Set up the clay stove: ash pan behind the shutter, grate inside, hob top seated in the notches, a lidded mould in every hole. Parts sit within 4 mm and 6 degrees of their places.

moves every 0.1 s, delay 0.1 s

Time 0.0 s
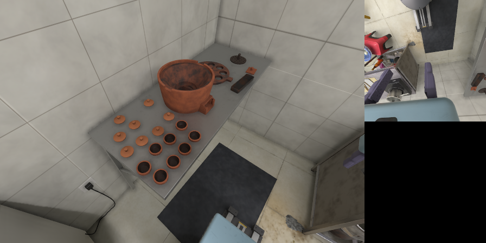C550 R597586287500600500420500560072e556516220

hold
R500497500
R500490500e500491500
R500482500e500482500
R500478500e500478500
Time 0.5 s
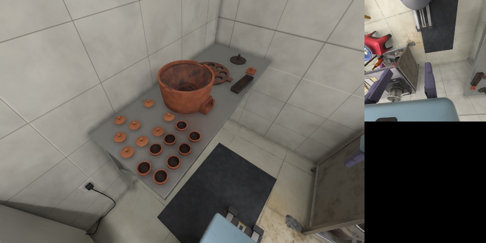C550 R597586287500600500420500560072e556516220

R500478500e500479500
R500481500e500479500
R500489500e501485501
hold
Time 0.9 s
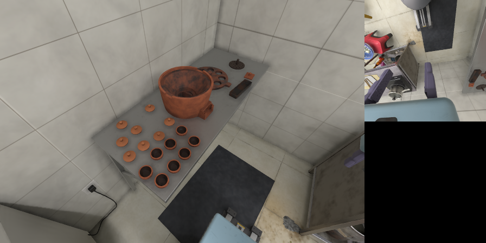C550 R597586287500600500420500560072e557516220

hold
hold
hold
hold
B503500503
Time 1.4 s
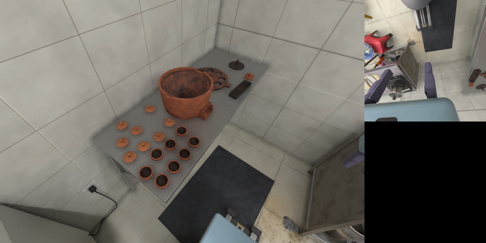C550 R597586287500600500420500560072e557516220

B511500512
B523500525
B535500537
B545498548
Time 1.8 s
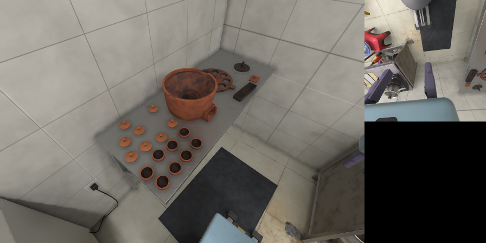C550 R597586287500600500420500560072e557516220

B553496557
B560494565
B563491567
B563487568
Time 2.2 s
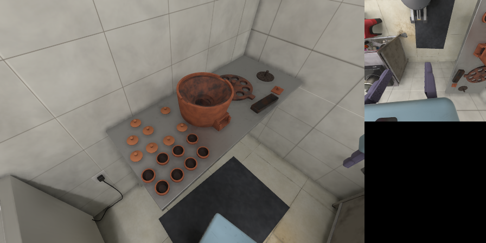C550 R597586287500600500420500560072e557516220

B561484567
B556483562
B549482556
B539483546
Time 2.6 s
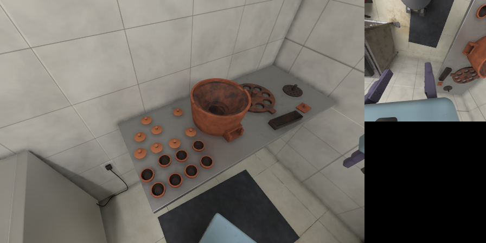C550 R597586287500600500420500560072e556516220

B529486536
B515492523
B503498510
hold
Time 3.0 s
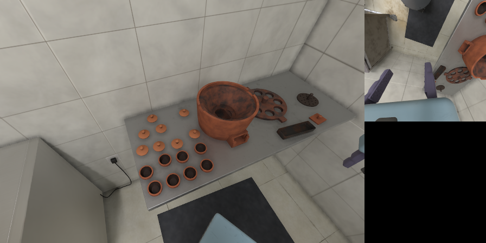C550 R597586287500600500420500560072e556516220

hold
hold
hold
hold
R503497507
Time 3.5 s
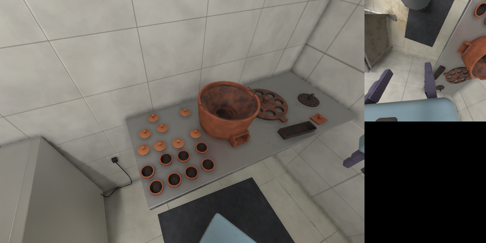C550 R597586287500600500420500560072e557516220

R507496515
R513507528500502499500
R518520539500505499500
R521530545501507499500
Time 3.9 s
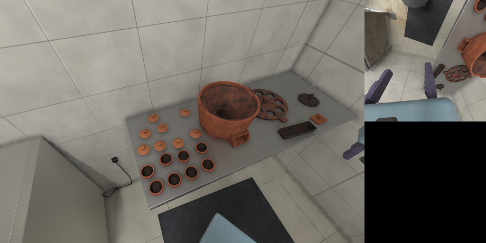C550 R601588296501600500422501562072e564516231

R522535547501508498500
R522538547501509497500
R522538546501510497500
R522538546502511497500
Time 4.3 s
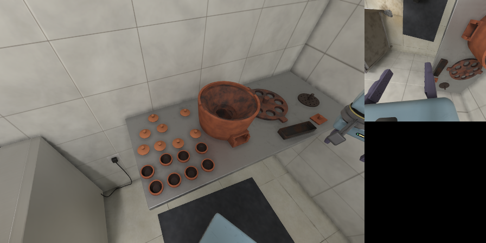C550 R611602316504600500430502571072e576521253

R522537545502511497500
R522538545502512496500
R522539546503512496500
R522538547503512497500
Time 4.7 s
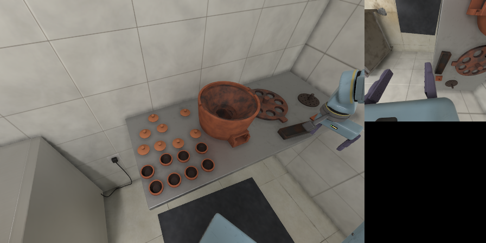C550 R620619336508600502443503582072e585532273

R522537545503512497500
R522539546502511497500
R521538546502510497500
R522538546503510497500
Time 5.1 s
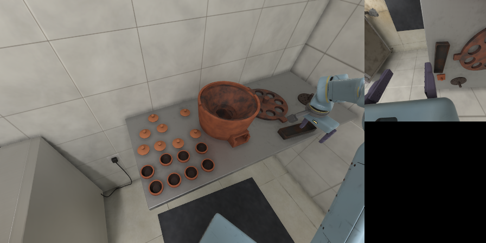C550 R629635356512599503458503591072e592550293

R522538545503510497500
R521538543503509498500
R519536540502507498500
R513527528
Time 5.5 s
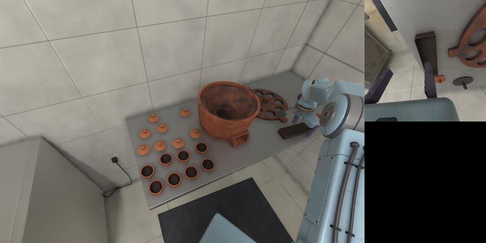C550 R638651375515599504471501596072e596574307

R508520518501501499500
R504509508
R502503502
R500500501
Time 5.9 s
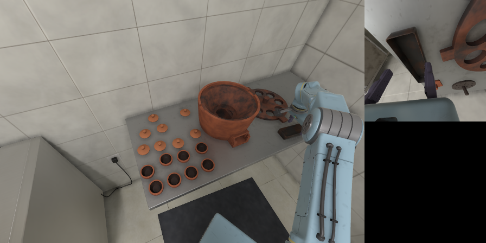C550 R641658381517599504473500596072e598582311

R500500500
hold
hold
hold
hold
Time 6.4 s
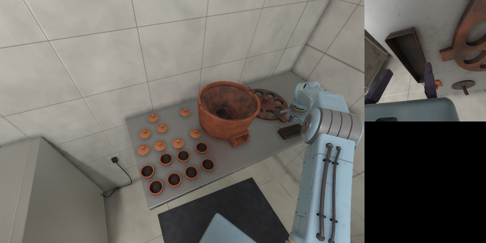C550 R641658381517598505473500596072e598582311

R499510501
R498520501500499500500
R498525499
R499522497
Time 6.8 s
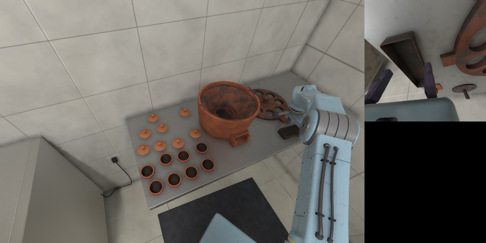C550 R641665381517598505472500596072e598586312

R500517497
R501514497
R501507498
hold
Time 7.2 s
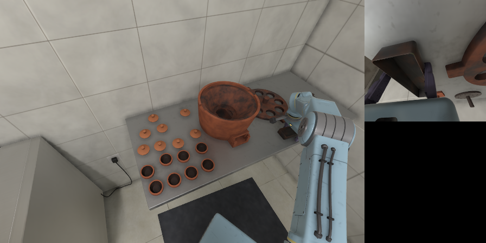C550 R641671380517598505472500596072e599588312

hold
R500500500500500500472
hold
hold
hold
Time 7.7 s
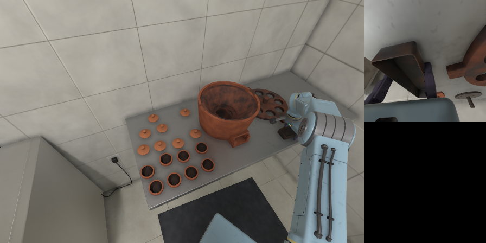C550 R641671380517598505472500596055e599588312

hold
hold
hold
hold
R500495497500496500500
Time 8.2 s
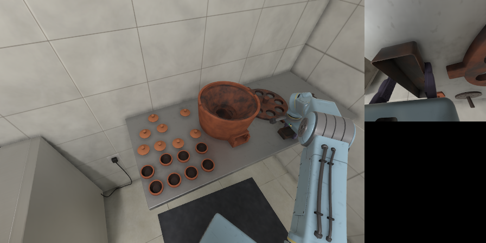C550 R641671380517598505472500596054e599587312

R500491495500491500500
R500491492500486500500
R500496491500484500500
R500503493500488500500
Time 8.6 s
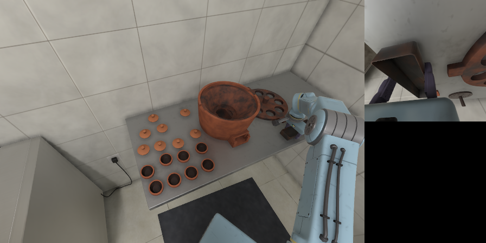C550 R641669377515599508454500589054e601581309

R501507495500494499500
R500507498500497499500
hold
hold
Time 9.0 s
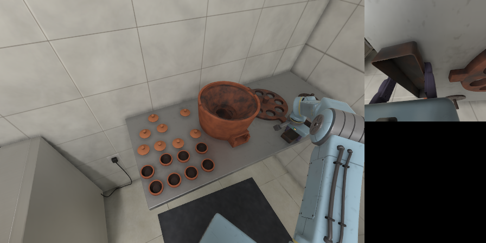C550 R641671376515598509449500586054e602581308

hold
R500500500500500500517
hold
hold
hold
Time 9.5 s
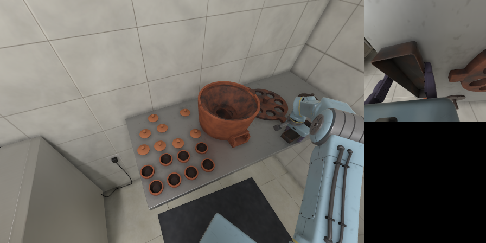C550 R641671376515598509449500586072e602581309

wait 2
R499499501
R498499503
R498490504
R499476503
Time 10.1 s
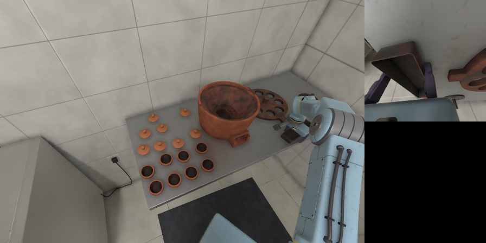C550 R640670377515598509449500586072e601581309

R497471499501500498500
R493480496504500493500
R488489494507500487500e476468494
R483490492510500481500e460466497
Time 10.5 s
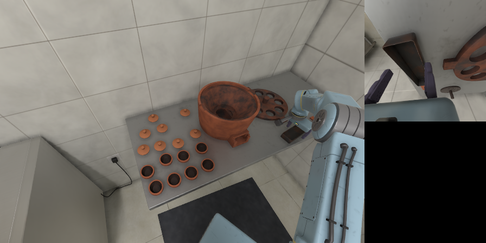C550 R638661376522597513449500586072e594570306

R482491491512500480500e444472502
R482493492511500482500e437484507
R485495492509500483500e435497510
R487499493508500486500e439507511
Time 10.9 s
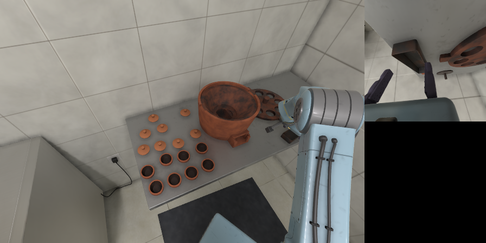C550 R631658372547584528449500586072e570562308

R489504496506500490500e449515512
R495504498504500493500e466514509
R498502499e483509505
R500501499
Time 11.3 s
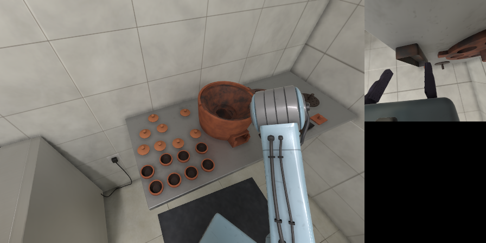C550 R627659370557575534449500586072e555567311

hold
hold
R502502501
R510507505
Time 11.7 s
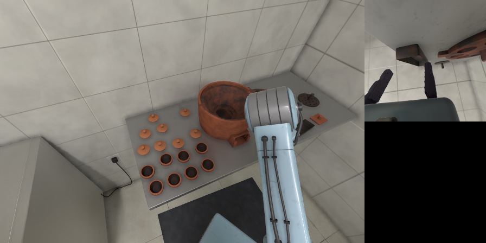C550 R628659371557574534449500586072e554567312

R518513508
R519519506
R514522503
R507520500
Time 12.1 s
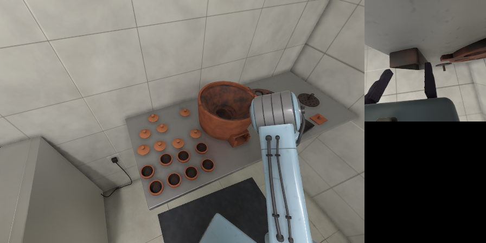C550 R635667373557575534449500586072e561574316

R503515498
R501508498
hold
hold
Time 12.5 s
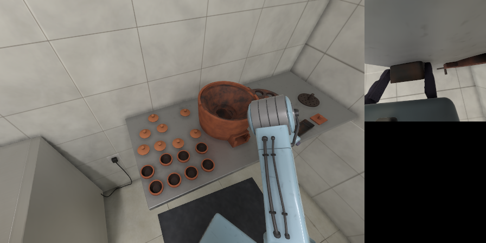C550 R636670373557574534449500586072e561578317

R500501500500501500472
hold
hold
hold
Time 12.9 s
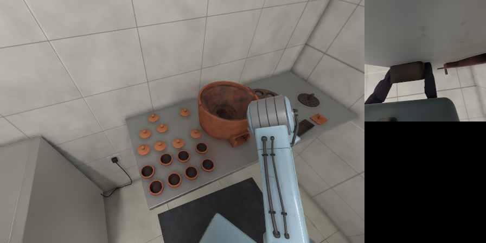C550 R635670373558574534449500586055e560578317

hold
hold
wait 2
R500489500
R501478501501500501500
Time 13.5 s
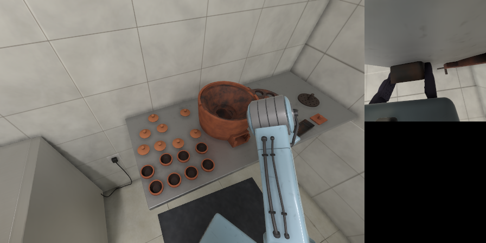C550 R635670372558574534449500586055e561576316

R505476503509502506500
R509483506517505512500
R513483509524508517500
R515478510530510520500
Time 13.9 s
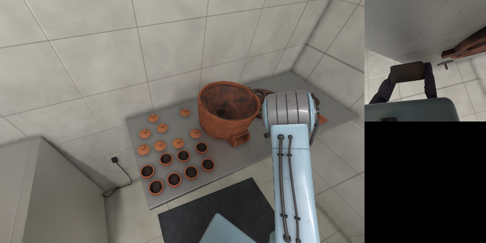C550 R638662374550575544455479587055e573566310

R518473510532510520500e546481477
R520471510532510520500e545486477
R521469509533509520500
R523467507535510519500
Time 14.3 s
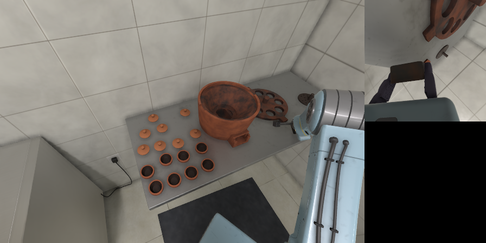C550 R645651379537562569482431570055e593560300

R524468506535510518500
R523470505535509518500e537505482
R523474502534509519500
R521477501533510519500
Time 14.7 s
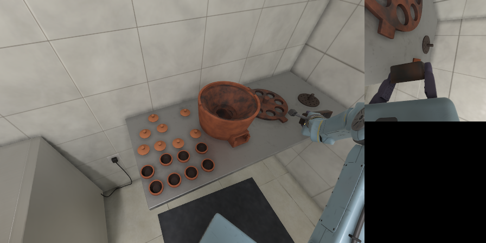C550 R655638382535531588513405528055e610561292

R520481499532511520500
R519485498531511521500
R519490497530511522500e525522493
R518493497530512522500e521523496
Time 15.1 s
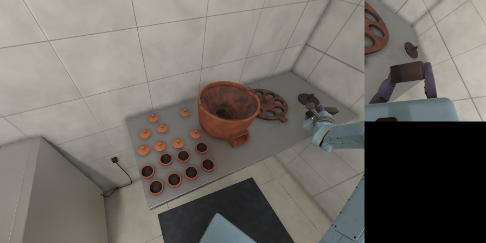C550 R663630381545501589544413479055e622569287

R516496497530513523500
R515498495529513523500
R514500495527513522500
R512502495525513520500
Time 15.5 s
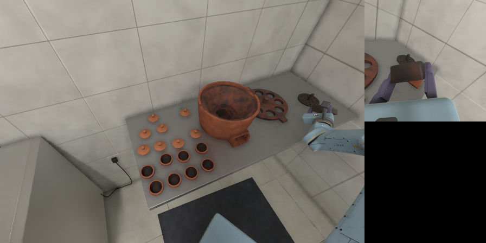C550 R670628380564484575561451438055e630580286

R510503496522511517500e514527498
R508504496521510516500e519533493
R507503496516509512500e519532491
R506502497511507508500e515529493
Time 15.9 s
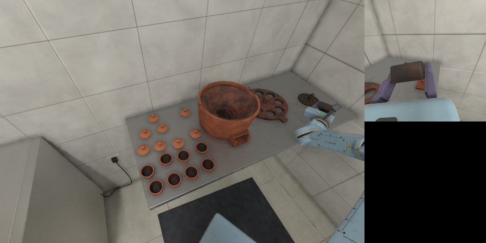C550 R675629378580482558557490418055e638592283

R502501499506503504500e509518495
R500501500503501501500
R500499500e503505497
hold
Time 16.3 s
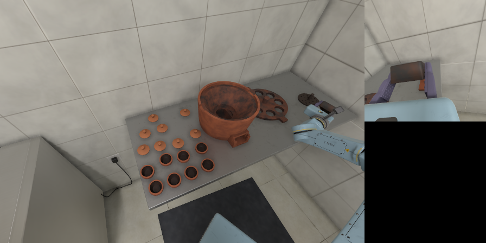C550 R676630378584483552553500415055e640598282

hold
hold
hold
hold
R503508508501499500500
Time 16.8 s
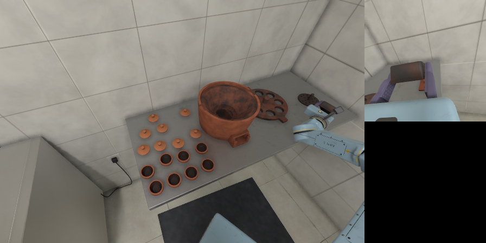C550 R676630378583483552553500415055e641598281

R506517514
R504523511
R500521503
R494513496
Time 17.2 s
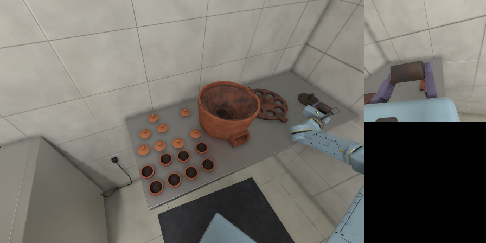C550 R677637382583483553554500416055e639606285

R488505493e506506492
R482500488501498500500e512508485
R476501485501497500500e515512480
R467500482500497499500e514514481
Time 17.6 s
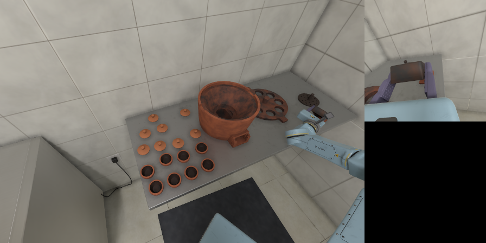C550 R671640378582483555555501417055e643609280

R459500479500496499500e513513481
R456500476500495500500e514519478
R457500474500494500500e513521478
R457500474501494500500e510518482
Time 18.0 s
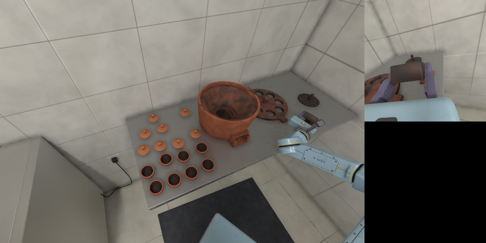C550 R654640368578482560561500421055e649617271

R457499475e505518490
R455500478500500500500
R454500483500502500500
R453501489500500500500e489549508
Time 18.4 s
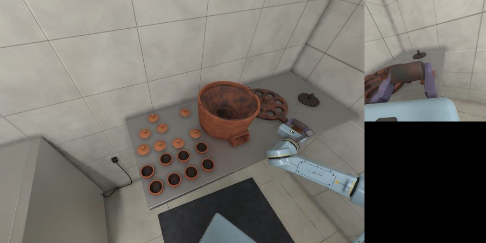C550 R635640358576483563564500423055e649628269

R458500495500498500500e487541510
R472500498
R486498500500498500500
R498491500
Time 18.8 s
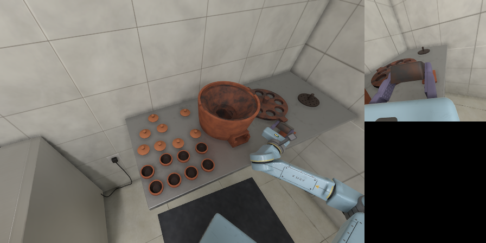C550 R621639355575483564565500424055e646640272

R503484500
R504481500
R502481501
R500488501
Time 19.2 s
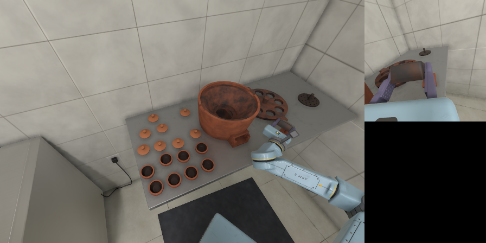C550 R621633355574483565566500425055e647635272

R500495500501500499500
R500498500
hold
hold
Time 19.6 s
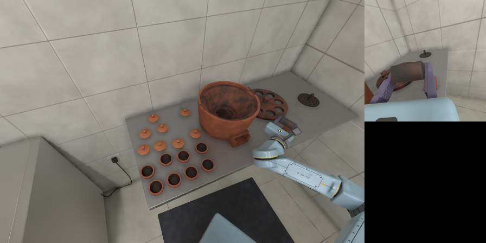C550 R621631355574482565566500425055e647635272

hold
hold
R500499500e501498501
Re501500501
Re501504500
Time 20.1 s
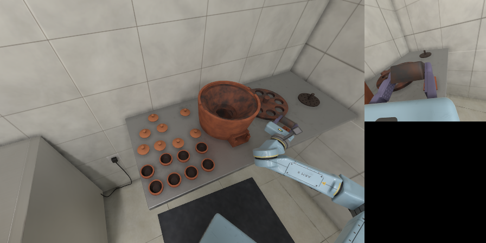C550 R621629355574482565566500425055e647633272

Re501505500
R501499500e502506500
Re501508501
Re501509501
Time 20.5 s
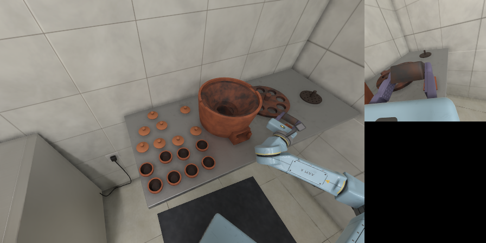C550 R621623355574482565566500425055e648629272

Re501508501
R500498500501500500500e501508501
Re500508501
Re500507501
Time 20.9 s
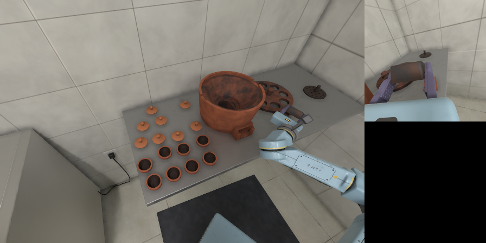C550 R621614355574482564566500424055e648624273

R500500500e500506501
hold
Re501504500
hold
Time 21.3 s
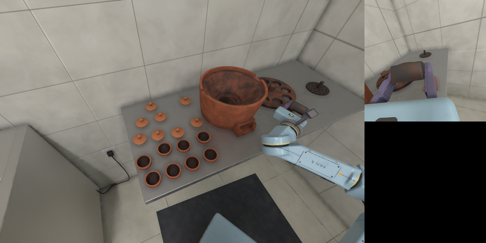C550 R621607355574482564566501424055e648620273

R500501500e500504500
hold
hold
hold
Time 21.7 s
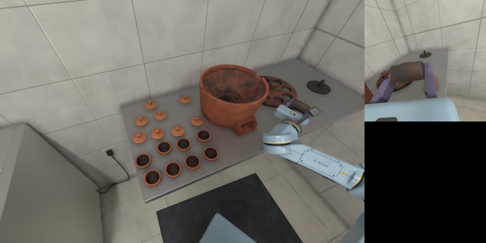C550 R621606355574482564566500424055e648620273

R509495506
R520491515501499500500
R532491524501498500500
R542494531501496499500
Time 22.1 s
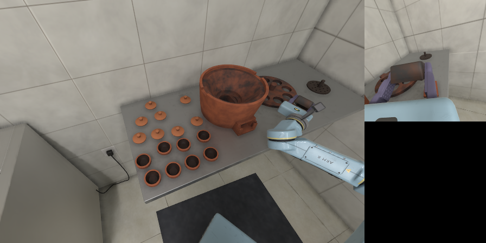C550 R629604361574482565567501425055e649611271

R548495536501495498500
R549496537501493498500
R549497537501493499500
R549497536501493499500
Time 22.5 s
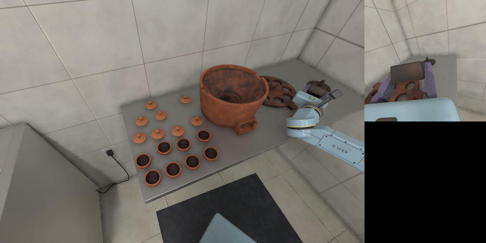C550 R649602378567480571573501431055e648599269

R549497537502492498500
R547498536502492498500
R546498535501493499500
R544498534501494499500
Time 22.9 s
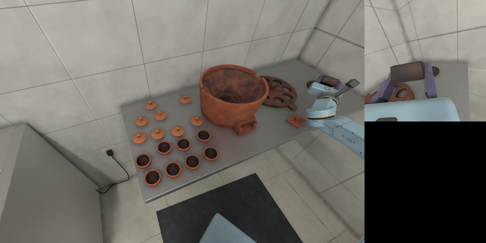C550 R669601394559477577580501439055e645598275

R539498529501495499500
R534500526501496499500
R530499523501497499500
R524500518
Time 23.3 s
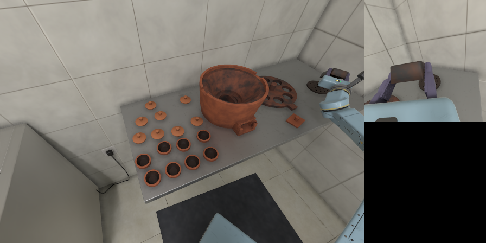C550 R685600406554476581583501445055e638604286

R518500512500499500500
R511500507
hold
R501499500
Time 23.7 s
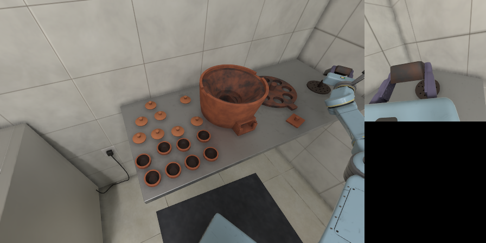C550 R690600410553476581584500445055e633608292

hold
hold
hold
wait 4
R499508506
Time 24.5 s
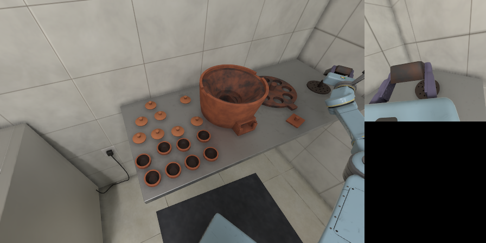C550 R690600410553476581584500445055e633608293

R499518512
R498524510
R499522501500500499500
R498514494
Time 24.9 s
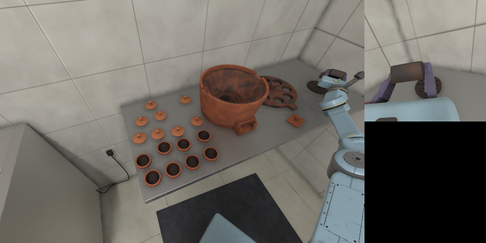C550 R690609413553476581584500445055e629615298

R494506489
R494500481501498500500
R493499475501497500500
R490498468500497500500e530483458
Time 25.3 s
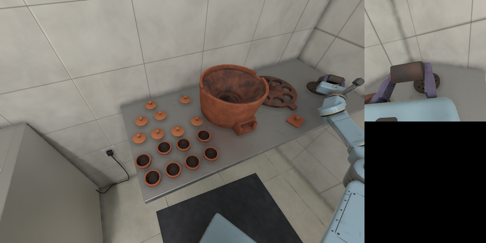C550 R687611406551475582585500447055e639612286

R487498464500498500500
R483499460
R477499460501502500500
R472499460500504500500
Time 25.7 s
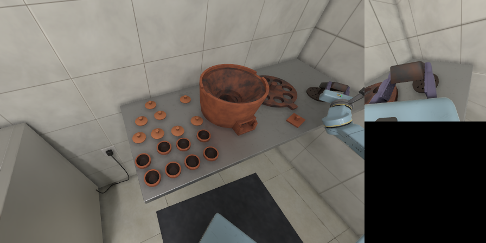C550 R679610389551475582585500447055e650606267

R468499462500506500500e512493470
R467499463501506500500e509496476
R465499465501506500500
R468499466501504500500
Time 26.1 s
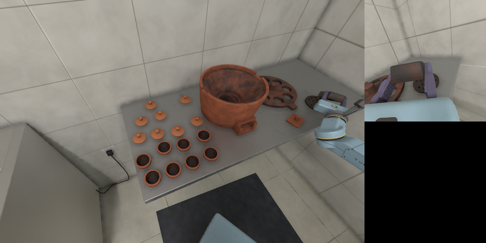C550 R665610372558476578580500440055e655604255

R469499467501502500500
R478498476501501500500
R488498488
R496491497
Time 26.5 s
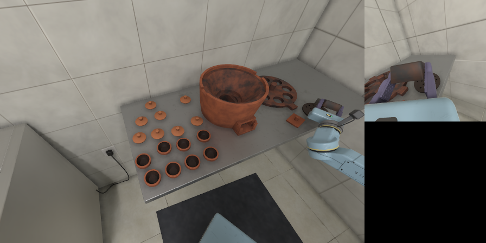C550 R656610361559476577579500439055e657606249

R500482501
R501477502e497480500
R501478501
R500484501
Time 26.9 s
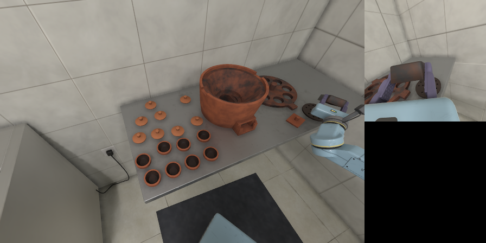C550 R656602362559476577579500439055e656599249

R500492500
hold
hold
hold
R495501495499500491500
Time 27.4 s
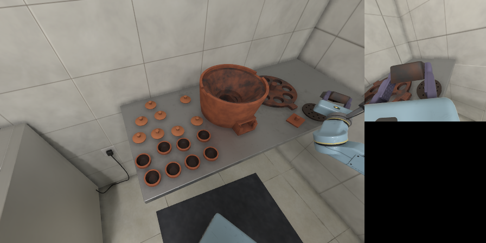C550 R656600362559476577579500439055e656598248

R488503490497501481500
R482505486495501471500
R479506484494501465500
R477507482493500462500e497481494
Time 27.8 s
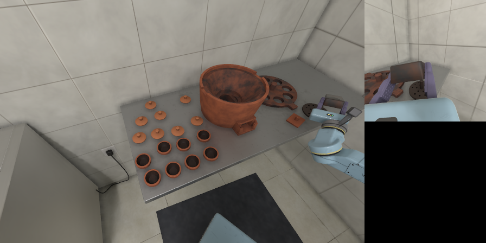C550 R649602356547460578571466439055e656596246

R475509483493499462500e495476497
R474509484493499462500
R474511485492498461500
R475512485491497462500
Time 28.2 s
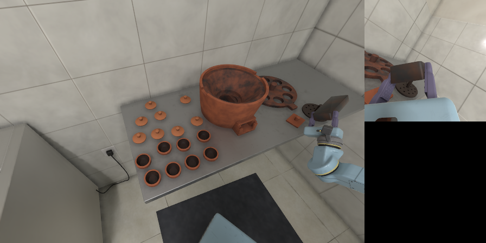C550 R638607349519449584541426446055e653585245

R475513486491496462500
R475513487491494462500e480461509
R475514488490493463500
R476515488489493463500
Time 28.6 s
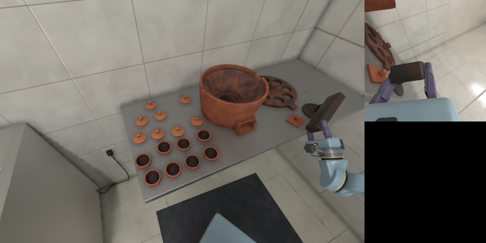C550 R627613342485460591497409459055e645569248

R478516487488492463500
R478517487488492462500
R479518486488493463500
R480518485488493463500
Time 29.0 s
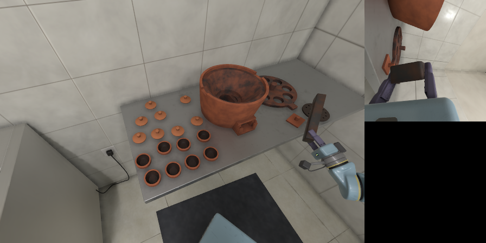C550 R618621336461492592452417472055e632553254

R481517483489492463500
R482517482489492463500
R483517481489492463500
R483517479488491463500
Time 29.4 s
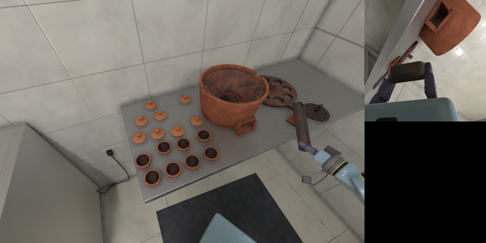C550 R610629328457531585417450476055e614539258

R484516478487490465500
R485515478486489466500
R486514479487488469500
R490510484490490478500
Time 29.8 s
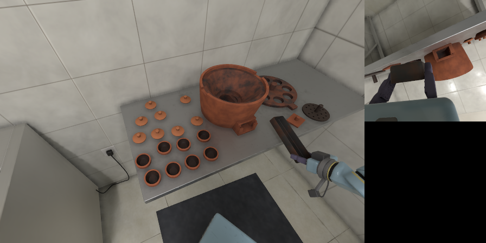C550 R603636318468565569406490467055e597529258

R493506489493493486500
R497503494496497493500
hold
R500500500
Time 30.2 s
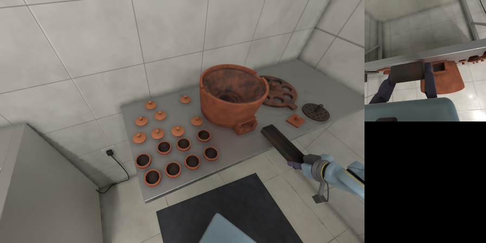C550 R602638315474574562408500461055e592527258

hold
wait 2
R486503498500491500500
R474507497500484500500
R475508501501486500500
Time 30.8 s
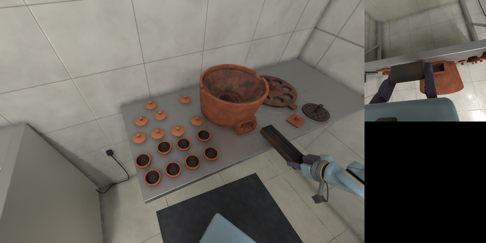C550 R598639315469574559412499453055e592528260

R483505506501492500500
R491502509
R494501511e495502508
R493500512501503500500e493501507
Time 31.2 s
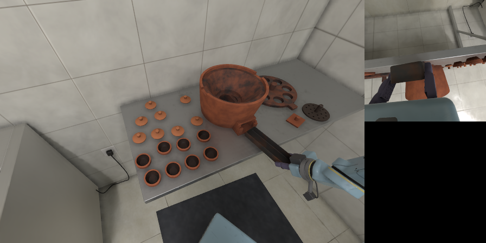C550 R591641317463574556417500445055e591529263

R488499512501506500500
R482499512501509500500
R478499514500511500500
R477499519500509500500
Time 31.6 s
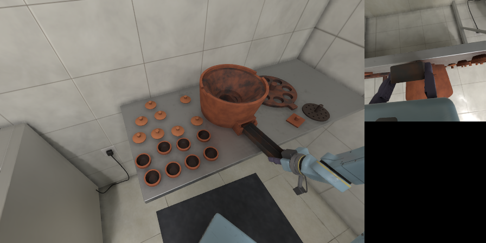C550 R585641323469574559412500453055e586529265

R478499525501506500500
R479500534501503500500
R482500539
R483500540
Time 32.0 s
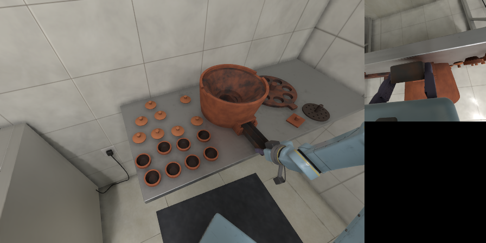C550 R576641335474574562408500461055e581531272

R484501536
R488502526
R493503517
R497503508
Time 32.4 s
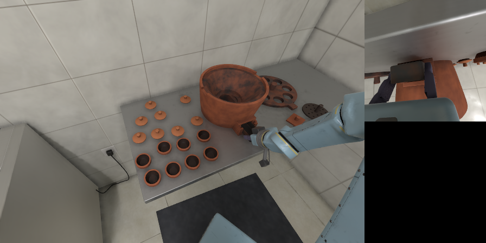C550 R570642348473573562408500461055e580534278

R499503503499500500500
hold
hold
hold
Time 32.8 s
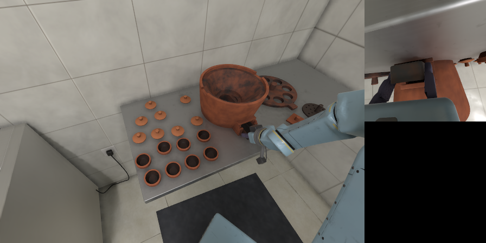C550 R569642350473573563408500461055e580535279

R500501500498500499517
hold
hold
hold
hold
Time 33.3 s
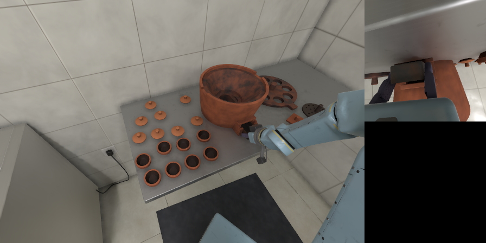C550 R569643350473573562408500460056e580535279

hold
hold
hold
R499500497498500499500
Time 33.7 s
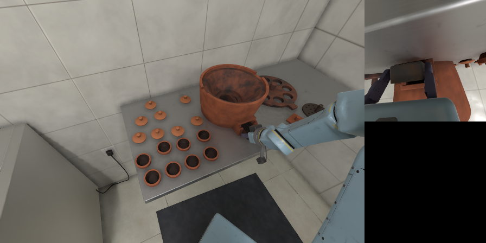C550 R569643350473574562408500461072e580535279

R499500493495500498500e497496496
R500501491493500497500
R502501492493501497500
R503501493493501498500
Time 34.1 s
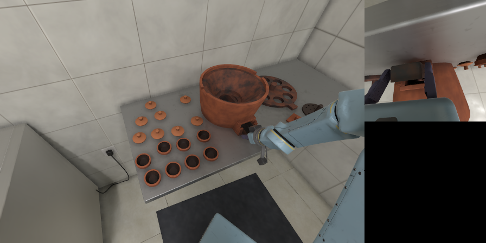C550 R569643347476579556408500461072e580533277

R502500494494500498500
R503500495494500497500
R502500494494500497500
R503501494494500497500e490497499
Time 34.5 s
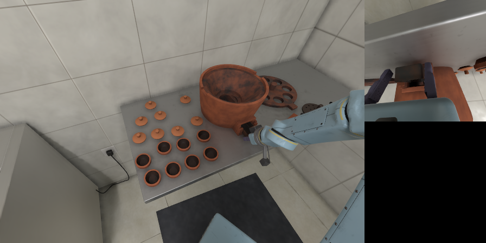C550 R570643345480585548408500461072e583533275

R502501494494499498500
R503501494494500498500
R505500493493500497500
R509499492491500496500
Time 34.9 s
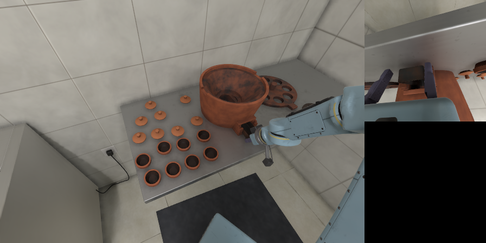C550 R572643342482590540408499461072e573531276

R515497497493500496500
R519495505
R515497511500500500500
R503499516503500501500
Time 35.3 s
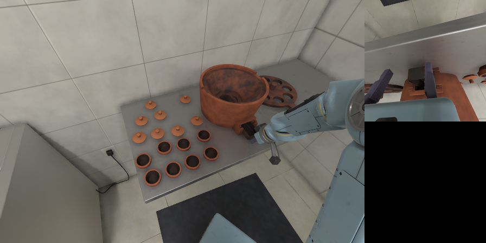C550 R578642342486593534408500461072e569532278

R493501522504500502500
R489501528504500502500
R488501528504500502500
R490501523504500501500
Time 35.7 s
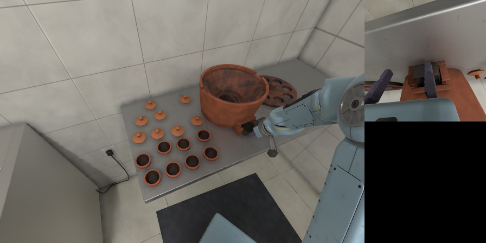C550 R576642352484591538408500461072e569535283

R493500517504500501500
R494500513503500501500e507504504
R497500508502501501500e507502502
Re503501501
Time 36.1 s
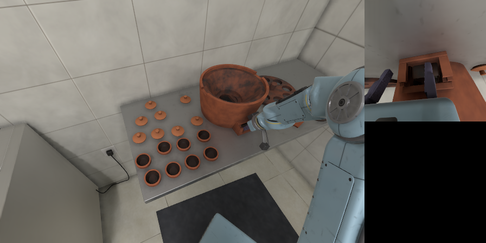C550 R573642359482589542408500461072e571537285

hold
hold
R502500496
R506499490501500499500
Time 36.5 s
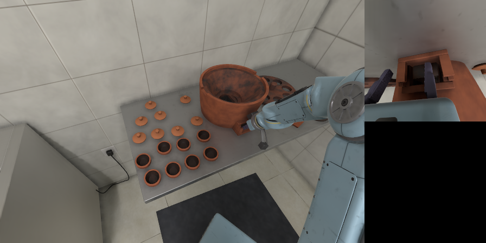C550 R573642359482589543408500461072e572537284

R517493484505502495500
R526487483508504490500
R534482486509508481500
R536479492509511474500
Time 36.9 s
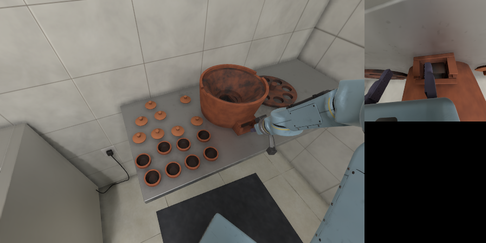C550 R583638353499585552407518468072e577532275

R529482495505510475500
R520489498499507483500e471496502
R512493501496506487500e471500506
R512494499496506488500e481501506
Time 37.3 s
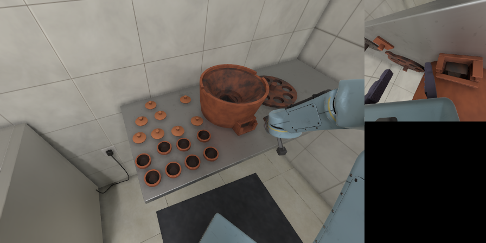C550 R593632351529580552413545480072e568529274

R511495499495506488500e488502505
R510498500494504493500e500503504
R508502501492502501500e514503503
R507504501491500506500e524503502
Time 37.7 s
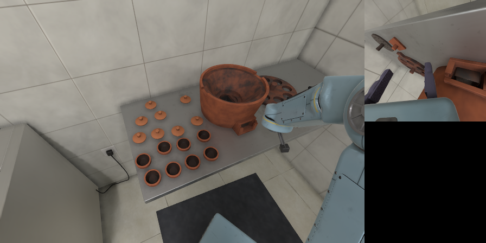C550 R597631351539581543416551481072e568530275

R505504501491499507500e526505501
R505504501491500506500e526506502
R505505501490499509500e530508502
R505507502491497514500e539510500
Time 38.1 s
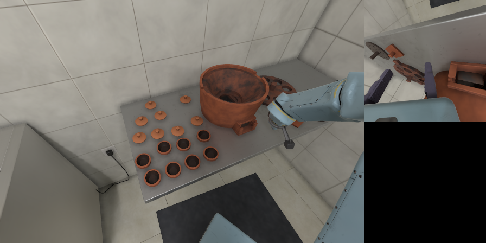C550 R600633352530590531411538474072e580533276

R506507503492495518500
R506506503493494519500
R507505503493495518500
R510503503494495517500e537520500
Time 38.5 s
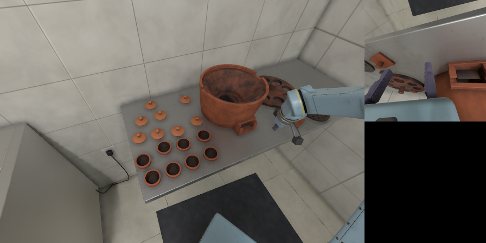C550 R602635353503598521407511464072e599540276

R508501502497496512500
R504500501
hold
hold
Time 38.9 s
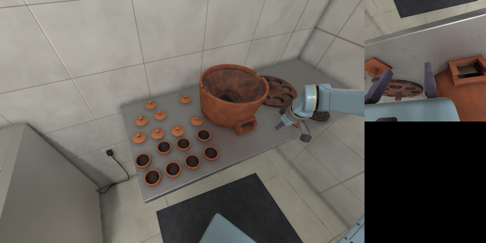C550 R604635354492598518408500461072e606543275

hold
R500501500
hold
R500501500
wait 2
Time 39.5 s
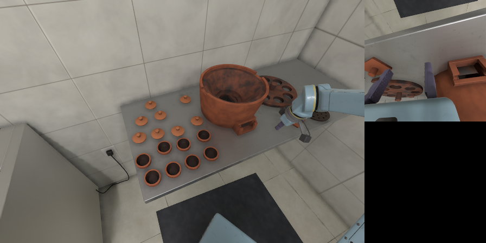C550 R604636354492598518408500461072e606543276

hold
R500498500
R500493500e501493501
R500486500e501486501
R500480500e500481501
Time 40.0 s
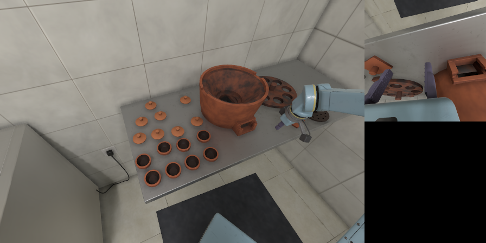C550 R604635354492598518408500461072e606543275

R500476500e499479499
R500475500e499478499
R500479500e500480500
R500481500e500481501
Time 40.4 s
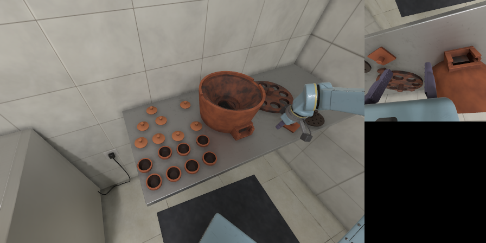C550 R604634354493598518408500461072e605543275

R500480500e500480501
R500479500e500479501
R500479500e500480501
R500480500e500480501
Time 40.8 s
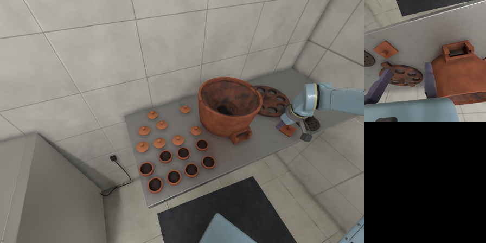C550 R604634354492598518408500461072e605543275

R500479500e500480500
R500480500e500480501
R500480500e500480501
R500481500e501481501
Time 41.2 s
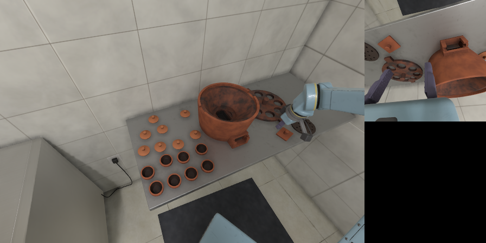C550 R604634354492598518408500461072e605543275

R500482500e501481501
R500485500e501481502
R500491500e501487503
R500497500
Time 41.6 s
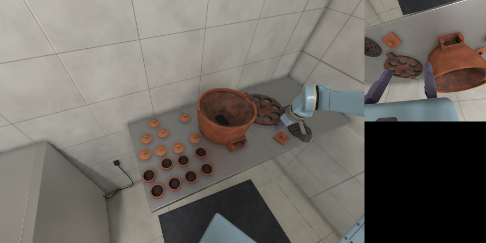C550 R604636354492598518408500461072e606544276

hold
hold
hold
hold
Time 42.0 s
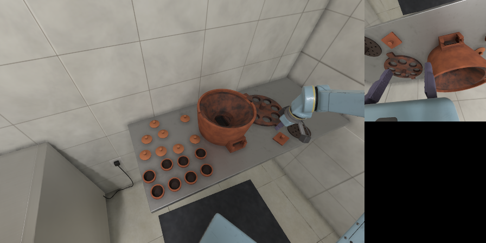C550 R604636354492598518408500461072e606543276

R510509505499500500500
R520520511498500499500
R531532516495500498500
R536537519494500498460
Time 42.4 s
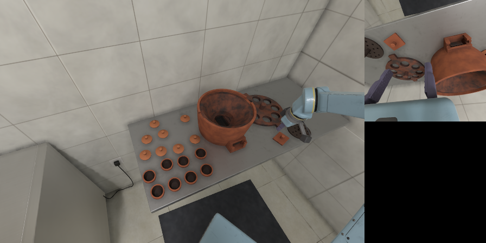C550 R612644358494599515408500461072e610551282

R539541520493500497460
R540542520492500496460
R537540519493500496467
R535538518494500497500
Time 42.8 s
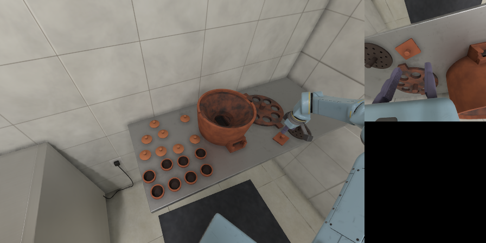C550 R629661367498600504408500461036e615572295

R526529513496500498500
R514519508498500499500
R506509503
R502504501
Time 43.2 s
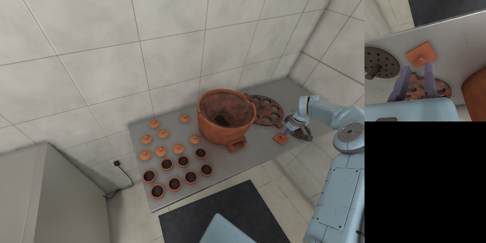C550 R636671371499600499408499461030e616585301

hold
hold
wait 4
R500499500
hold
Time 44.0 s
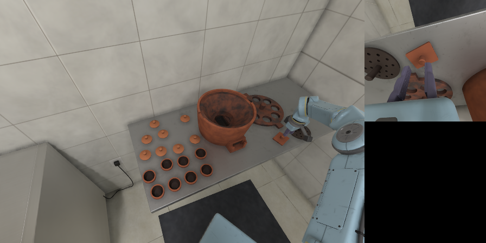C550 R636671371500600500408500461030e616584301

hold
hold
R497509504
R495518507
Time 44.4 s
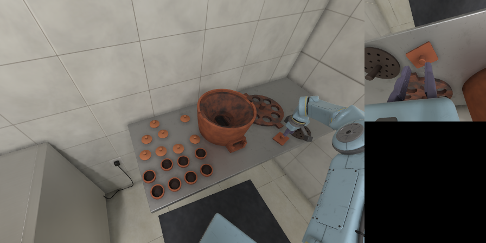C550 R636672372500600500408500461030e616585302

R496523506
R499521503500500499500
R501518502
R502514502
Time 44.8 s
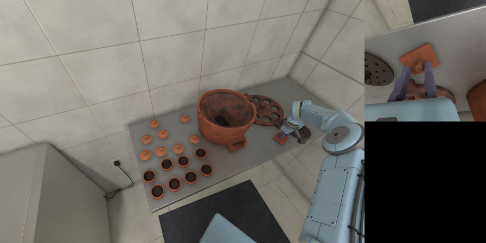C550 R635681373500600500408500461030e615592305

hold
R501502500
R501501500500500500490
R501501500500500500490
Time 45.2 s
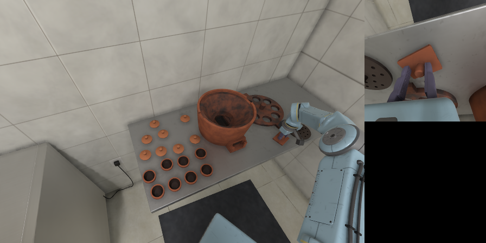C550 R636682374500600500408500461029e615594305

R500501500500500500478
hold
hold
hold
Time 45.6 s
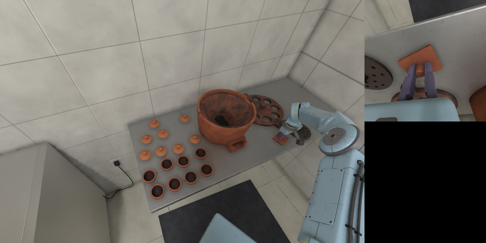C550 R636682374500600500408500461017e615594305

hold
hold
R502496496
R505492491
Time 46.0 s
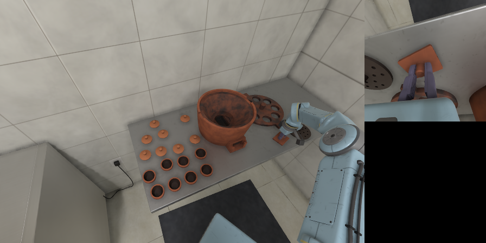C550 R636682373500600500408500461016e616593304

R509493486
R509499484
R507504487
R504507493
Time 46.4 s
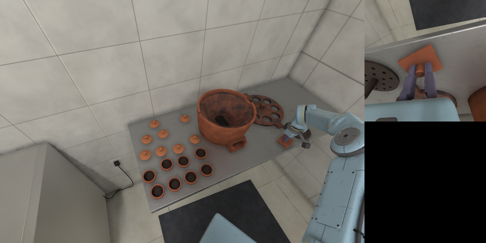C550 R639681367500600500408500461016e619589301

hold
R501502499
hold
hold
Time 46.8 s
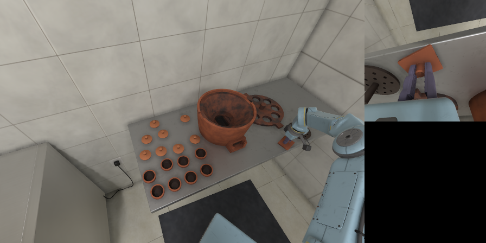C550 R640682367500600500408500461016e619589301

R500501500500500500515
R500501500500500500514
hold
hold
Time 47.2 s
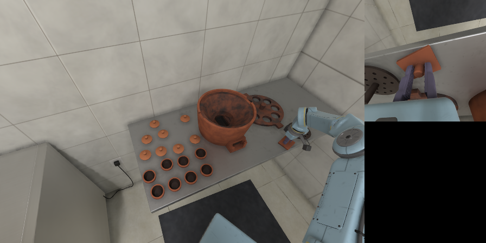C550 R640682367500600500408500461030e619589301

R499500500
R497499499
R496495499
R497480499
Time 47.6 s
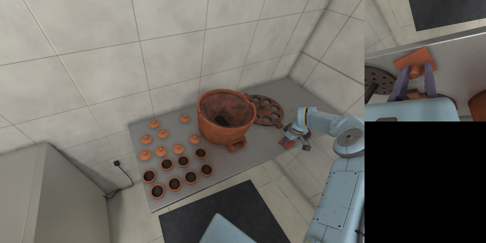C550 R639681366500600500408500461030e619588300

R499466499499499499500e498480494
R501471498492496494500
R502485498484492489500
R500494500482491488500
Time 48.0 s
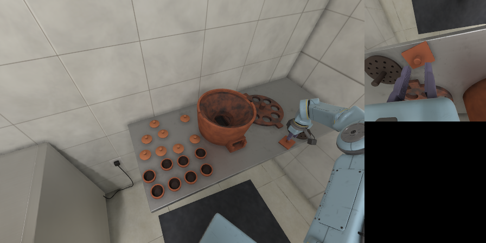C550 R639671365509599489410503456030e613583302

R500496498484492489500
R500498498485493490500
R499499500486494491500
R499502499482493490500
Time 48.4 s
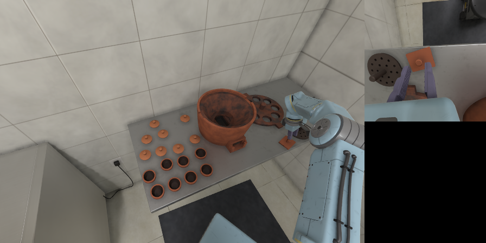C550 R639669365525592469416505446030e603589311

R501503497479492489500
R500503498481493490500
R501502498486495493500
R501502499492497496500
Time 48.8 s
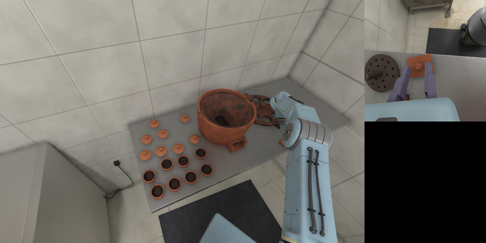C550 R640670364541577450422501437030e594602318

hold
hold
hold
hold
R504508500500501500500
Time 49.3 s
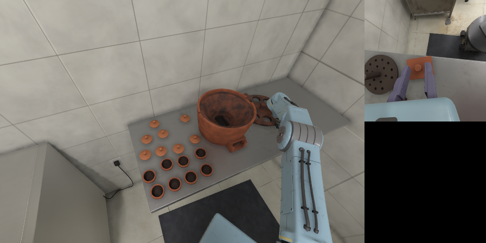C550 R640671364543574449423500436030e593604318

R508516501
R508520501500501500500
R505518501
R503514501
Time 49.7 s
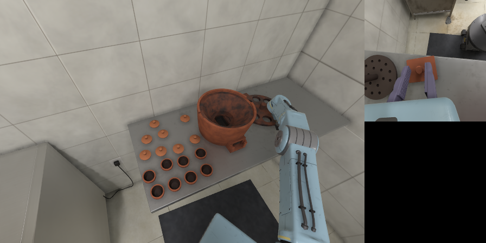C550 R642677364542574448422500437030e594614319

R502511502
hold
hold
R500500500
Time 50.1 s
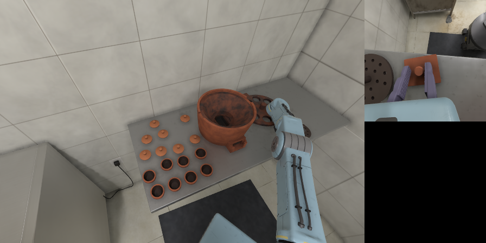C550 R643681365542574448422500437030e595618319

R500501500500500500477
hold
hold
hold
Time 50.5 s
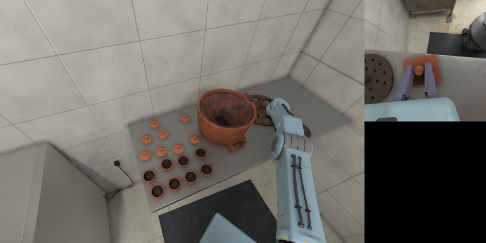C550 R643681365542574448422500437017e595618319

hold
hold
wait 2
R496492499504501502500
R490485498508502504500
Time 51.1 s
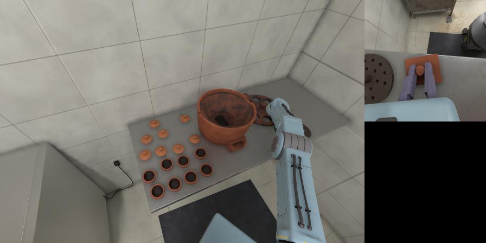C550 R643681365542575448422500438016e595614318

R486481497511502505500
R479487496513502507500
R474490495516502509500
R471492494517503509500
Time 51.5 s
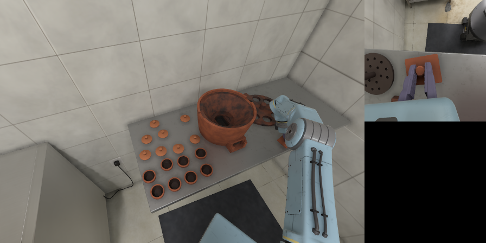C550 R635674363533586461420504440016e598590313

R469493494518504510500e516455475
R465495494521504512500e521458470
R461494493525505515500e526459464
R458493493526506517500e526465462
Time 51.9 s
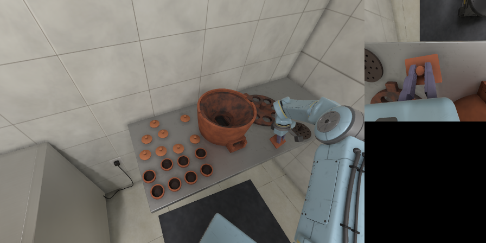C550 R621672360517598488416508446016e606571301

R459493493526506517500
R459493493526505518500
R460492492524505518500
R461492493523505518500
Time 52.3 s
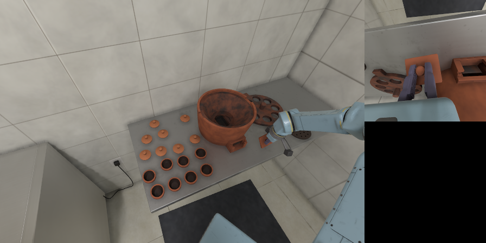C550 R603668357492597525411504455016e615560287

R460491493522504517500
R458491492521503517500
R456490492521503517500e509502494
R464492496517503513500e509508499
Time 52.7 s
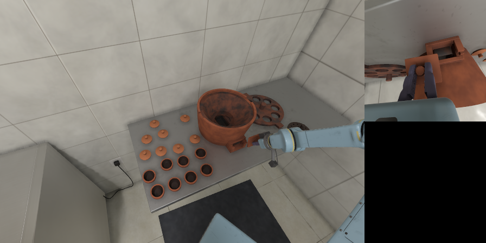C550 R584664353471579554408494460016e617558282

R475496501511502509500e506509503
R486499503505501505500e504507503
R495500502502500502500e502504502
Re501501501
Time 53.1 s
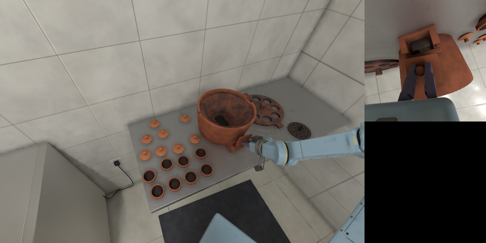C550 R575662353465567565408489462016e619561283

hold
hold
hold
R497502505
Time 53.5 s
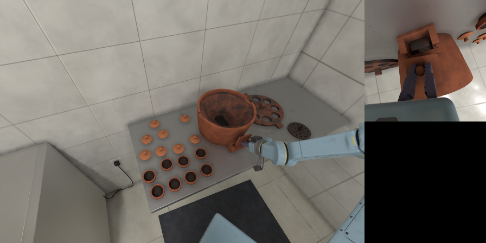C550 R575663353464567565408489462016e619561284

R494504509
R494506508500500499500
R498507504
R500508502
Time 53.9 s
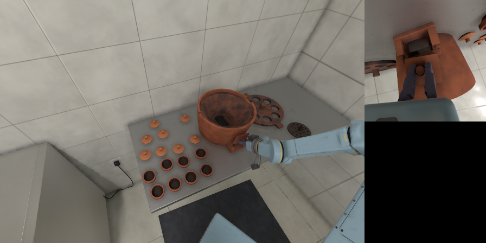C550 R573665356465567565408489462016e617563287

R502508501501500499500
R501509500502500496500
R499511499503500492500
R499515499503500492500
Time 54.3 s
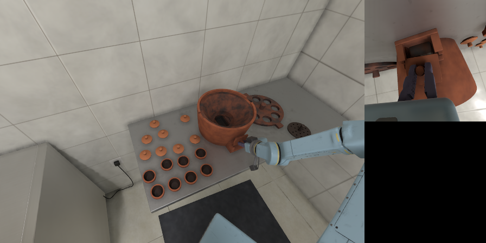C550 R573669356468567567408496461016e613564291

R500518498502500494500
R500517499501500497500
R500514499
R500507499
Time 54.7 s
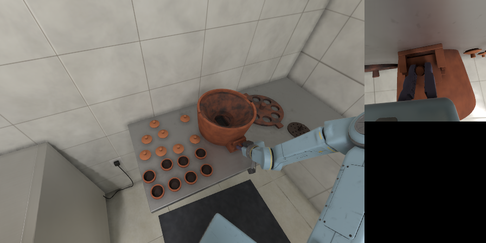C550 R573676356472567568408502461016e610568296

hold
hold
R499501500500500500515
R499501500500500500506
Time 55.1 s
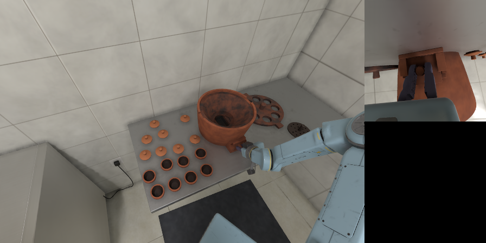C550 R573677356472567569408502461017e610568297

hold
hold
hold
R500500498
R501499494
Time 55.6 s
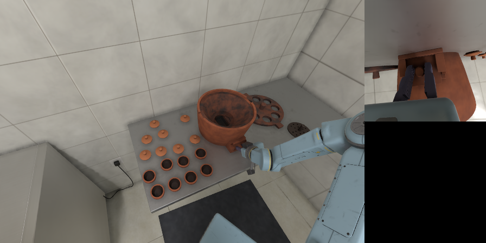C550 R573677355472567568408502461022e610569297

R504494488
R507488485
R512482493499498496500
R519480503498495490500
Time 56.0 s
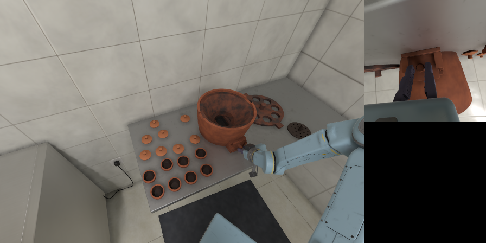C550 R575673351472568568408502461022e611563292

R533484513497492483500
R548491518495489478514
R556496520492486474500
R558499521491483471500
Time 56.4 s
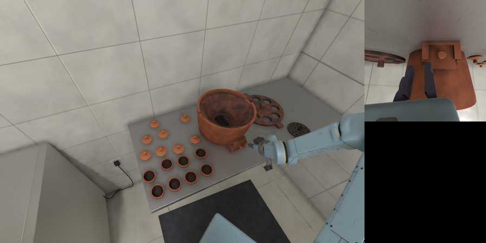C550 R591668357483577561418523448028e607556289

R557500520489482470500
R555500519488482472500
R554498519487481473500
R553499517485481474500
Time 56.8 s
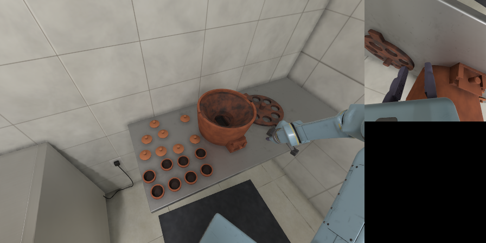C550 R616667365505589546451542424036e609561292

R553498518484480475500
R553496519483480476500
R556495519481480477500
R555495520480481479500
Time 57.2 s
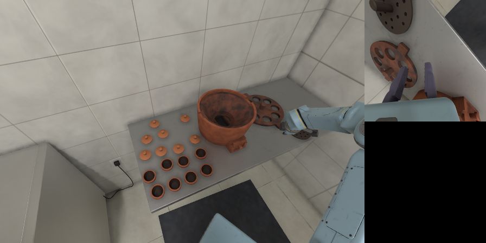C550 R639666374528592528491532406036e612572297

R553496519482484482500
R548497518485486486500
R537499514489489490500
R525503509493493494500
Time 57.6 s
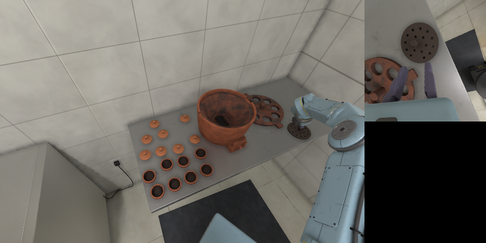C550 R661664381545588514518506402036e613589305

R513504506496497496500
hold
R501501501
R500500500500499500500
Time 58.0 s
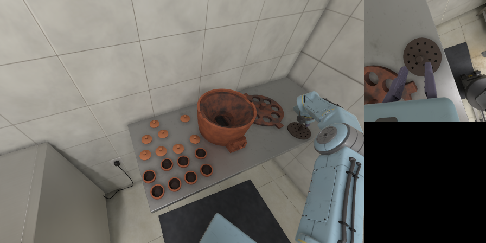C550 R666665383549587511522500403036e613594307

hold
R500500500500500500500
hold
hold
R506507502
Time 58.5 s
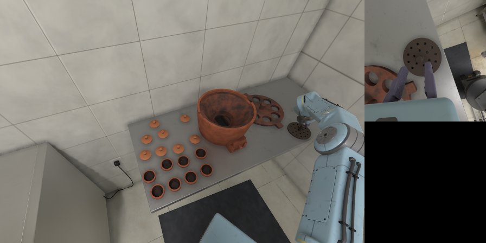C550 R666665384548587511523500403036e613594307

R512514504
R512521504
R507521504
R502517504
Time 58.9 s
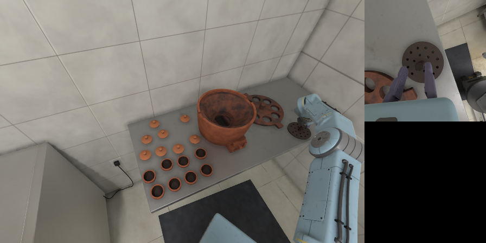C550 R670671385548587511523500403036e613606309

R499513504501500499471
R499507502
R499503500500500500500
hold
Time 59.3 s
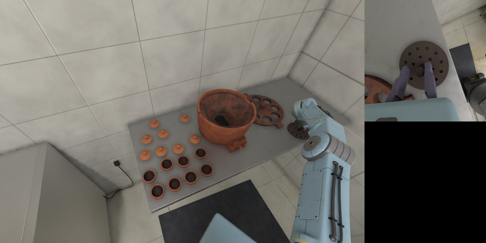C550 R670676386549586512523500403022e613609309

R500500500
hold
R500498500
R500488500
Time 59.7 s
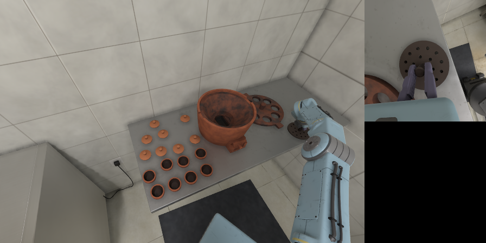C550 R670676386549587512523500403017e613609309

R499476500
R490463501
R478456501
R465452501500501500500
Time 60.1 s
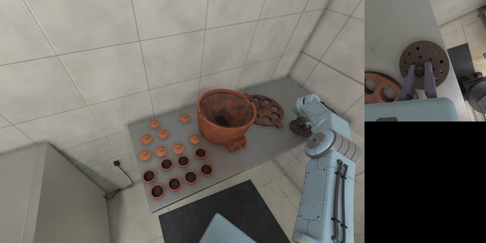C550 R667666386549587511523500403017e611596308

R457453500
R451456501501502500500
R448460502
R446464503500502500500
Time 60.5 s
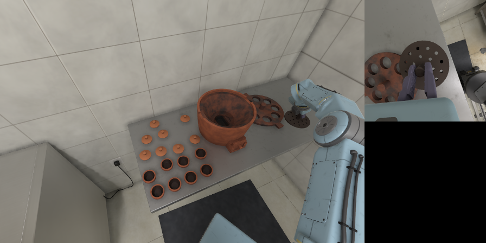C550 R649648386549587511521500402017e601576307

R443467503
R440473504500502500500
R439478505e470482501
R437483506500502500500
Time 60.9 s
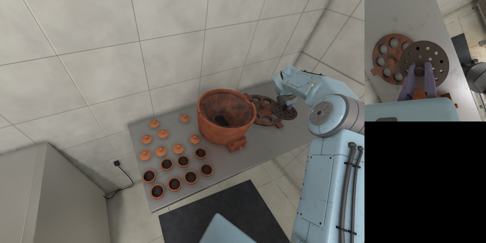C550 R624635387549587509518500402017e587565306

R437487505
R436490506
R435492506500501500500
R435495506500502500500
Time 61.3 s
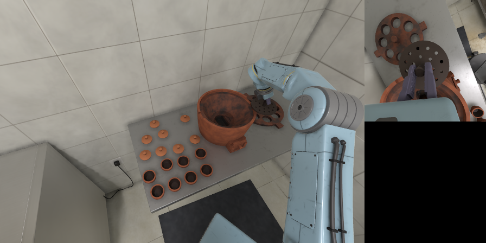C550 R597631389549587508517500401017e572563308

R436497506501502500500
R439499506
R442500505500501499500
R457502504
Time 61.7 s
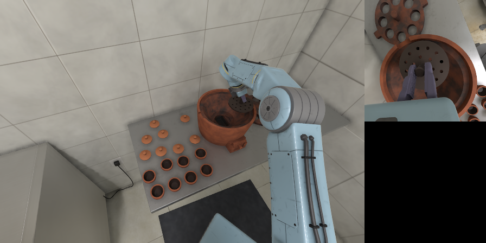C550 R570630392549587507515500401017e557566311

R473503503
R488502501
R495499500
R499498500
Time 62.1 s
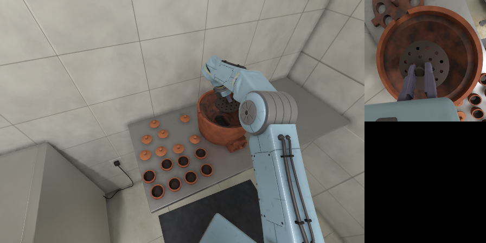C550 R560632393550586507514500401017e552569312

hold
hold
hold
R501510499
R503523498
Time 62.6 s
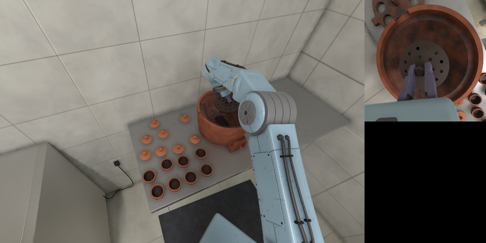C550 R560632393550586507514500401017e553569313

R502535499
R500539500e506517508
R499541499e505519509
R500537499
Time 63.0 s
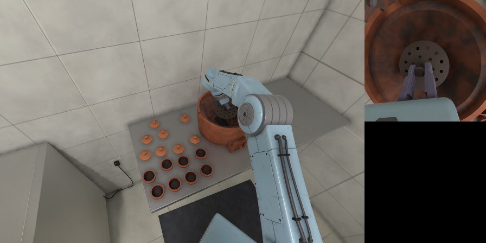C550 R561648393550586507514500401017e555576316

R500525499
R499516500
R499510500
R499509500
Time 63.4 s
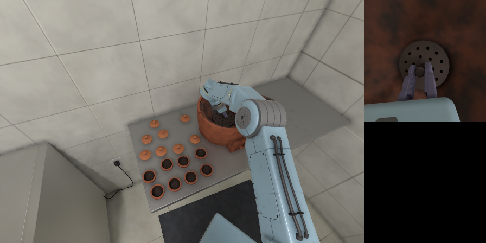C550 R561659393550586507514500401017e554581318

R500507499
R500504499
R500502500
hold
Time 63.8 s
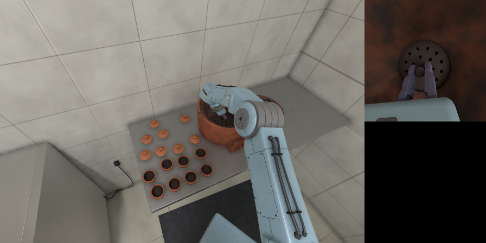C550 R561662393550586507514500401017e554583319

hold
R500499500
hold
hold
hold
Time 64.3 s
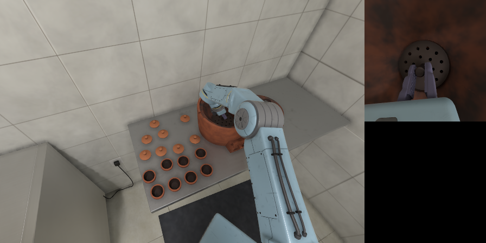C550 R561662393550586507514500401017e554582319

R500498500
hold
hold
hold
R500500500500500500519
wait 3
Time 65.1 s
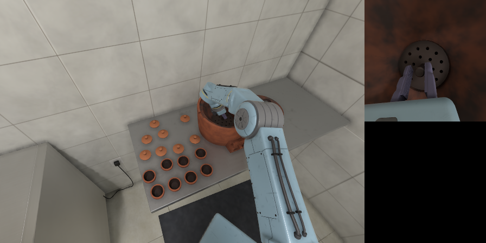C550 R561662393550586507514500401036e554582319

R500501499
R500501497
R500496495
R500481496
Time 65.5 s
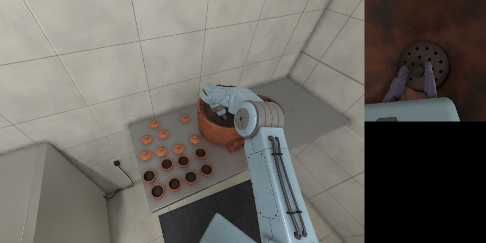C550 R561662392550586507514500401036e554581318

R503466497499501501500
R513460493495504505500
R524463486490508509500
R534468477482511513500
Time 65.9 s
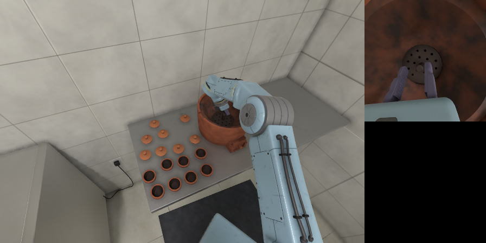C550 R565648389546589501510495401036e560573315

R538472470477512517517
R539478465476514523500
R537483464479517527500
R535490468486521530500
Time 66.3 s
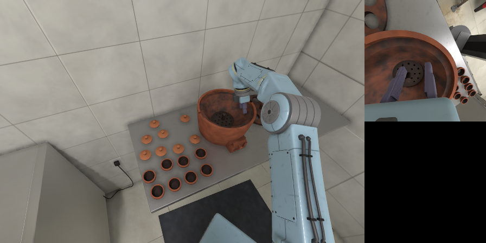C550 R580636376517592466497466406051e575574314

R534496473493524531500
R533505481501526529500
R531512491507528526500
R533520501512530523500
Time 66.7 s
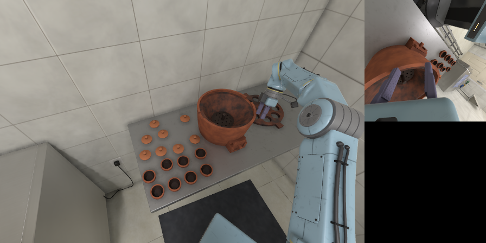C550 R594636366465586464483456412053e601574306

R537527511516532517500
R541535521518533509500
R546539529518534501500e530514485
R548540533514532493500
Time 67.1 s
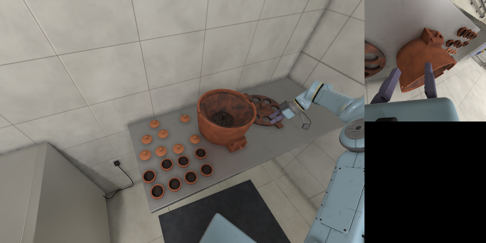C550 R611648373440580507451470418053e618580297

R550540534510530486500
R551541531506527482500
R548541526503524482500
R534534518501518488500
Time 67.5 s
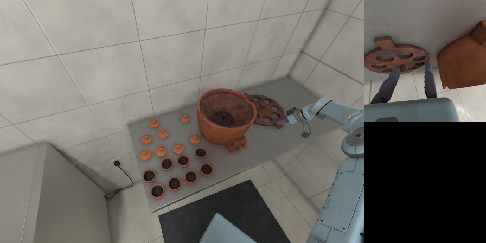C550 R632664386466586537418493443053e619588300

R520526509500511494500
R509515503500505498500
R503507501
hold
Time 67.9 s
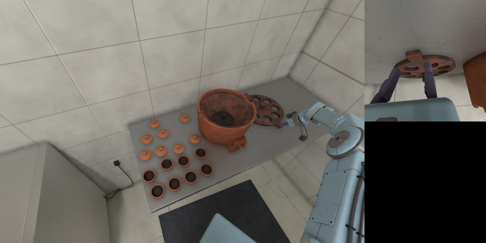C550 R640673390478588542411500455053e619594302

hold
hold
hold
R496507508500501500500
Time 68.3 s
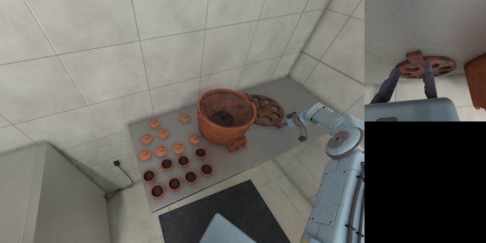C550 R640674390479588542411500455053e619594303

R492514514
R493518513500501500500
R499516508
R504513505
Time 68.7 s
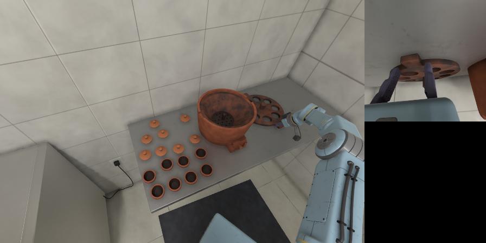C550 R638680395479588542410500456053e616602306

R504510504
R503504501
R501502500
hold
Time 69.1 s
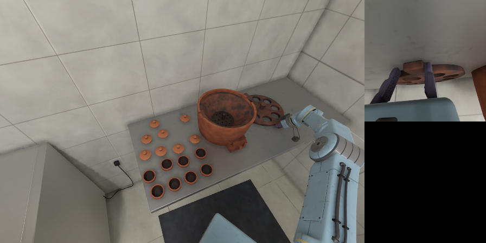C550 R639683396479588542410500456053e616606307

R500500500500500500466
hold
hold
hold
hold
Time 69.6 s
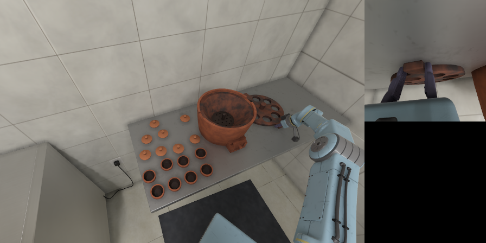C550 R639683396479588542410500456036e616606307

hold
R501500499
R502500494
R503500487
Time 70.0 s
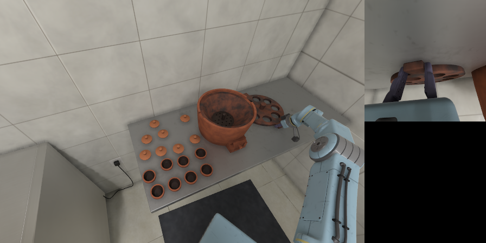C550 R639683395479588542410500456036e617605306

R505500478
R507500471
R508500467
R508500465
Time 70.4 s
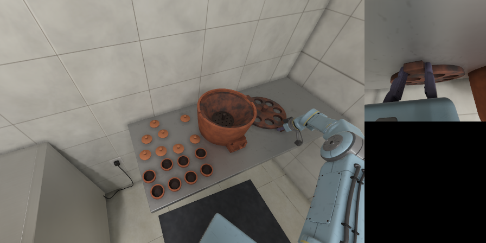C550 R640683386480588543410500456035e622596300

R508500465
R507499468
R506500473
R505500481
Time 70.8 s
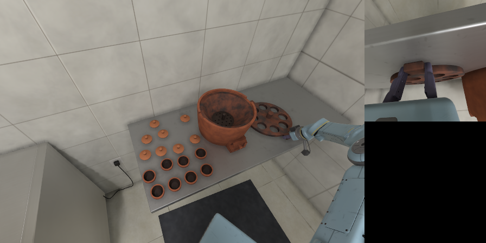C550 R643683373479588543410500456036e628588292

R502499490
R502499495
hold
hold
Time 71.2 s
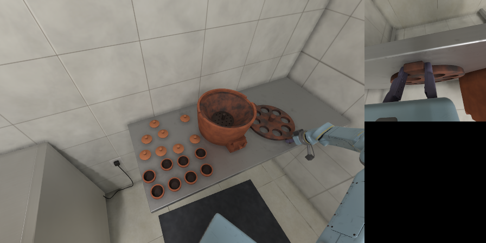C550 R644683370479588543410500456036e629587290

R500499499
hold
R500499499500500500517
hold
hold
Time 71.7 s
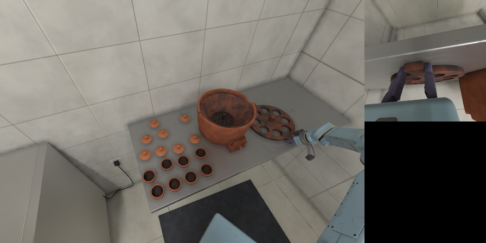C550 R644683370479588543410500456048e630587290

hold
R497500499
R494499497
R494491497
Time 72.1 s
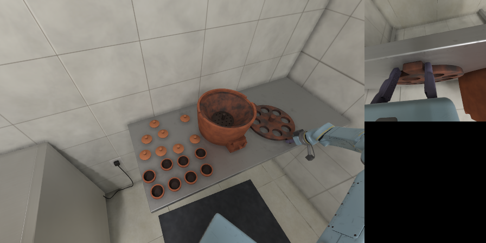C550 R643682369479588542410500456053e629586290

R497479499
R496473506499501500500
R491475517498502499500
R484479532496505499500
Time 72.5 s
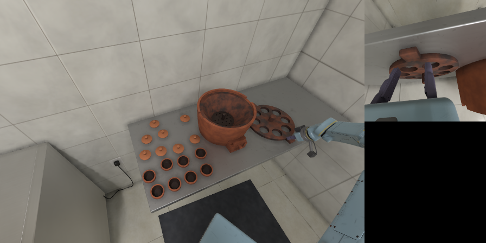C550 R640673372480589542409500457053e625579291

R479479545494509498500
R475480551493511497500
R474481551493511497500
R478485544495510497500
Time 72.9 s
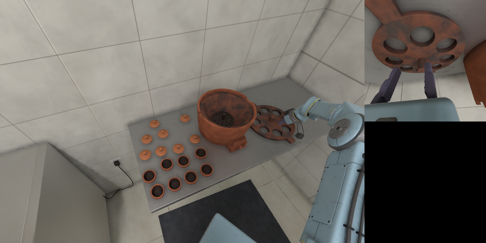C550 R631664392489593535404499472053e606583307

R485494530497506498500
R492500516
R497502507500501500500
hold
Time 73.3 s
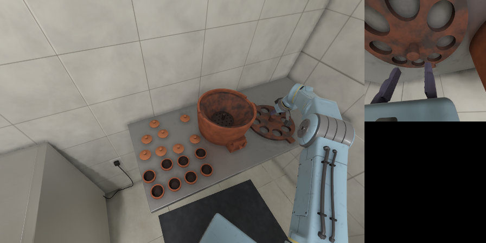C550 R626663401492594533403500477053e600591313

hold
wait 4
R501501500
hold
hold
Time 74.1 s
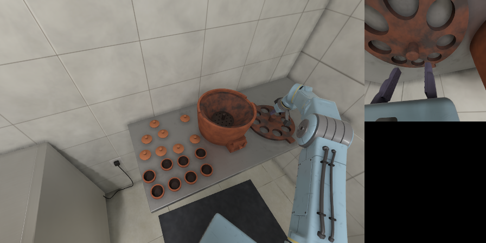C550 R626663401492594534403500477053e600591313

hold
R501512505
R503523510
R503529508499499500500
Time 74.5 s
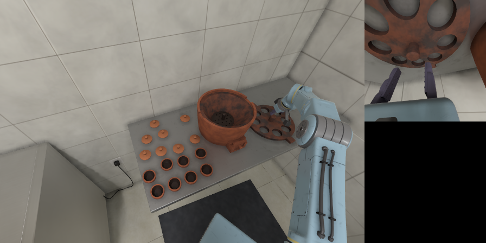C550 R627666403492594533403500477053e600598315

R504526503
R504523501
R504518501501500500468
R502510500
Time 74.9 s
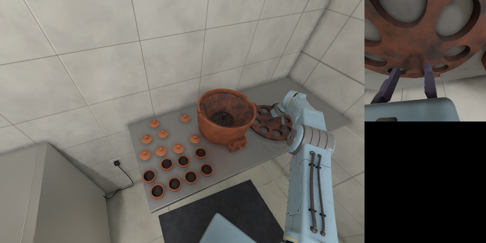C550 R628677404492594533403500477052e601608316

hold
hold
hold
hold
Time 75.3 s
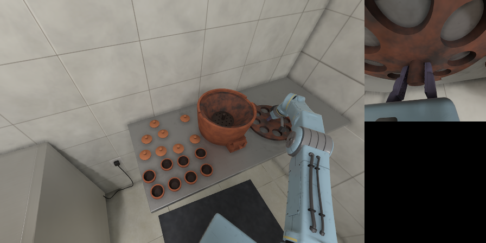C550 R629678404492594533403500477031e601608316

R500498501
R500488501
R500475501500501500500
R501458501500506500500
R502446500501512499500
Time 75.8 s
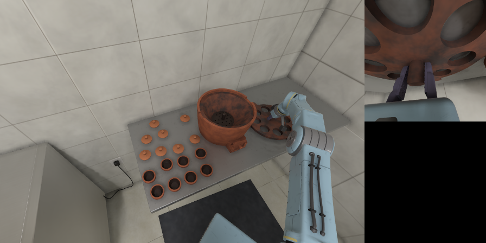C550 R629673404492594533402499478031e601603315

R502441501501517499500
R501438501500520499500
R499439501500522499500
R495442501500523499500
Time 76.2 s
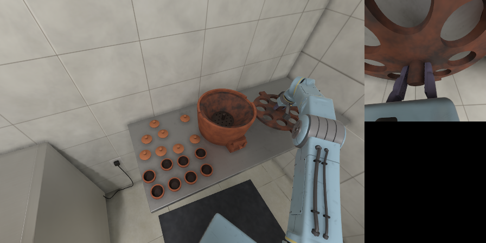C550 R629650404501594533400499506031e595588314

R487452500500522499500
R476466500500521499500
R462481498500522499500
R452491497500525499500e448477502
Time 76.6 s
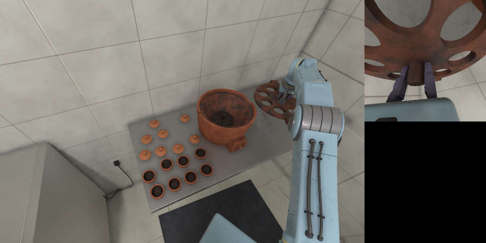C550 R622633404513594531408500540031e582577314

R446496496500527499500
R444498496500527499500
R445499494500526499500
R444498494500526499500
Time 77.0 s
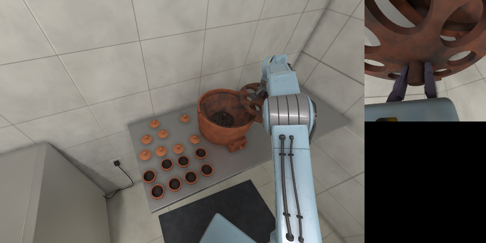C550 R600633403524594523432499574031e559573315

R442497494499525499500
R443496495499523499500
R445497495500520499500
R448497494500518499500
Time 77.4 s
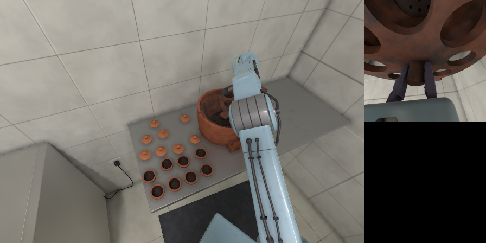C550 R575633400531594512465500594031e542577315

R459498495500513499500
R474498497500507500500
R488499498
hold
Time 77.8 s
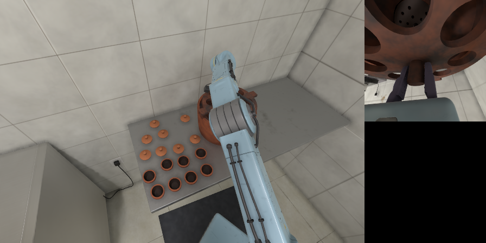C550 R560634399533594507482499598031e535580315

R499498499499500499500
hold
hold
hold
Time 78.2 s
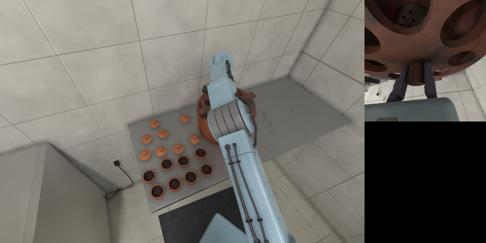C550 R560634399534594506482500598031e535580315

R500496499499500500500
hold
R499498498
R498502497
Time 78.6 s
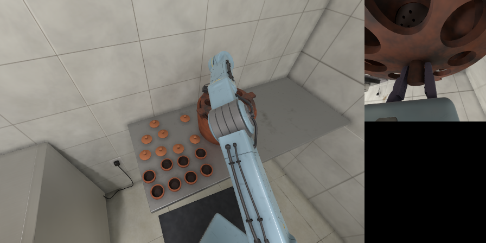C550 R560635399534594506482500598031e535581315

R498505498499499499500
R499506499
R500506499
R500506498
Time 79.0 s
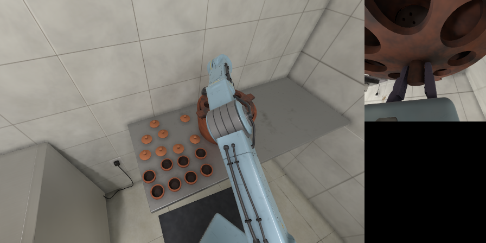C550 R560639399534594506481501598031e534582315

R500505498
R500503499
R499501499
hold
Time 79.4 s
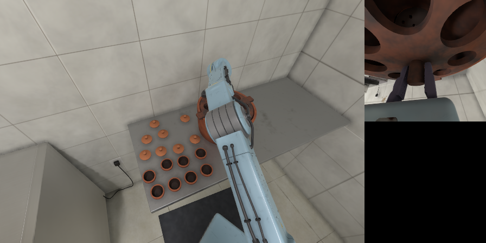C550 R559641399534594506481500598031e534583315

R500499499
R500499499499500500500
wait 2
R500497499499500499500
R500495499
R501495498499500499500
R501496498
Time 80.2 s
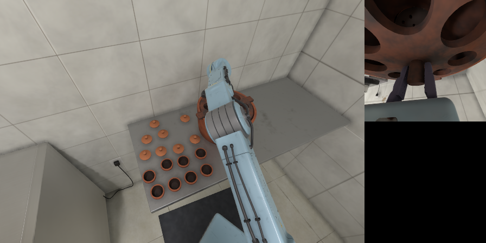C550 R560641398535594505481501598031e534583315

R500498499
R500499499
R500499499
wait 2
R499497500
hold
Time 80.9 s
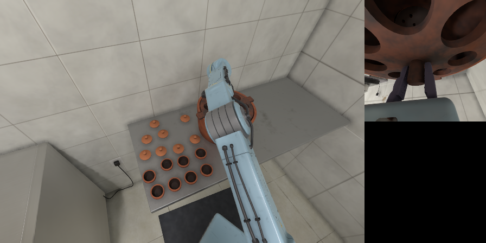C550 R560641398535594505481501598031e534583316

hold
R500497499
R501500499500500500522
hold
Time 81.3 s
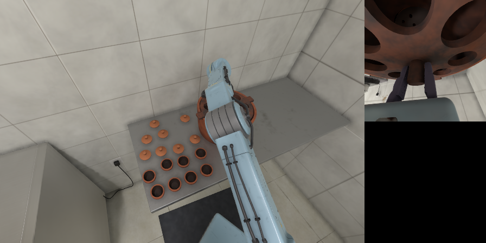C550 R560641399535594506481501598032e534583316

hold
R500500499
hold
R500500501
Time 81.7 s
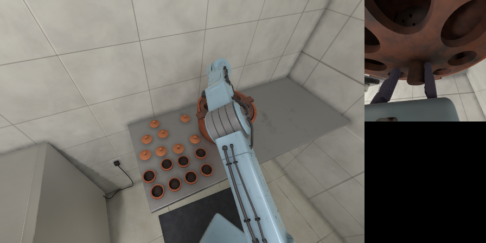C550 R560641399535594505481501598053e534583316

R499499504
R499485505
R499465502
R494465493
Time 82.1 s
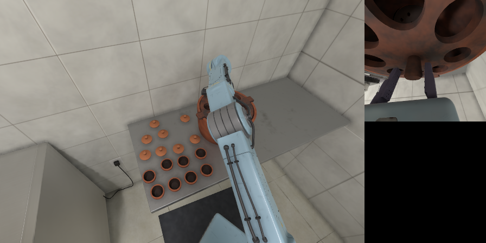C550 R560633400535593505481501598053e536583316

R487485483
R479502474
R474507467
R470509463500500500517
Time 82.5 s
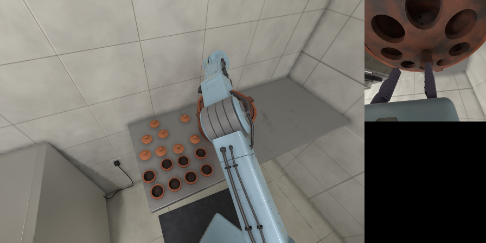C550 R552631390535594506481501598053e526571307

R466514457
R463518452500497500500
R462522451500488501500
R463527454499478501500
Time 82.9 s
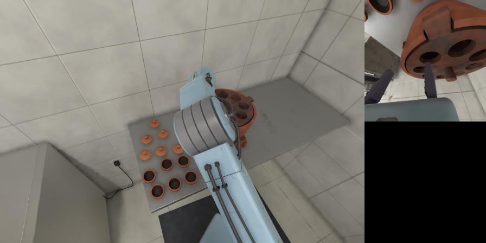C550 R536639370533594509473500596070e512558292

R466536459500471501500
R468544463500467500500
R474549470501468499500
R479552478502471498500
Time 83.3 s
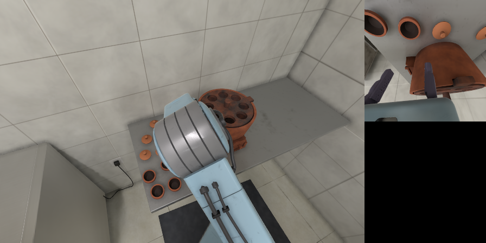C550 R523658354526594524433500574070e506554283

R488542488502479498500
R494530494501488499500
R498514499500495500500
R500506500
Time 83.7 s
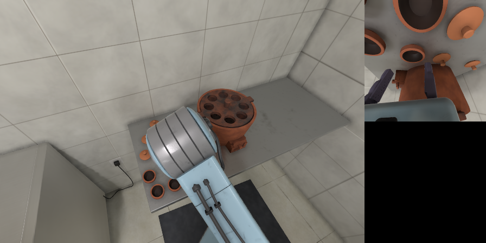C550 R519671350522593530419500558070e504559286

hold
R500500500500500500500
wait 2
R502509505
R504518508
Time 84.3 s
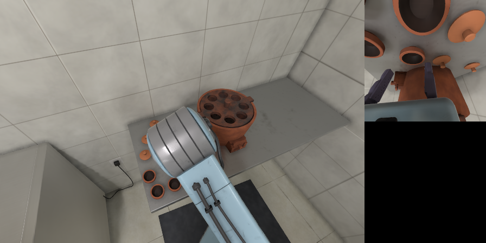C550 R519671350522593530418500558070e504561287

R505521506
R503517501500500500477
R502511499
R500504500
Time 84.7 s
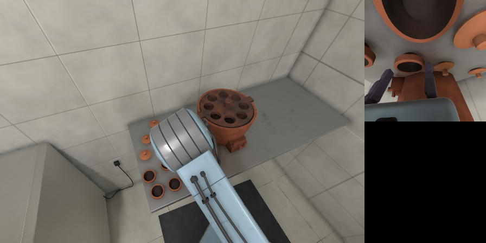C550 R521680352522593530419500558067e503566291

hold
hold
hold
R500498500
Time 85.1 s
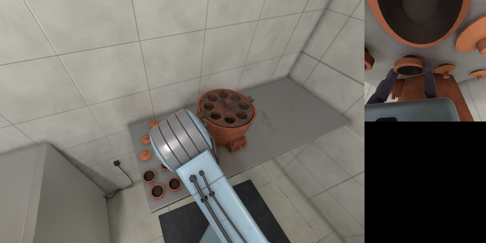C550 R521680352522593530419500558059e503566291

R500488500
R500475500
R500462502
R500452505500499500500
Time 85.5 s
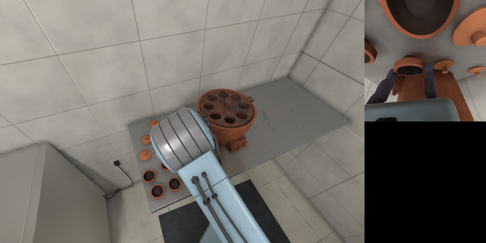C550 R521673352522593530418500558059e505559287

R502443512500495500500
R504440518499491500500
R508440527499488500500
R511445533499487501500
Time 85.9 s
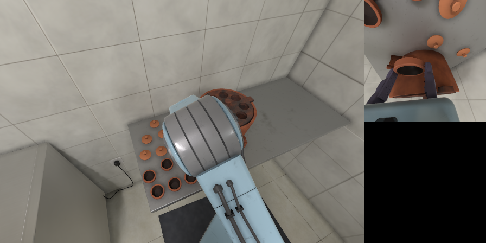C550 R522648358519593532413501550059e517546282

R516453542499486501500
R522462549500485500500
R526475553500485500500
R529482557500485501500
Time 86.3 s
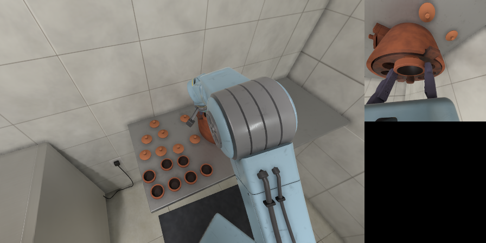C550 R529629377512593534405501530059e533545290

R532491558501485501500
R532499556502486500500
R530505551502488500500
R527509545501491500500
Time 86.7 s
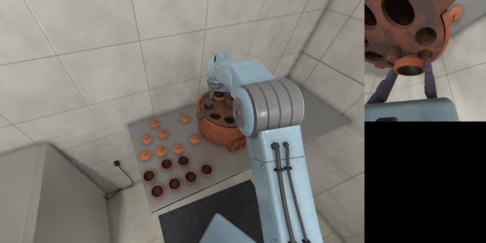C550 R543626401504593536400501509059e547560307

R523511536501493500500
R516514525501496500500
R509511514501498500500
R503506506
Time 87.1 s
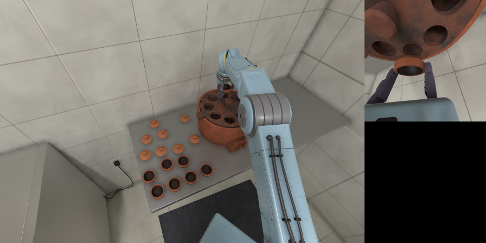C550 R551630415501593537400500500059e553575316

hold
R500501500
hold
hold
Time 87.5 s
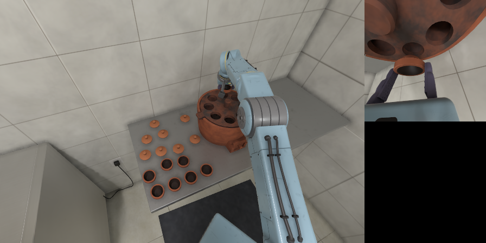C550 R552631416500593538400500500059e554576316

hold
R498509502
R497518503
R497522503
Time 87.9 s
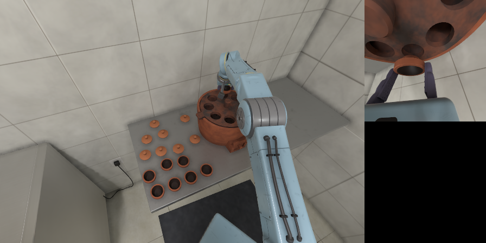C550 R551635417500593538400500500059e553578317

R499518501
R500515500
R501510500
hold
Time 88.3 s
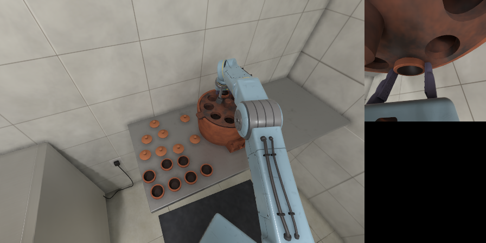C550 R551642417500593538400500500059e553581318

R500502500
hold
hold
R500500500
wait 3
R500501500500500500514
R499501500500500500504
R499502500
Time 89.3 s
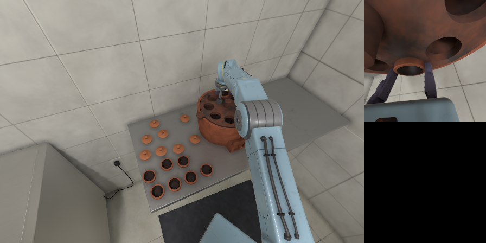C550 R551642417500593538400500500061e553581318

Re505501501
R500501500
Re511501501
R501501500
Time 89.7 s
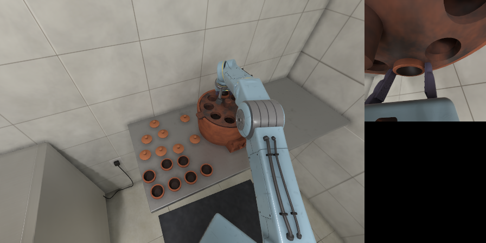C550 R551642417501593538400501500063e556581318

Re511501501
hold
R501501500500500501507e511502502
Re508502501
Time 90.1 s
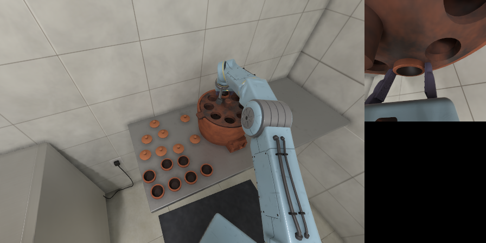C550 R551642417500593538400500500063e560581318

hold
hold
hold
R499500500
R498496500
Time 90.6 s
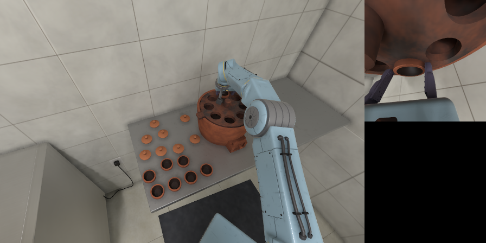C550 R551642417500593538400500500070e560581318

R498485501
R498475500
R491479493
R480489485
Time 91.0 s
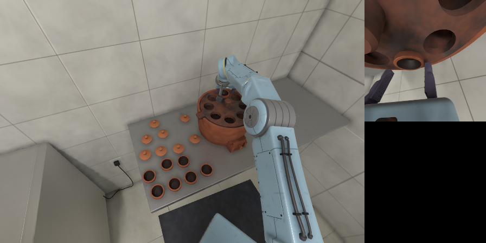C550 R550635417500593538400500500070e559577317

R468496475
R461499466
R458502459499502500500
R457505454499505500500
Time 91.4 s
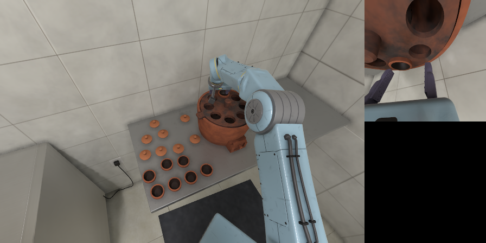C550 R536633404500593538400500500070e552562308

R460508452499506500500e475469475
R463509450499506500500e474473475
R465512448499507500500e471476474
R467514447500508499500e468480473
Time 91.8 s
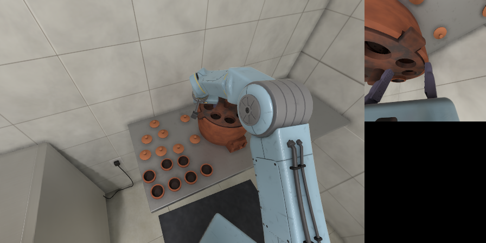C550 R519637383503593537400499509070e540549297

R470516446500508499500
R473517446499508500500
R474519445499508500500
R475521445500508500500
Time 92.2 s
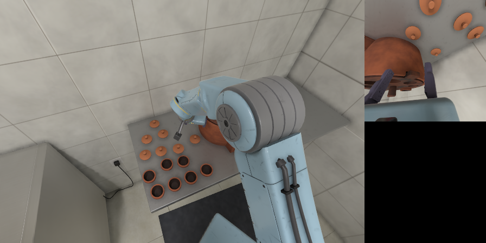C550 R507644360507593536402500521070e526543285

R476522445500508500500
R478523446500508500500
R478525445500508499500
R478527445500507499500
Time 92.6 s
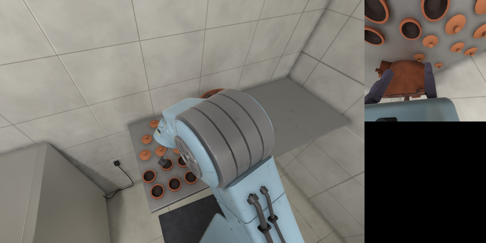C550 R497654336511593535405499532070e509543272

R480528448500506500500
R483530453500505500500
R487526465
R492518480
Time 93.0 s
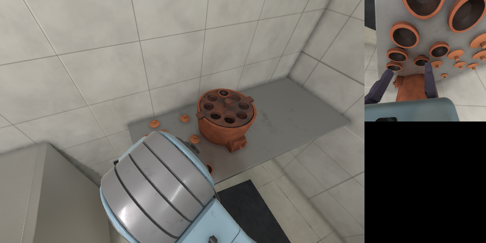C550 R489667315515593534408500540070e493549259

R497510491500500500500
R498505497
hold
hold
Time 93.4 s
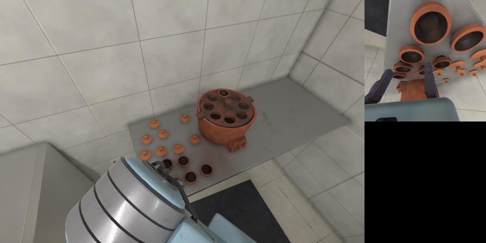C550 R488671311515593534409500541070e489551258

hold
R501510504
R503520507
R504523506
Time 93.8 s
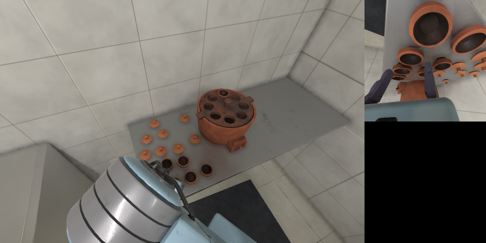C550 R488675312515593534409500540070e487555260

R503519501500500500478
R502511499
hold
R500500500
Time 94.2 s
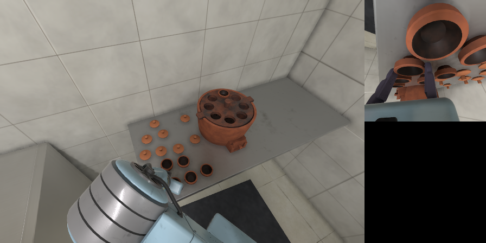C550 R489680313515593534409500540059e484560261

hold
hold
R500498500
R500488500
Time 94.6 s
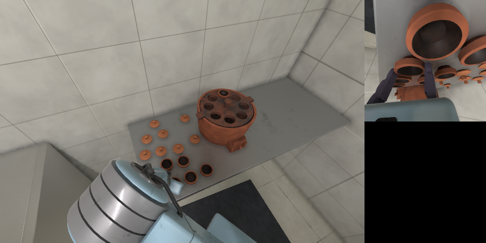C550 R489680313515593534409500540058e484559261

R502478500
R511477501
R523479504
R539477507500497500500
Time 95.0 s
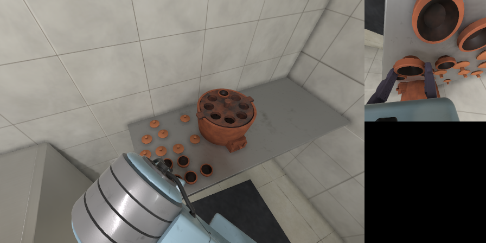C550 R494671313515593534408500540058e491551260

R550474508499494500500
R556472510499492500500
R555472512499491500500
R549474513499491500500
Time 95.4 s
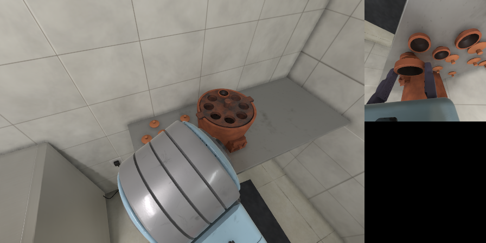C550 R516659318510593534404500530058e509539264

R544477514499491500500
R538480514499492499500
R532482514499493500500
R527484515499494500500e545489506
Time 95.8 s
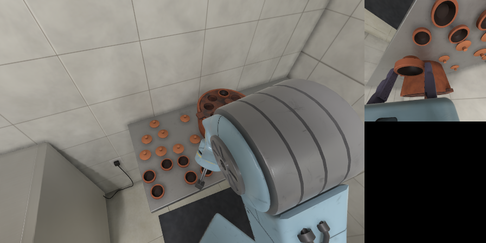C550 R533650324506594534402500517058e531531269

R525486515499494500500e540492505
R523486515499494500500e539493504
R523486518500494501500e538496504
R521487521500493501500e535499505
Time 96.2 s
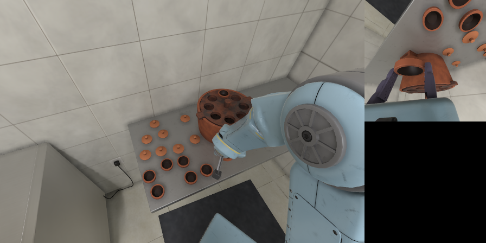C550 R543644331503594534400500509058e548528271

R520488522500493500500e533500505
R522487527500492500500e532503507
R524486536500490501500e532507511
R525485545500489501500e533511516
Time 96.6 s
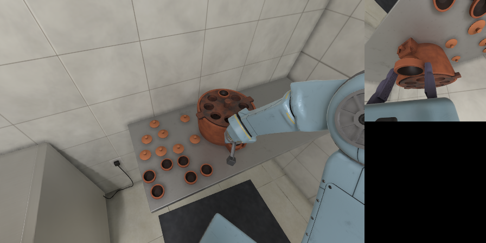C550 R552638343499594534400500496058e562529274

R524486553501488500500e534516522
R521488556501487500500e532522526
R519489560501487501500
R517491561501488501500
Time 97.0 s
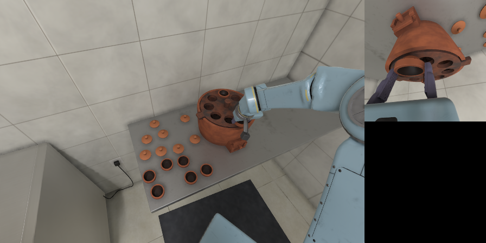C550 R561633367492594534403499478058e576538285

R514493560502489500500
R511495559502490500500
R510498554502492500500
R508500550502493500500
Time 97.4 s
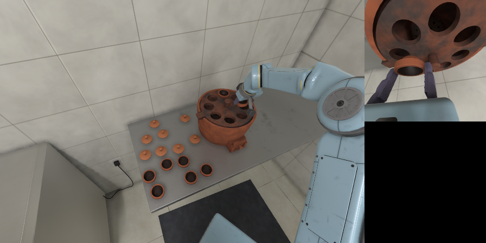C550 R567630392486593533407499463058e583555300

R505502542501494500500
R502505531501496500500
R500505519
R499502508501499499500
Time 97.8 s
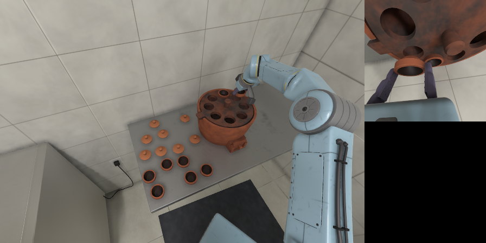C550 R568631406483593534409499458058e581569310

R499501502
hold
hold
hold
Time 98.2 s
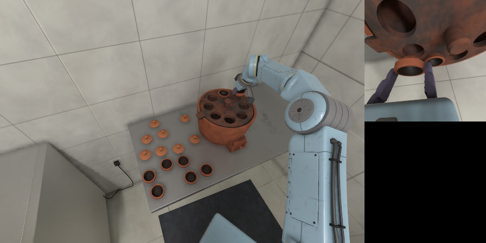C550 R568632407484593534410500457058e581569310

R498508501
R496517501
R497520501
R499517500
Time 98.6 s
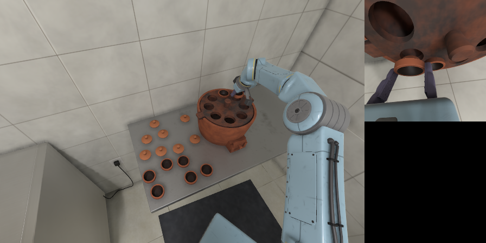C550 R567637407484593534410500457058e581572312

R500514500
R500510500
R500505500
hold
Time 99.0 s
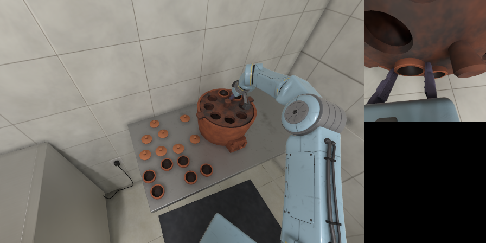C550 R567642408484593534410500457058e581573312

hold
R500500500500500500500
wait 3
R500500500500500500514
R500501500500500500503
R500501500500500500509
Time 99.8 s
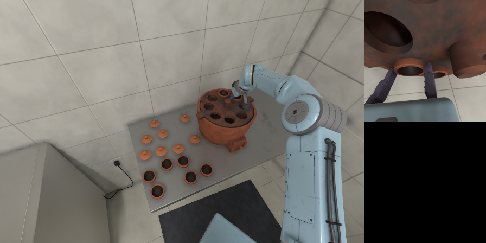C550 R567642408484593534410500457066e581573312

R499501500
hold
hold
hold
R498500499
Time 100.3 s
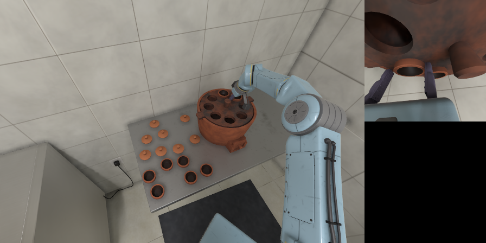C550 R567642408484593534410500457070e581573312

R498498499
R498488499
R499476499
R495472493499500500500
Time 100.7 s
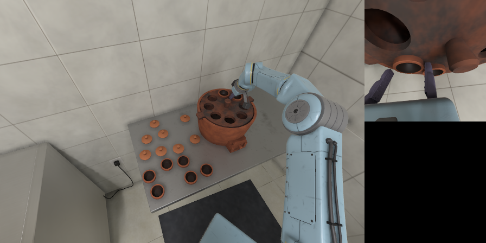C550 R566637407484593534410500457070e581570311

R489474484
R480482469498499499500
R472489456497498498500
R467498449496498497500
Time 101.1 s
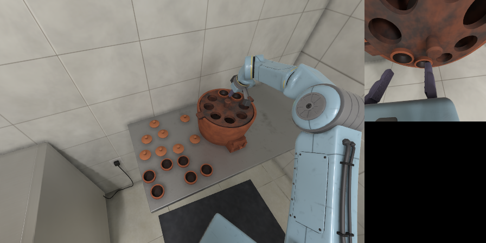C550 R558629395485594531410500456070e578556303

R466504447495498497500
R466508448494497497500
R466511449494497497500
R465514450493497496500
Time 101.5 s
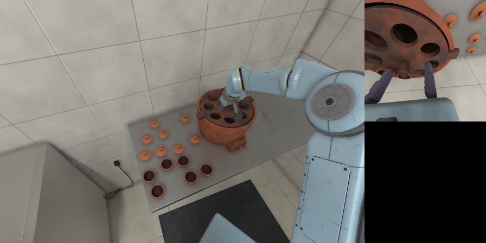C550 R544632371489596524412501453070e570543292

R465517451493497496500
R463520453493496496500
R462523455493496497500
R462527459493497497500
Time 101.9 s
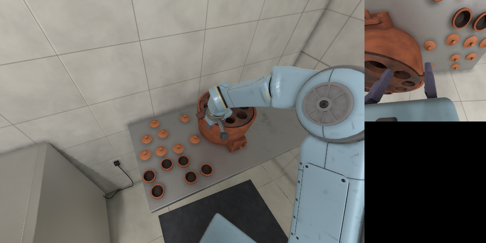C550 R528640351493599514414501448070e560539288

R460531462494497497500
R459535467494497497500
R460538472494497497500
R462540477495497497500
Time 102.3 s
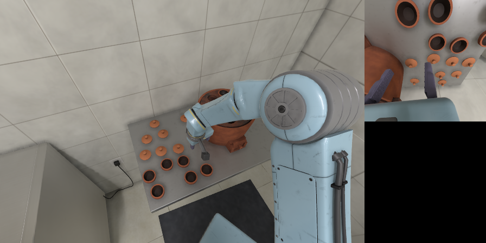C550 R511655336497600505417500444070e545543292

R465541480496498498500
R474534487497498499500
R486524494498499499500
R495513498
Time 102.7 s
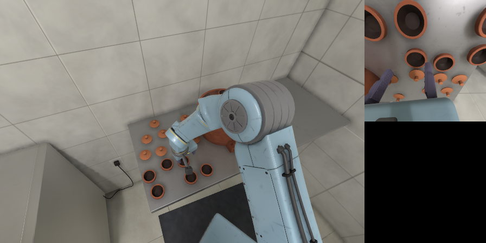C550 R500670330500600499418499442070e534553298

R498505499
hold
hold
hold
R499511504
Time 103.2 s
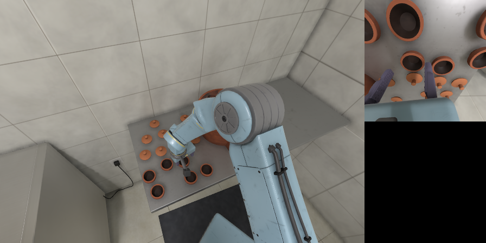C550 R499671330500600499418499442070e533554298

R497521506501500500500
R498524506
R500518503501500500477
R501511501
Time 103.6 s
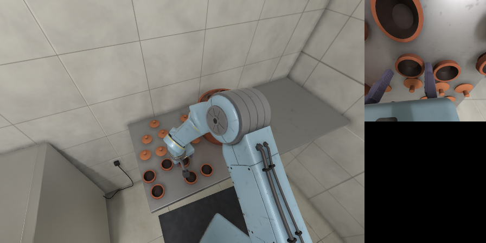C550 R499680332500600500418500442070e530560302

hold
hold
hold
hold
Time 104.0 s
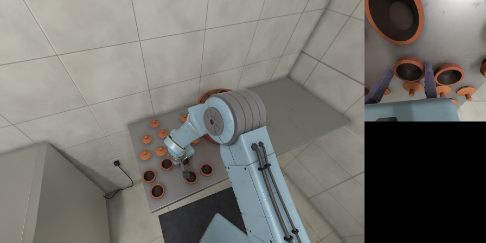C550 R499681332500600501418500442060e529561302

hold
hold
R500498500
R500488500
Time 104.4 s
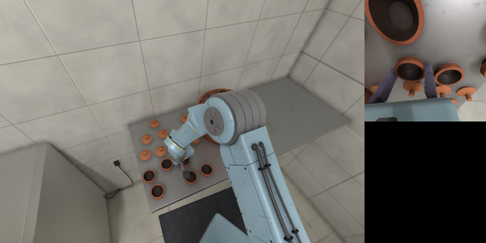C550 R499680332500600501418500442058e529560302

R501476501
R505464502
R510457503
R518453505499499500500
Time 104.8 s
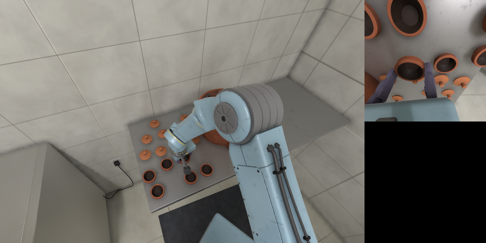C550 R501666333500600501418500442059e535551297

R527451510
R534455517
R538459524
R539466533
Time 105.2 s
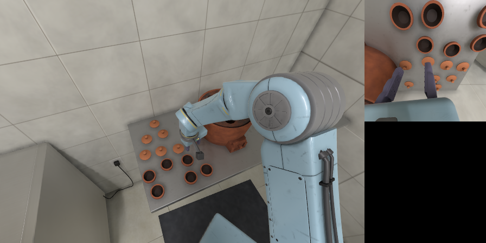C550 R515647340500600500419500442047e549541290

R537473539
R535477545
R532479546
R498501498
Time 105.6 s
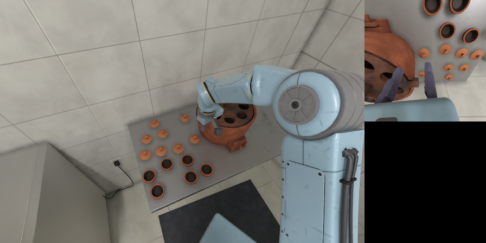C550 R530636358500600500419500442047e558544294

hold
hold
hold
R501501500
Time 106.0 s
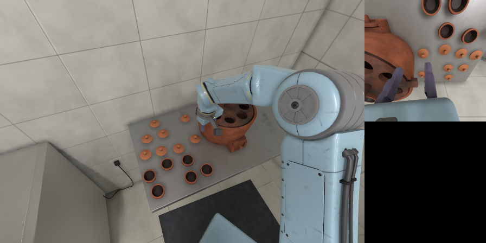C550 R526638353500600500419500442047e555543292

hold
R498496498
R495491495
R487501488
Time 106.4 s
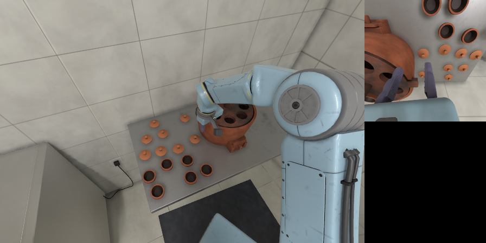C550 R525636352500600500419500442047e555541291

R480522482500501500523
R474540477500502500500
R471549473500502500500
R470552471500502500500
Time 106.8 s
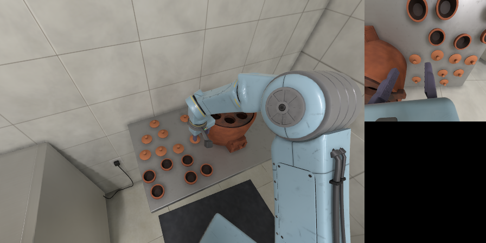C550 R515651342500600500418500443069e548544294

R471552472500502500500
R477543478500502500500
R486530487
R494516494
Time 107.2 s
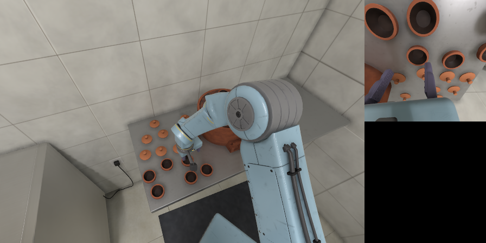C550 R505669333500600500416500446070e537552298

R498506498
R500502500
hold
hold
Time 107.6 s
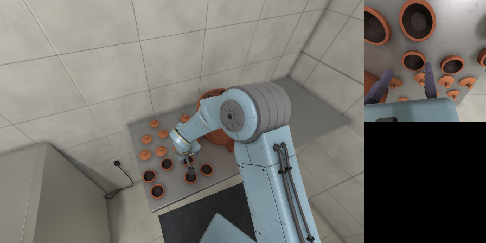C550 R505671332500600500416500446070e536553299

hold
R497510502
R495520505
R497523505500501499500
R501518503501501499477
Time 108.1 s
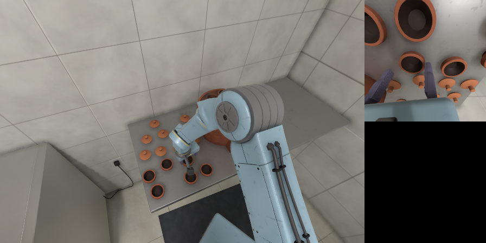C550 R504677333500600500416500446070e533558302

R501510501501500500500
hold
hold
hold
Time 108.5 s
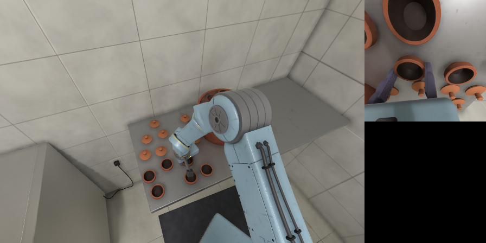C550 R504680334500600500416500446057e532560303

hold
R500498500
R500488500
R501477501
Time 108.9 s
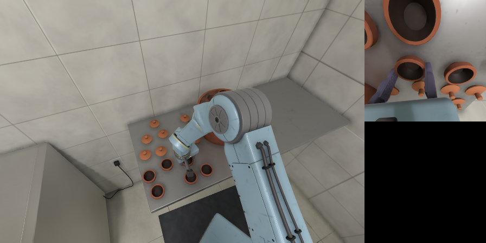C550 R504680334500600500416500446057e532559302

R503468509
R506463518
R512455527499499500500
R517449532499498500500
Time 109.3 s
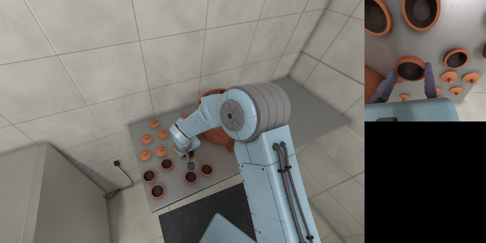C550 R506665339500600501416501446057e540551298

R522448534500498500500
R527449535500498500500
R533455535500498501500
R539461538
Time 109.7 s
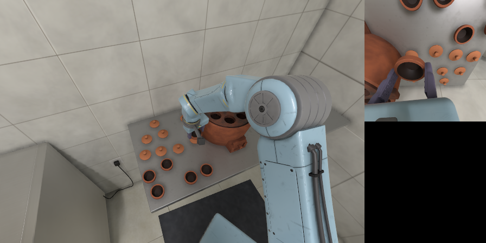C550 R516643354500600500418501443057e551546296

R543472538500499500500
R543480537
R534491529500499500500
R523499519
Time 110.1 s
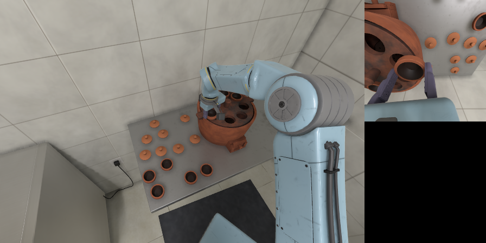C550 R534631370500600500418500442057e559550300

R511503509
hold
hold
hold
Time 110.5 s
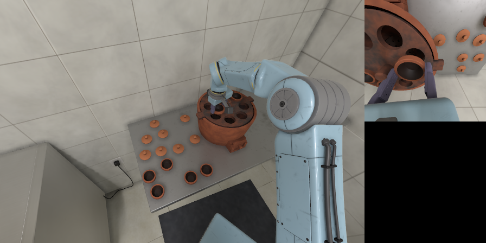C550 R538632374500600500419500442057e560552301

hold
hold
R499509502
R498518503
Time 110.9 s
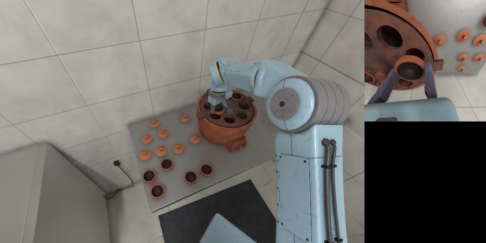C550 R538633374500600500419500442057e560553302

R498522502
R499519500
R500514500
R501510500
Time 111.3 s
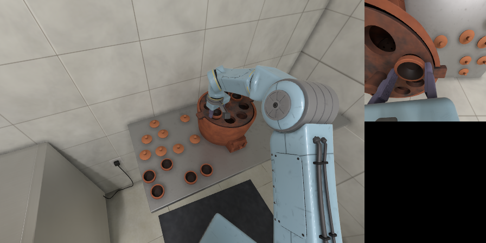C550 R537641374500600500419500442057e560556305

R501505500
R500501500
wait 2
R500501500500500500514
R500501500500500500503
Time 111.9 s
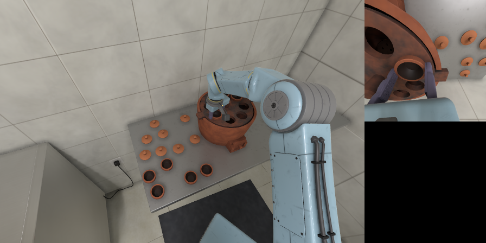C550 R537642374501600501419501442057e559556305

R499501499500500500513
hold
hold
hold
hold
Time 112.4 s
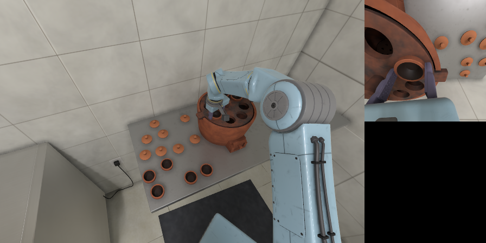C550 R537643374500600501419501442068e559556305

hold
R499499500
R499498499
R499490499
R499479500
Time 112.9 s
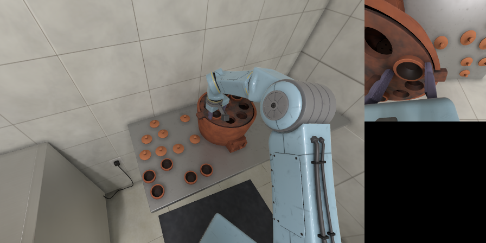C550 R537642374500600501419501442070e559555304

R495477497
R487487490
R476498481
R464503473
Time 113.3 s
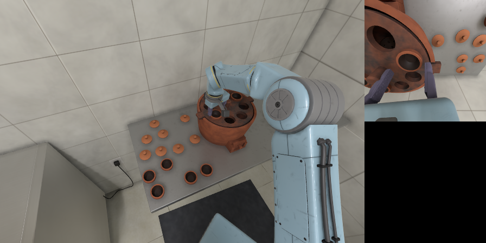C550 R533635371500600501419501442070e557551300

R456507466
R454511464499501500500
R455515464
R455517465
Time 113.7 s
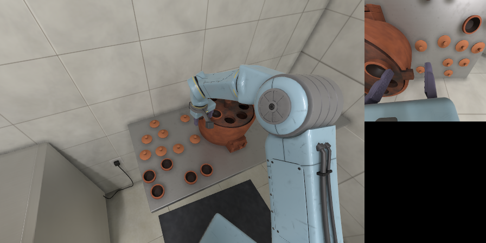C550 R515639356500600500418500443070e547546295

R455521465500501500500
R458526467
R461531468
R463536467
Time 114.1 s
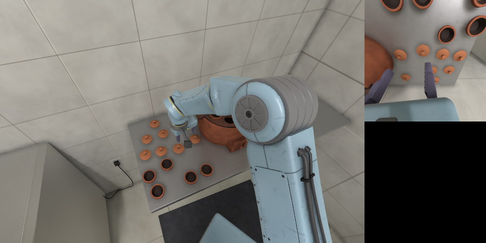C550 R496649342501600500417500443070e535548294

R467538470500501501500
R471540472
R479535479
R487526486
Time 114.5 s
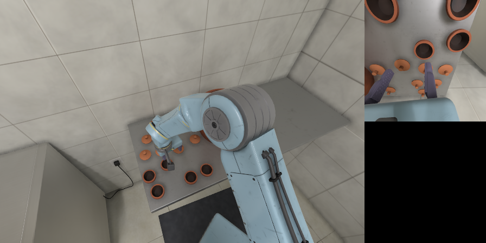C550 R483665329500600500417500444070e523555295

R494515493
R498506498
R500502500
hold
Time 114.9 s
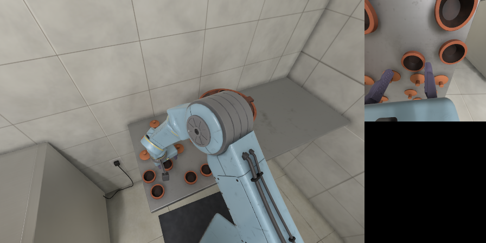C550 R480671326500600500417500444070e520557295

R500500500
hold
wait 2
R497509503500500499500
R495519506
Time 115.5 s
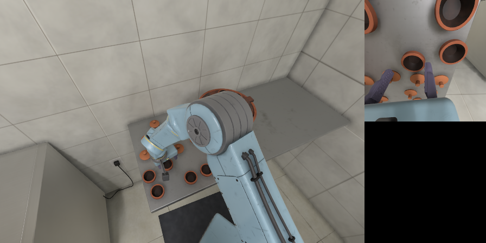C550 R480672327500600500417500444070e519558296

R497522506
R501517503500501500478
R502511501
hold
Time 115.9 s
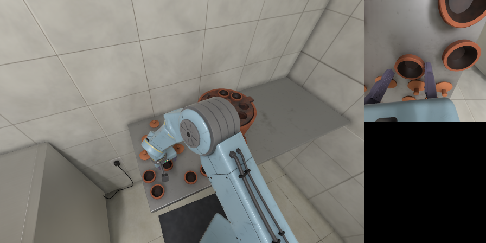C550 R479680328500600500417500445059e517564299

hold
hold
hold
R500498500
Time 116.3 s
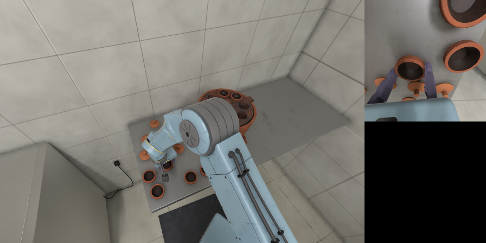C550 R479680329500600500417500445058e517564299

R500489500
R501478501
R510471505
R520469510
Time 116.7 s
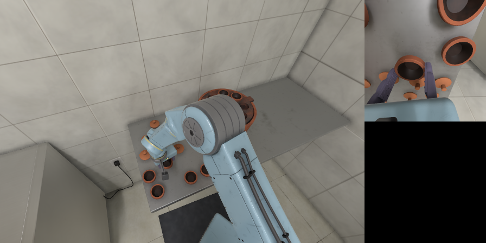C550 R481672329501600500417500445058e520559297

R533465516e535477497
R541462519500501500500e541476496
R548461522
R549463522500501500500
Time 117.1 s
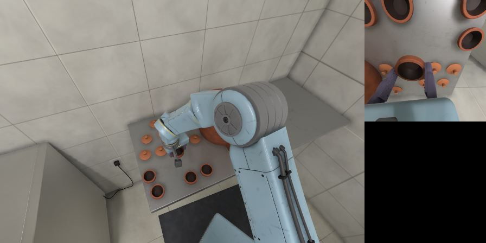C550 R498656337501600500416501446058e536549295

R549464523500502500500
R550465525
R550469526499501500500
R550472528499501500500
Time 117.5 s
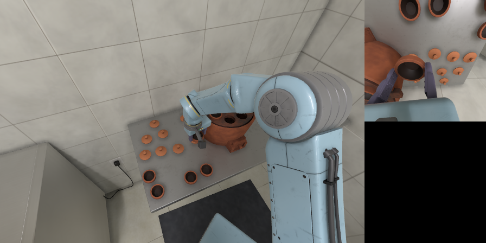C550 R519642348500600500415500447058e552542292

R552476529500502500500
R553480530
R553484531500501500500
R549489529500501500500
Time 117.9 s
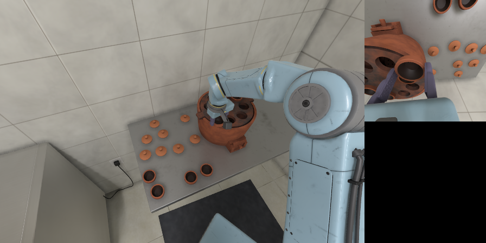C550 R542632361500600499414500449058e563543293

R536496522
R524501515
R511502507
R503502502
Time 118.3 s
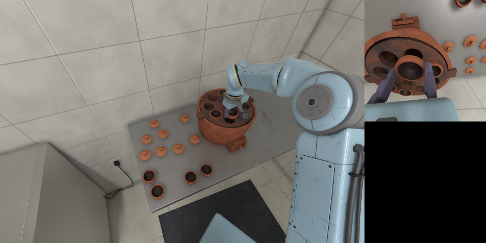C550 R553632368500600499414500450058e568547296

hold
hold
hold
R500509502
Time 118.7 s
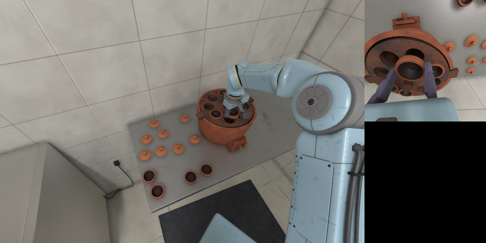C550 R553632368500600500414500450058e568547296

R500518503
R500521503
R500518501
R500514500
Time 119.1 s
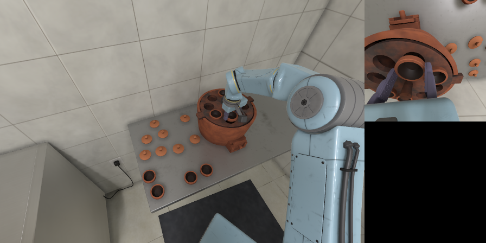C550 R553640369500600499414500450058e568551300

R500511499
R500505500
R500503501
hold
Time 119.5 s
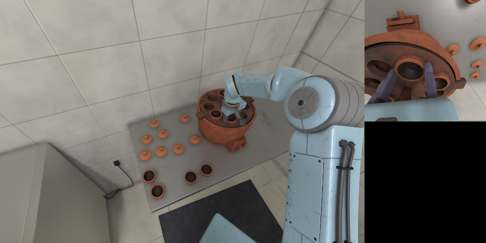C550 R553642369500600500414500450057e568551300

hold
R500500500
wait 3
R500501500500500500515
R499501500500500500504
R499502500
Re509503501
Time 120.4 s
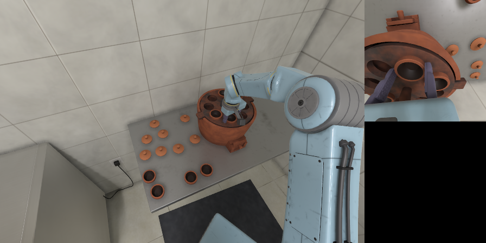C550 R553642369500600500414500450062e568552301

Re517505502
Re520506502
R500500500500501500500e519507502
Re518508502
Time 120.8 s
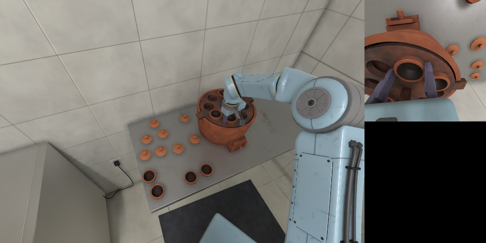C550 R553643369501600500414500450061e576554301

Re518508502
Re518509502
R500501500e519510503
Re519511503
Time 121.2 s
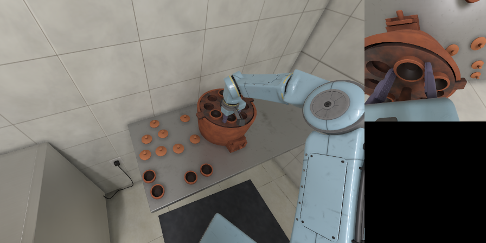C550 R553642369501600500413501450061e584558302

Re518512503
R500501499500500500508
Re506505501
hold
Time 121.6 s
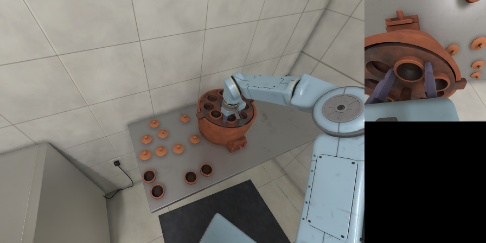C550 R553643369501600500413501450068e589561303

hold
R499500500
R499498500
R499491499
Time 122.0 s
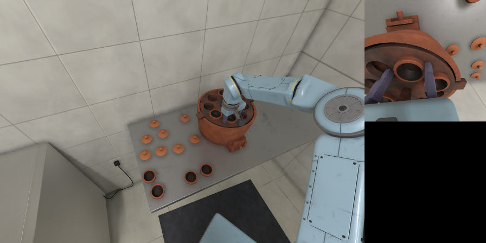C550 R552643369501600500413501450069e589561303

R499479499
R494477497
R485487494
R472498487501501501500
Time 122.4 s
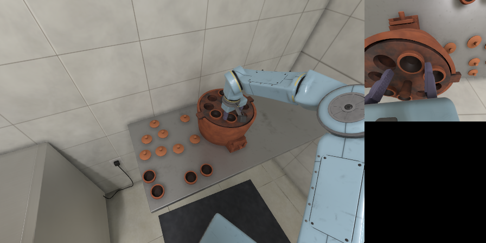C550 R551635368501600500413501450069e587557301

R458505481503503501500
R450509476506505500500e481490498
R446513474507506500500
R446515473508507501500
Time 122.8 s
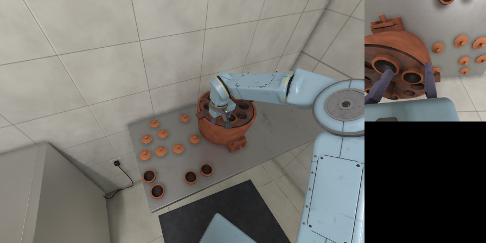C550 R532638359500600506411503455069e579553299

R447516473509508502500
R448516472509509502500
R448518472509509502500e460494499
R448519472510508503500e456497498
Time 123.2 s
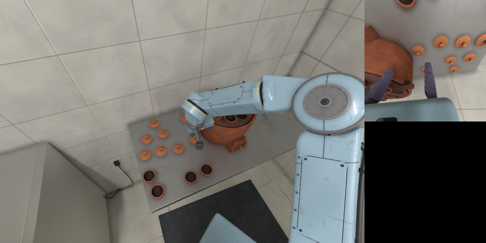C550 R510645347499598519406506467069e562549299

R451520471510508503500e452498496
R452520470510509503500e448501495
R450522469510509504500
R451522470509508504500
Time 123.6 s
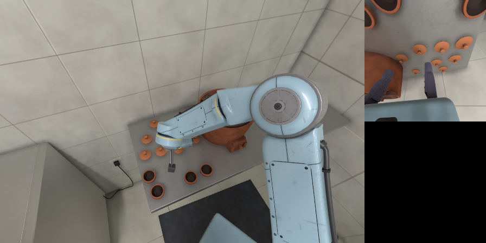C550 R488654334498594534402505479069e540549297

R452522470508508503500
R453524469508507503500
R455525470507506504500
R465521477505504503500
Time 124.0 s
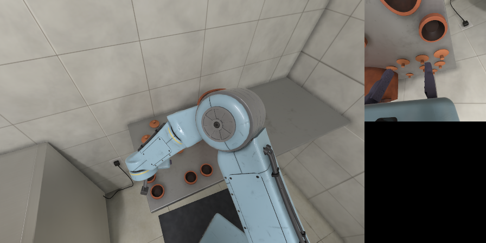C550 R468664320497589545401502490069e517557294

R476516485503502501500
R487510492
R495505496
R499502499500501501500
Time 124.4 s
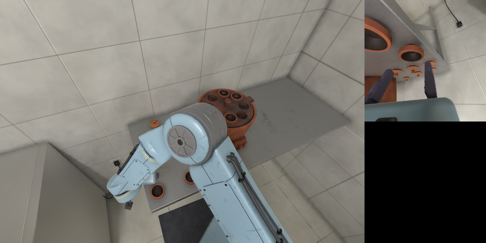C550 R458670314497587548400500493069e509562293

hold
R500500500500500500500
hold
hold
R501509507e502509508
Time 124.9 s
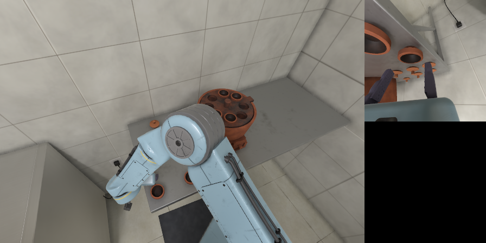C550 R458671314497587548400500493069e509562293

R502517513500499500500
R503521512
R503518504500500500478
R502511500
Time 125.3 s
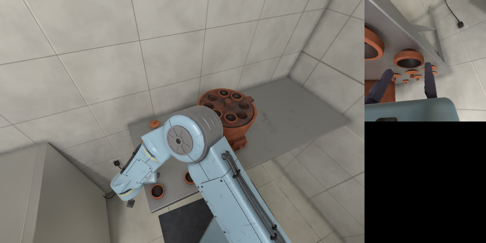C550 R459677318496588548400500493069e509568297

R501504500
hold
hold
hold
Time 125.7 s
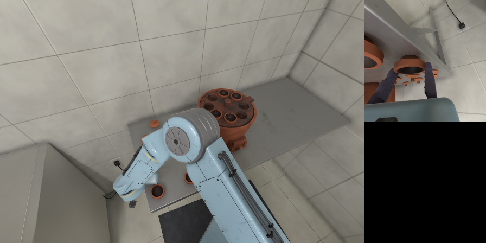C550 R459679318497588548400500493058e509569297

R500498500
R500489500
R501478502
R507474510
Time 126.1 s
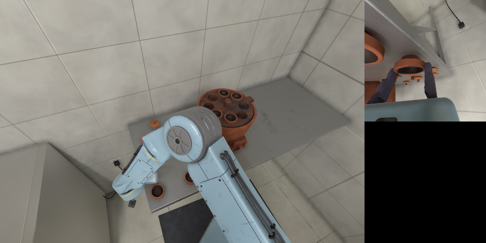C550 R460674319496587548400500493058e510565296

R515475520
R526472532500501500500
R534468541500503500500
R537467545500504500500
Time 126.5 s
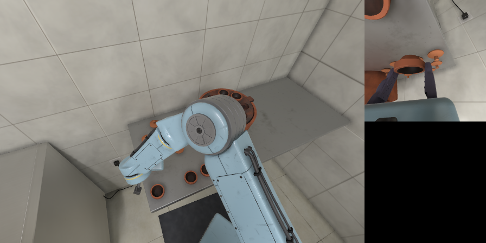C550 R470662331497587548400500495058e523556297

R537468546500505500500
R539468548500506500500
R540469548499506500500
R540471548499507500500
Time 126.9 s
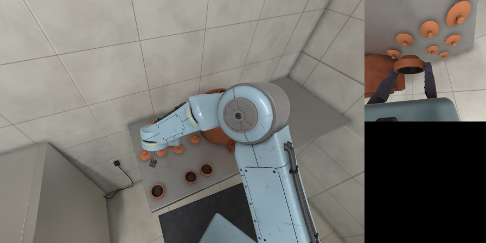C550 R486648352501588548400500503058e538551297

R540472548500507500500
R540475548501507500500e528503508
R541477549501507500500
R543480550500507500500
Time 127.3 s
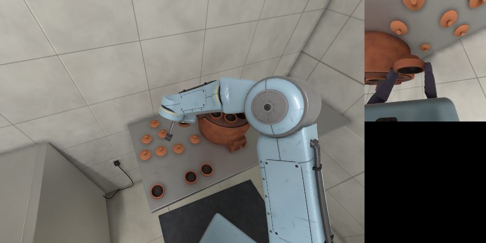C550 R503637373506588548401500513058e550551300

R542482550500506500500
R544486551500506500500
R544489551501506500500
R543492549501505499500e513528519
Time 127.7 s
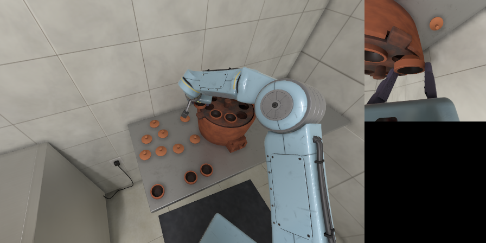C550 R522631395510588547403500522058e558559307

R540496546501504499500
R531501535
R519504521
R509503510
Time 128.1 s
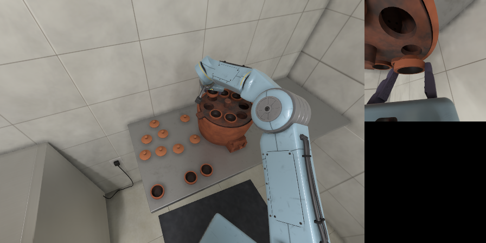C550 R535630410513587547403500526058e561570314

R502502504
hold
hold
hold
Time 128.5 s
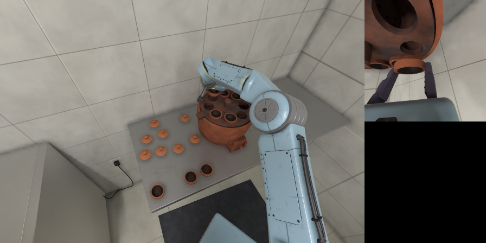C550 R536631411513587547403500526058e561571314

R499509502
R498517504
R499521503
R500517500
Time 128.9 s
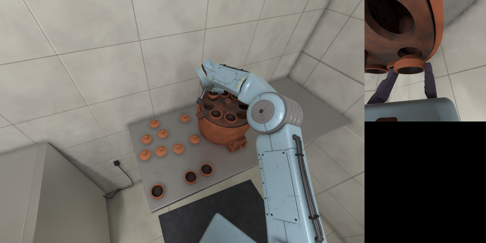C550 R535637412513587547403500526058e560575316

R500513499
R500510500
hold
hold
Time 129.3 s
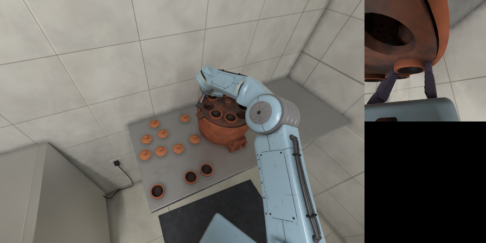C550 R535641412513587547403500526058e560576316

hold
R500501501500500500514
R500501501500500500503
R499501500500500500512
R499500500
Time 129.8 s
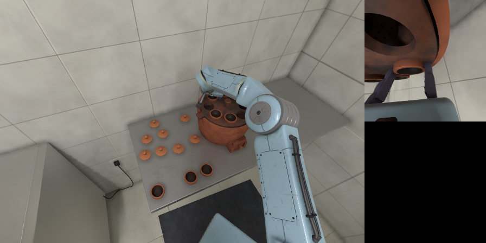C550 R535641412513587547403500526061e560576316

hold
hold
R499499500
R498498501
R498491501
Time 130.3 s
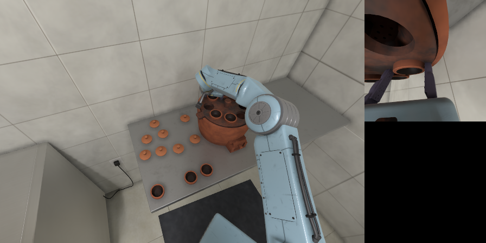C550 R535641413513587547403500526070e560576317

R499480500
R496476494499500499500
R488485485498499498500
R481493470493496494500e493480490
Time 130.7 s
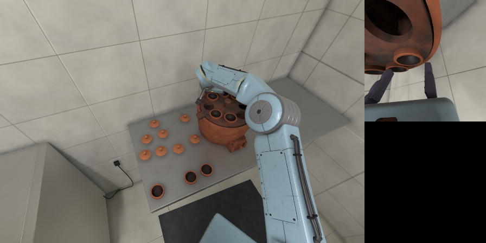C550 R533633411514588546403501526070e558571314

R478496453485491488500e486478488
R477496440476488485500e480480488
R478496435469488488500e479487491
R479497433464490494500e484494495
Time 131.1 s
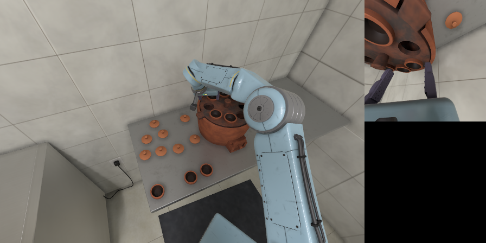C550 R524632390524594526403522509070e551563309

R477499432462493503500
R472503434463498511500
R468507436467502517500
R464512438473506521500
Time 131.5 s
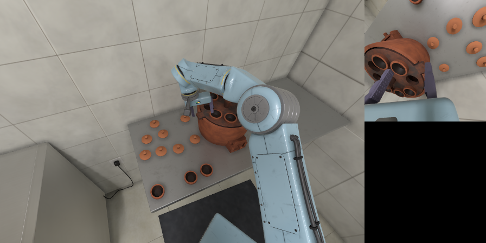C550 R514632361517596477402515491070e551563309

R461517442480508522500e528506505
R460521449490509520500
R461525455498509515500
R462528458505508509500
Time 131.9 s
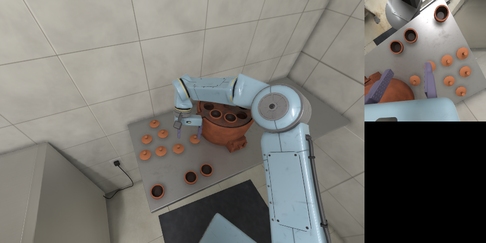C550 R497640337486589456401485501070e560564310

R463531460511507503500
R465531462515506498500
R469530466517505494500
R473529469517503491500e448484481
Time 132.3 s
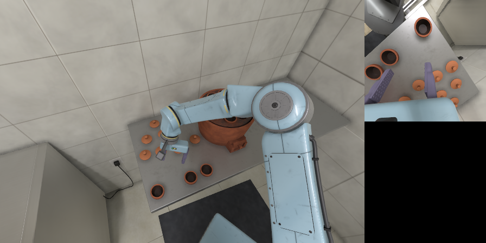C550 R482654321481594473402482507070e549557305

R475529467516502489500e444491481
R476530464515501488500e443499482
R480526467512501489500e450504485
R486519476507501493500
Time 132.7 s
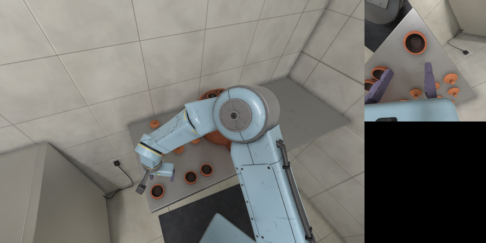C550 R472667306495600495400496507070e526556298

R492512486
R497506493501500499500
R500502498
hold
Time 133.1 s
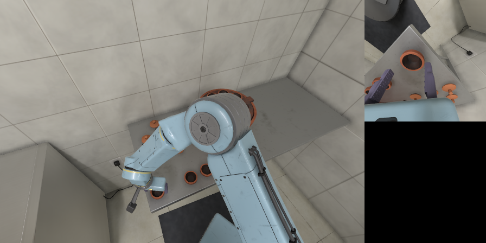C550 R469671301500600500400500507070e520557295

hold
hold
R501511503
R502520506
R502522505
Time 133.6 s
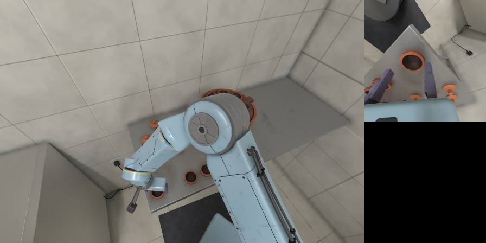C550 R470674302500600500400500507070e518560297

R502517502500500500477
R501511500
hold
hold
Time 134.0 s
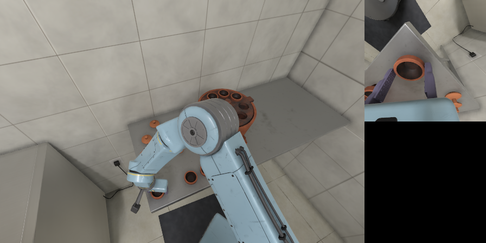C550 R470680302500600500400500507059e517563298

R500498500
R500489500
R502477502
R509471509
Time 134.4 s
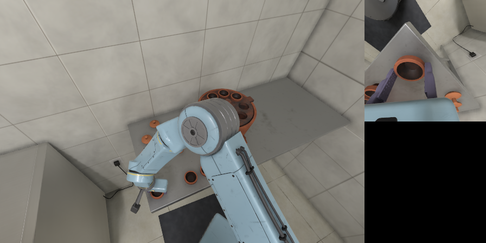C550 R470677302500600500400500507059e519560297

R518470517
R529470527
R537469534500499500500e546485504
R540472537
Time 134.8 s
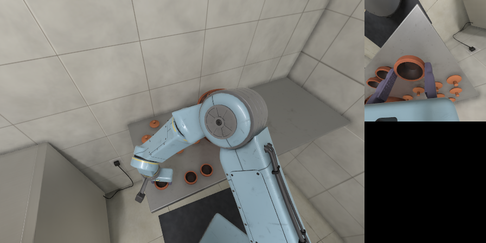C550 R480664311500600500400500507059e534552298

R542473539500498500500
R542474539
R542475539500498500500
R543475540
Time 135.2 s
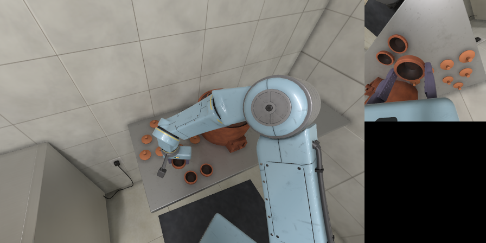C550 R498652328500600500400500504059e552548297

R543476538500498500500
R544477539500498500500e533501501
R544479539500498500500
R544480539500498500500
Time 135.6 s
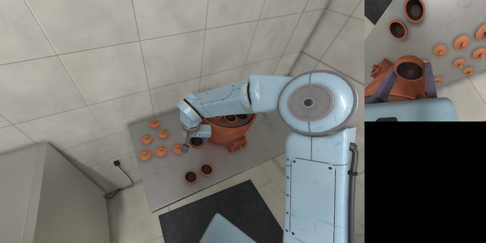C550 R516642345500600500400500501059e566548297

R544480539
R545482539500499500500
R546485540500498500500
R546488539500498500500
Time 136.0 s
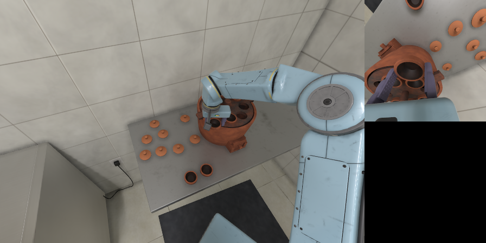C550 R536634362500600500400500499059e574551299

R546490539500498500500e516521513
R548493540
R549497540500499500500
R547501538501499499500
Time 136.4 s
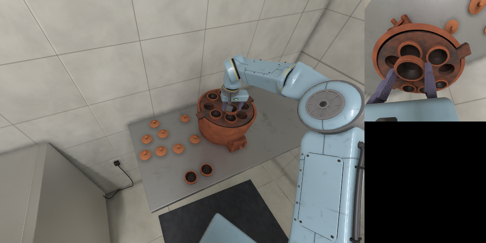C550 R556629380499600499400499496059e580562306

R543504535501499499500
R531507525
R519508516
R509506507
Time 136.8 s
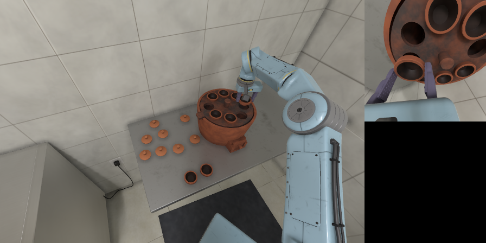C550 R572631393500600499400500495059e580574313

hold
hold
hold
hold
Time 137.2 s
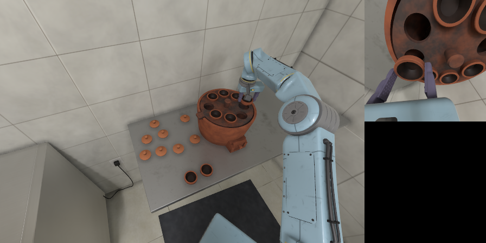C550 R573632394500600500400500495059e580575313

R500509502
R501517503
R501520503
R500517501
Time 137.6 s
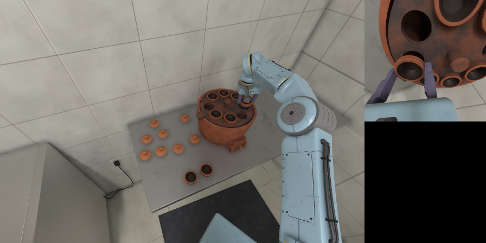C550 R573638395500600500400500495059e581578315

R500514500
R500510500
hold
hold
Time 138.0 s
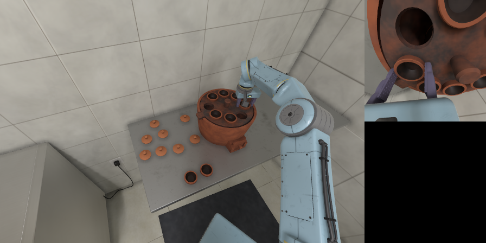C550 R573642395500600500400500495059e581579315

R499502500500500500514
R499502500500500500503
R499502500500500501510
hold
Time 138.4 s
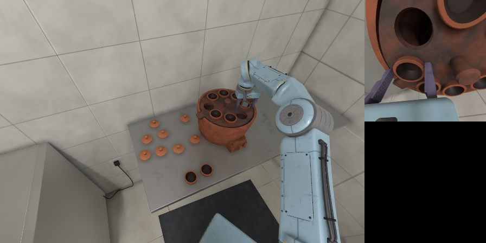C550 R573642395500600500400500495063e581579315

R499501500
hold
hold
R499499500
R498496500
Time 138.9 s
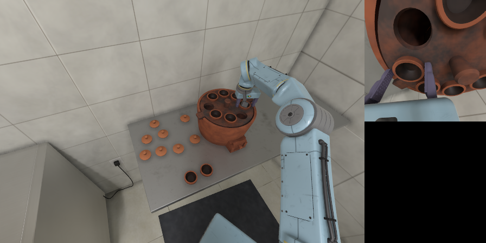C550 R573642395500600500400500495070e581579315

R499485500
R498476498
R493480490e503482491
R486490479e508473485
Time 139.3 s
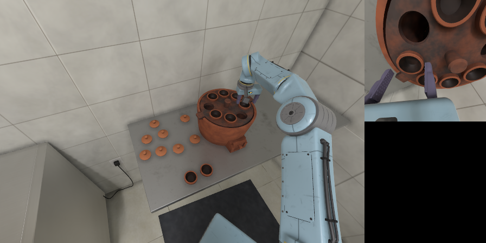C550 R571635393500600500400500495070e581574313

R480497470e509467480
R474500463500499500500e507466478
R470503458e505467477
R466506452e501468477
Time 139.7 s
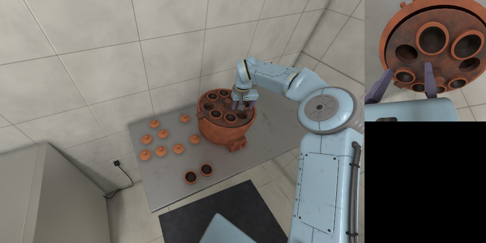C550 R561635378500600500400500494070e584560304

R463509447e497469477
R463512446499499500500e493474480
R463517446e490479484
R463523448500499500500e487485490
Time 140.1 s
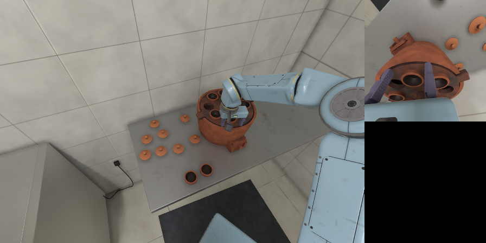C550 R545641354500600500400500494070e581549295

R464529449500499500500
R467535453
R469541456499499500500
R473544461500499500500
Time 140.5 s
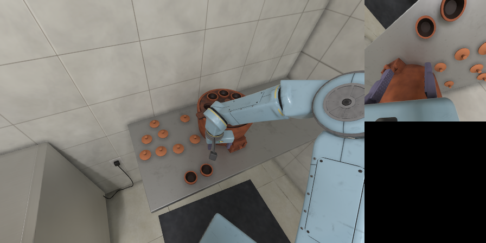C550 R531656334500600500400500492070e572547296

R478544467500499500500
R486534479e479514514
R493522489
R497511496
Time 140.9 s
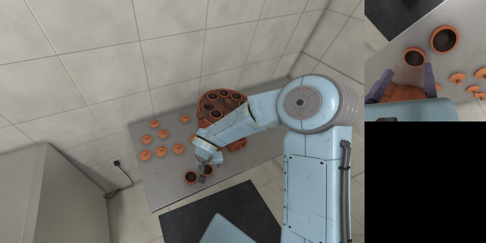C550 R524670323500600500400500492070e563552301

hold
hold
hold
hold
R500510504
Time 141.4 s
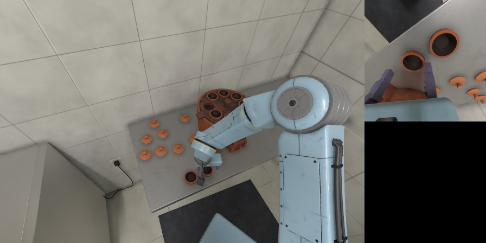C550 R524671323500600500400500492070e562552302

R500520507
R501522506
R502518502500500499478
R502510501
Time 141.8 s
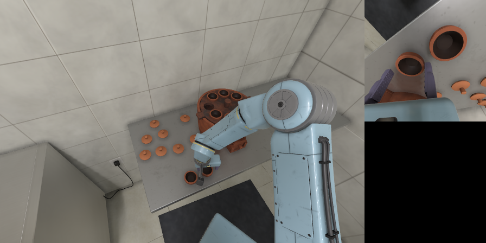C550 R524678325500600500400500492069e559558306

R501504500
hold
R500498500
R500488500
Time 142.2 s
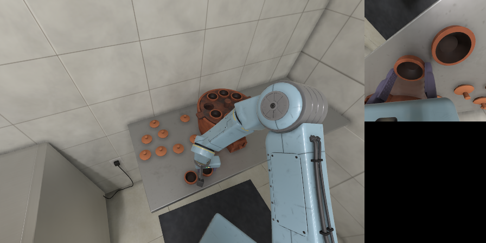C550 R524680325500600500400500492059e559558306

R500477502
R499468510
R497463521
R495458532500499501500e518492492
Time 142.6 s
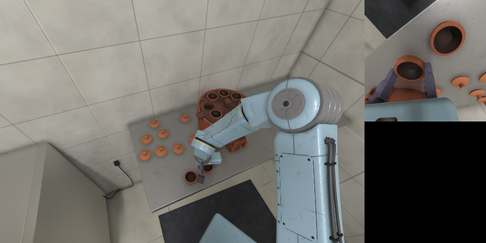C550 R524670328501600500400501492058e564552302

R493454540e514495495
R492454546500499500500e506499499
R492456549500499500500
R494460551500498500500
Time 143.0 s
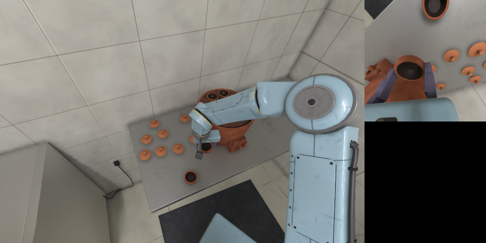C550 R521650346500600500400500490058e567552301

R497464553
R503470555500499500500
R509477554500499500500
R514485551
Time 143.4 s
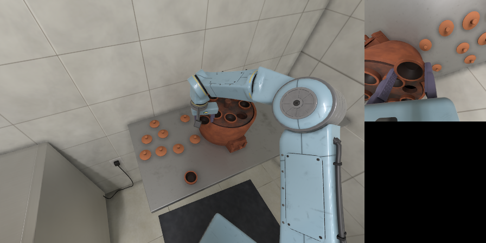C550 R521635369500600500401500488058e563559307

R517491548
R518496541501499500500
R515500532
R510504520
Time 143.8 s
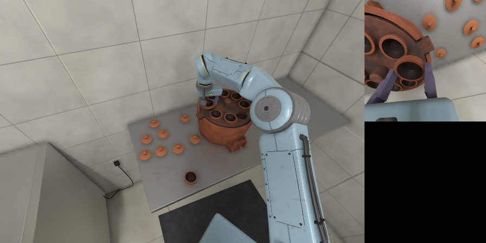C550 R528631388500600500401500486058e558572315

R505504510
R502502503
hold
R500500500
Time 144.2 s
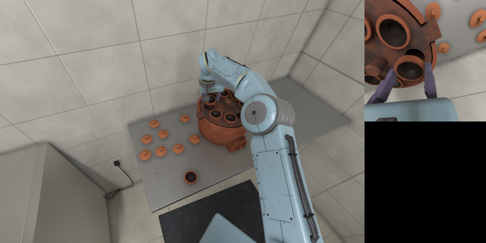C550 R530632392500600500401500487058e557575316

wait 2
R500509502
R500517504
R499520503
R500517501
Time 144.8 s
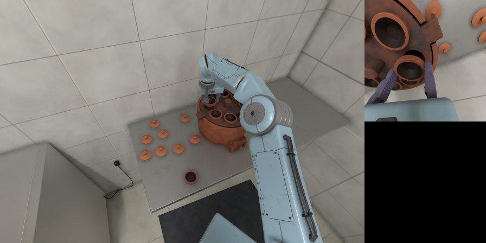C550 R529637393500600500401500487058e557579317

R500514499
R500510500
R500505500
hold
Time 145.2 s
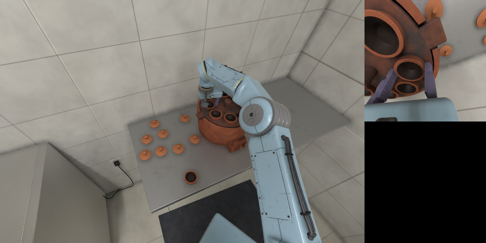C550 R529642393500600500401500487058e557580318

hold
R500502500500500500514
R500502500500500500504
R499501500500500501509
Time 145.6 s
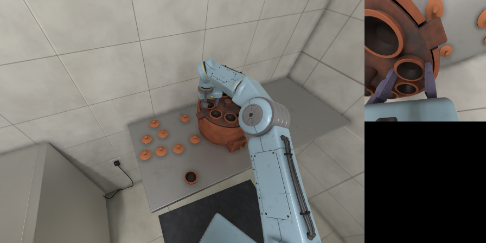C550 R529642393501600500401501487066e557580318

hold
R499499500
R498498500
R498491500
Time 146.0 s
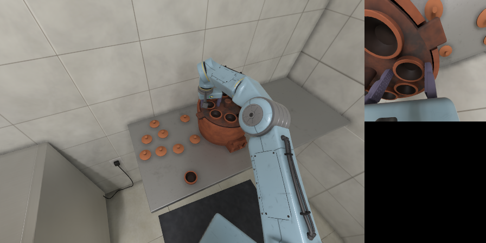C550 R529642393500600500401500487070e557580318

R499479500e499495498
R499477493
R497486482
R495496471
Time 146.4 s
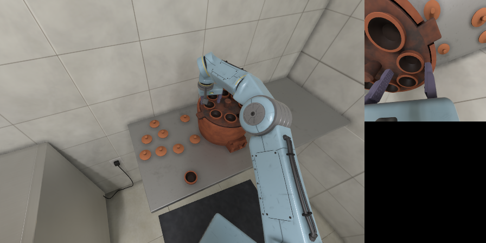C550 R528635391500600500401500487070e559573315

R492501462
R492503456
R489504450
R487507444e512469477
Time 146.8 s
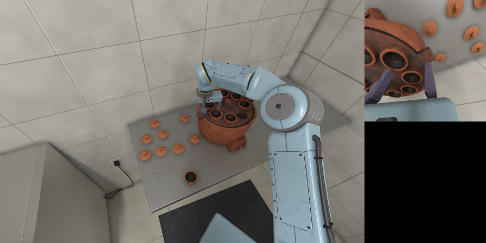C550 R525636374500600501401500487070e565558306

R485509441499501500500e507473478
R483511440499503500500e500475479
R479515438499507500500e493477481
R477519441500511500500e486482485
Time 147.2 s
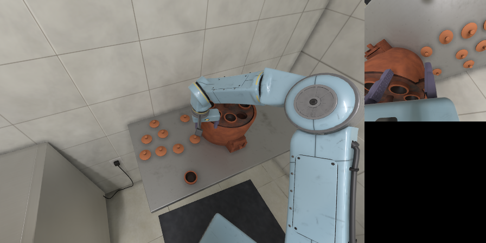C550 R518640348500600500400500490070e566547297

R476527444499515500500e479489490
R477533449499516500500e473497496
R480541458499516499500e470506505
R484549468500514499500
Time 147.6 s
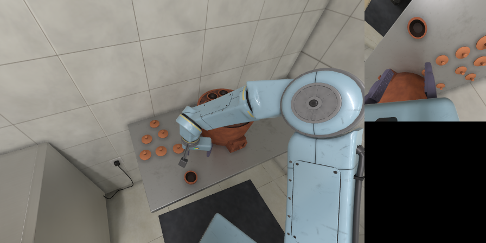C550 R509653325500600500401500512070e555545295

R490545481500510500500
R495534490
R499519496500502500500
R500508499
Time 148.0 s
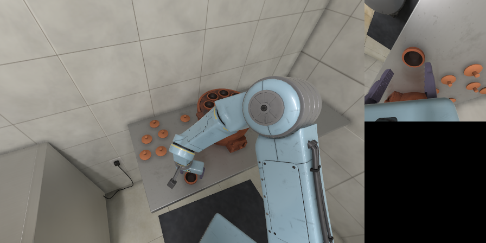C550 R505670317500600500403500524070e545552300

hold
hold
R500500500
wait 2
R500502501
R501510504
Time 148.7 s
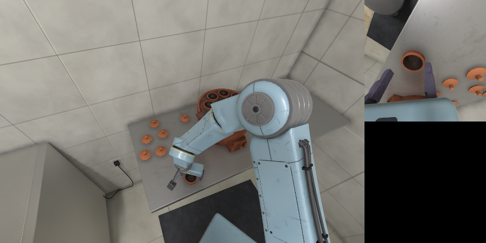C550 R505671317500600500403500525070e545552300

R502519506500499500500
R502522504
R502518501500500500477
R502510500
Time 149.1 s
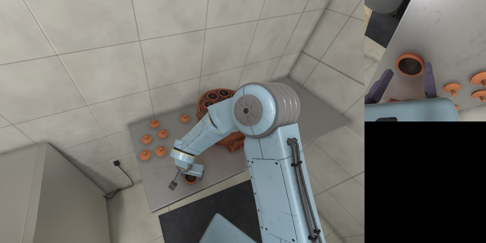C550 R506679319500600499403500524070e542558304

hold
hold
R500498500
R500489500
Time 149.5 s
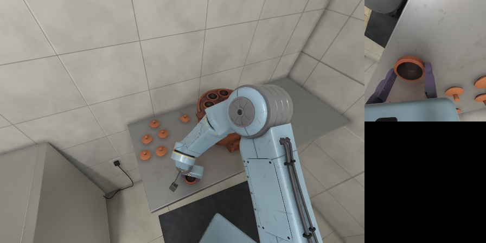C550 R506680319500600499403500524059e541558304

R501478501
R508470508
R518468518
R528464528e542486492
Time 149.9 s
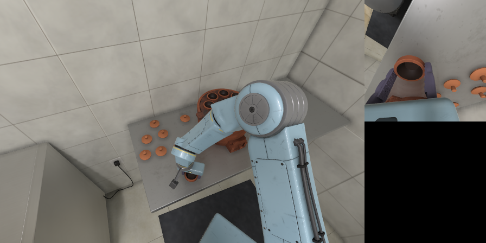C550 R508670321500600500403500524059e550551300

R535461534e545487491
R539460537500501500500e541489489
R540460539
R539462538
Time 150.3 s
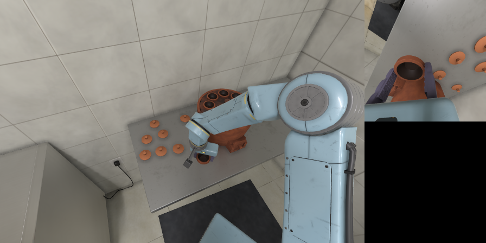C550 R523654336500600500403500525059e567546296

R540461540
R541465540500501500500
R542469541
R545474544e520512507
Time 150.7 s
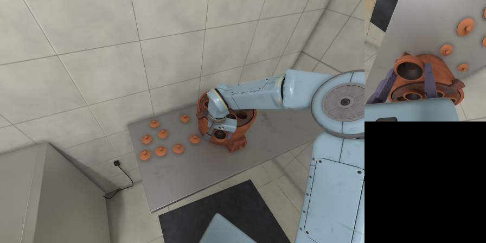C550 R541638353500600500403500526059e577546294

R546480545500501500500
R545489546
R541496544
R532504534
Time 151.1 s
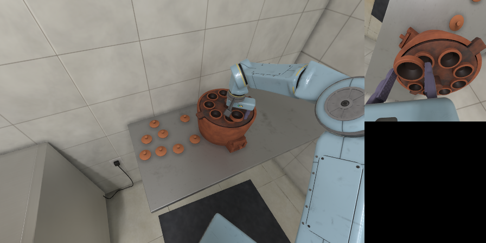C550 R560630373500600499404500527059e583556301

R519508520
R508506509
R502503503
R500501501
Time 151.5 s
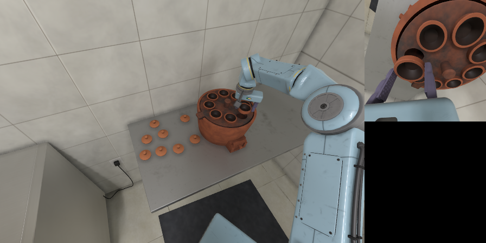C550 R567632381500600499404500526059e583561304

R500500500
hold
hold
hold
R501509501
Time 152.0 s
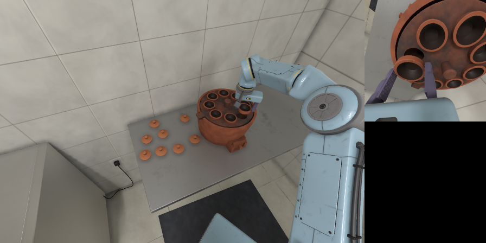C550 R567632381500600500404500527059e583561304

R501517501
R501521501
R500518500
R500514499
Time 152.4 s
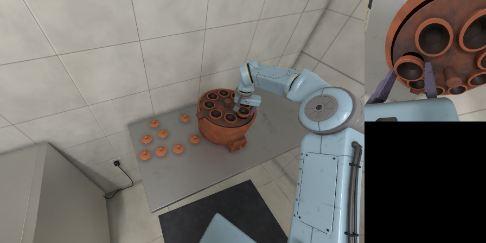C550 R567640381500600500404500527059e584564306

R500510500
hold
R500502500
hold
hold
R500500500
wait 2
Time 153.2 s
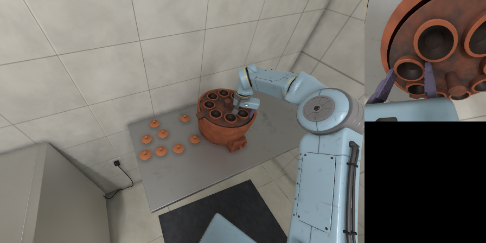C550 R567642381500600500404500527059e584565307

hold
R500501500500500500514
R499502500500500500503
R499502500500500500508
hold
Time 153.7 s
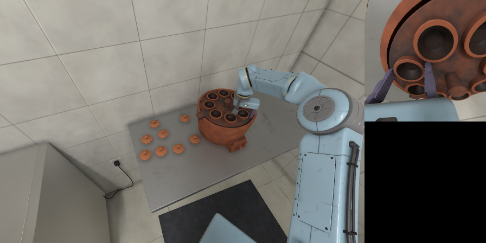C550 R567643381500600500404500527062e584565307

R499501500
hold
R498500501
R498499501
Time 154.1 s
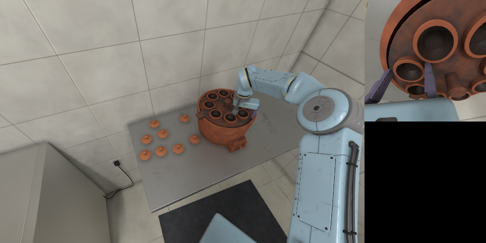C550 R567643381500600500404500527069e584565307

R498493501
R499481500
R495476499
R485483499
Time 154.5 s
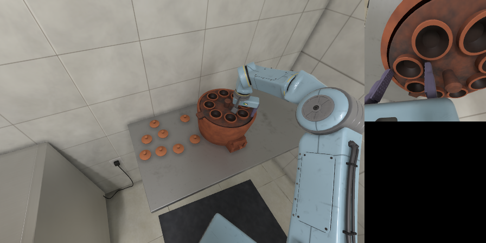C550 R566637381500600500404500527069e583562306

R470494499501499500500
R453499499503498500500
R442501498505497500462
R437504498507497499500
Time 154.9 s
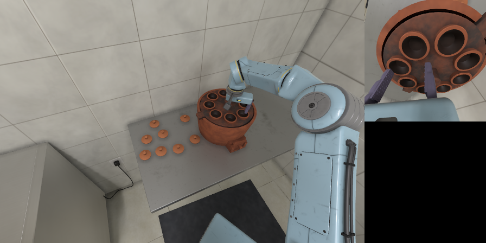C550 R551634381500600503403499525069e574560306

R436506498508496499500e471497502
R437506498508495499500
R438508498508495499500
R438511497509495499500
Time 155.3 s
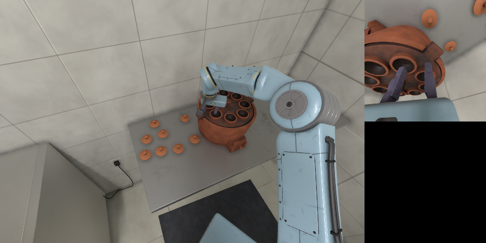C550 R524637380501599514402498518031e560559307

R440514497509495499500
R440519496508495498500
R443526497508496498500
R447533498508496499500
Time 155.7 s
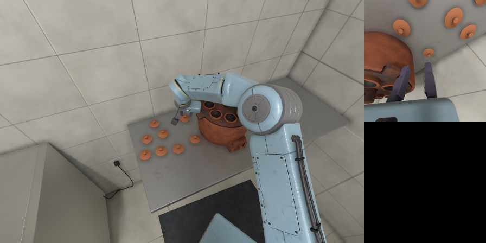C550 R498644378502596526401499511031e542563308

R453540498508496499500e463526506
R460544499507497498500e466531507
R469542500505497499500e470530506
R482532501e480523505
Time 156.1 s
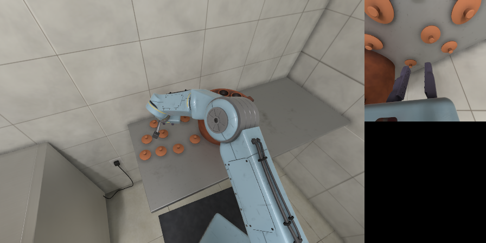C550 R478661377502593536400500505031e527576310

R492520500501500500500e490514503
R498510500e496507502
R499504500
hold
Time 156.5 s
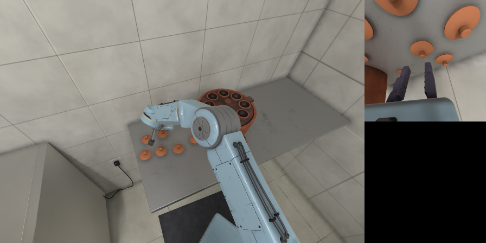C550 R475669377502593537400500505031e524580311

hold
hold
R499510506
R497520512
R499525509
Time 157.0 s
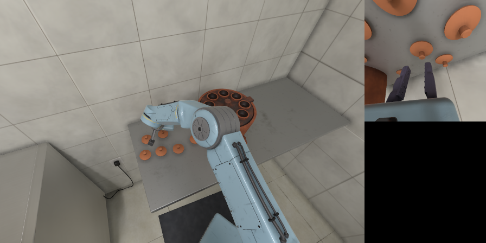C550 R474672379502593537400500505031e523585313

R502520503500500499476
R502511500
hold
hold
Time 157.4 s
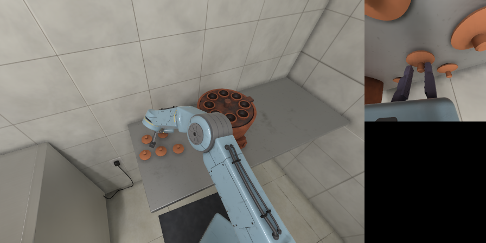C550 R474679381502593537400501505015e522589314

hold
hold
R500498500
R500488500
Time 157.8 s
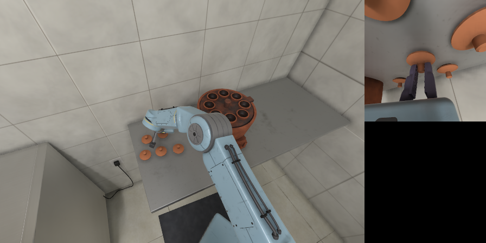C550 R474679381502593537400501505014e522589314

R501476501
R507466506
R515462513
R526458521
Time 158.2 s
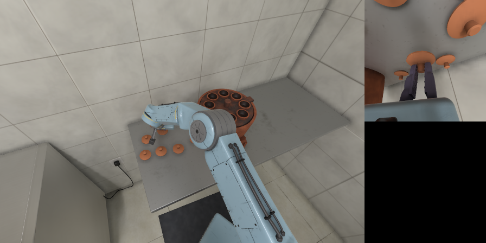C550 R477668382502593537400501505014e526581312

R533458526500500501500
R540461529e531490505
R541465528e529495506
R543467528500501500500
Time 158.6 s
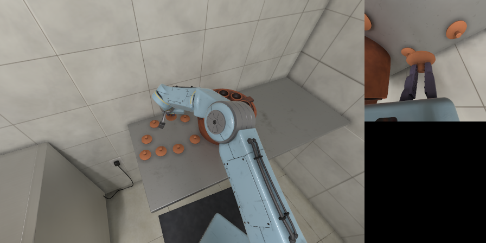C550 R491651394502593537400500505014e538576314

R545468527
R548470524
R552472522
R554476518500501500500
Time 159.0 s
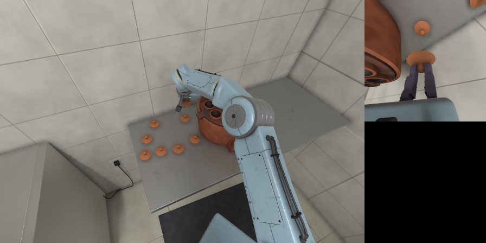C550 R511637405502593537400500506014e549575315

R556479514
R560482510
R561485506500501500500
R561488503
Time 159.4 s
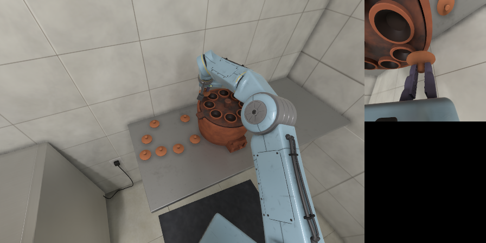C550 R536628411503593537400500507014e562573315

R560490500
R560493498e537496493
R556496497500501500500e535498493
R542501497
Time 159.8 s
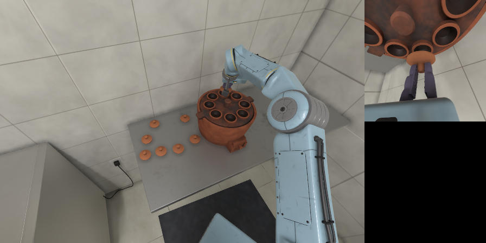C550 R562624411503593537400500507014e577570312

R524503498
R511504499
hold
hold
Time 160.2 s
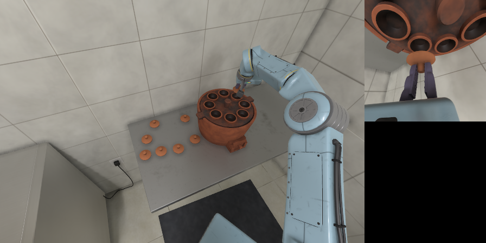C550 R572626410503593537400500508014e581570311

hold
R500500500
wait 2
R500509502
R500518503
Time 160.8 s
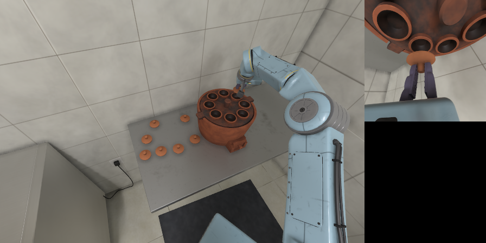C550 R572626410503593537400500508014e581571311

R500522503
R500518501
R500514500
R500510500
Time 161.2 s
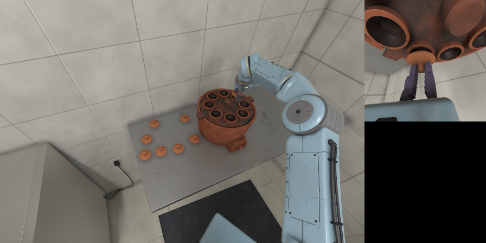C550 R572634411503593537400500508014e582574313

hold
R500501500
R500501500
hold
R500501500500500500514
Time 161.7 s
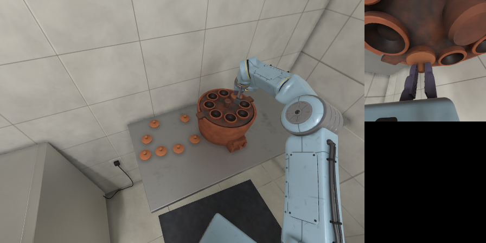C550 R572636411503593537400500508014e582575313

R500501500500500500503
R500501500500500500514
R499501500
hold
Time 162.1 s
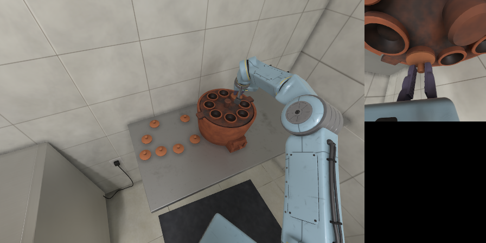C550 R572636411503593538400500508025e582575313

hold
hold
R498499501
R497496501
R498483500
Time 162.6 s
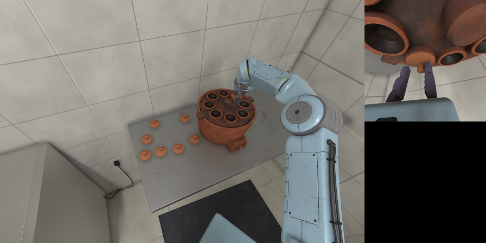C550 R571636411503593537400500508032e581575313

R498472499
R490477493
R479489485500501500500
R465498474501502500500
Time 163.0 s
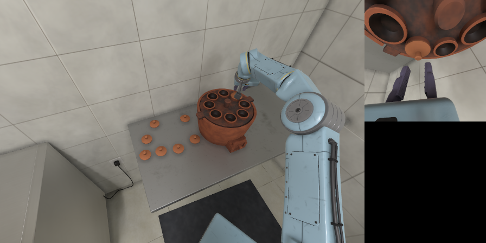C550 R568627409503593537400500508032e579568310

R454501465502502500500e489465480
R449505462502503499500e483468481
R449508462502504499500
R447512461502504500500
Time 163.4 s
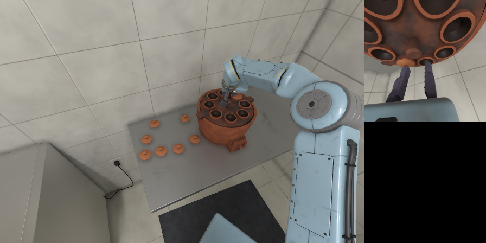C550 R548629394506591540401501512032e571553302

R449514462502504500500
R450519463502504499500
R451522464502504499500
R453526464502504500500
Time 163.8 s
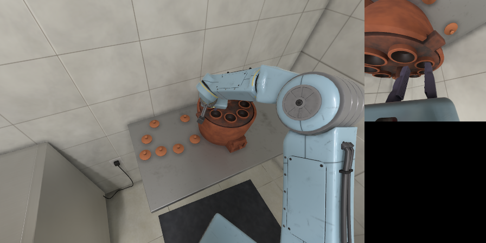C550 R527636377509590543402501518032e555547297

R454530465502504500500e461501497
R455535467502503500500e459508500
R457538469502503500500e456512501
R462541472502503499500e456517502
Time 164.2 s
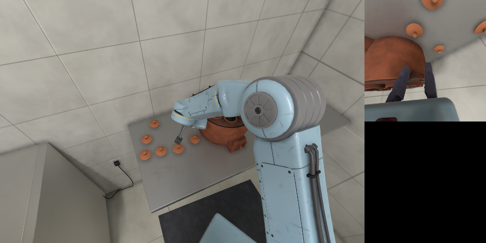C550 R507650362511589545403500523032e537549296

R468543475502503499500e460522504
R478537483e470520505
R489524492
R497513497
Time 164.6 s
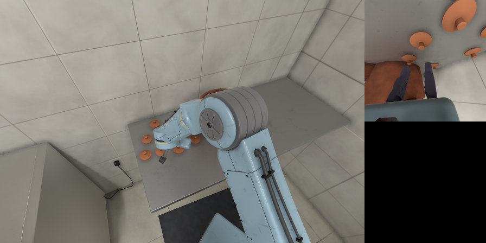C550 R495666353513588547404500526032e524557298

hold
R499501500
hold
hold
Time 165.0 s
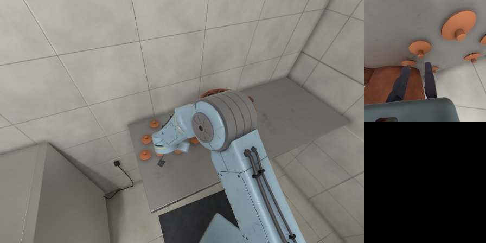C550 R495669353513588546404500526032e523558298

hold
R502510509
R504521516
R505525512
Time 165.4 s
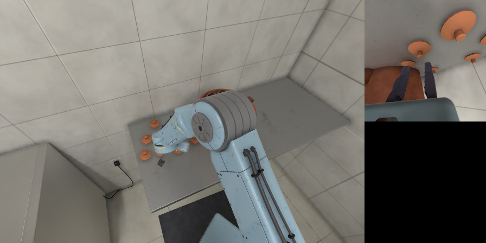C550 R495672356513588546404500526032e522562301

R504521503501501501475
R502512499
hold
R500500500
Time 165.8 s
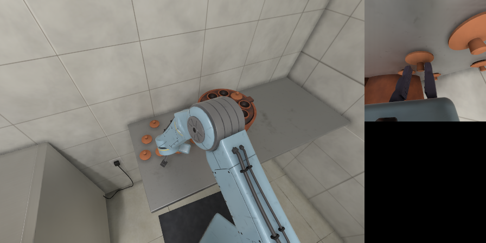C550 R496679357513587547404499527016e521566303

hold
hold
R500498500
R500488500
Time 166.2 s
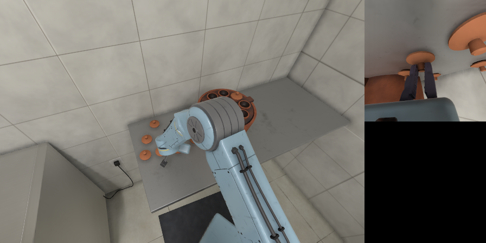C550 R496679357513587547404499527014e521566303

R501476500
R503464500
R507455501
R514447503
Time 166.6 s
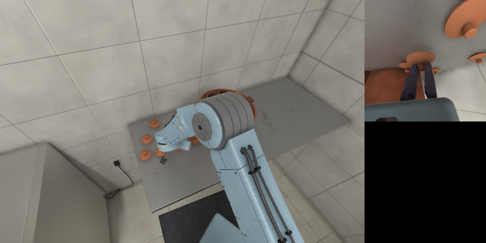C550 R497667357513587547404499527014e526556298

R521443507
R528446515
R533453523
R537461531
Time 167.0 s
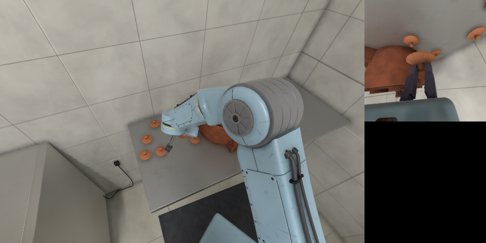C550 R507644362513587547404499527014e540544292

R540468537500499500500
R542475542
R542481544500498500500e533512515
R541485545500497500500
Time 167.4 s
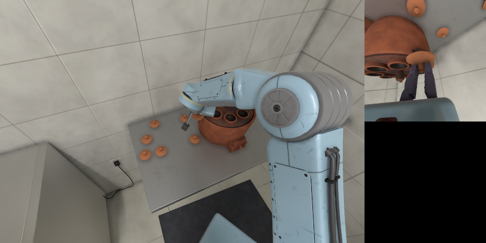C550 R524631378512587547403500526014e555546296

R541488546500496500500
R541490547500496500500
R541493547501496500500
R540495547501497500500
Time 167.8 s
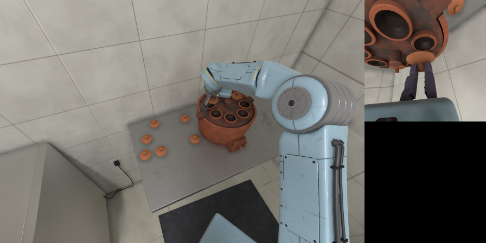C550 R542626399510588547402500521014e566556305

R536498542500497500500
R527501532
R517503520
R508502510
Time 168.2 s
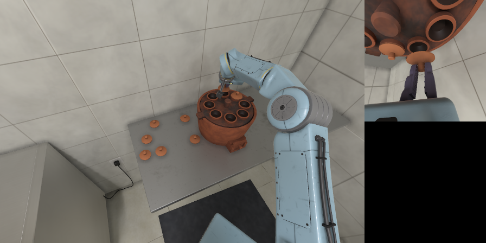C550 R555625415508588547401499517014e569570313

hold
hold
R500500500
hold
hold
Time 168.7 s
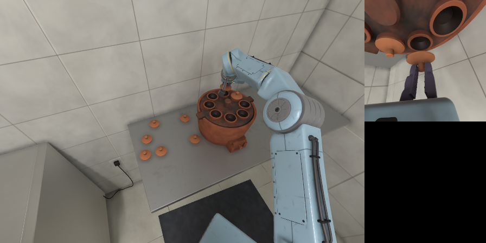C550 R557626417508588548402500517014e569571313

hold
R499509501
R499518502
R499521502
R499517501
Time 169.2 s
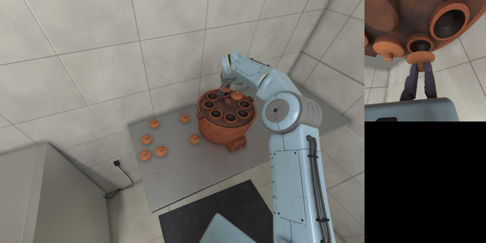C550 R556631417508588547402500517014e569574315

R500513500
R500510500
R500505500e504503501
hold
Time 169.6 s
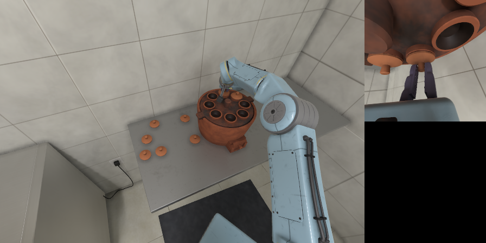C550 R556636417508587548402500517014e570575315

hold
hold
R500502500500500500514
R500502500500500500504
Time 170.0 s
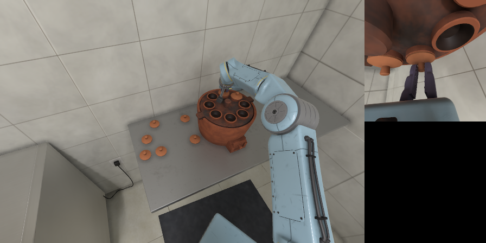C550 R556636417508587548402500517016e570575316

R499501500500500500516
hold
hold
hold
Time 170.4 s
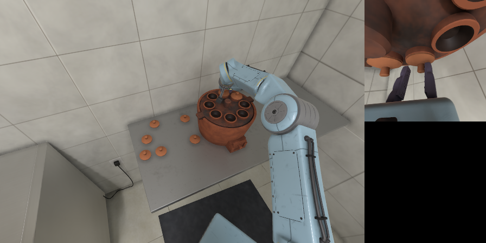C550 R556636417508587548402500517032e570575315

R499499501
R498498501
R497489501
R498476500
R496474496
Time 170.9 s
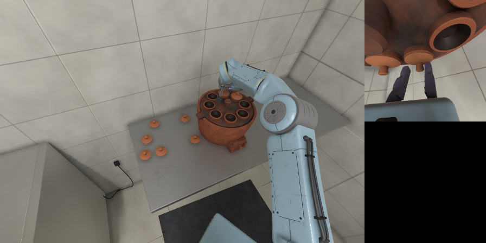C550 R555633418508587548402500517032e569574315

R490486488
R479498478501502500500
R469504467502504499500
R462507460502505499500
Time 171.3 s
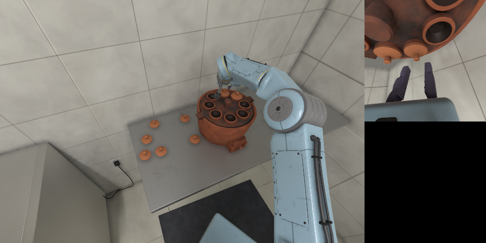C550 R549628411509587549402499519032e566563309

R459509456502506499500e474469479
R459510455502507498500e470473479
R461511456502507498500
R462516456503507499500
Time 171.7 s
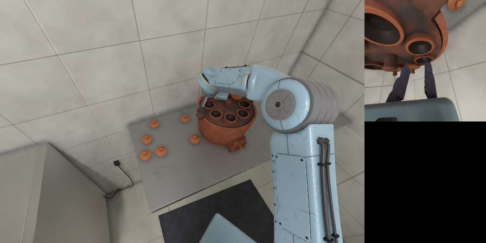C550 R532632391515585551404501528032e553550300

R465523456503508499500
R472533461503507499500
R480545469503506499500
R489553478502506499500e470520509
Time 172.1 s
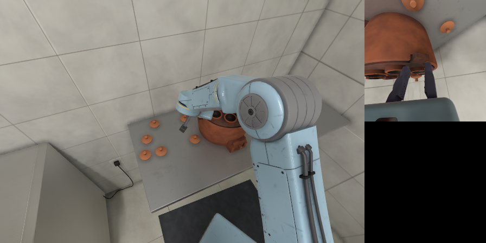C550 R519644374522582553407500538032e536549296

R495556487502505500500
R499548494501503500500
R500534498
R500520499
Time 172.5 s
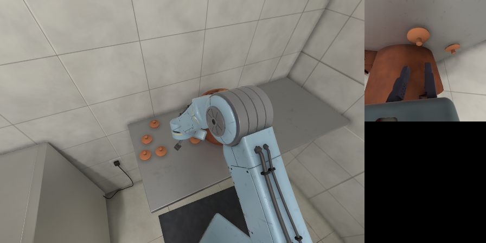C550 R517665369525581553410500543032e528560301

R501508500
R501502500
hold
hold
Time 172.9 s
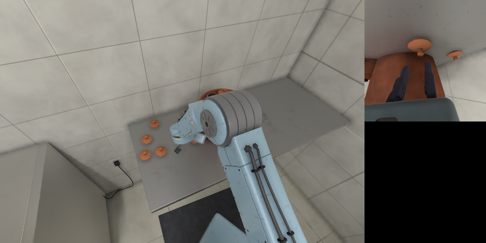C550 R517669369525581553410500543032e527561302

hold
R502510508
R505520514501501500500
R506523511
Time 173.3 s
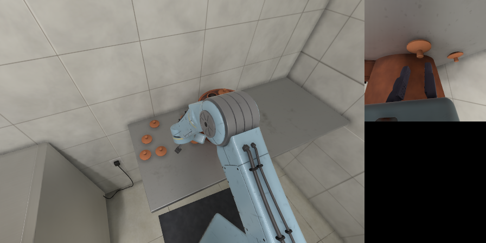C550 R518673372526581553410500544032e527566305

R504520503500500500476
R502512500
R500504500
hold
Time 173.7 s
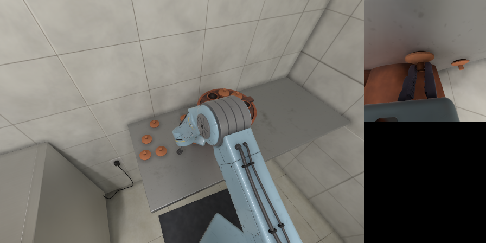C550 R519679373526581553410500544015e527570307

hold
hold
R500498500
R500489500
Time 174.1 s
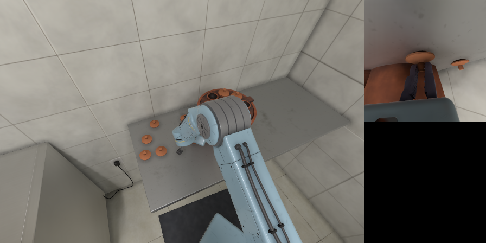C550 R519678373526581553410500544014e527570307

R500477499
R501464496
R503456491
R508451483
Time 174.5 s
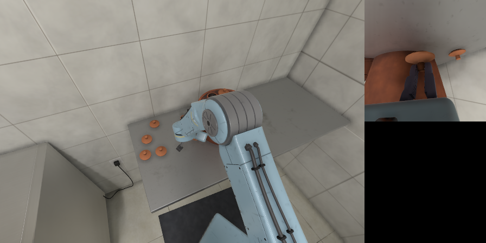C550 R519665371526581553410500544014e530559301

R513448476
R519448472500501500500
R525452473
R534457482
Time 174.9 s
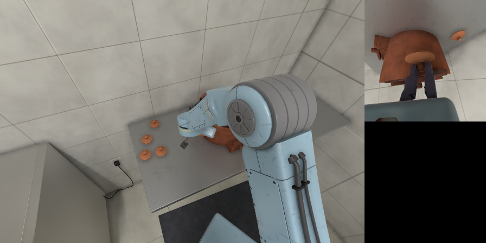C550 R527643360526581553410500544014e539540286

R542464494
R548472512
R550479525500501500500
R548485535
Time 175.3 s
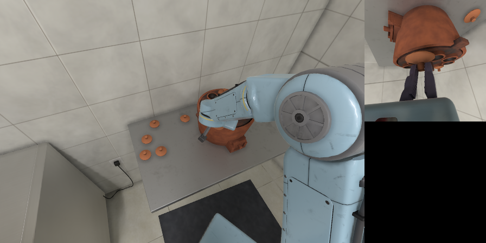C550 R546630363526581553411500545014e551533280

R547488540500501500500
R546490543
R545491544
R542493543
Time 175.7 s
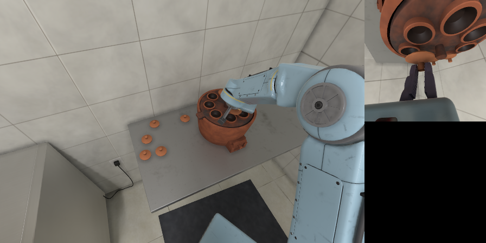C550 R566625381527581552411500546014e564539288

R538496540
R527500530
R516503519
R507502509
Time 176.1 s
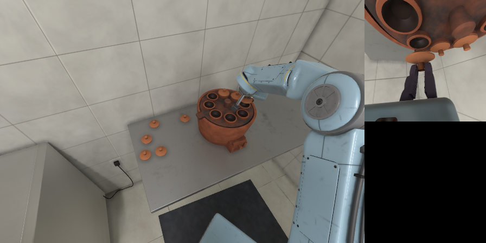C550 R578625395527581553411500546014e572547296

R502502503
R500500500
hold
hold
hold
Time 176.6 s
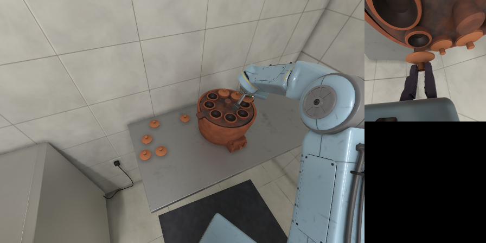C550 R579625396527581553411500546014e572548297

R500509502
R501519503
R501522503e502510509
R500518500
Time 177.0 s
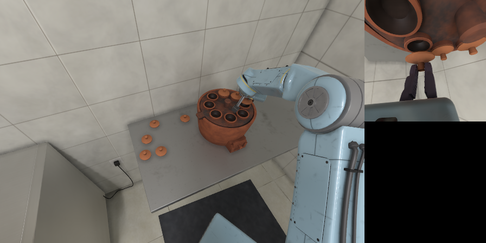C550 R579632396527581553411500545014e572551299

R500514499
R500510500
R500505500
hold
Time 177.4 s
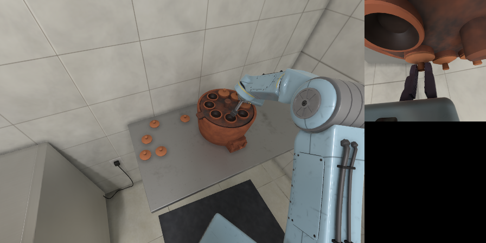C550 R579636397527580553411500545014e572553301

R500502500
hold
R500500500
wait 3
R500500500500500500515
R500501500500500500504
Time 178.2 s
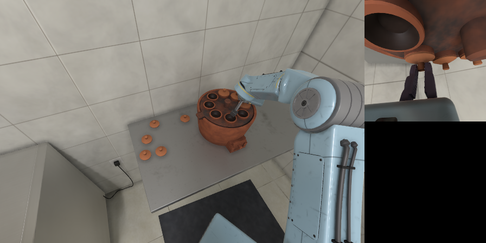C550 R579636396527580553411500546014e572553301

R500502500500500500517
hold
R499500501
hold
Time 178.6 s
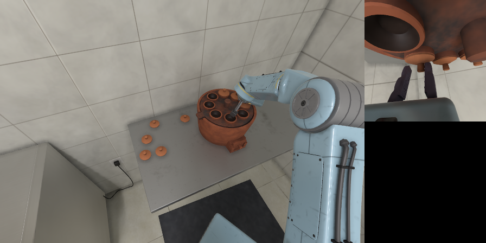C550 R579636397527580553411500546031e572553301

hold
R499499500
R498497501
R498486501
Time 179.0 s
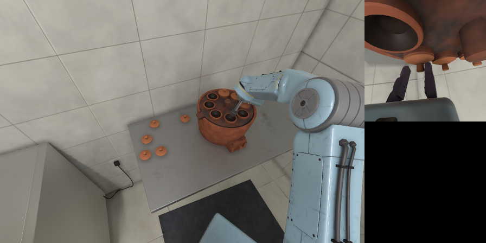C550 R578636397527581553411500546031e571553301

R498473501
R490475498
R477488496
R459499494498498500500
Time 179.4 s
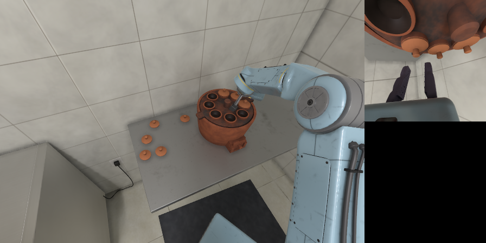C550 R573627396527580553411500545031e569549298

R445504491497494500500
R436508490497491500500
R435510491496489500500
R434513492495487501500
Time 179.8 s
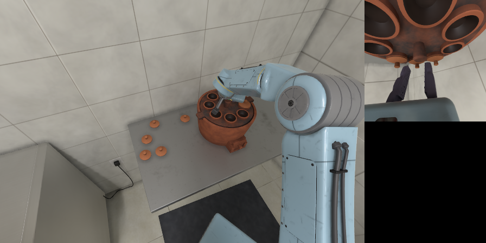C550 R548630392521583552406502534031e558548298

R435515494496487501500
R434518495496486501500e480514511
R433519496497484501500e481518513
R436522499497484501500e479522514
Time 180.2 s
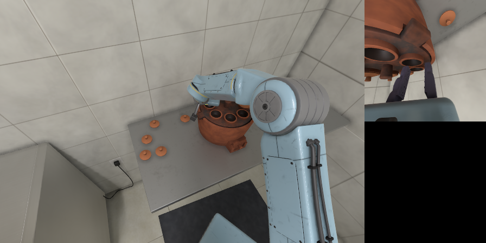C550 R520637390509586550401502514031e550554302

R436525500497484501500e476526516
R438527501498485501500e476529516
R439529502499485501500e475533516
R441530504500486501500
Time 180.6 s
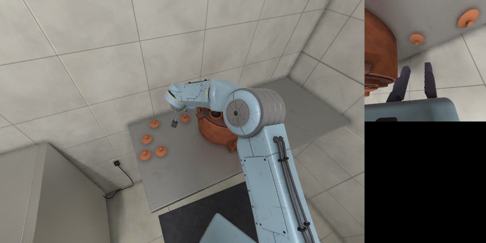C550 R492649390496588548400501490031e539567309

R441532506500486501500
R444534506500488501500
R448535506500490501500
R460530505501492501500
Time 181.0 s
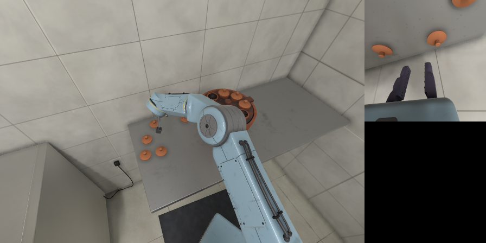C550 R468663392487588545404500472031e525587314

R476521504501496501500
R489511502
R496505501500499500500
hold
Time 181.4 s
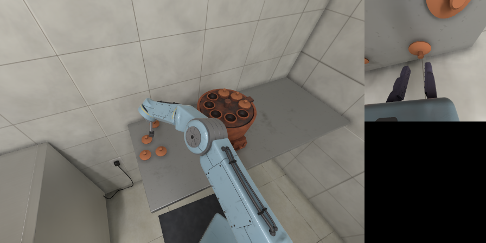C550 R461669393484588545405500468031e520595315

hold
hold
R497510509
R495520516501500500500
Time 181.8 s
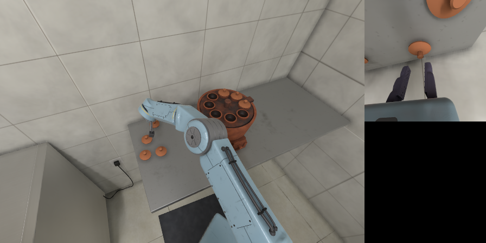C550 R460670395484588546405500468031e519598315

R497526513
R501521506501500500476
R502512502
hold
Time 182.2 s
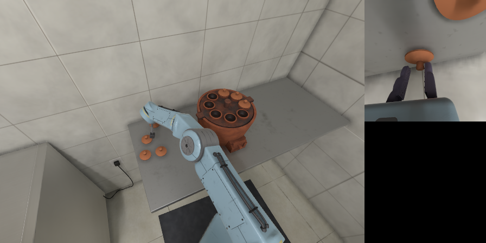C550 R460679398484587546405500468024e517608315

hold
hold
hold
R500498500
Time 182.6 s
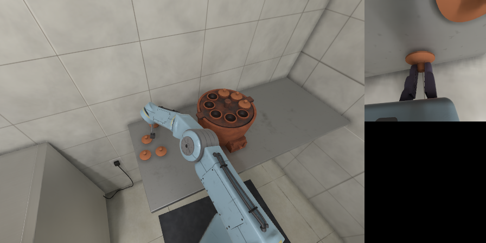C550 R460679398484587546405500468014e517608316

R500488500
R502478500
R511472502
R522472503
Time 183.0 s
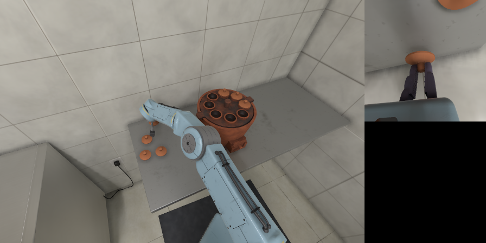C550 R462671399484587546405500468014e519601316

R537468505500501500500
R547464506e541462505
R552463507499501500500
R554464507499502501500
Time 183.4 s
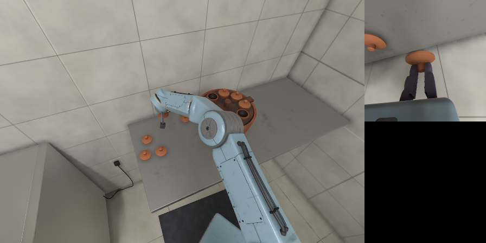C550 R481656401485587547405500469014e535585317

R553465507
R554465507500502500500
R555467507
R555468507500501500500
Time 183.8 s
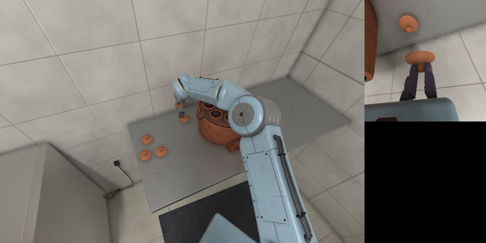C550 R504641404486587547404500472014e553573315

R558470507500502500500
R558471507
R555475507499501500500
R553479507
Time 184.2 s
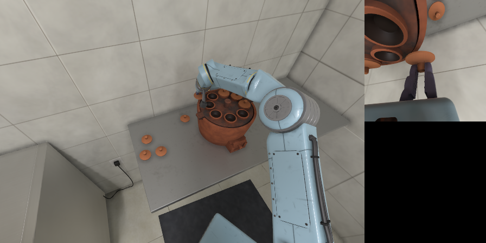C550 R529629407487587547404500474014e568567311

R540487504500501500500
R526495502
R512500502
R504501501
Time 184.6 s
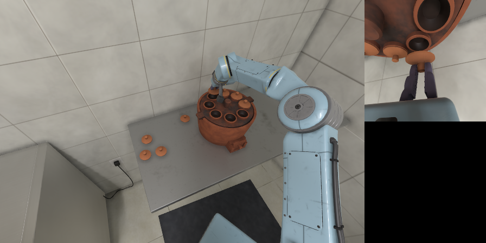C550 R541626409487587547403500474014e575566310

R500501500
hold
hold
R498508503e502508504
R497517505
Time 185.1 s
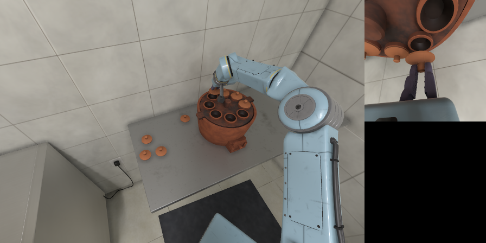C550 R541627409488587547403500474014e575568311

R498521504
R499518501
R500513500
R500510500
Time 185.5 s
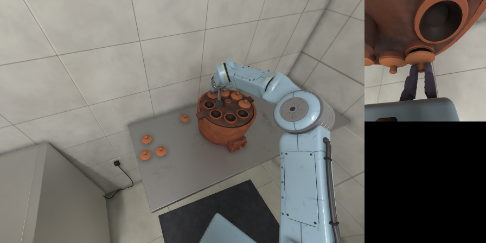C550 R540635410487587547403500474014e575571313

R500505500
hold
hold
R500501500500500500514
R499501500500500500503
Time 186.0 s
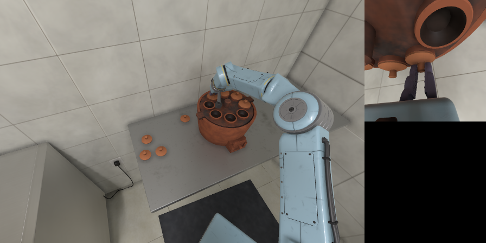C550 R540636410487587547403500474014e575572313

R499501500500500500516
hold
hold
hold
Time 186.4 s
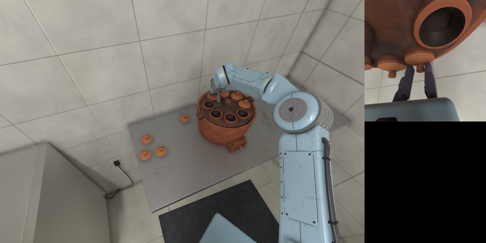C550 R540636410487587547403500474031e575572313

R499501500
R498499500
R497496499
R498483499
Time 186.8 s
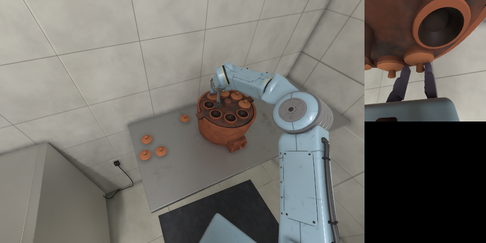C550 R540636410487587547403500474031e575571313

R498472499
R490480496
R479496491
R465509483498500499500
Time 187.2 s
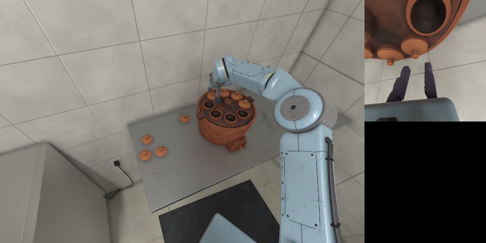C550 R535628408487587547403500474031e572567311

R454515477496500499500
R448520475494500498500
R447523475493500498500
R446525474493500498500e468508505
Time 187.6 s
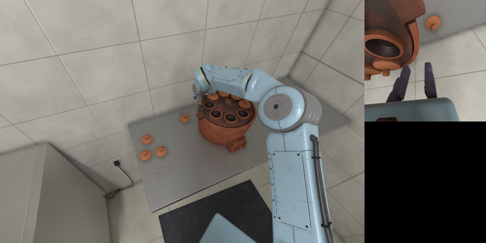C550 R514636397489591540403500475031e559565311

R447526474492500498500
R447526475492500498500
R447526475492500498500
R447527475492499498500
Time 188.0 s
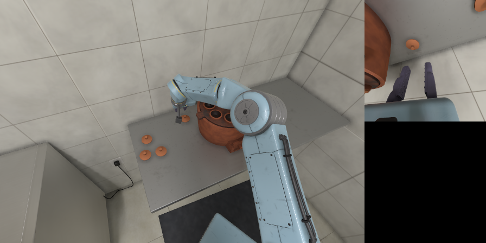C550 R491648386492595529403500475031e544571313

R447528476492500498500
R448527476493500498500
R448527476493500498500
R450527477494500498500
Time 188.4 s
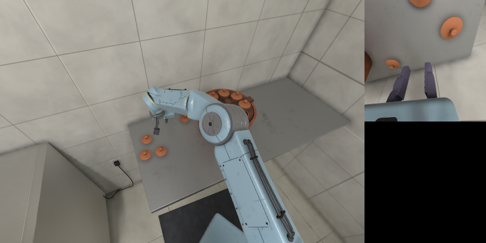C550 R469660376495598518403500474031e525582313

R453527478495499499500
R466521484
R480516491499500500500
R491508497
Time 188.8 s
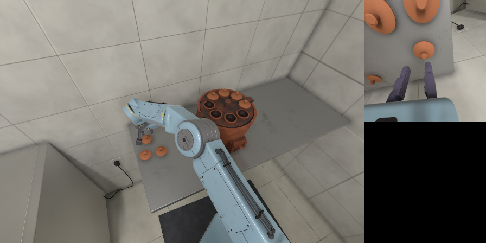C550 R453669369496599514403500474031e513593311

R497504499
R500500500
hold
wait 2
R499511505
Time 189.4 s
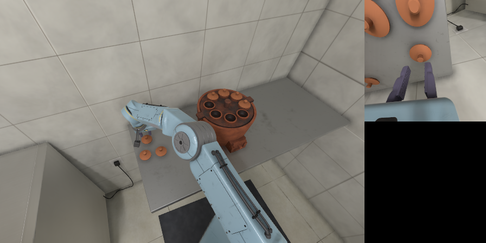C550 R453670368496599514403500474031e512594310

R499522509
R501525507
R503520503500500500476
R503510500
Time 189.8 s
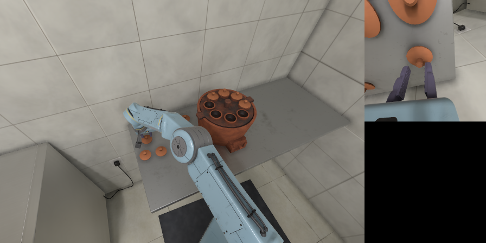C550 R453678371496599513403500474031e510602311

R501504500
hold
hold
hold
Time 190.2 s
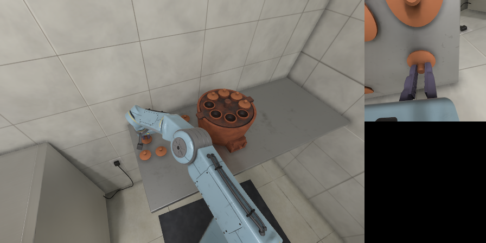C550 R453680371496599513403500474014e510602312

R500498500
R500488500
R501478500e505487500
R510477498e514479503
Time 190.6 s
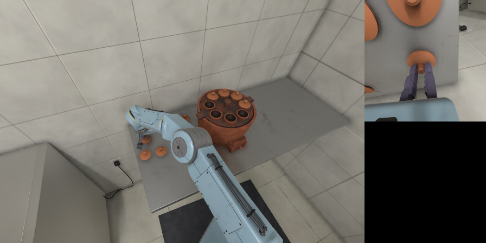C550 R453676371496599513403500474014e512599311

R522480496
R538478494
R549475492
R556472492
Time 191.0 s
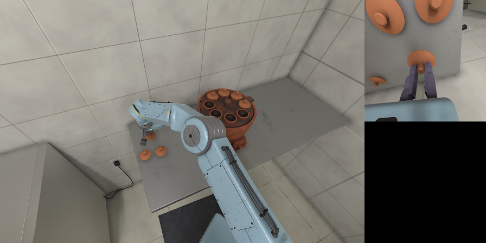C550 R465667369496599514403500474014e526582313

R555472492
R555470493
R555468494e546464489
R555467497
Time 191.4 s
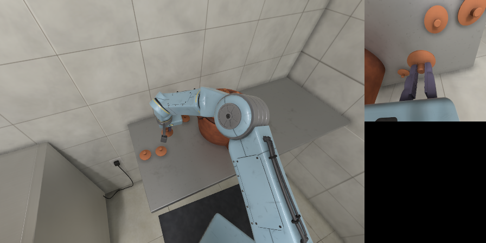C550 R489654366496599514403500474014e546564309

R555467499499501500500
R554468500
R555469502
R556472505
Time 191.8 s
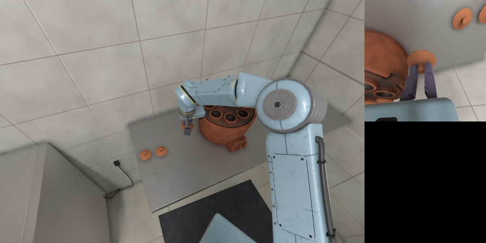C550 R513640365497599513403500475014e563553302

R556475507
R558478509
R559481511e534496490
R560484514
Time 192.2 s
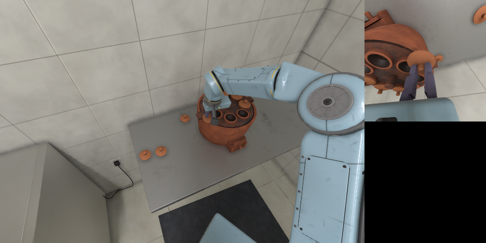C550 R538630369497599513403500475014e577548296

R559488515
R559492516
R555495515
R540500512
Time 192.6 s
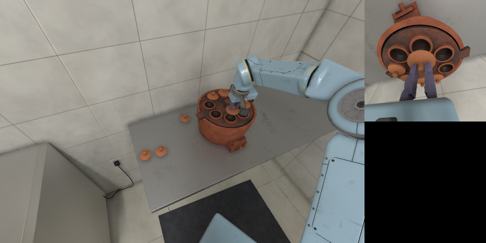C550 R563625375497599513403500475014e588551295

R524503507
R511504504
hold
R500500500
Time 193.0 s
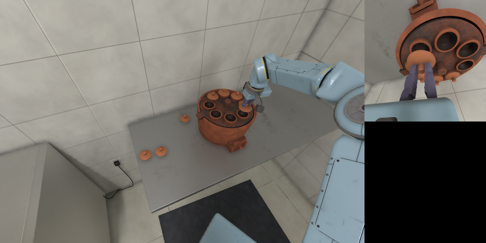C550 R572626378497599513403500475014e591553296

hold
hold
hold
R500509502
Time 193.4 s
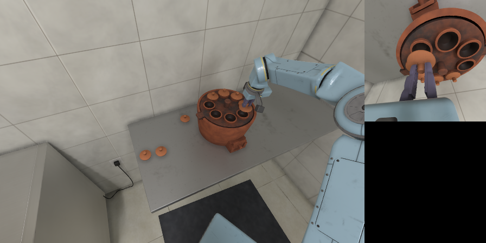C550 R572626378497599513403500475014e591553296

R501519504
R501522503
R500519501
R499515499
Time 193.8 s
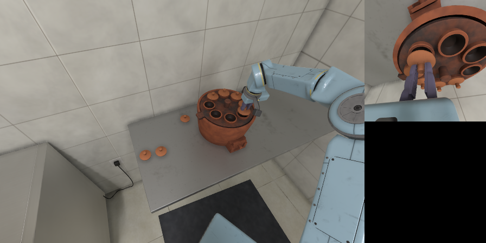C550 R573634379497599513403500475014e592557298

R500511500
R500506500
R500501500
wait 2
R500501500500500500514
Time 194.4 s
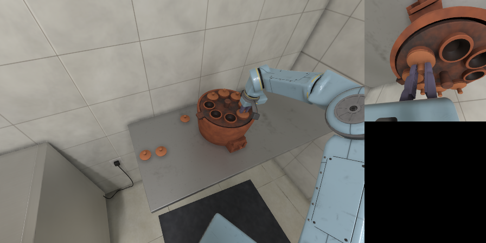C550 R573637379497599513403500475014e592558299

R500501500500500500503
R500501500500500500515
R499501499
hold
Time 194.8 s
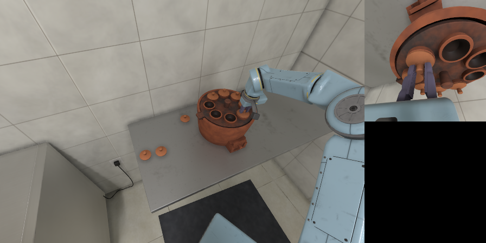C550 R572637379497599513403500475025e592558299

hold
R499500500
R498499500
R498490500e501497497
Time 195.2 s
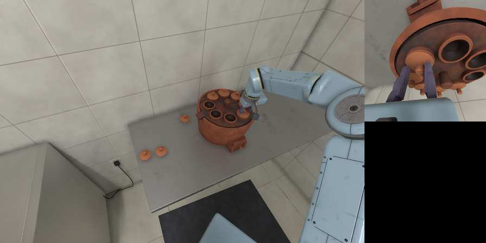C550 R572637379497599513403500475031e592558299

R499476500e500492493
R493474498
R481486495
R465499491500500500500
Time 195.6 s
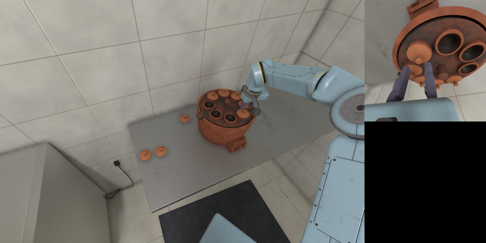C550 R570629378497599513403500475032e590554297

R450508486
R441512484
R436514483
R439516483499499500500e471501508
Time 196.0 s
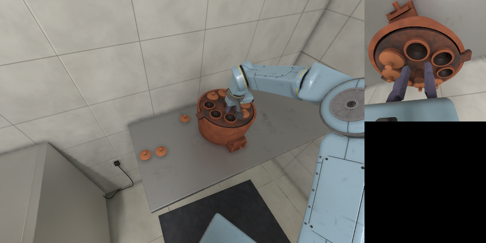C550 R548633372497599513403500475031e579551298

R439518482498498499500e470505511
R438521482497497499500
R438522482496496499500
R439525482496496499500
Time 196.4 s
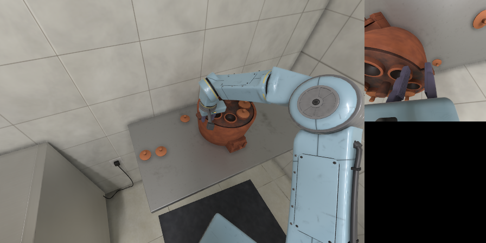C550 R521641364498599510404501472031e564554303

R440527482496496499500
R443529482497496499500
R444532482497496499500
R446533483497496499500
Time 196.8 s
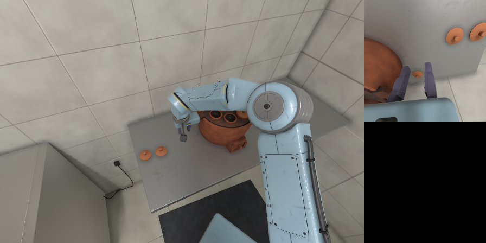C550 R496653356499600505406500466031e546563308

R449536484497497499500e462532511
R459533487498498499500
R473527491499498500500
R487516495
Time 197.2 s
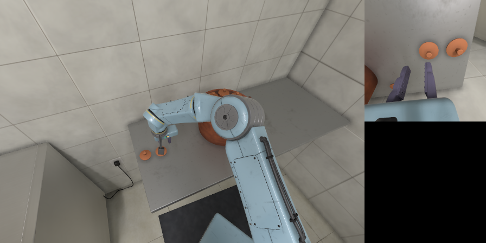C550 R476667350500600500407501462031e533574312

R496508499
hold
R500500500
hold
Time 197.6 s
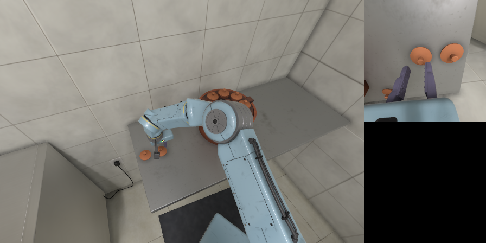C550 R474670349500600500408500462031e532576312

hold
R499511505
R499522509499500500500
R500525507
R503520503500500499476
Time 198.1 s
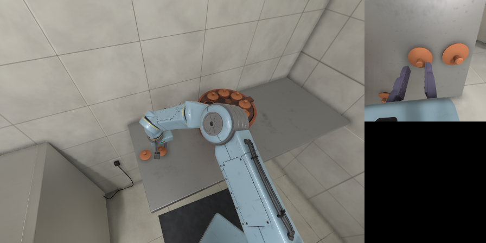C550 R474677352500600499408500462031e530582314

R502511501
hold
R500500500
hold
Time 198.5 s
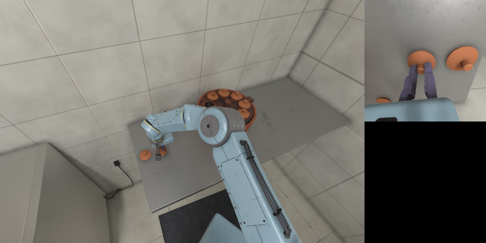C550 R474680352501600500408500462014e529584315

hold
R500498500
R500488500
R501478502
R507478509
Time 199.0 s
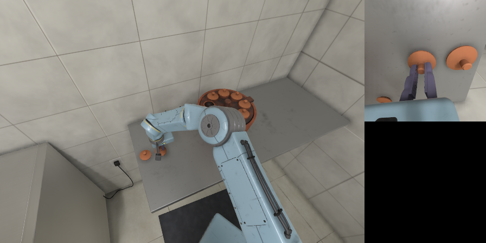C550 R474677352501600500408501462014e530581314

R514482519
R524483531499499501500
R532479540e522505508
R536474544500498500500e521505507
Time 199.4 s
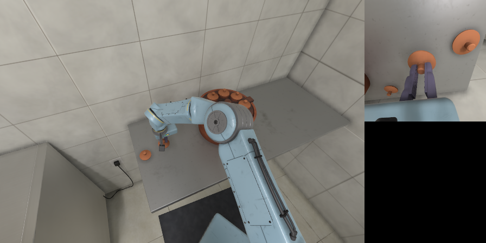C550 R482668362500600499408500461014e537580316

R535470542e516503504
R533463536500498500500
R534459532500498500500
R536456526501498500500
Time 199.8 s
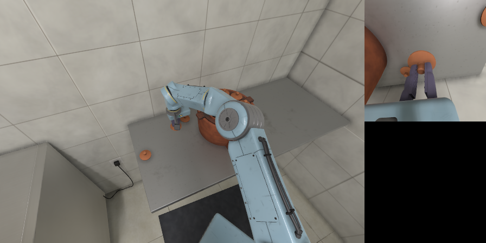C550 R497654380500600499409500458014e543580317

R539457521500498500500
R545459517500498500500
R548464514500498500500
R550469510
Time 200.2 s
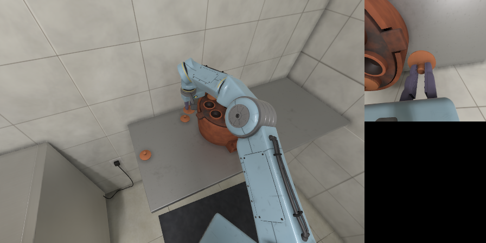C550 R515636389500600500411500455014e551575316

R549475508500499500500
R538486505
R525494503
R512499502
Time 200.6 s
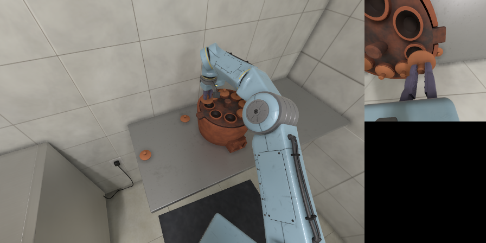C550 R533627392500600500411500454014e559572315

R504501501
hold
hold
hold
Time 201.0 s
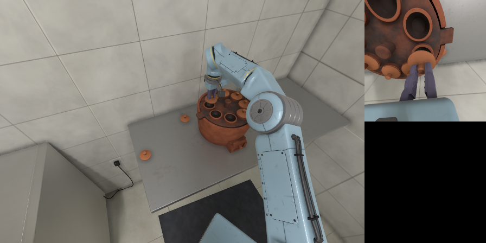C550 R536627392500600500411500454014e559573315

R500508502
R500516505
R500520504
R500518501
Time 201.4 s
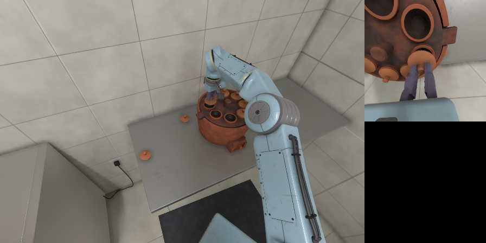C550 R535633393500600499411500454014e559576316

R500513500
R500509500e504505502
R500505500
hold
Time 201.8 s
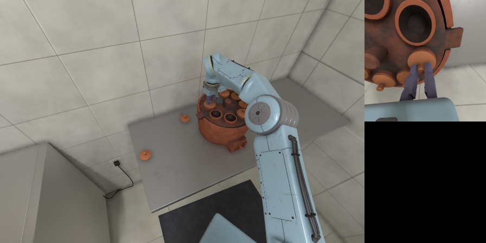C550 R535637393500600500411500454014e560577317

hold
R500500500500500500514
R500500500500500500504
R499500500500500500514
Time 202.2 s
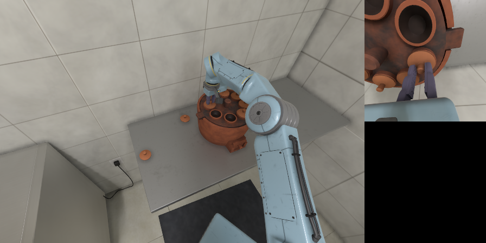C550 R535637393500600500411500454027e560577317

hold
hold
hold
R499500499
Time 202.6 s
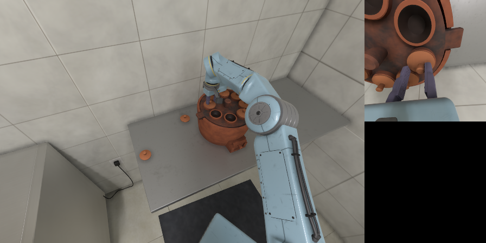C550 R535637393500600500411500454032e560577317

R498498499
R498494499
R498483499
R498474499
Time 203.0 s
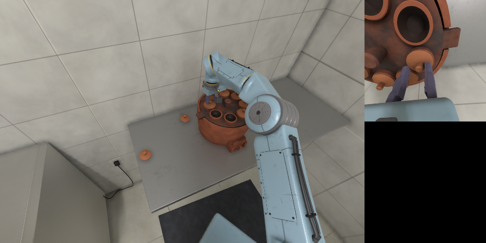C550 R534633393500600500411500454032e560576316

R491480495
R481495489
R468508481
R457514474500499500500
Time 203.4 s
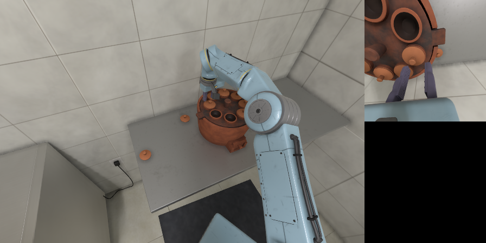C550 R527630388500600500411500454032e557571314

R451519470
R450522470e486493496
R451524470500499500500e484498498
R452524471e480500498
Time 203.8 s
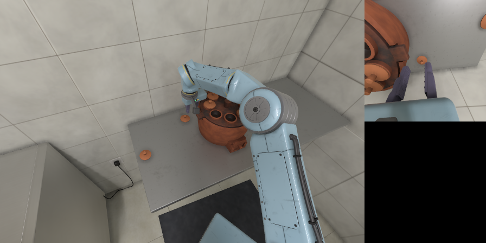C550 R506639375500600500412500453032e551567311

R452526470e477503499
R452527470500499500500e475506500
R452528470e472509500
R453527471e471511499
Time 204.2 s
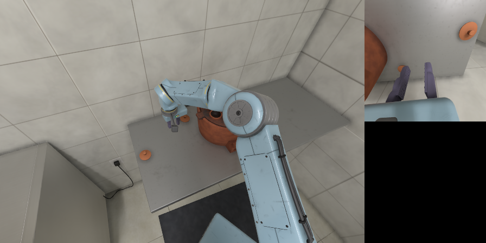C550 R485651362500600500412500452032e540570311

R454527471500499500500e469513499
R454528472e467515498
R455528473e467517497
R458527473e468518496
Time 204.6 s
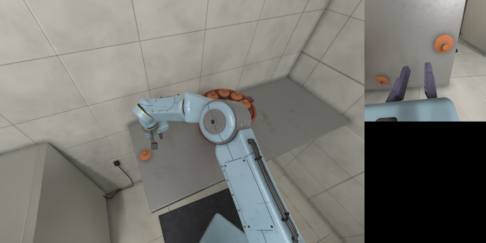C550 R465663350500600500413500451032e526576310

R469521481e476514496
R482514489e486510498
R492508495
R497503498
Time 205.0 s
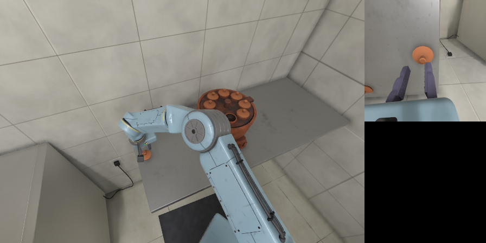C550 R456670344500600500413500451032e518581309

hold
R500500500
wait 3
R498511504
R496522508501499500500
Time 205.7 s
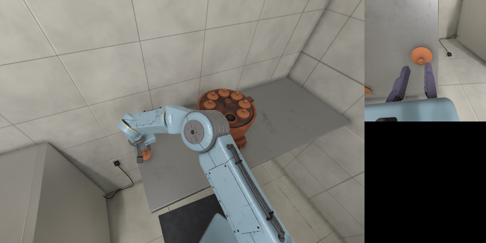C550 R455670344500600500413500451032e518583310

R498526507
R502520504500500500475
R503511502
R501504501
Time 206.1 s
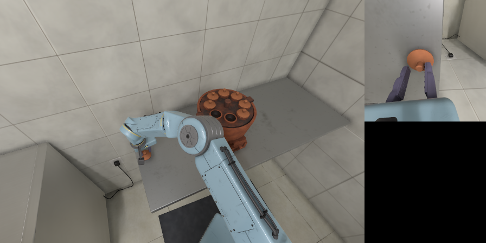C550 R455680346500600500413500450025e516589311

hold
hold
hold
R500498500
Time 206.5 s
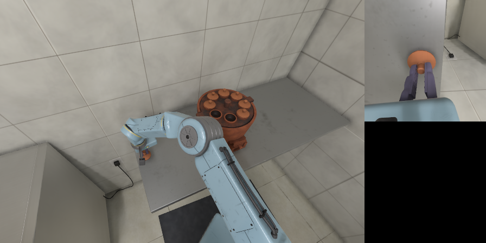C550 R455680347500600500413500450014e516589311

R500488500
R502478500
R510476501
R522480504
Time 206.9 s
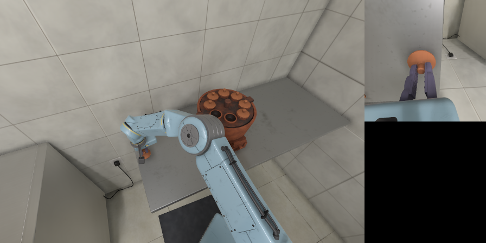C550 R456674347500600500413500451014e518583310

R537478506
R548474508e542470502
R554472508e546470500
R556472509
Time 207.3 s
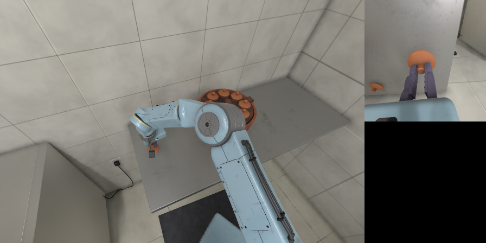C550 R473664349500600501413500451014e534571311

R556472509
R554472510
R554473511
R555472511
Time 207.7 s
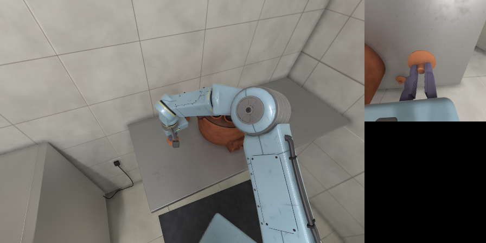C550 R497652354500600501413500450014e552560307

R554472511
R555472513
R555473514e535489489
R555474515
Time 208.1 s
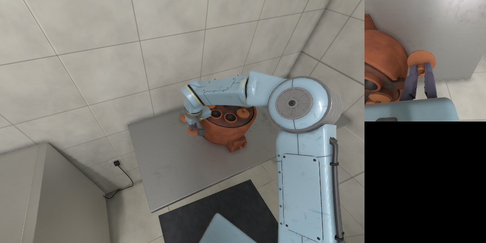C550 R520640359500600500413500450014e568553302

R555476516
R555477518
R553480518
R550483517
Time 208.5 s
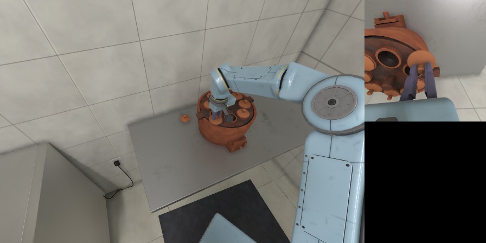C550 R544630366501600500413501450014e579551298

R537490513500499500500
R523497509
R510501504500500500500
R504501502
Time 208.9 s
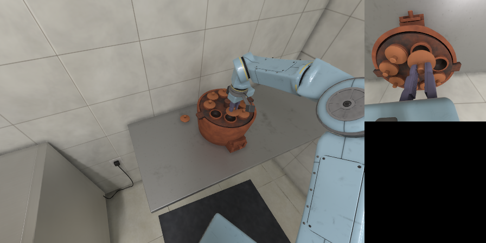C550 R558626371500600500414500450014e583552298

R501501500
hold
hold
hold
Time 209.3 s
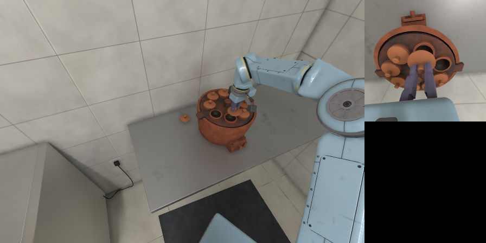C550 R559626371500600500413500450014e583552298

R497509501
R496518502
R497522502
R499519501
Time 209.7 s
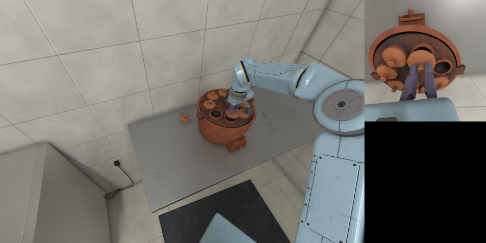C550 R557632372500600500413500450014e583555300

R499515499
R499510500e504505503
R500505500
hold
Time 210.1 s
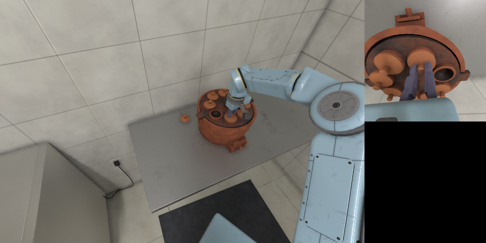C550 R557637372500600500413500450014e584557301

hold
R500501500500500500514
R500501500500500500503
R500500499500500500516
hold
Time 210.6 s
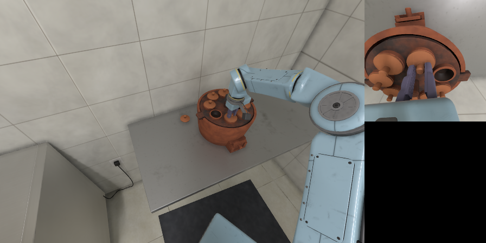C550 R557637372500600500414500450021e584557301

R499500500
hold
hold
R499499499
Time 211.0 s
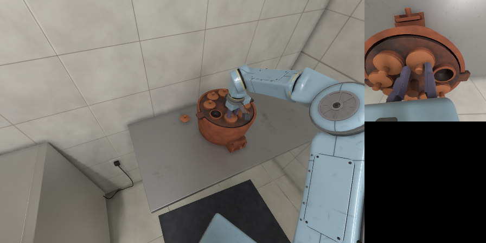C550 R557637372500600500414500450031e584557301

R498495498
R498483499
R498473500
R490480503501503499500
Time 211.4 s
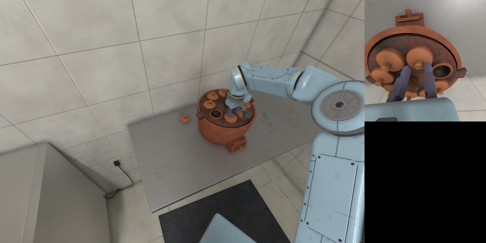C550 R556631371500600500413500450031e583554299

R479494506503506498500
R463506511506511497500
R452510515508516496500
R445513519510521495500
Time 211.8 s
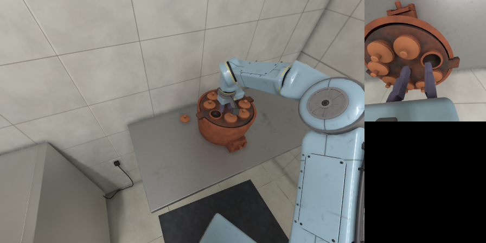C550 R542631376505600508407507465031e572554302

R444513522513523495500e452513514
R446512525515524496500
R448512529516526497500
R452517532517525498500
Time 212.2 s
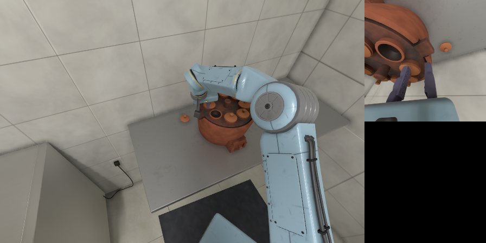C550 R518637386516596524401516503031e549562308

R458525533518524499500
R468536533518523500500
R477545530518522501500
R486549525516519501500
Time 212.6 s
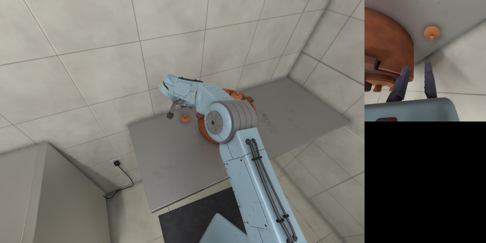C550 R504651400528587540409510540031e529581313

R491549521514515502500
R496539514510510502500
R500526508506506501500e495525503
R502512503503503500500e502512503
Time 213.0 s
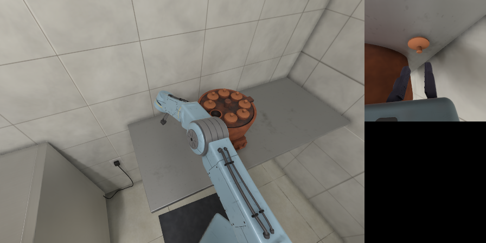C550 R501667407533581548417501556031e522598316

R502506501e501504500
hold
hold
hold
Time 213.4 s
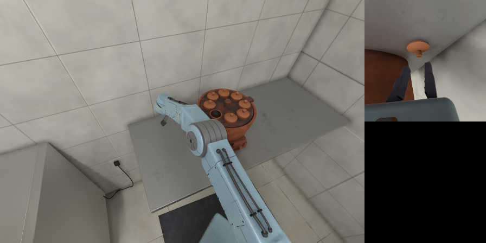C550 R501669407533581548417500556031e521599316

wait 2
R506506506
R511512512
R512517512
R509518508501499500500
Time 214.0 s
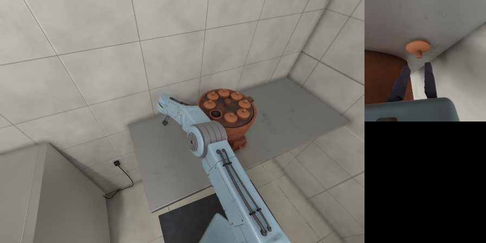C550 R504672410534581548418501557031e523606318

R506517504
R504514500500500500476
R501507499
hold
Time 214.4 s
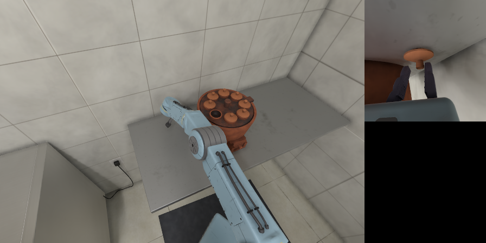C550 R506679411533581549417500556028e524610318

R500501500
hold
hold
R500499500
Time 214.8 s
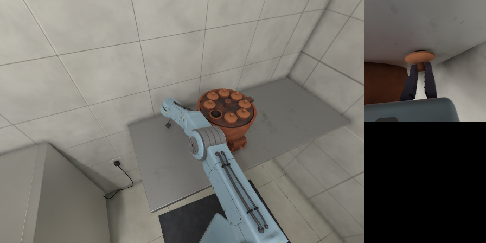C550 R506679411533581549417500556014e523610318

R500489500
R499476499
R496465493
R493459485
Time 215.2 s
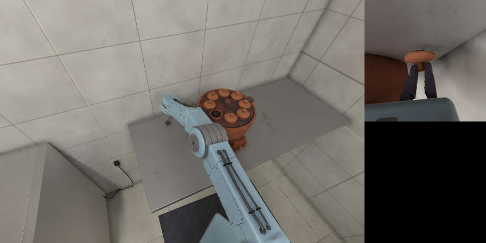C550 R505670410533581549417500556014e524601317

R494453477e506443487
R499449471
R506447467
R512448466500500500500
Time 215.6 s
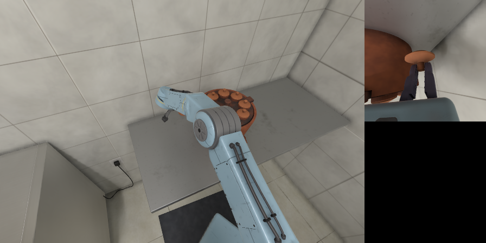C550 R505649398533581549417500556014e527575310

R522453468500497500500
R532459471499495500500
R544466475499493501500
R551473480499492501500
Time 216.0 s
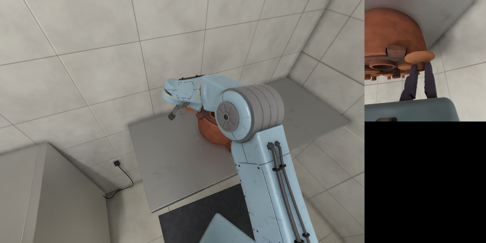C550 R518631385529581551413499550014e539551298

R554480484500492500500e542468477
R551486487500494499500
R538494491500496500500
R524500495
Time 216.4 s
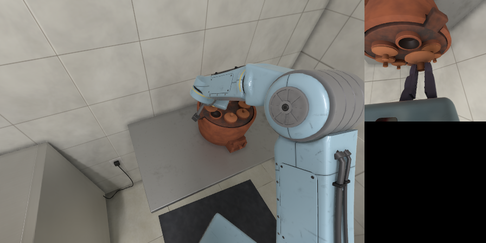C550 R539625380524581554409499541014e554540290

R511503498
hold
hold
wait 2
R500509502
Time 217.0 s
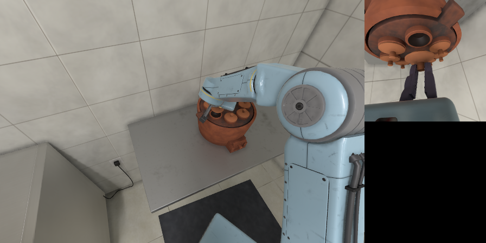C550 R542626379524581554409499541014e555540289

R501518504
R500522503
R500519500
R500514499
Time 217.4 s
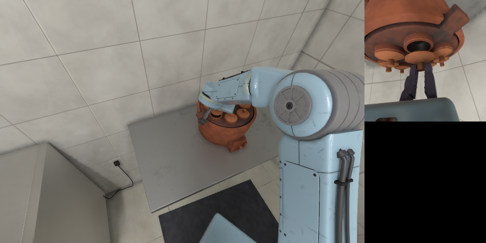C550 R542633380524581554409499541014e554543293

R500510500
R500505500
hold
hold
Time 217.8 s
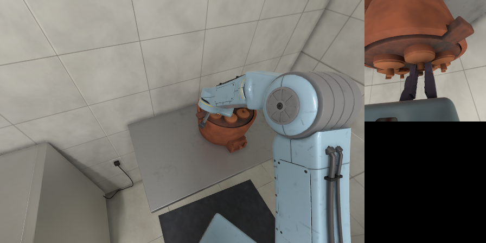C550 R542636380524581554409499541014e553544294

R500500500
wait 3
R500500500500500500515
R500501500500500500503
R499502500500500500517
hold
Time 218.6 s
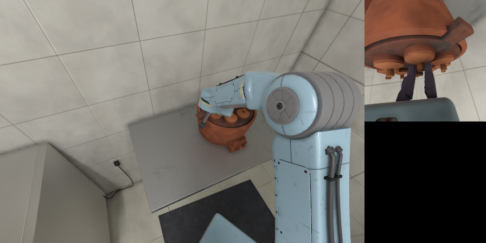C550 R542636380524581554409499541020e553544294

hold
R500500501
hold
R499498501
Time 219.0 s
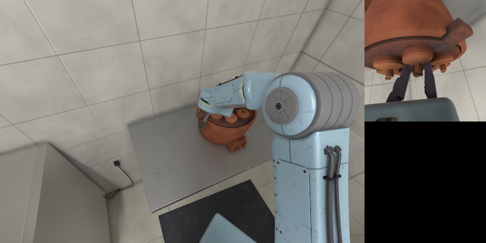C550 R541636380524581554409499541031e553545294

R498492501
R498479501
R500470496499500500500
R502469484498500501500
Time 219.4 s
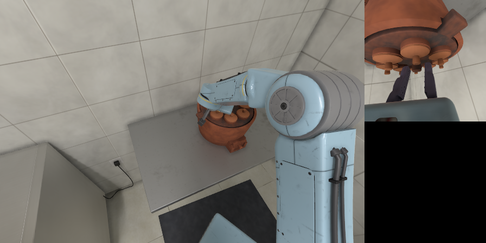C550 R541629380524581554409500541031e554541291

R503473470497500501500
R505471455494499503500
R506469444491500504500
R507468441491500504500
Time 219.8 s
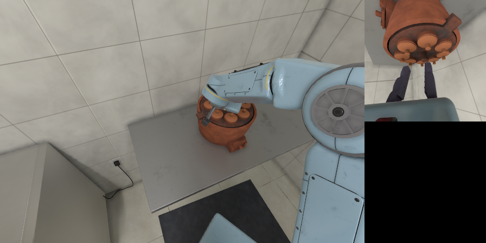C550 R543616362521586547409500541031e559530275

R505471446492500504500
R504478458494500503500
R503486473496500501500
R501494488
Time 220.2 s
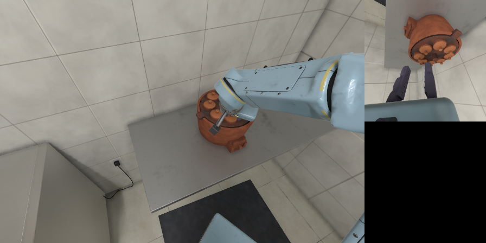C550 R545606344518590540409500541031e561521257

hold
hold
hold
hold
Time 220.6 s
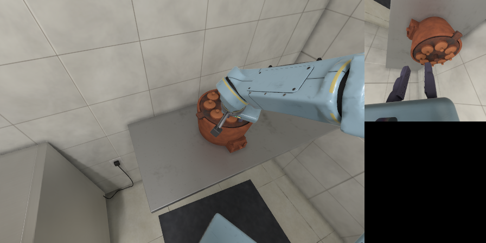C550 R545606343518590539409500541031e561521256

hold
hold
hold
hold
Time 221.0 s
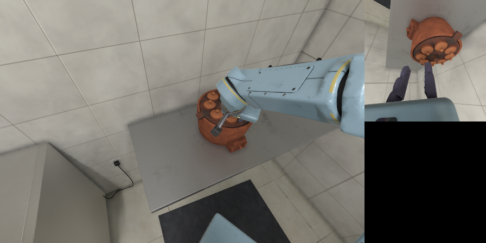C550 R545606343518590539409500541031e561521256

hold
hold
hold
hold
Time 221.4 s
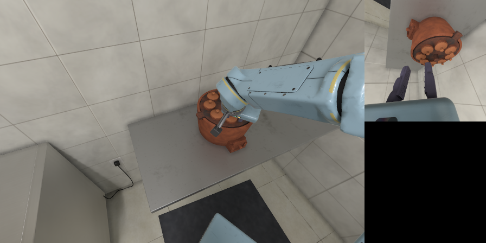C550 R545606343518590539409500541031e561521256

done
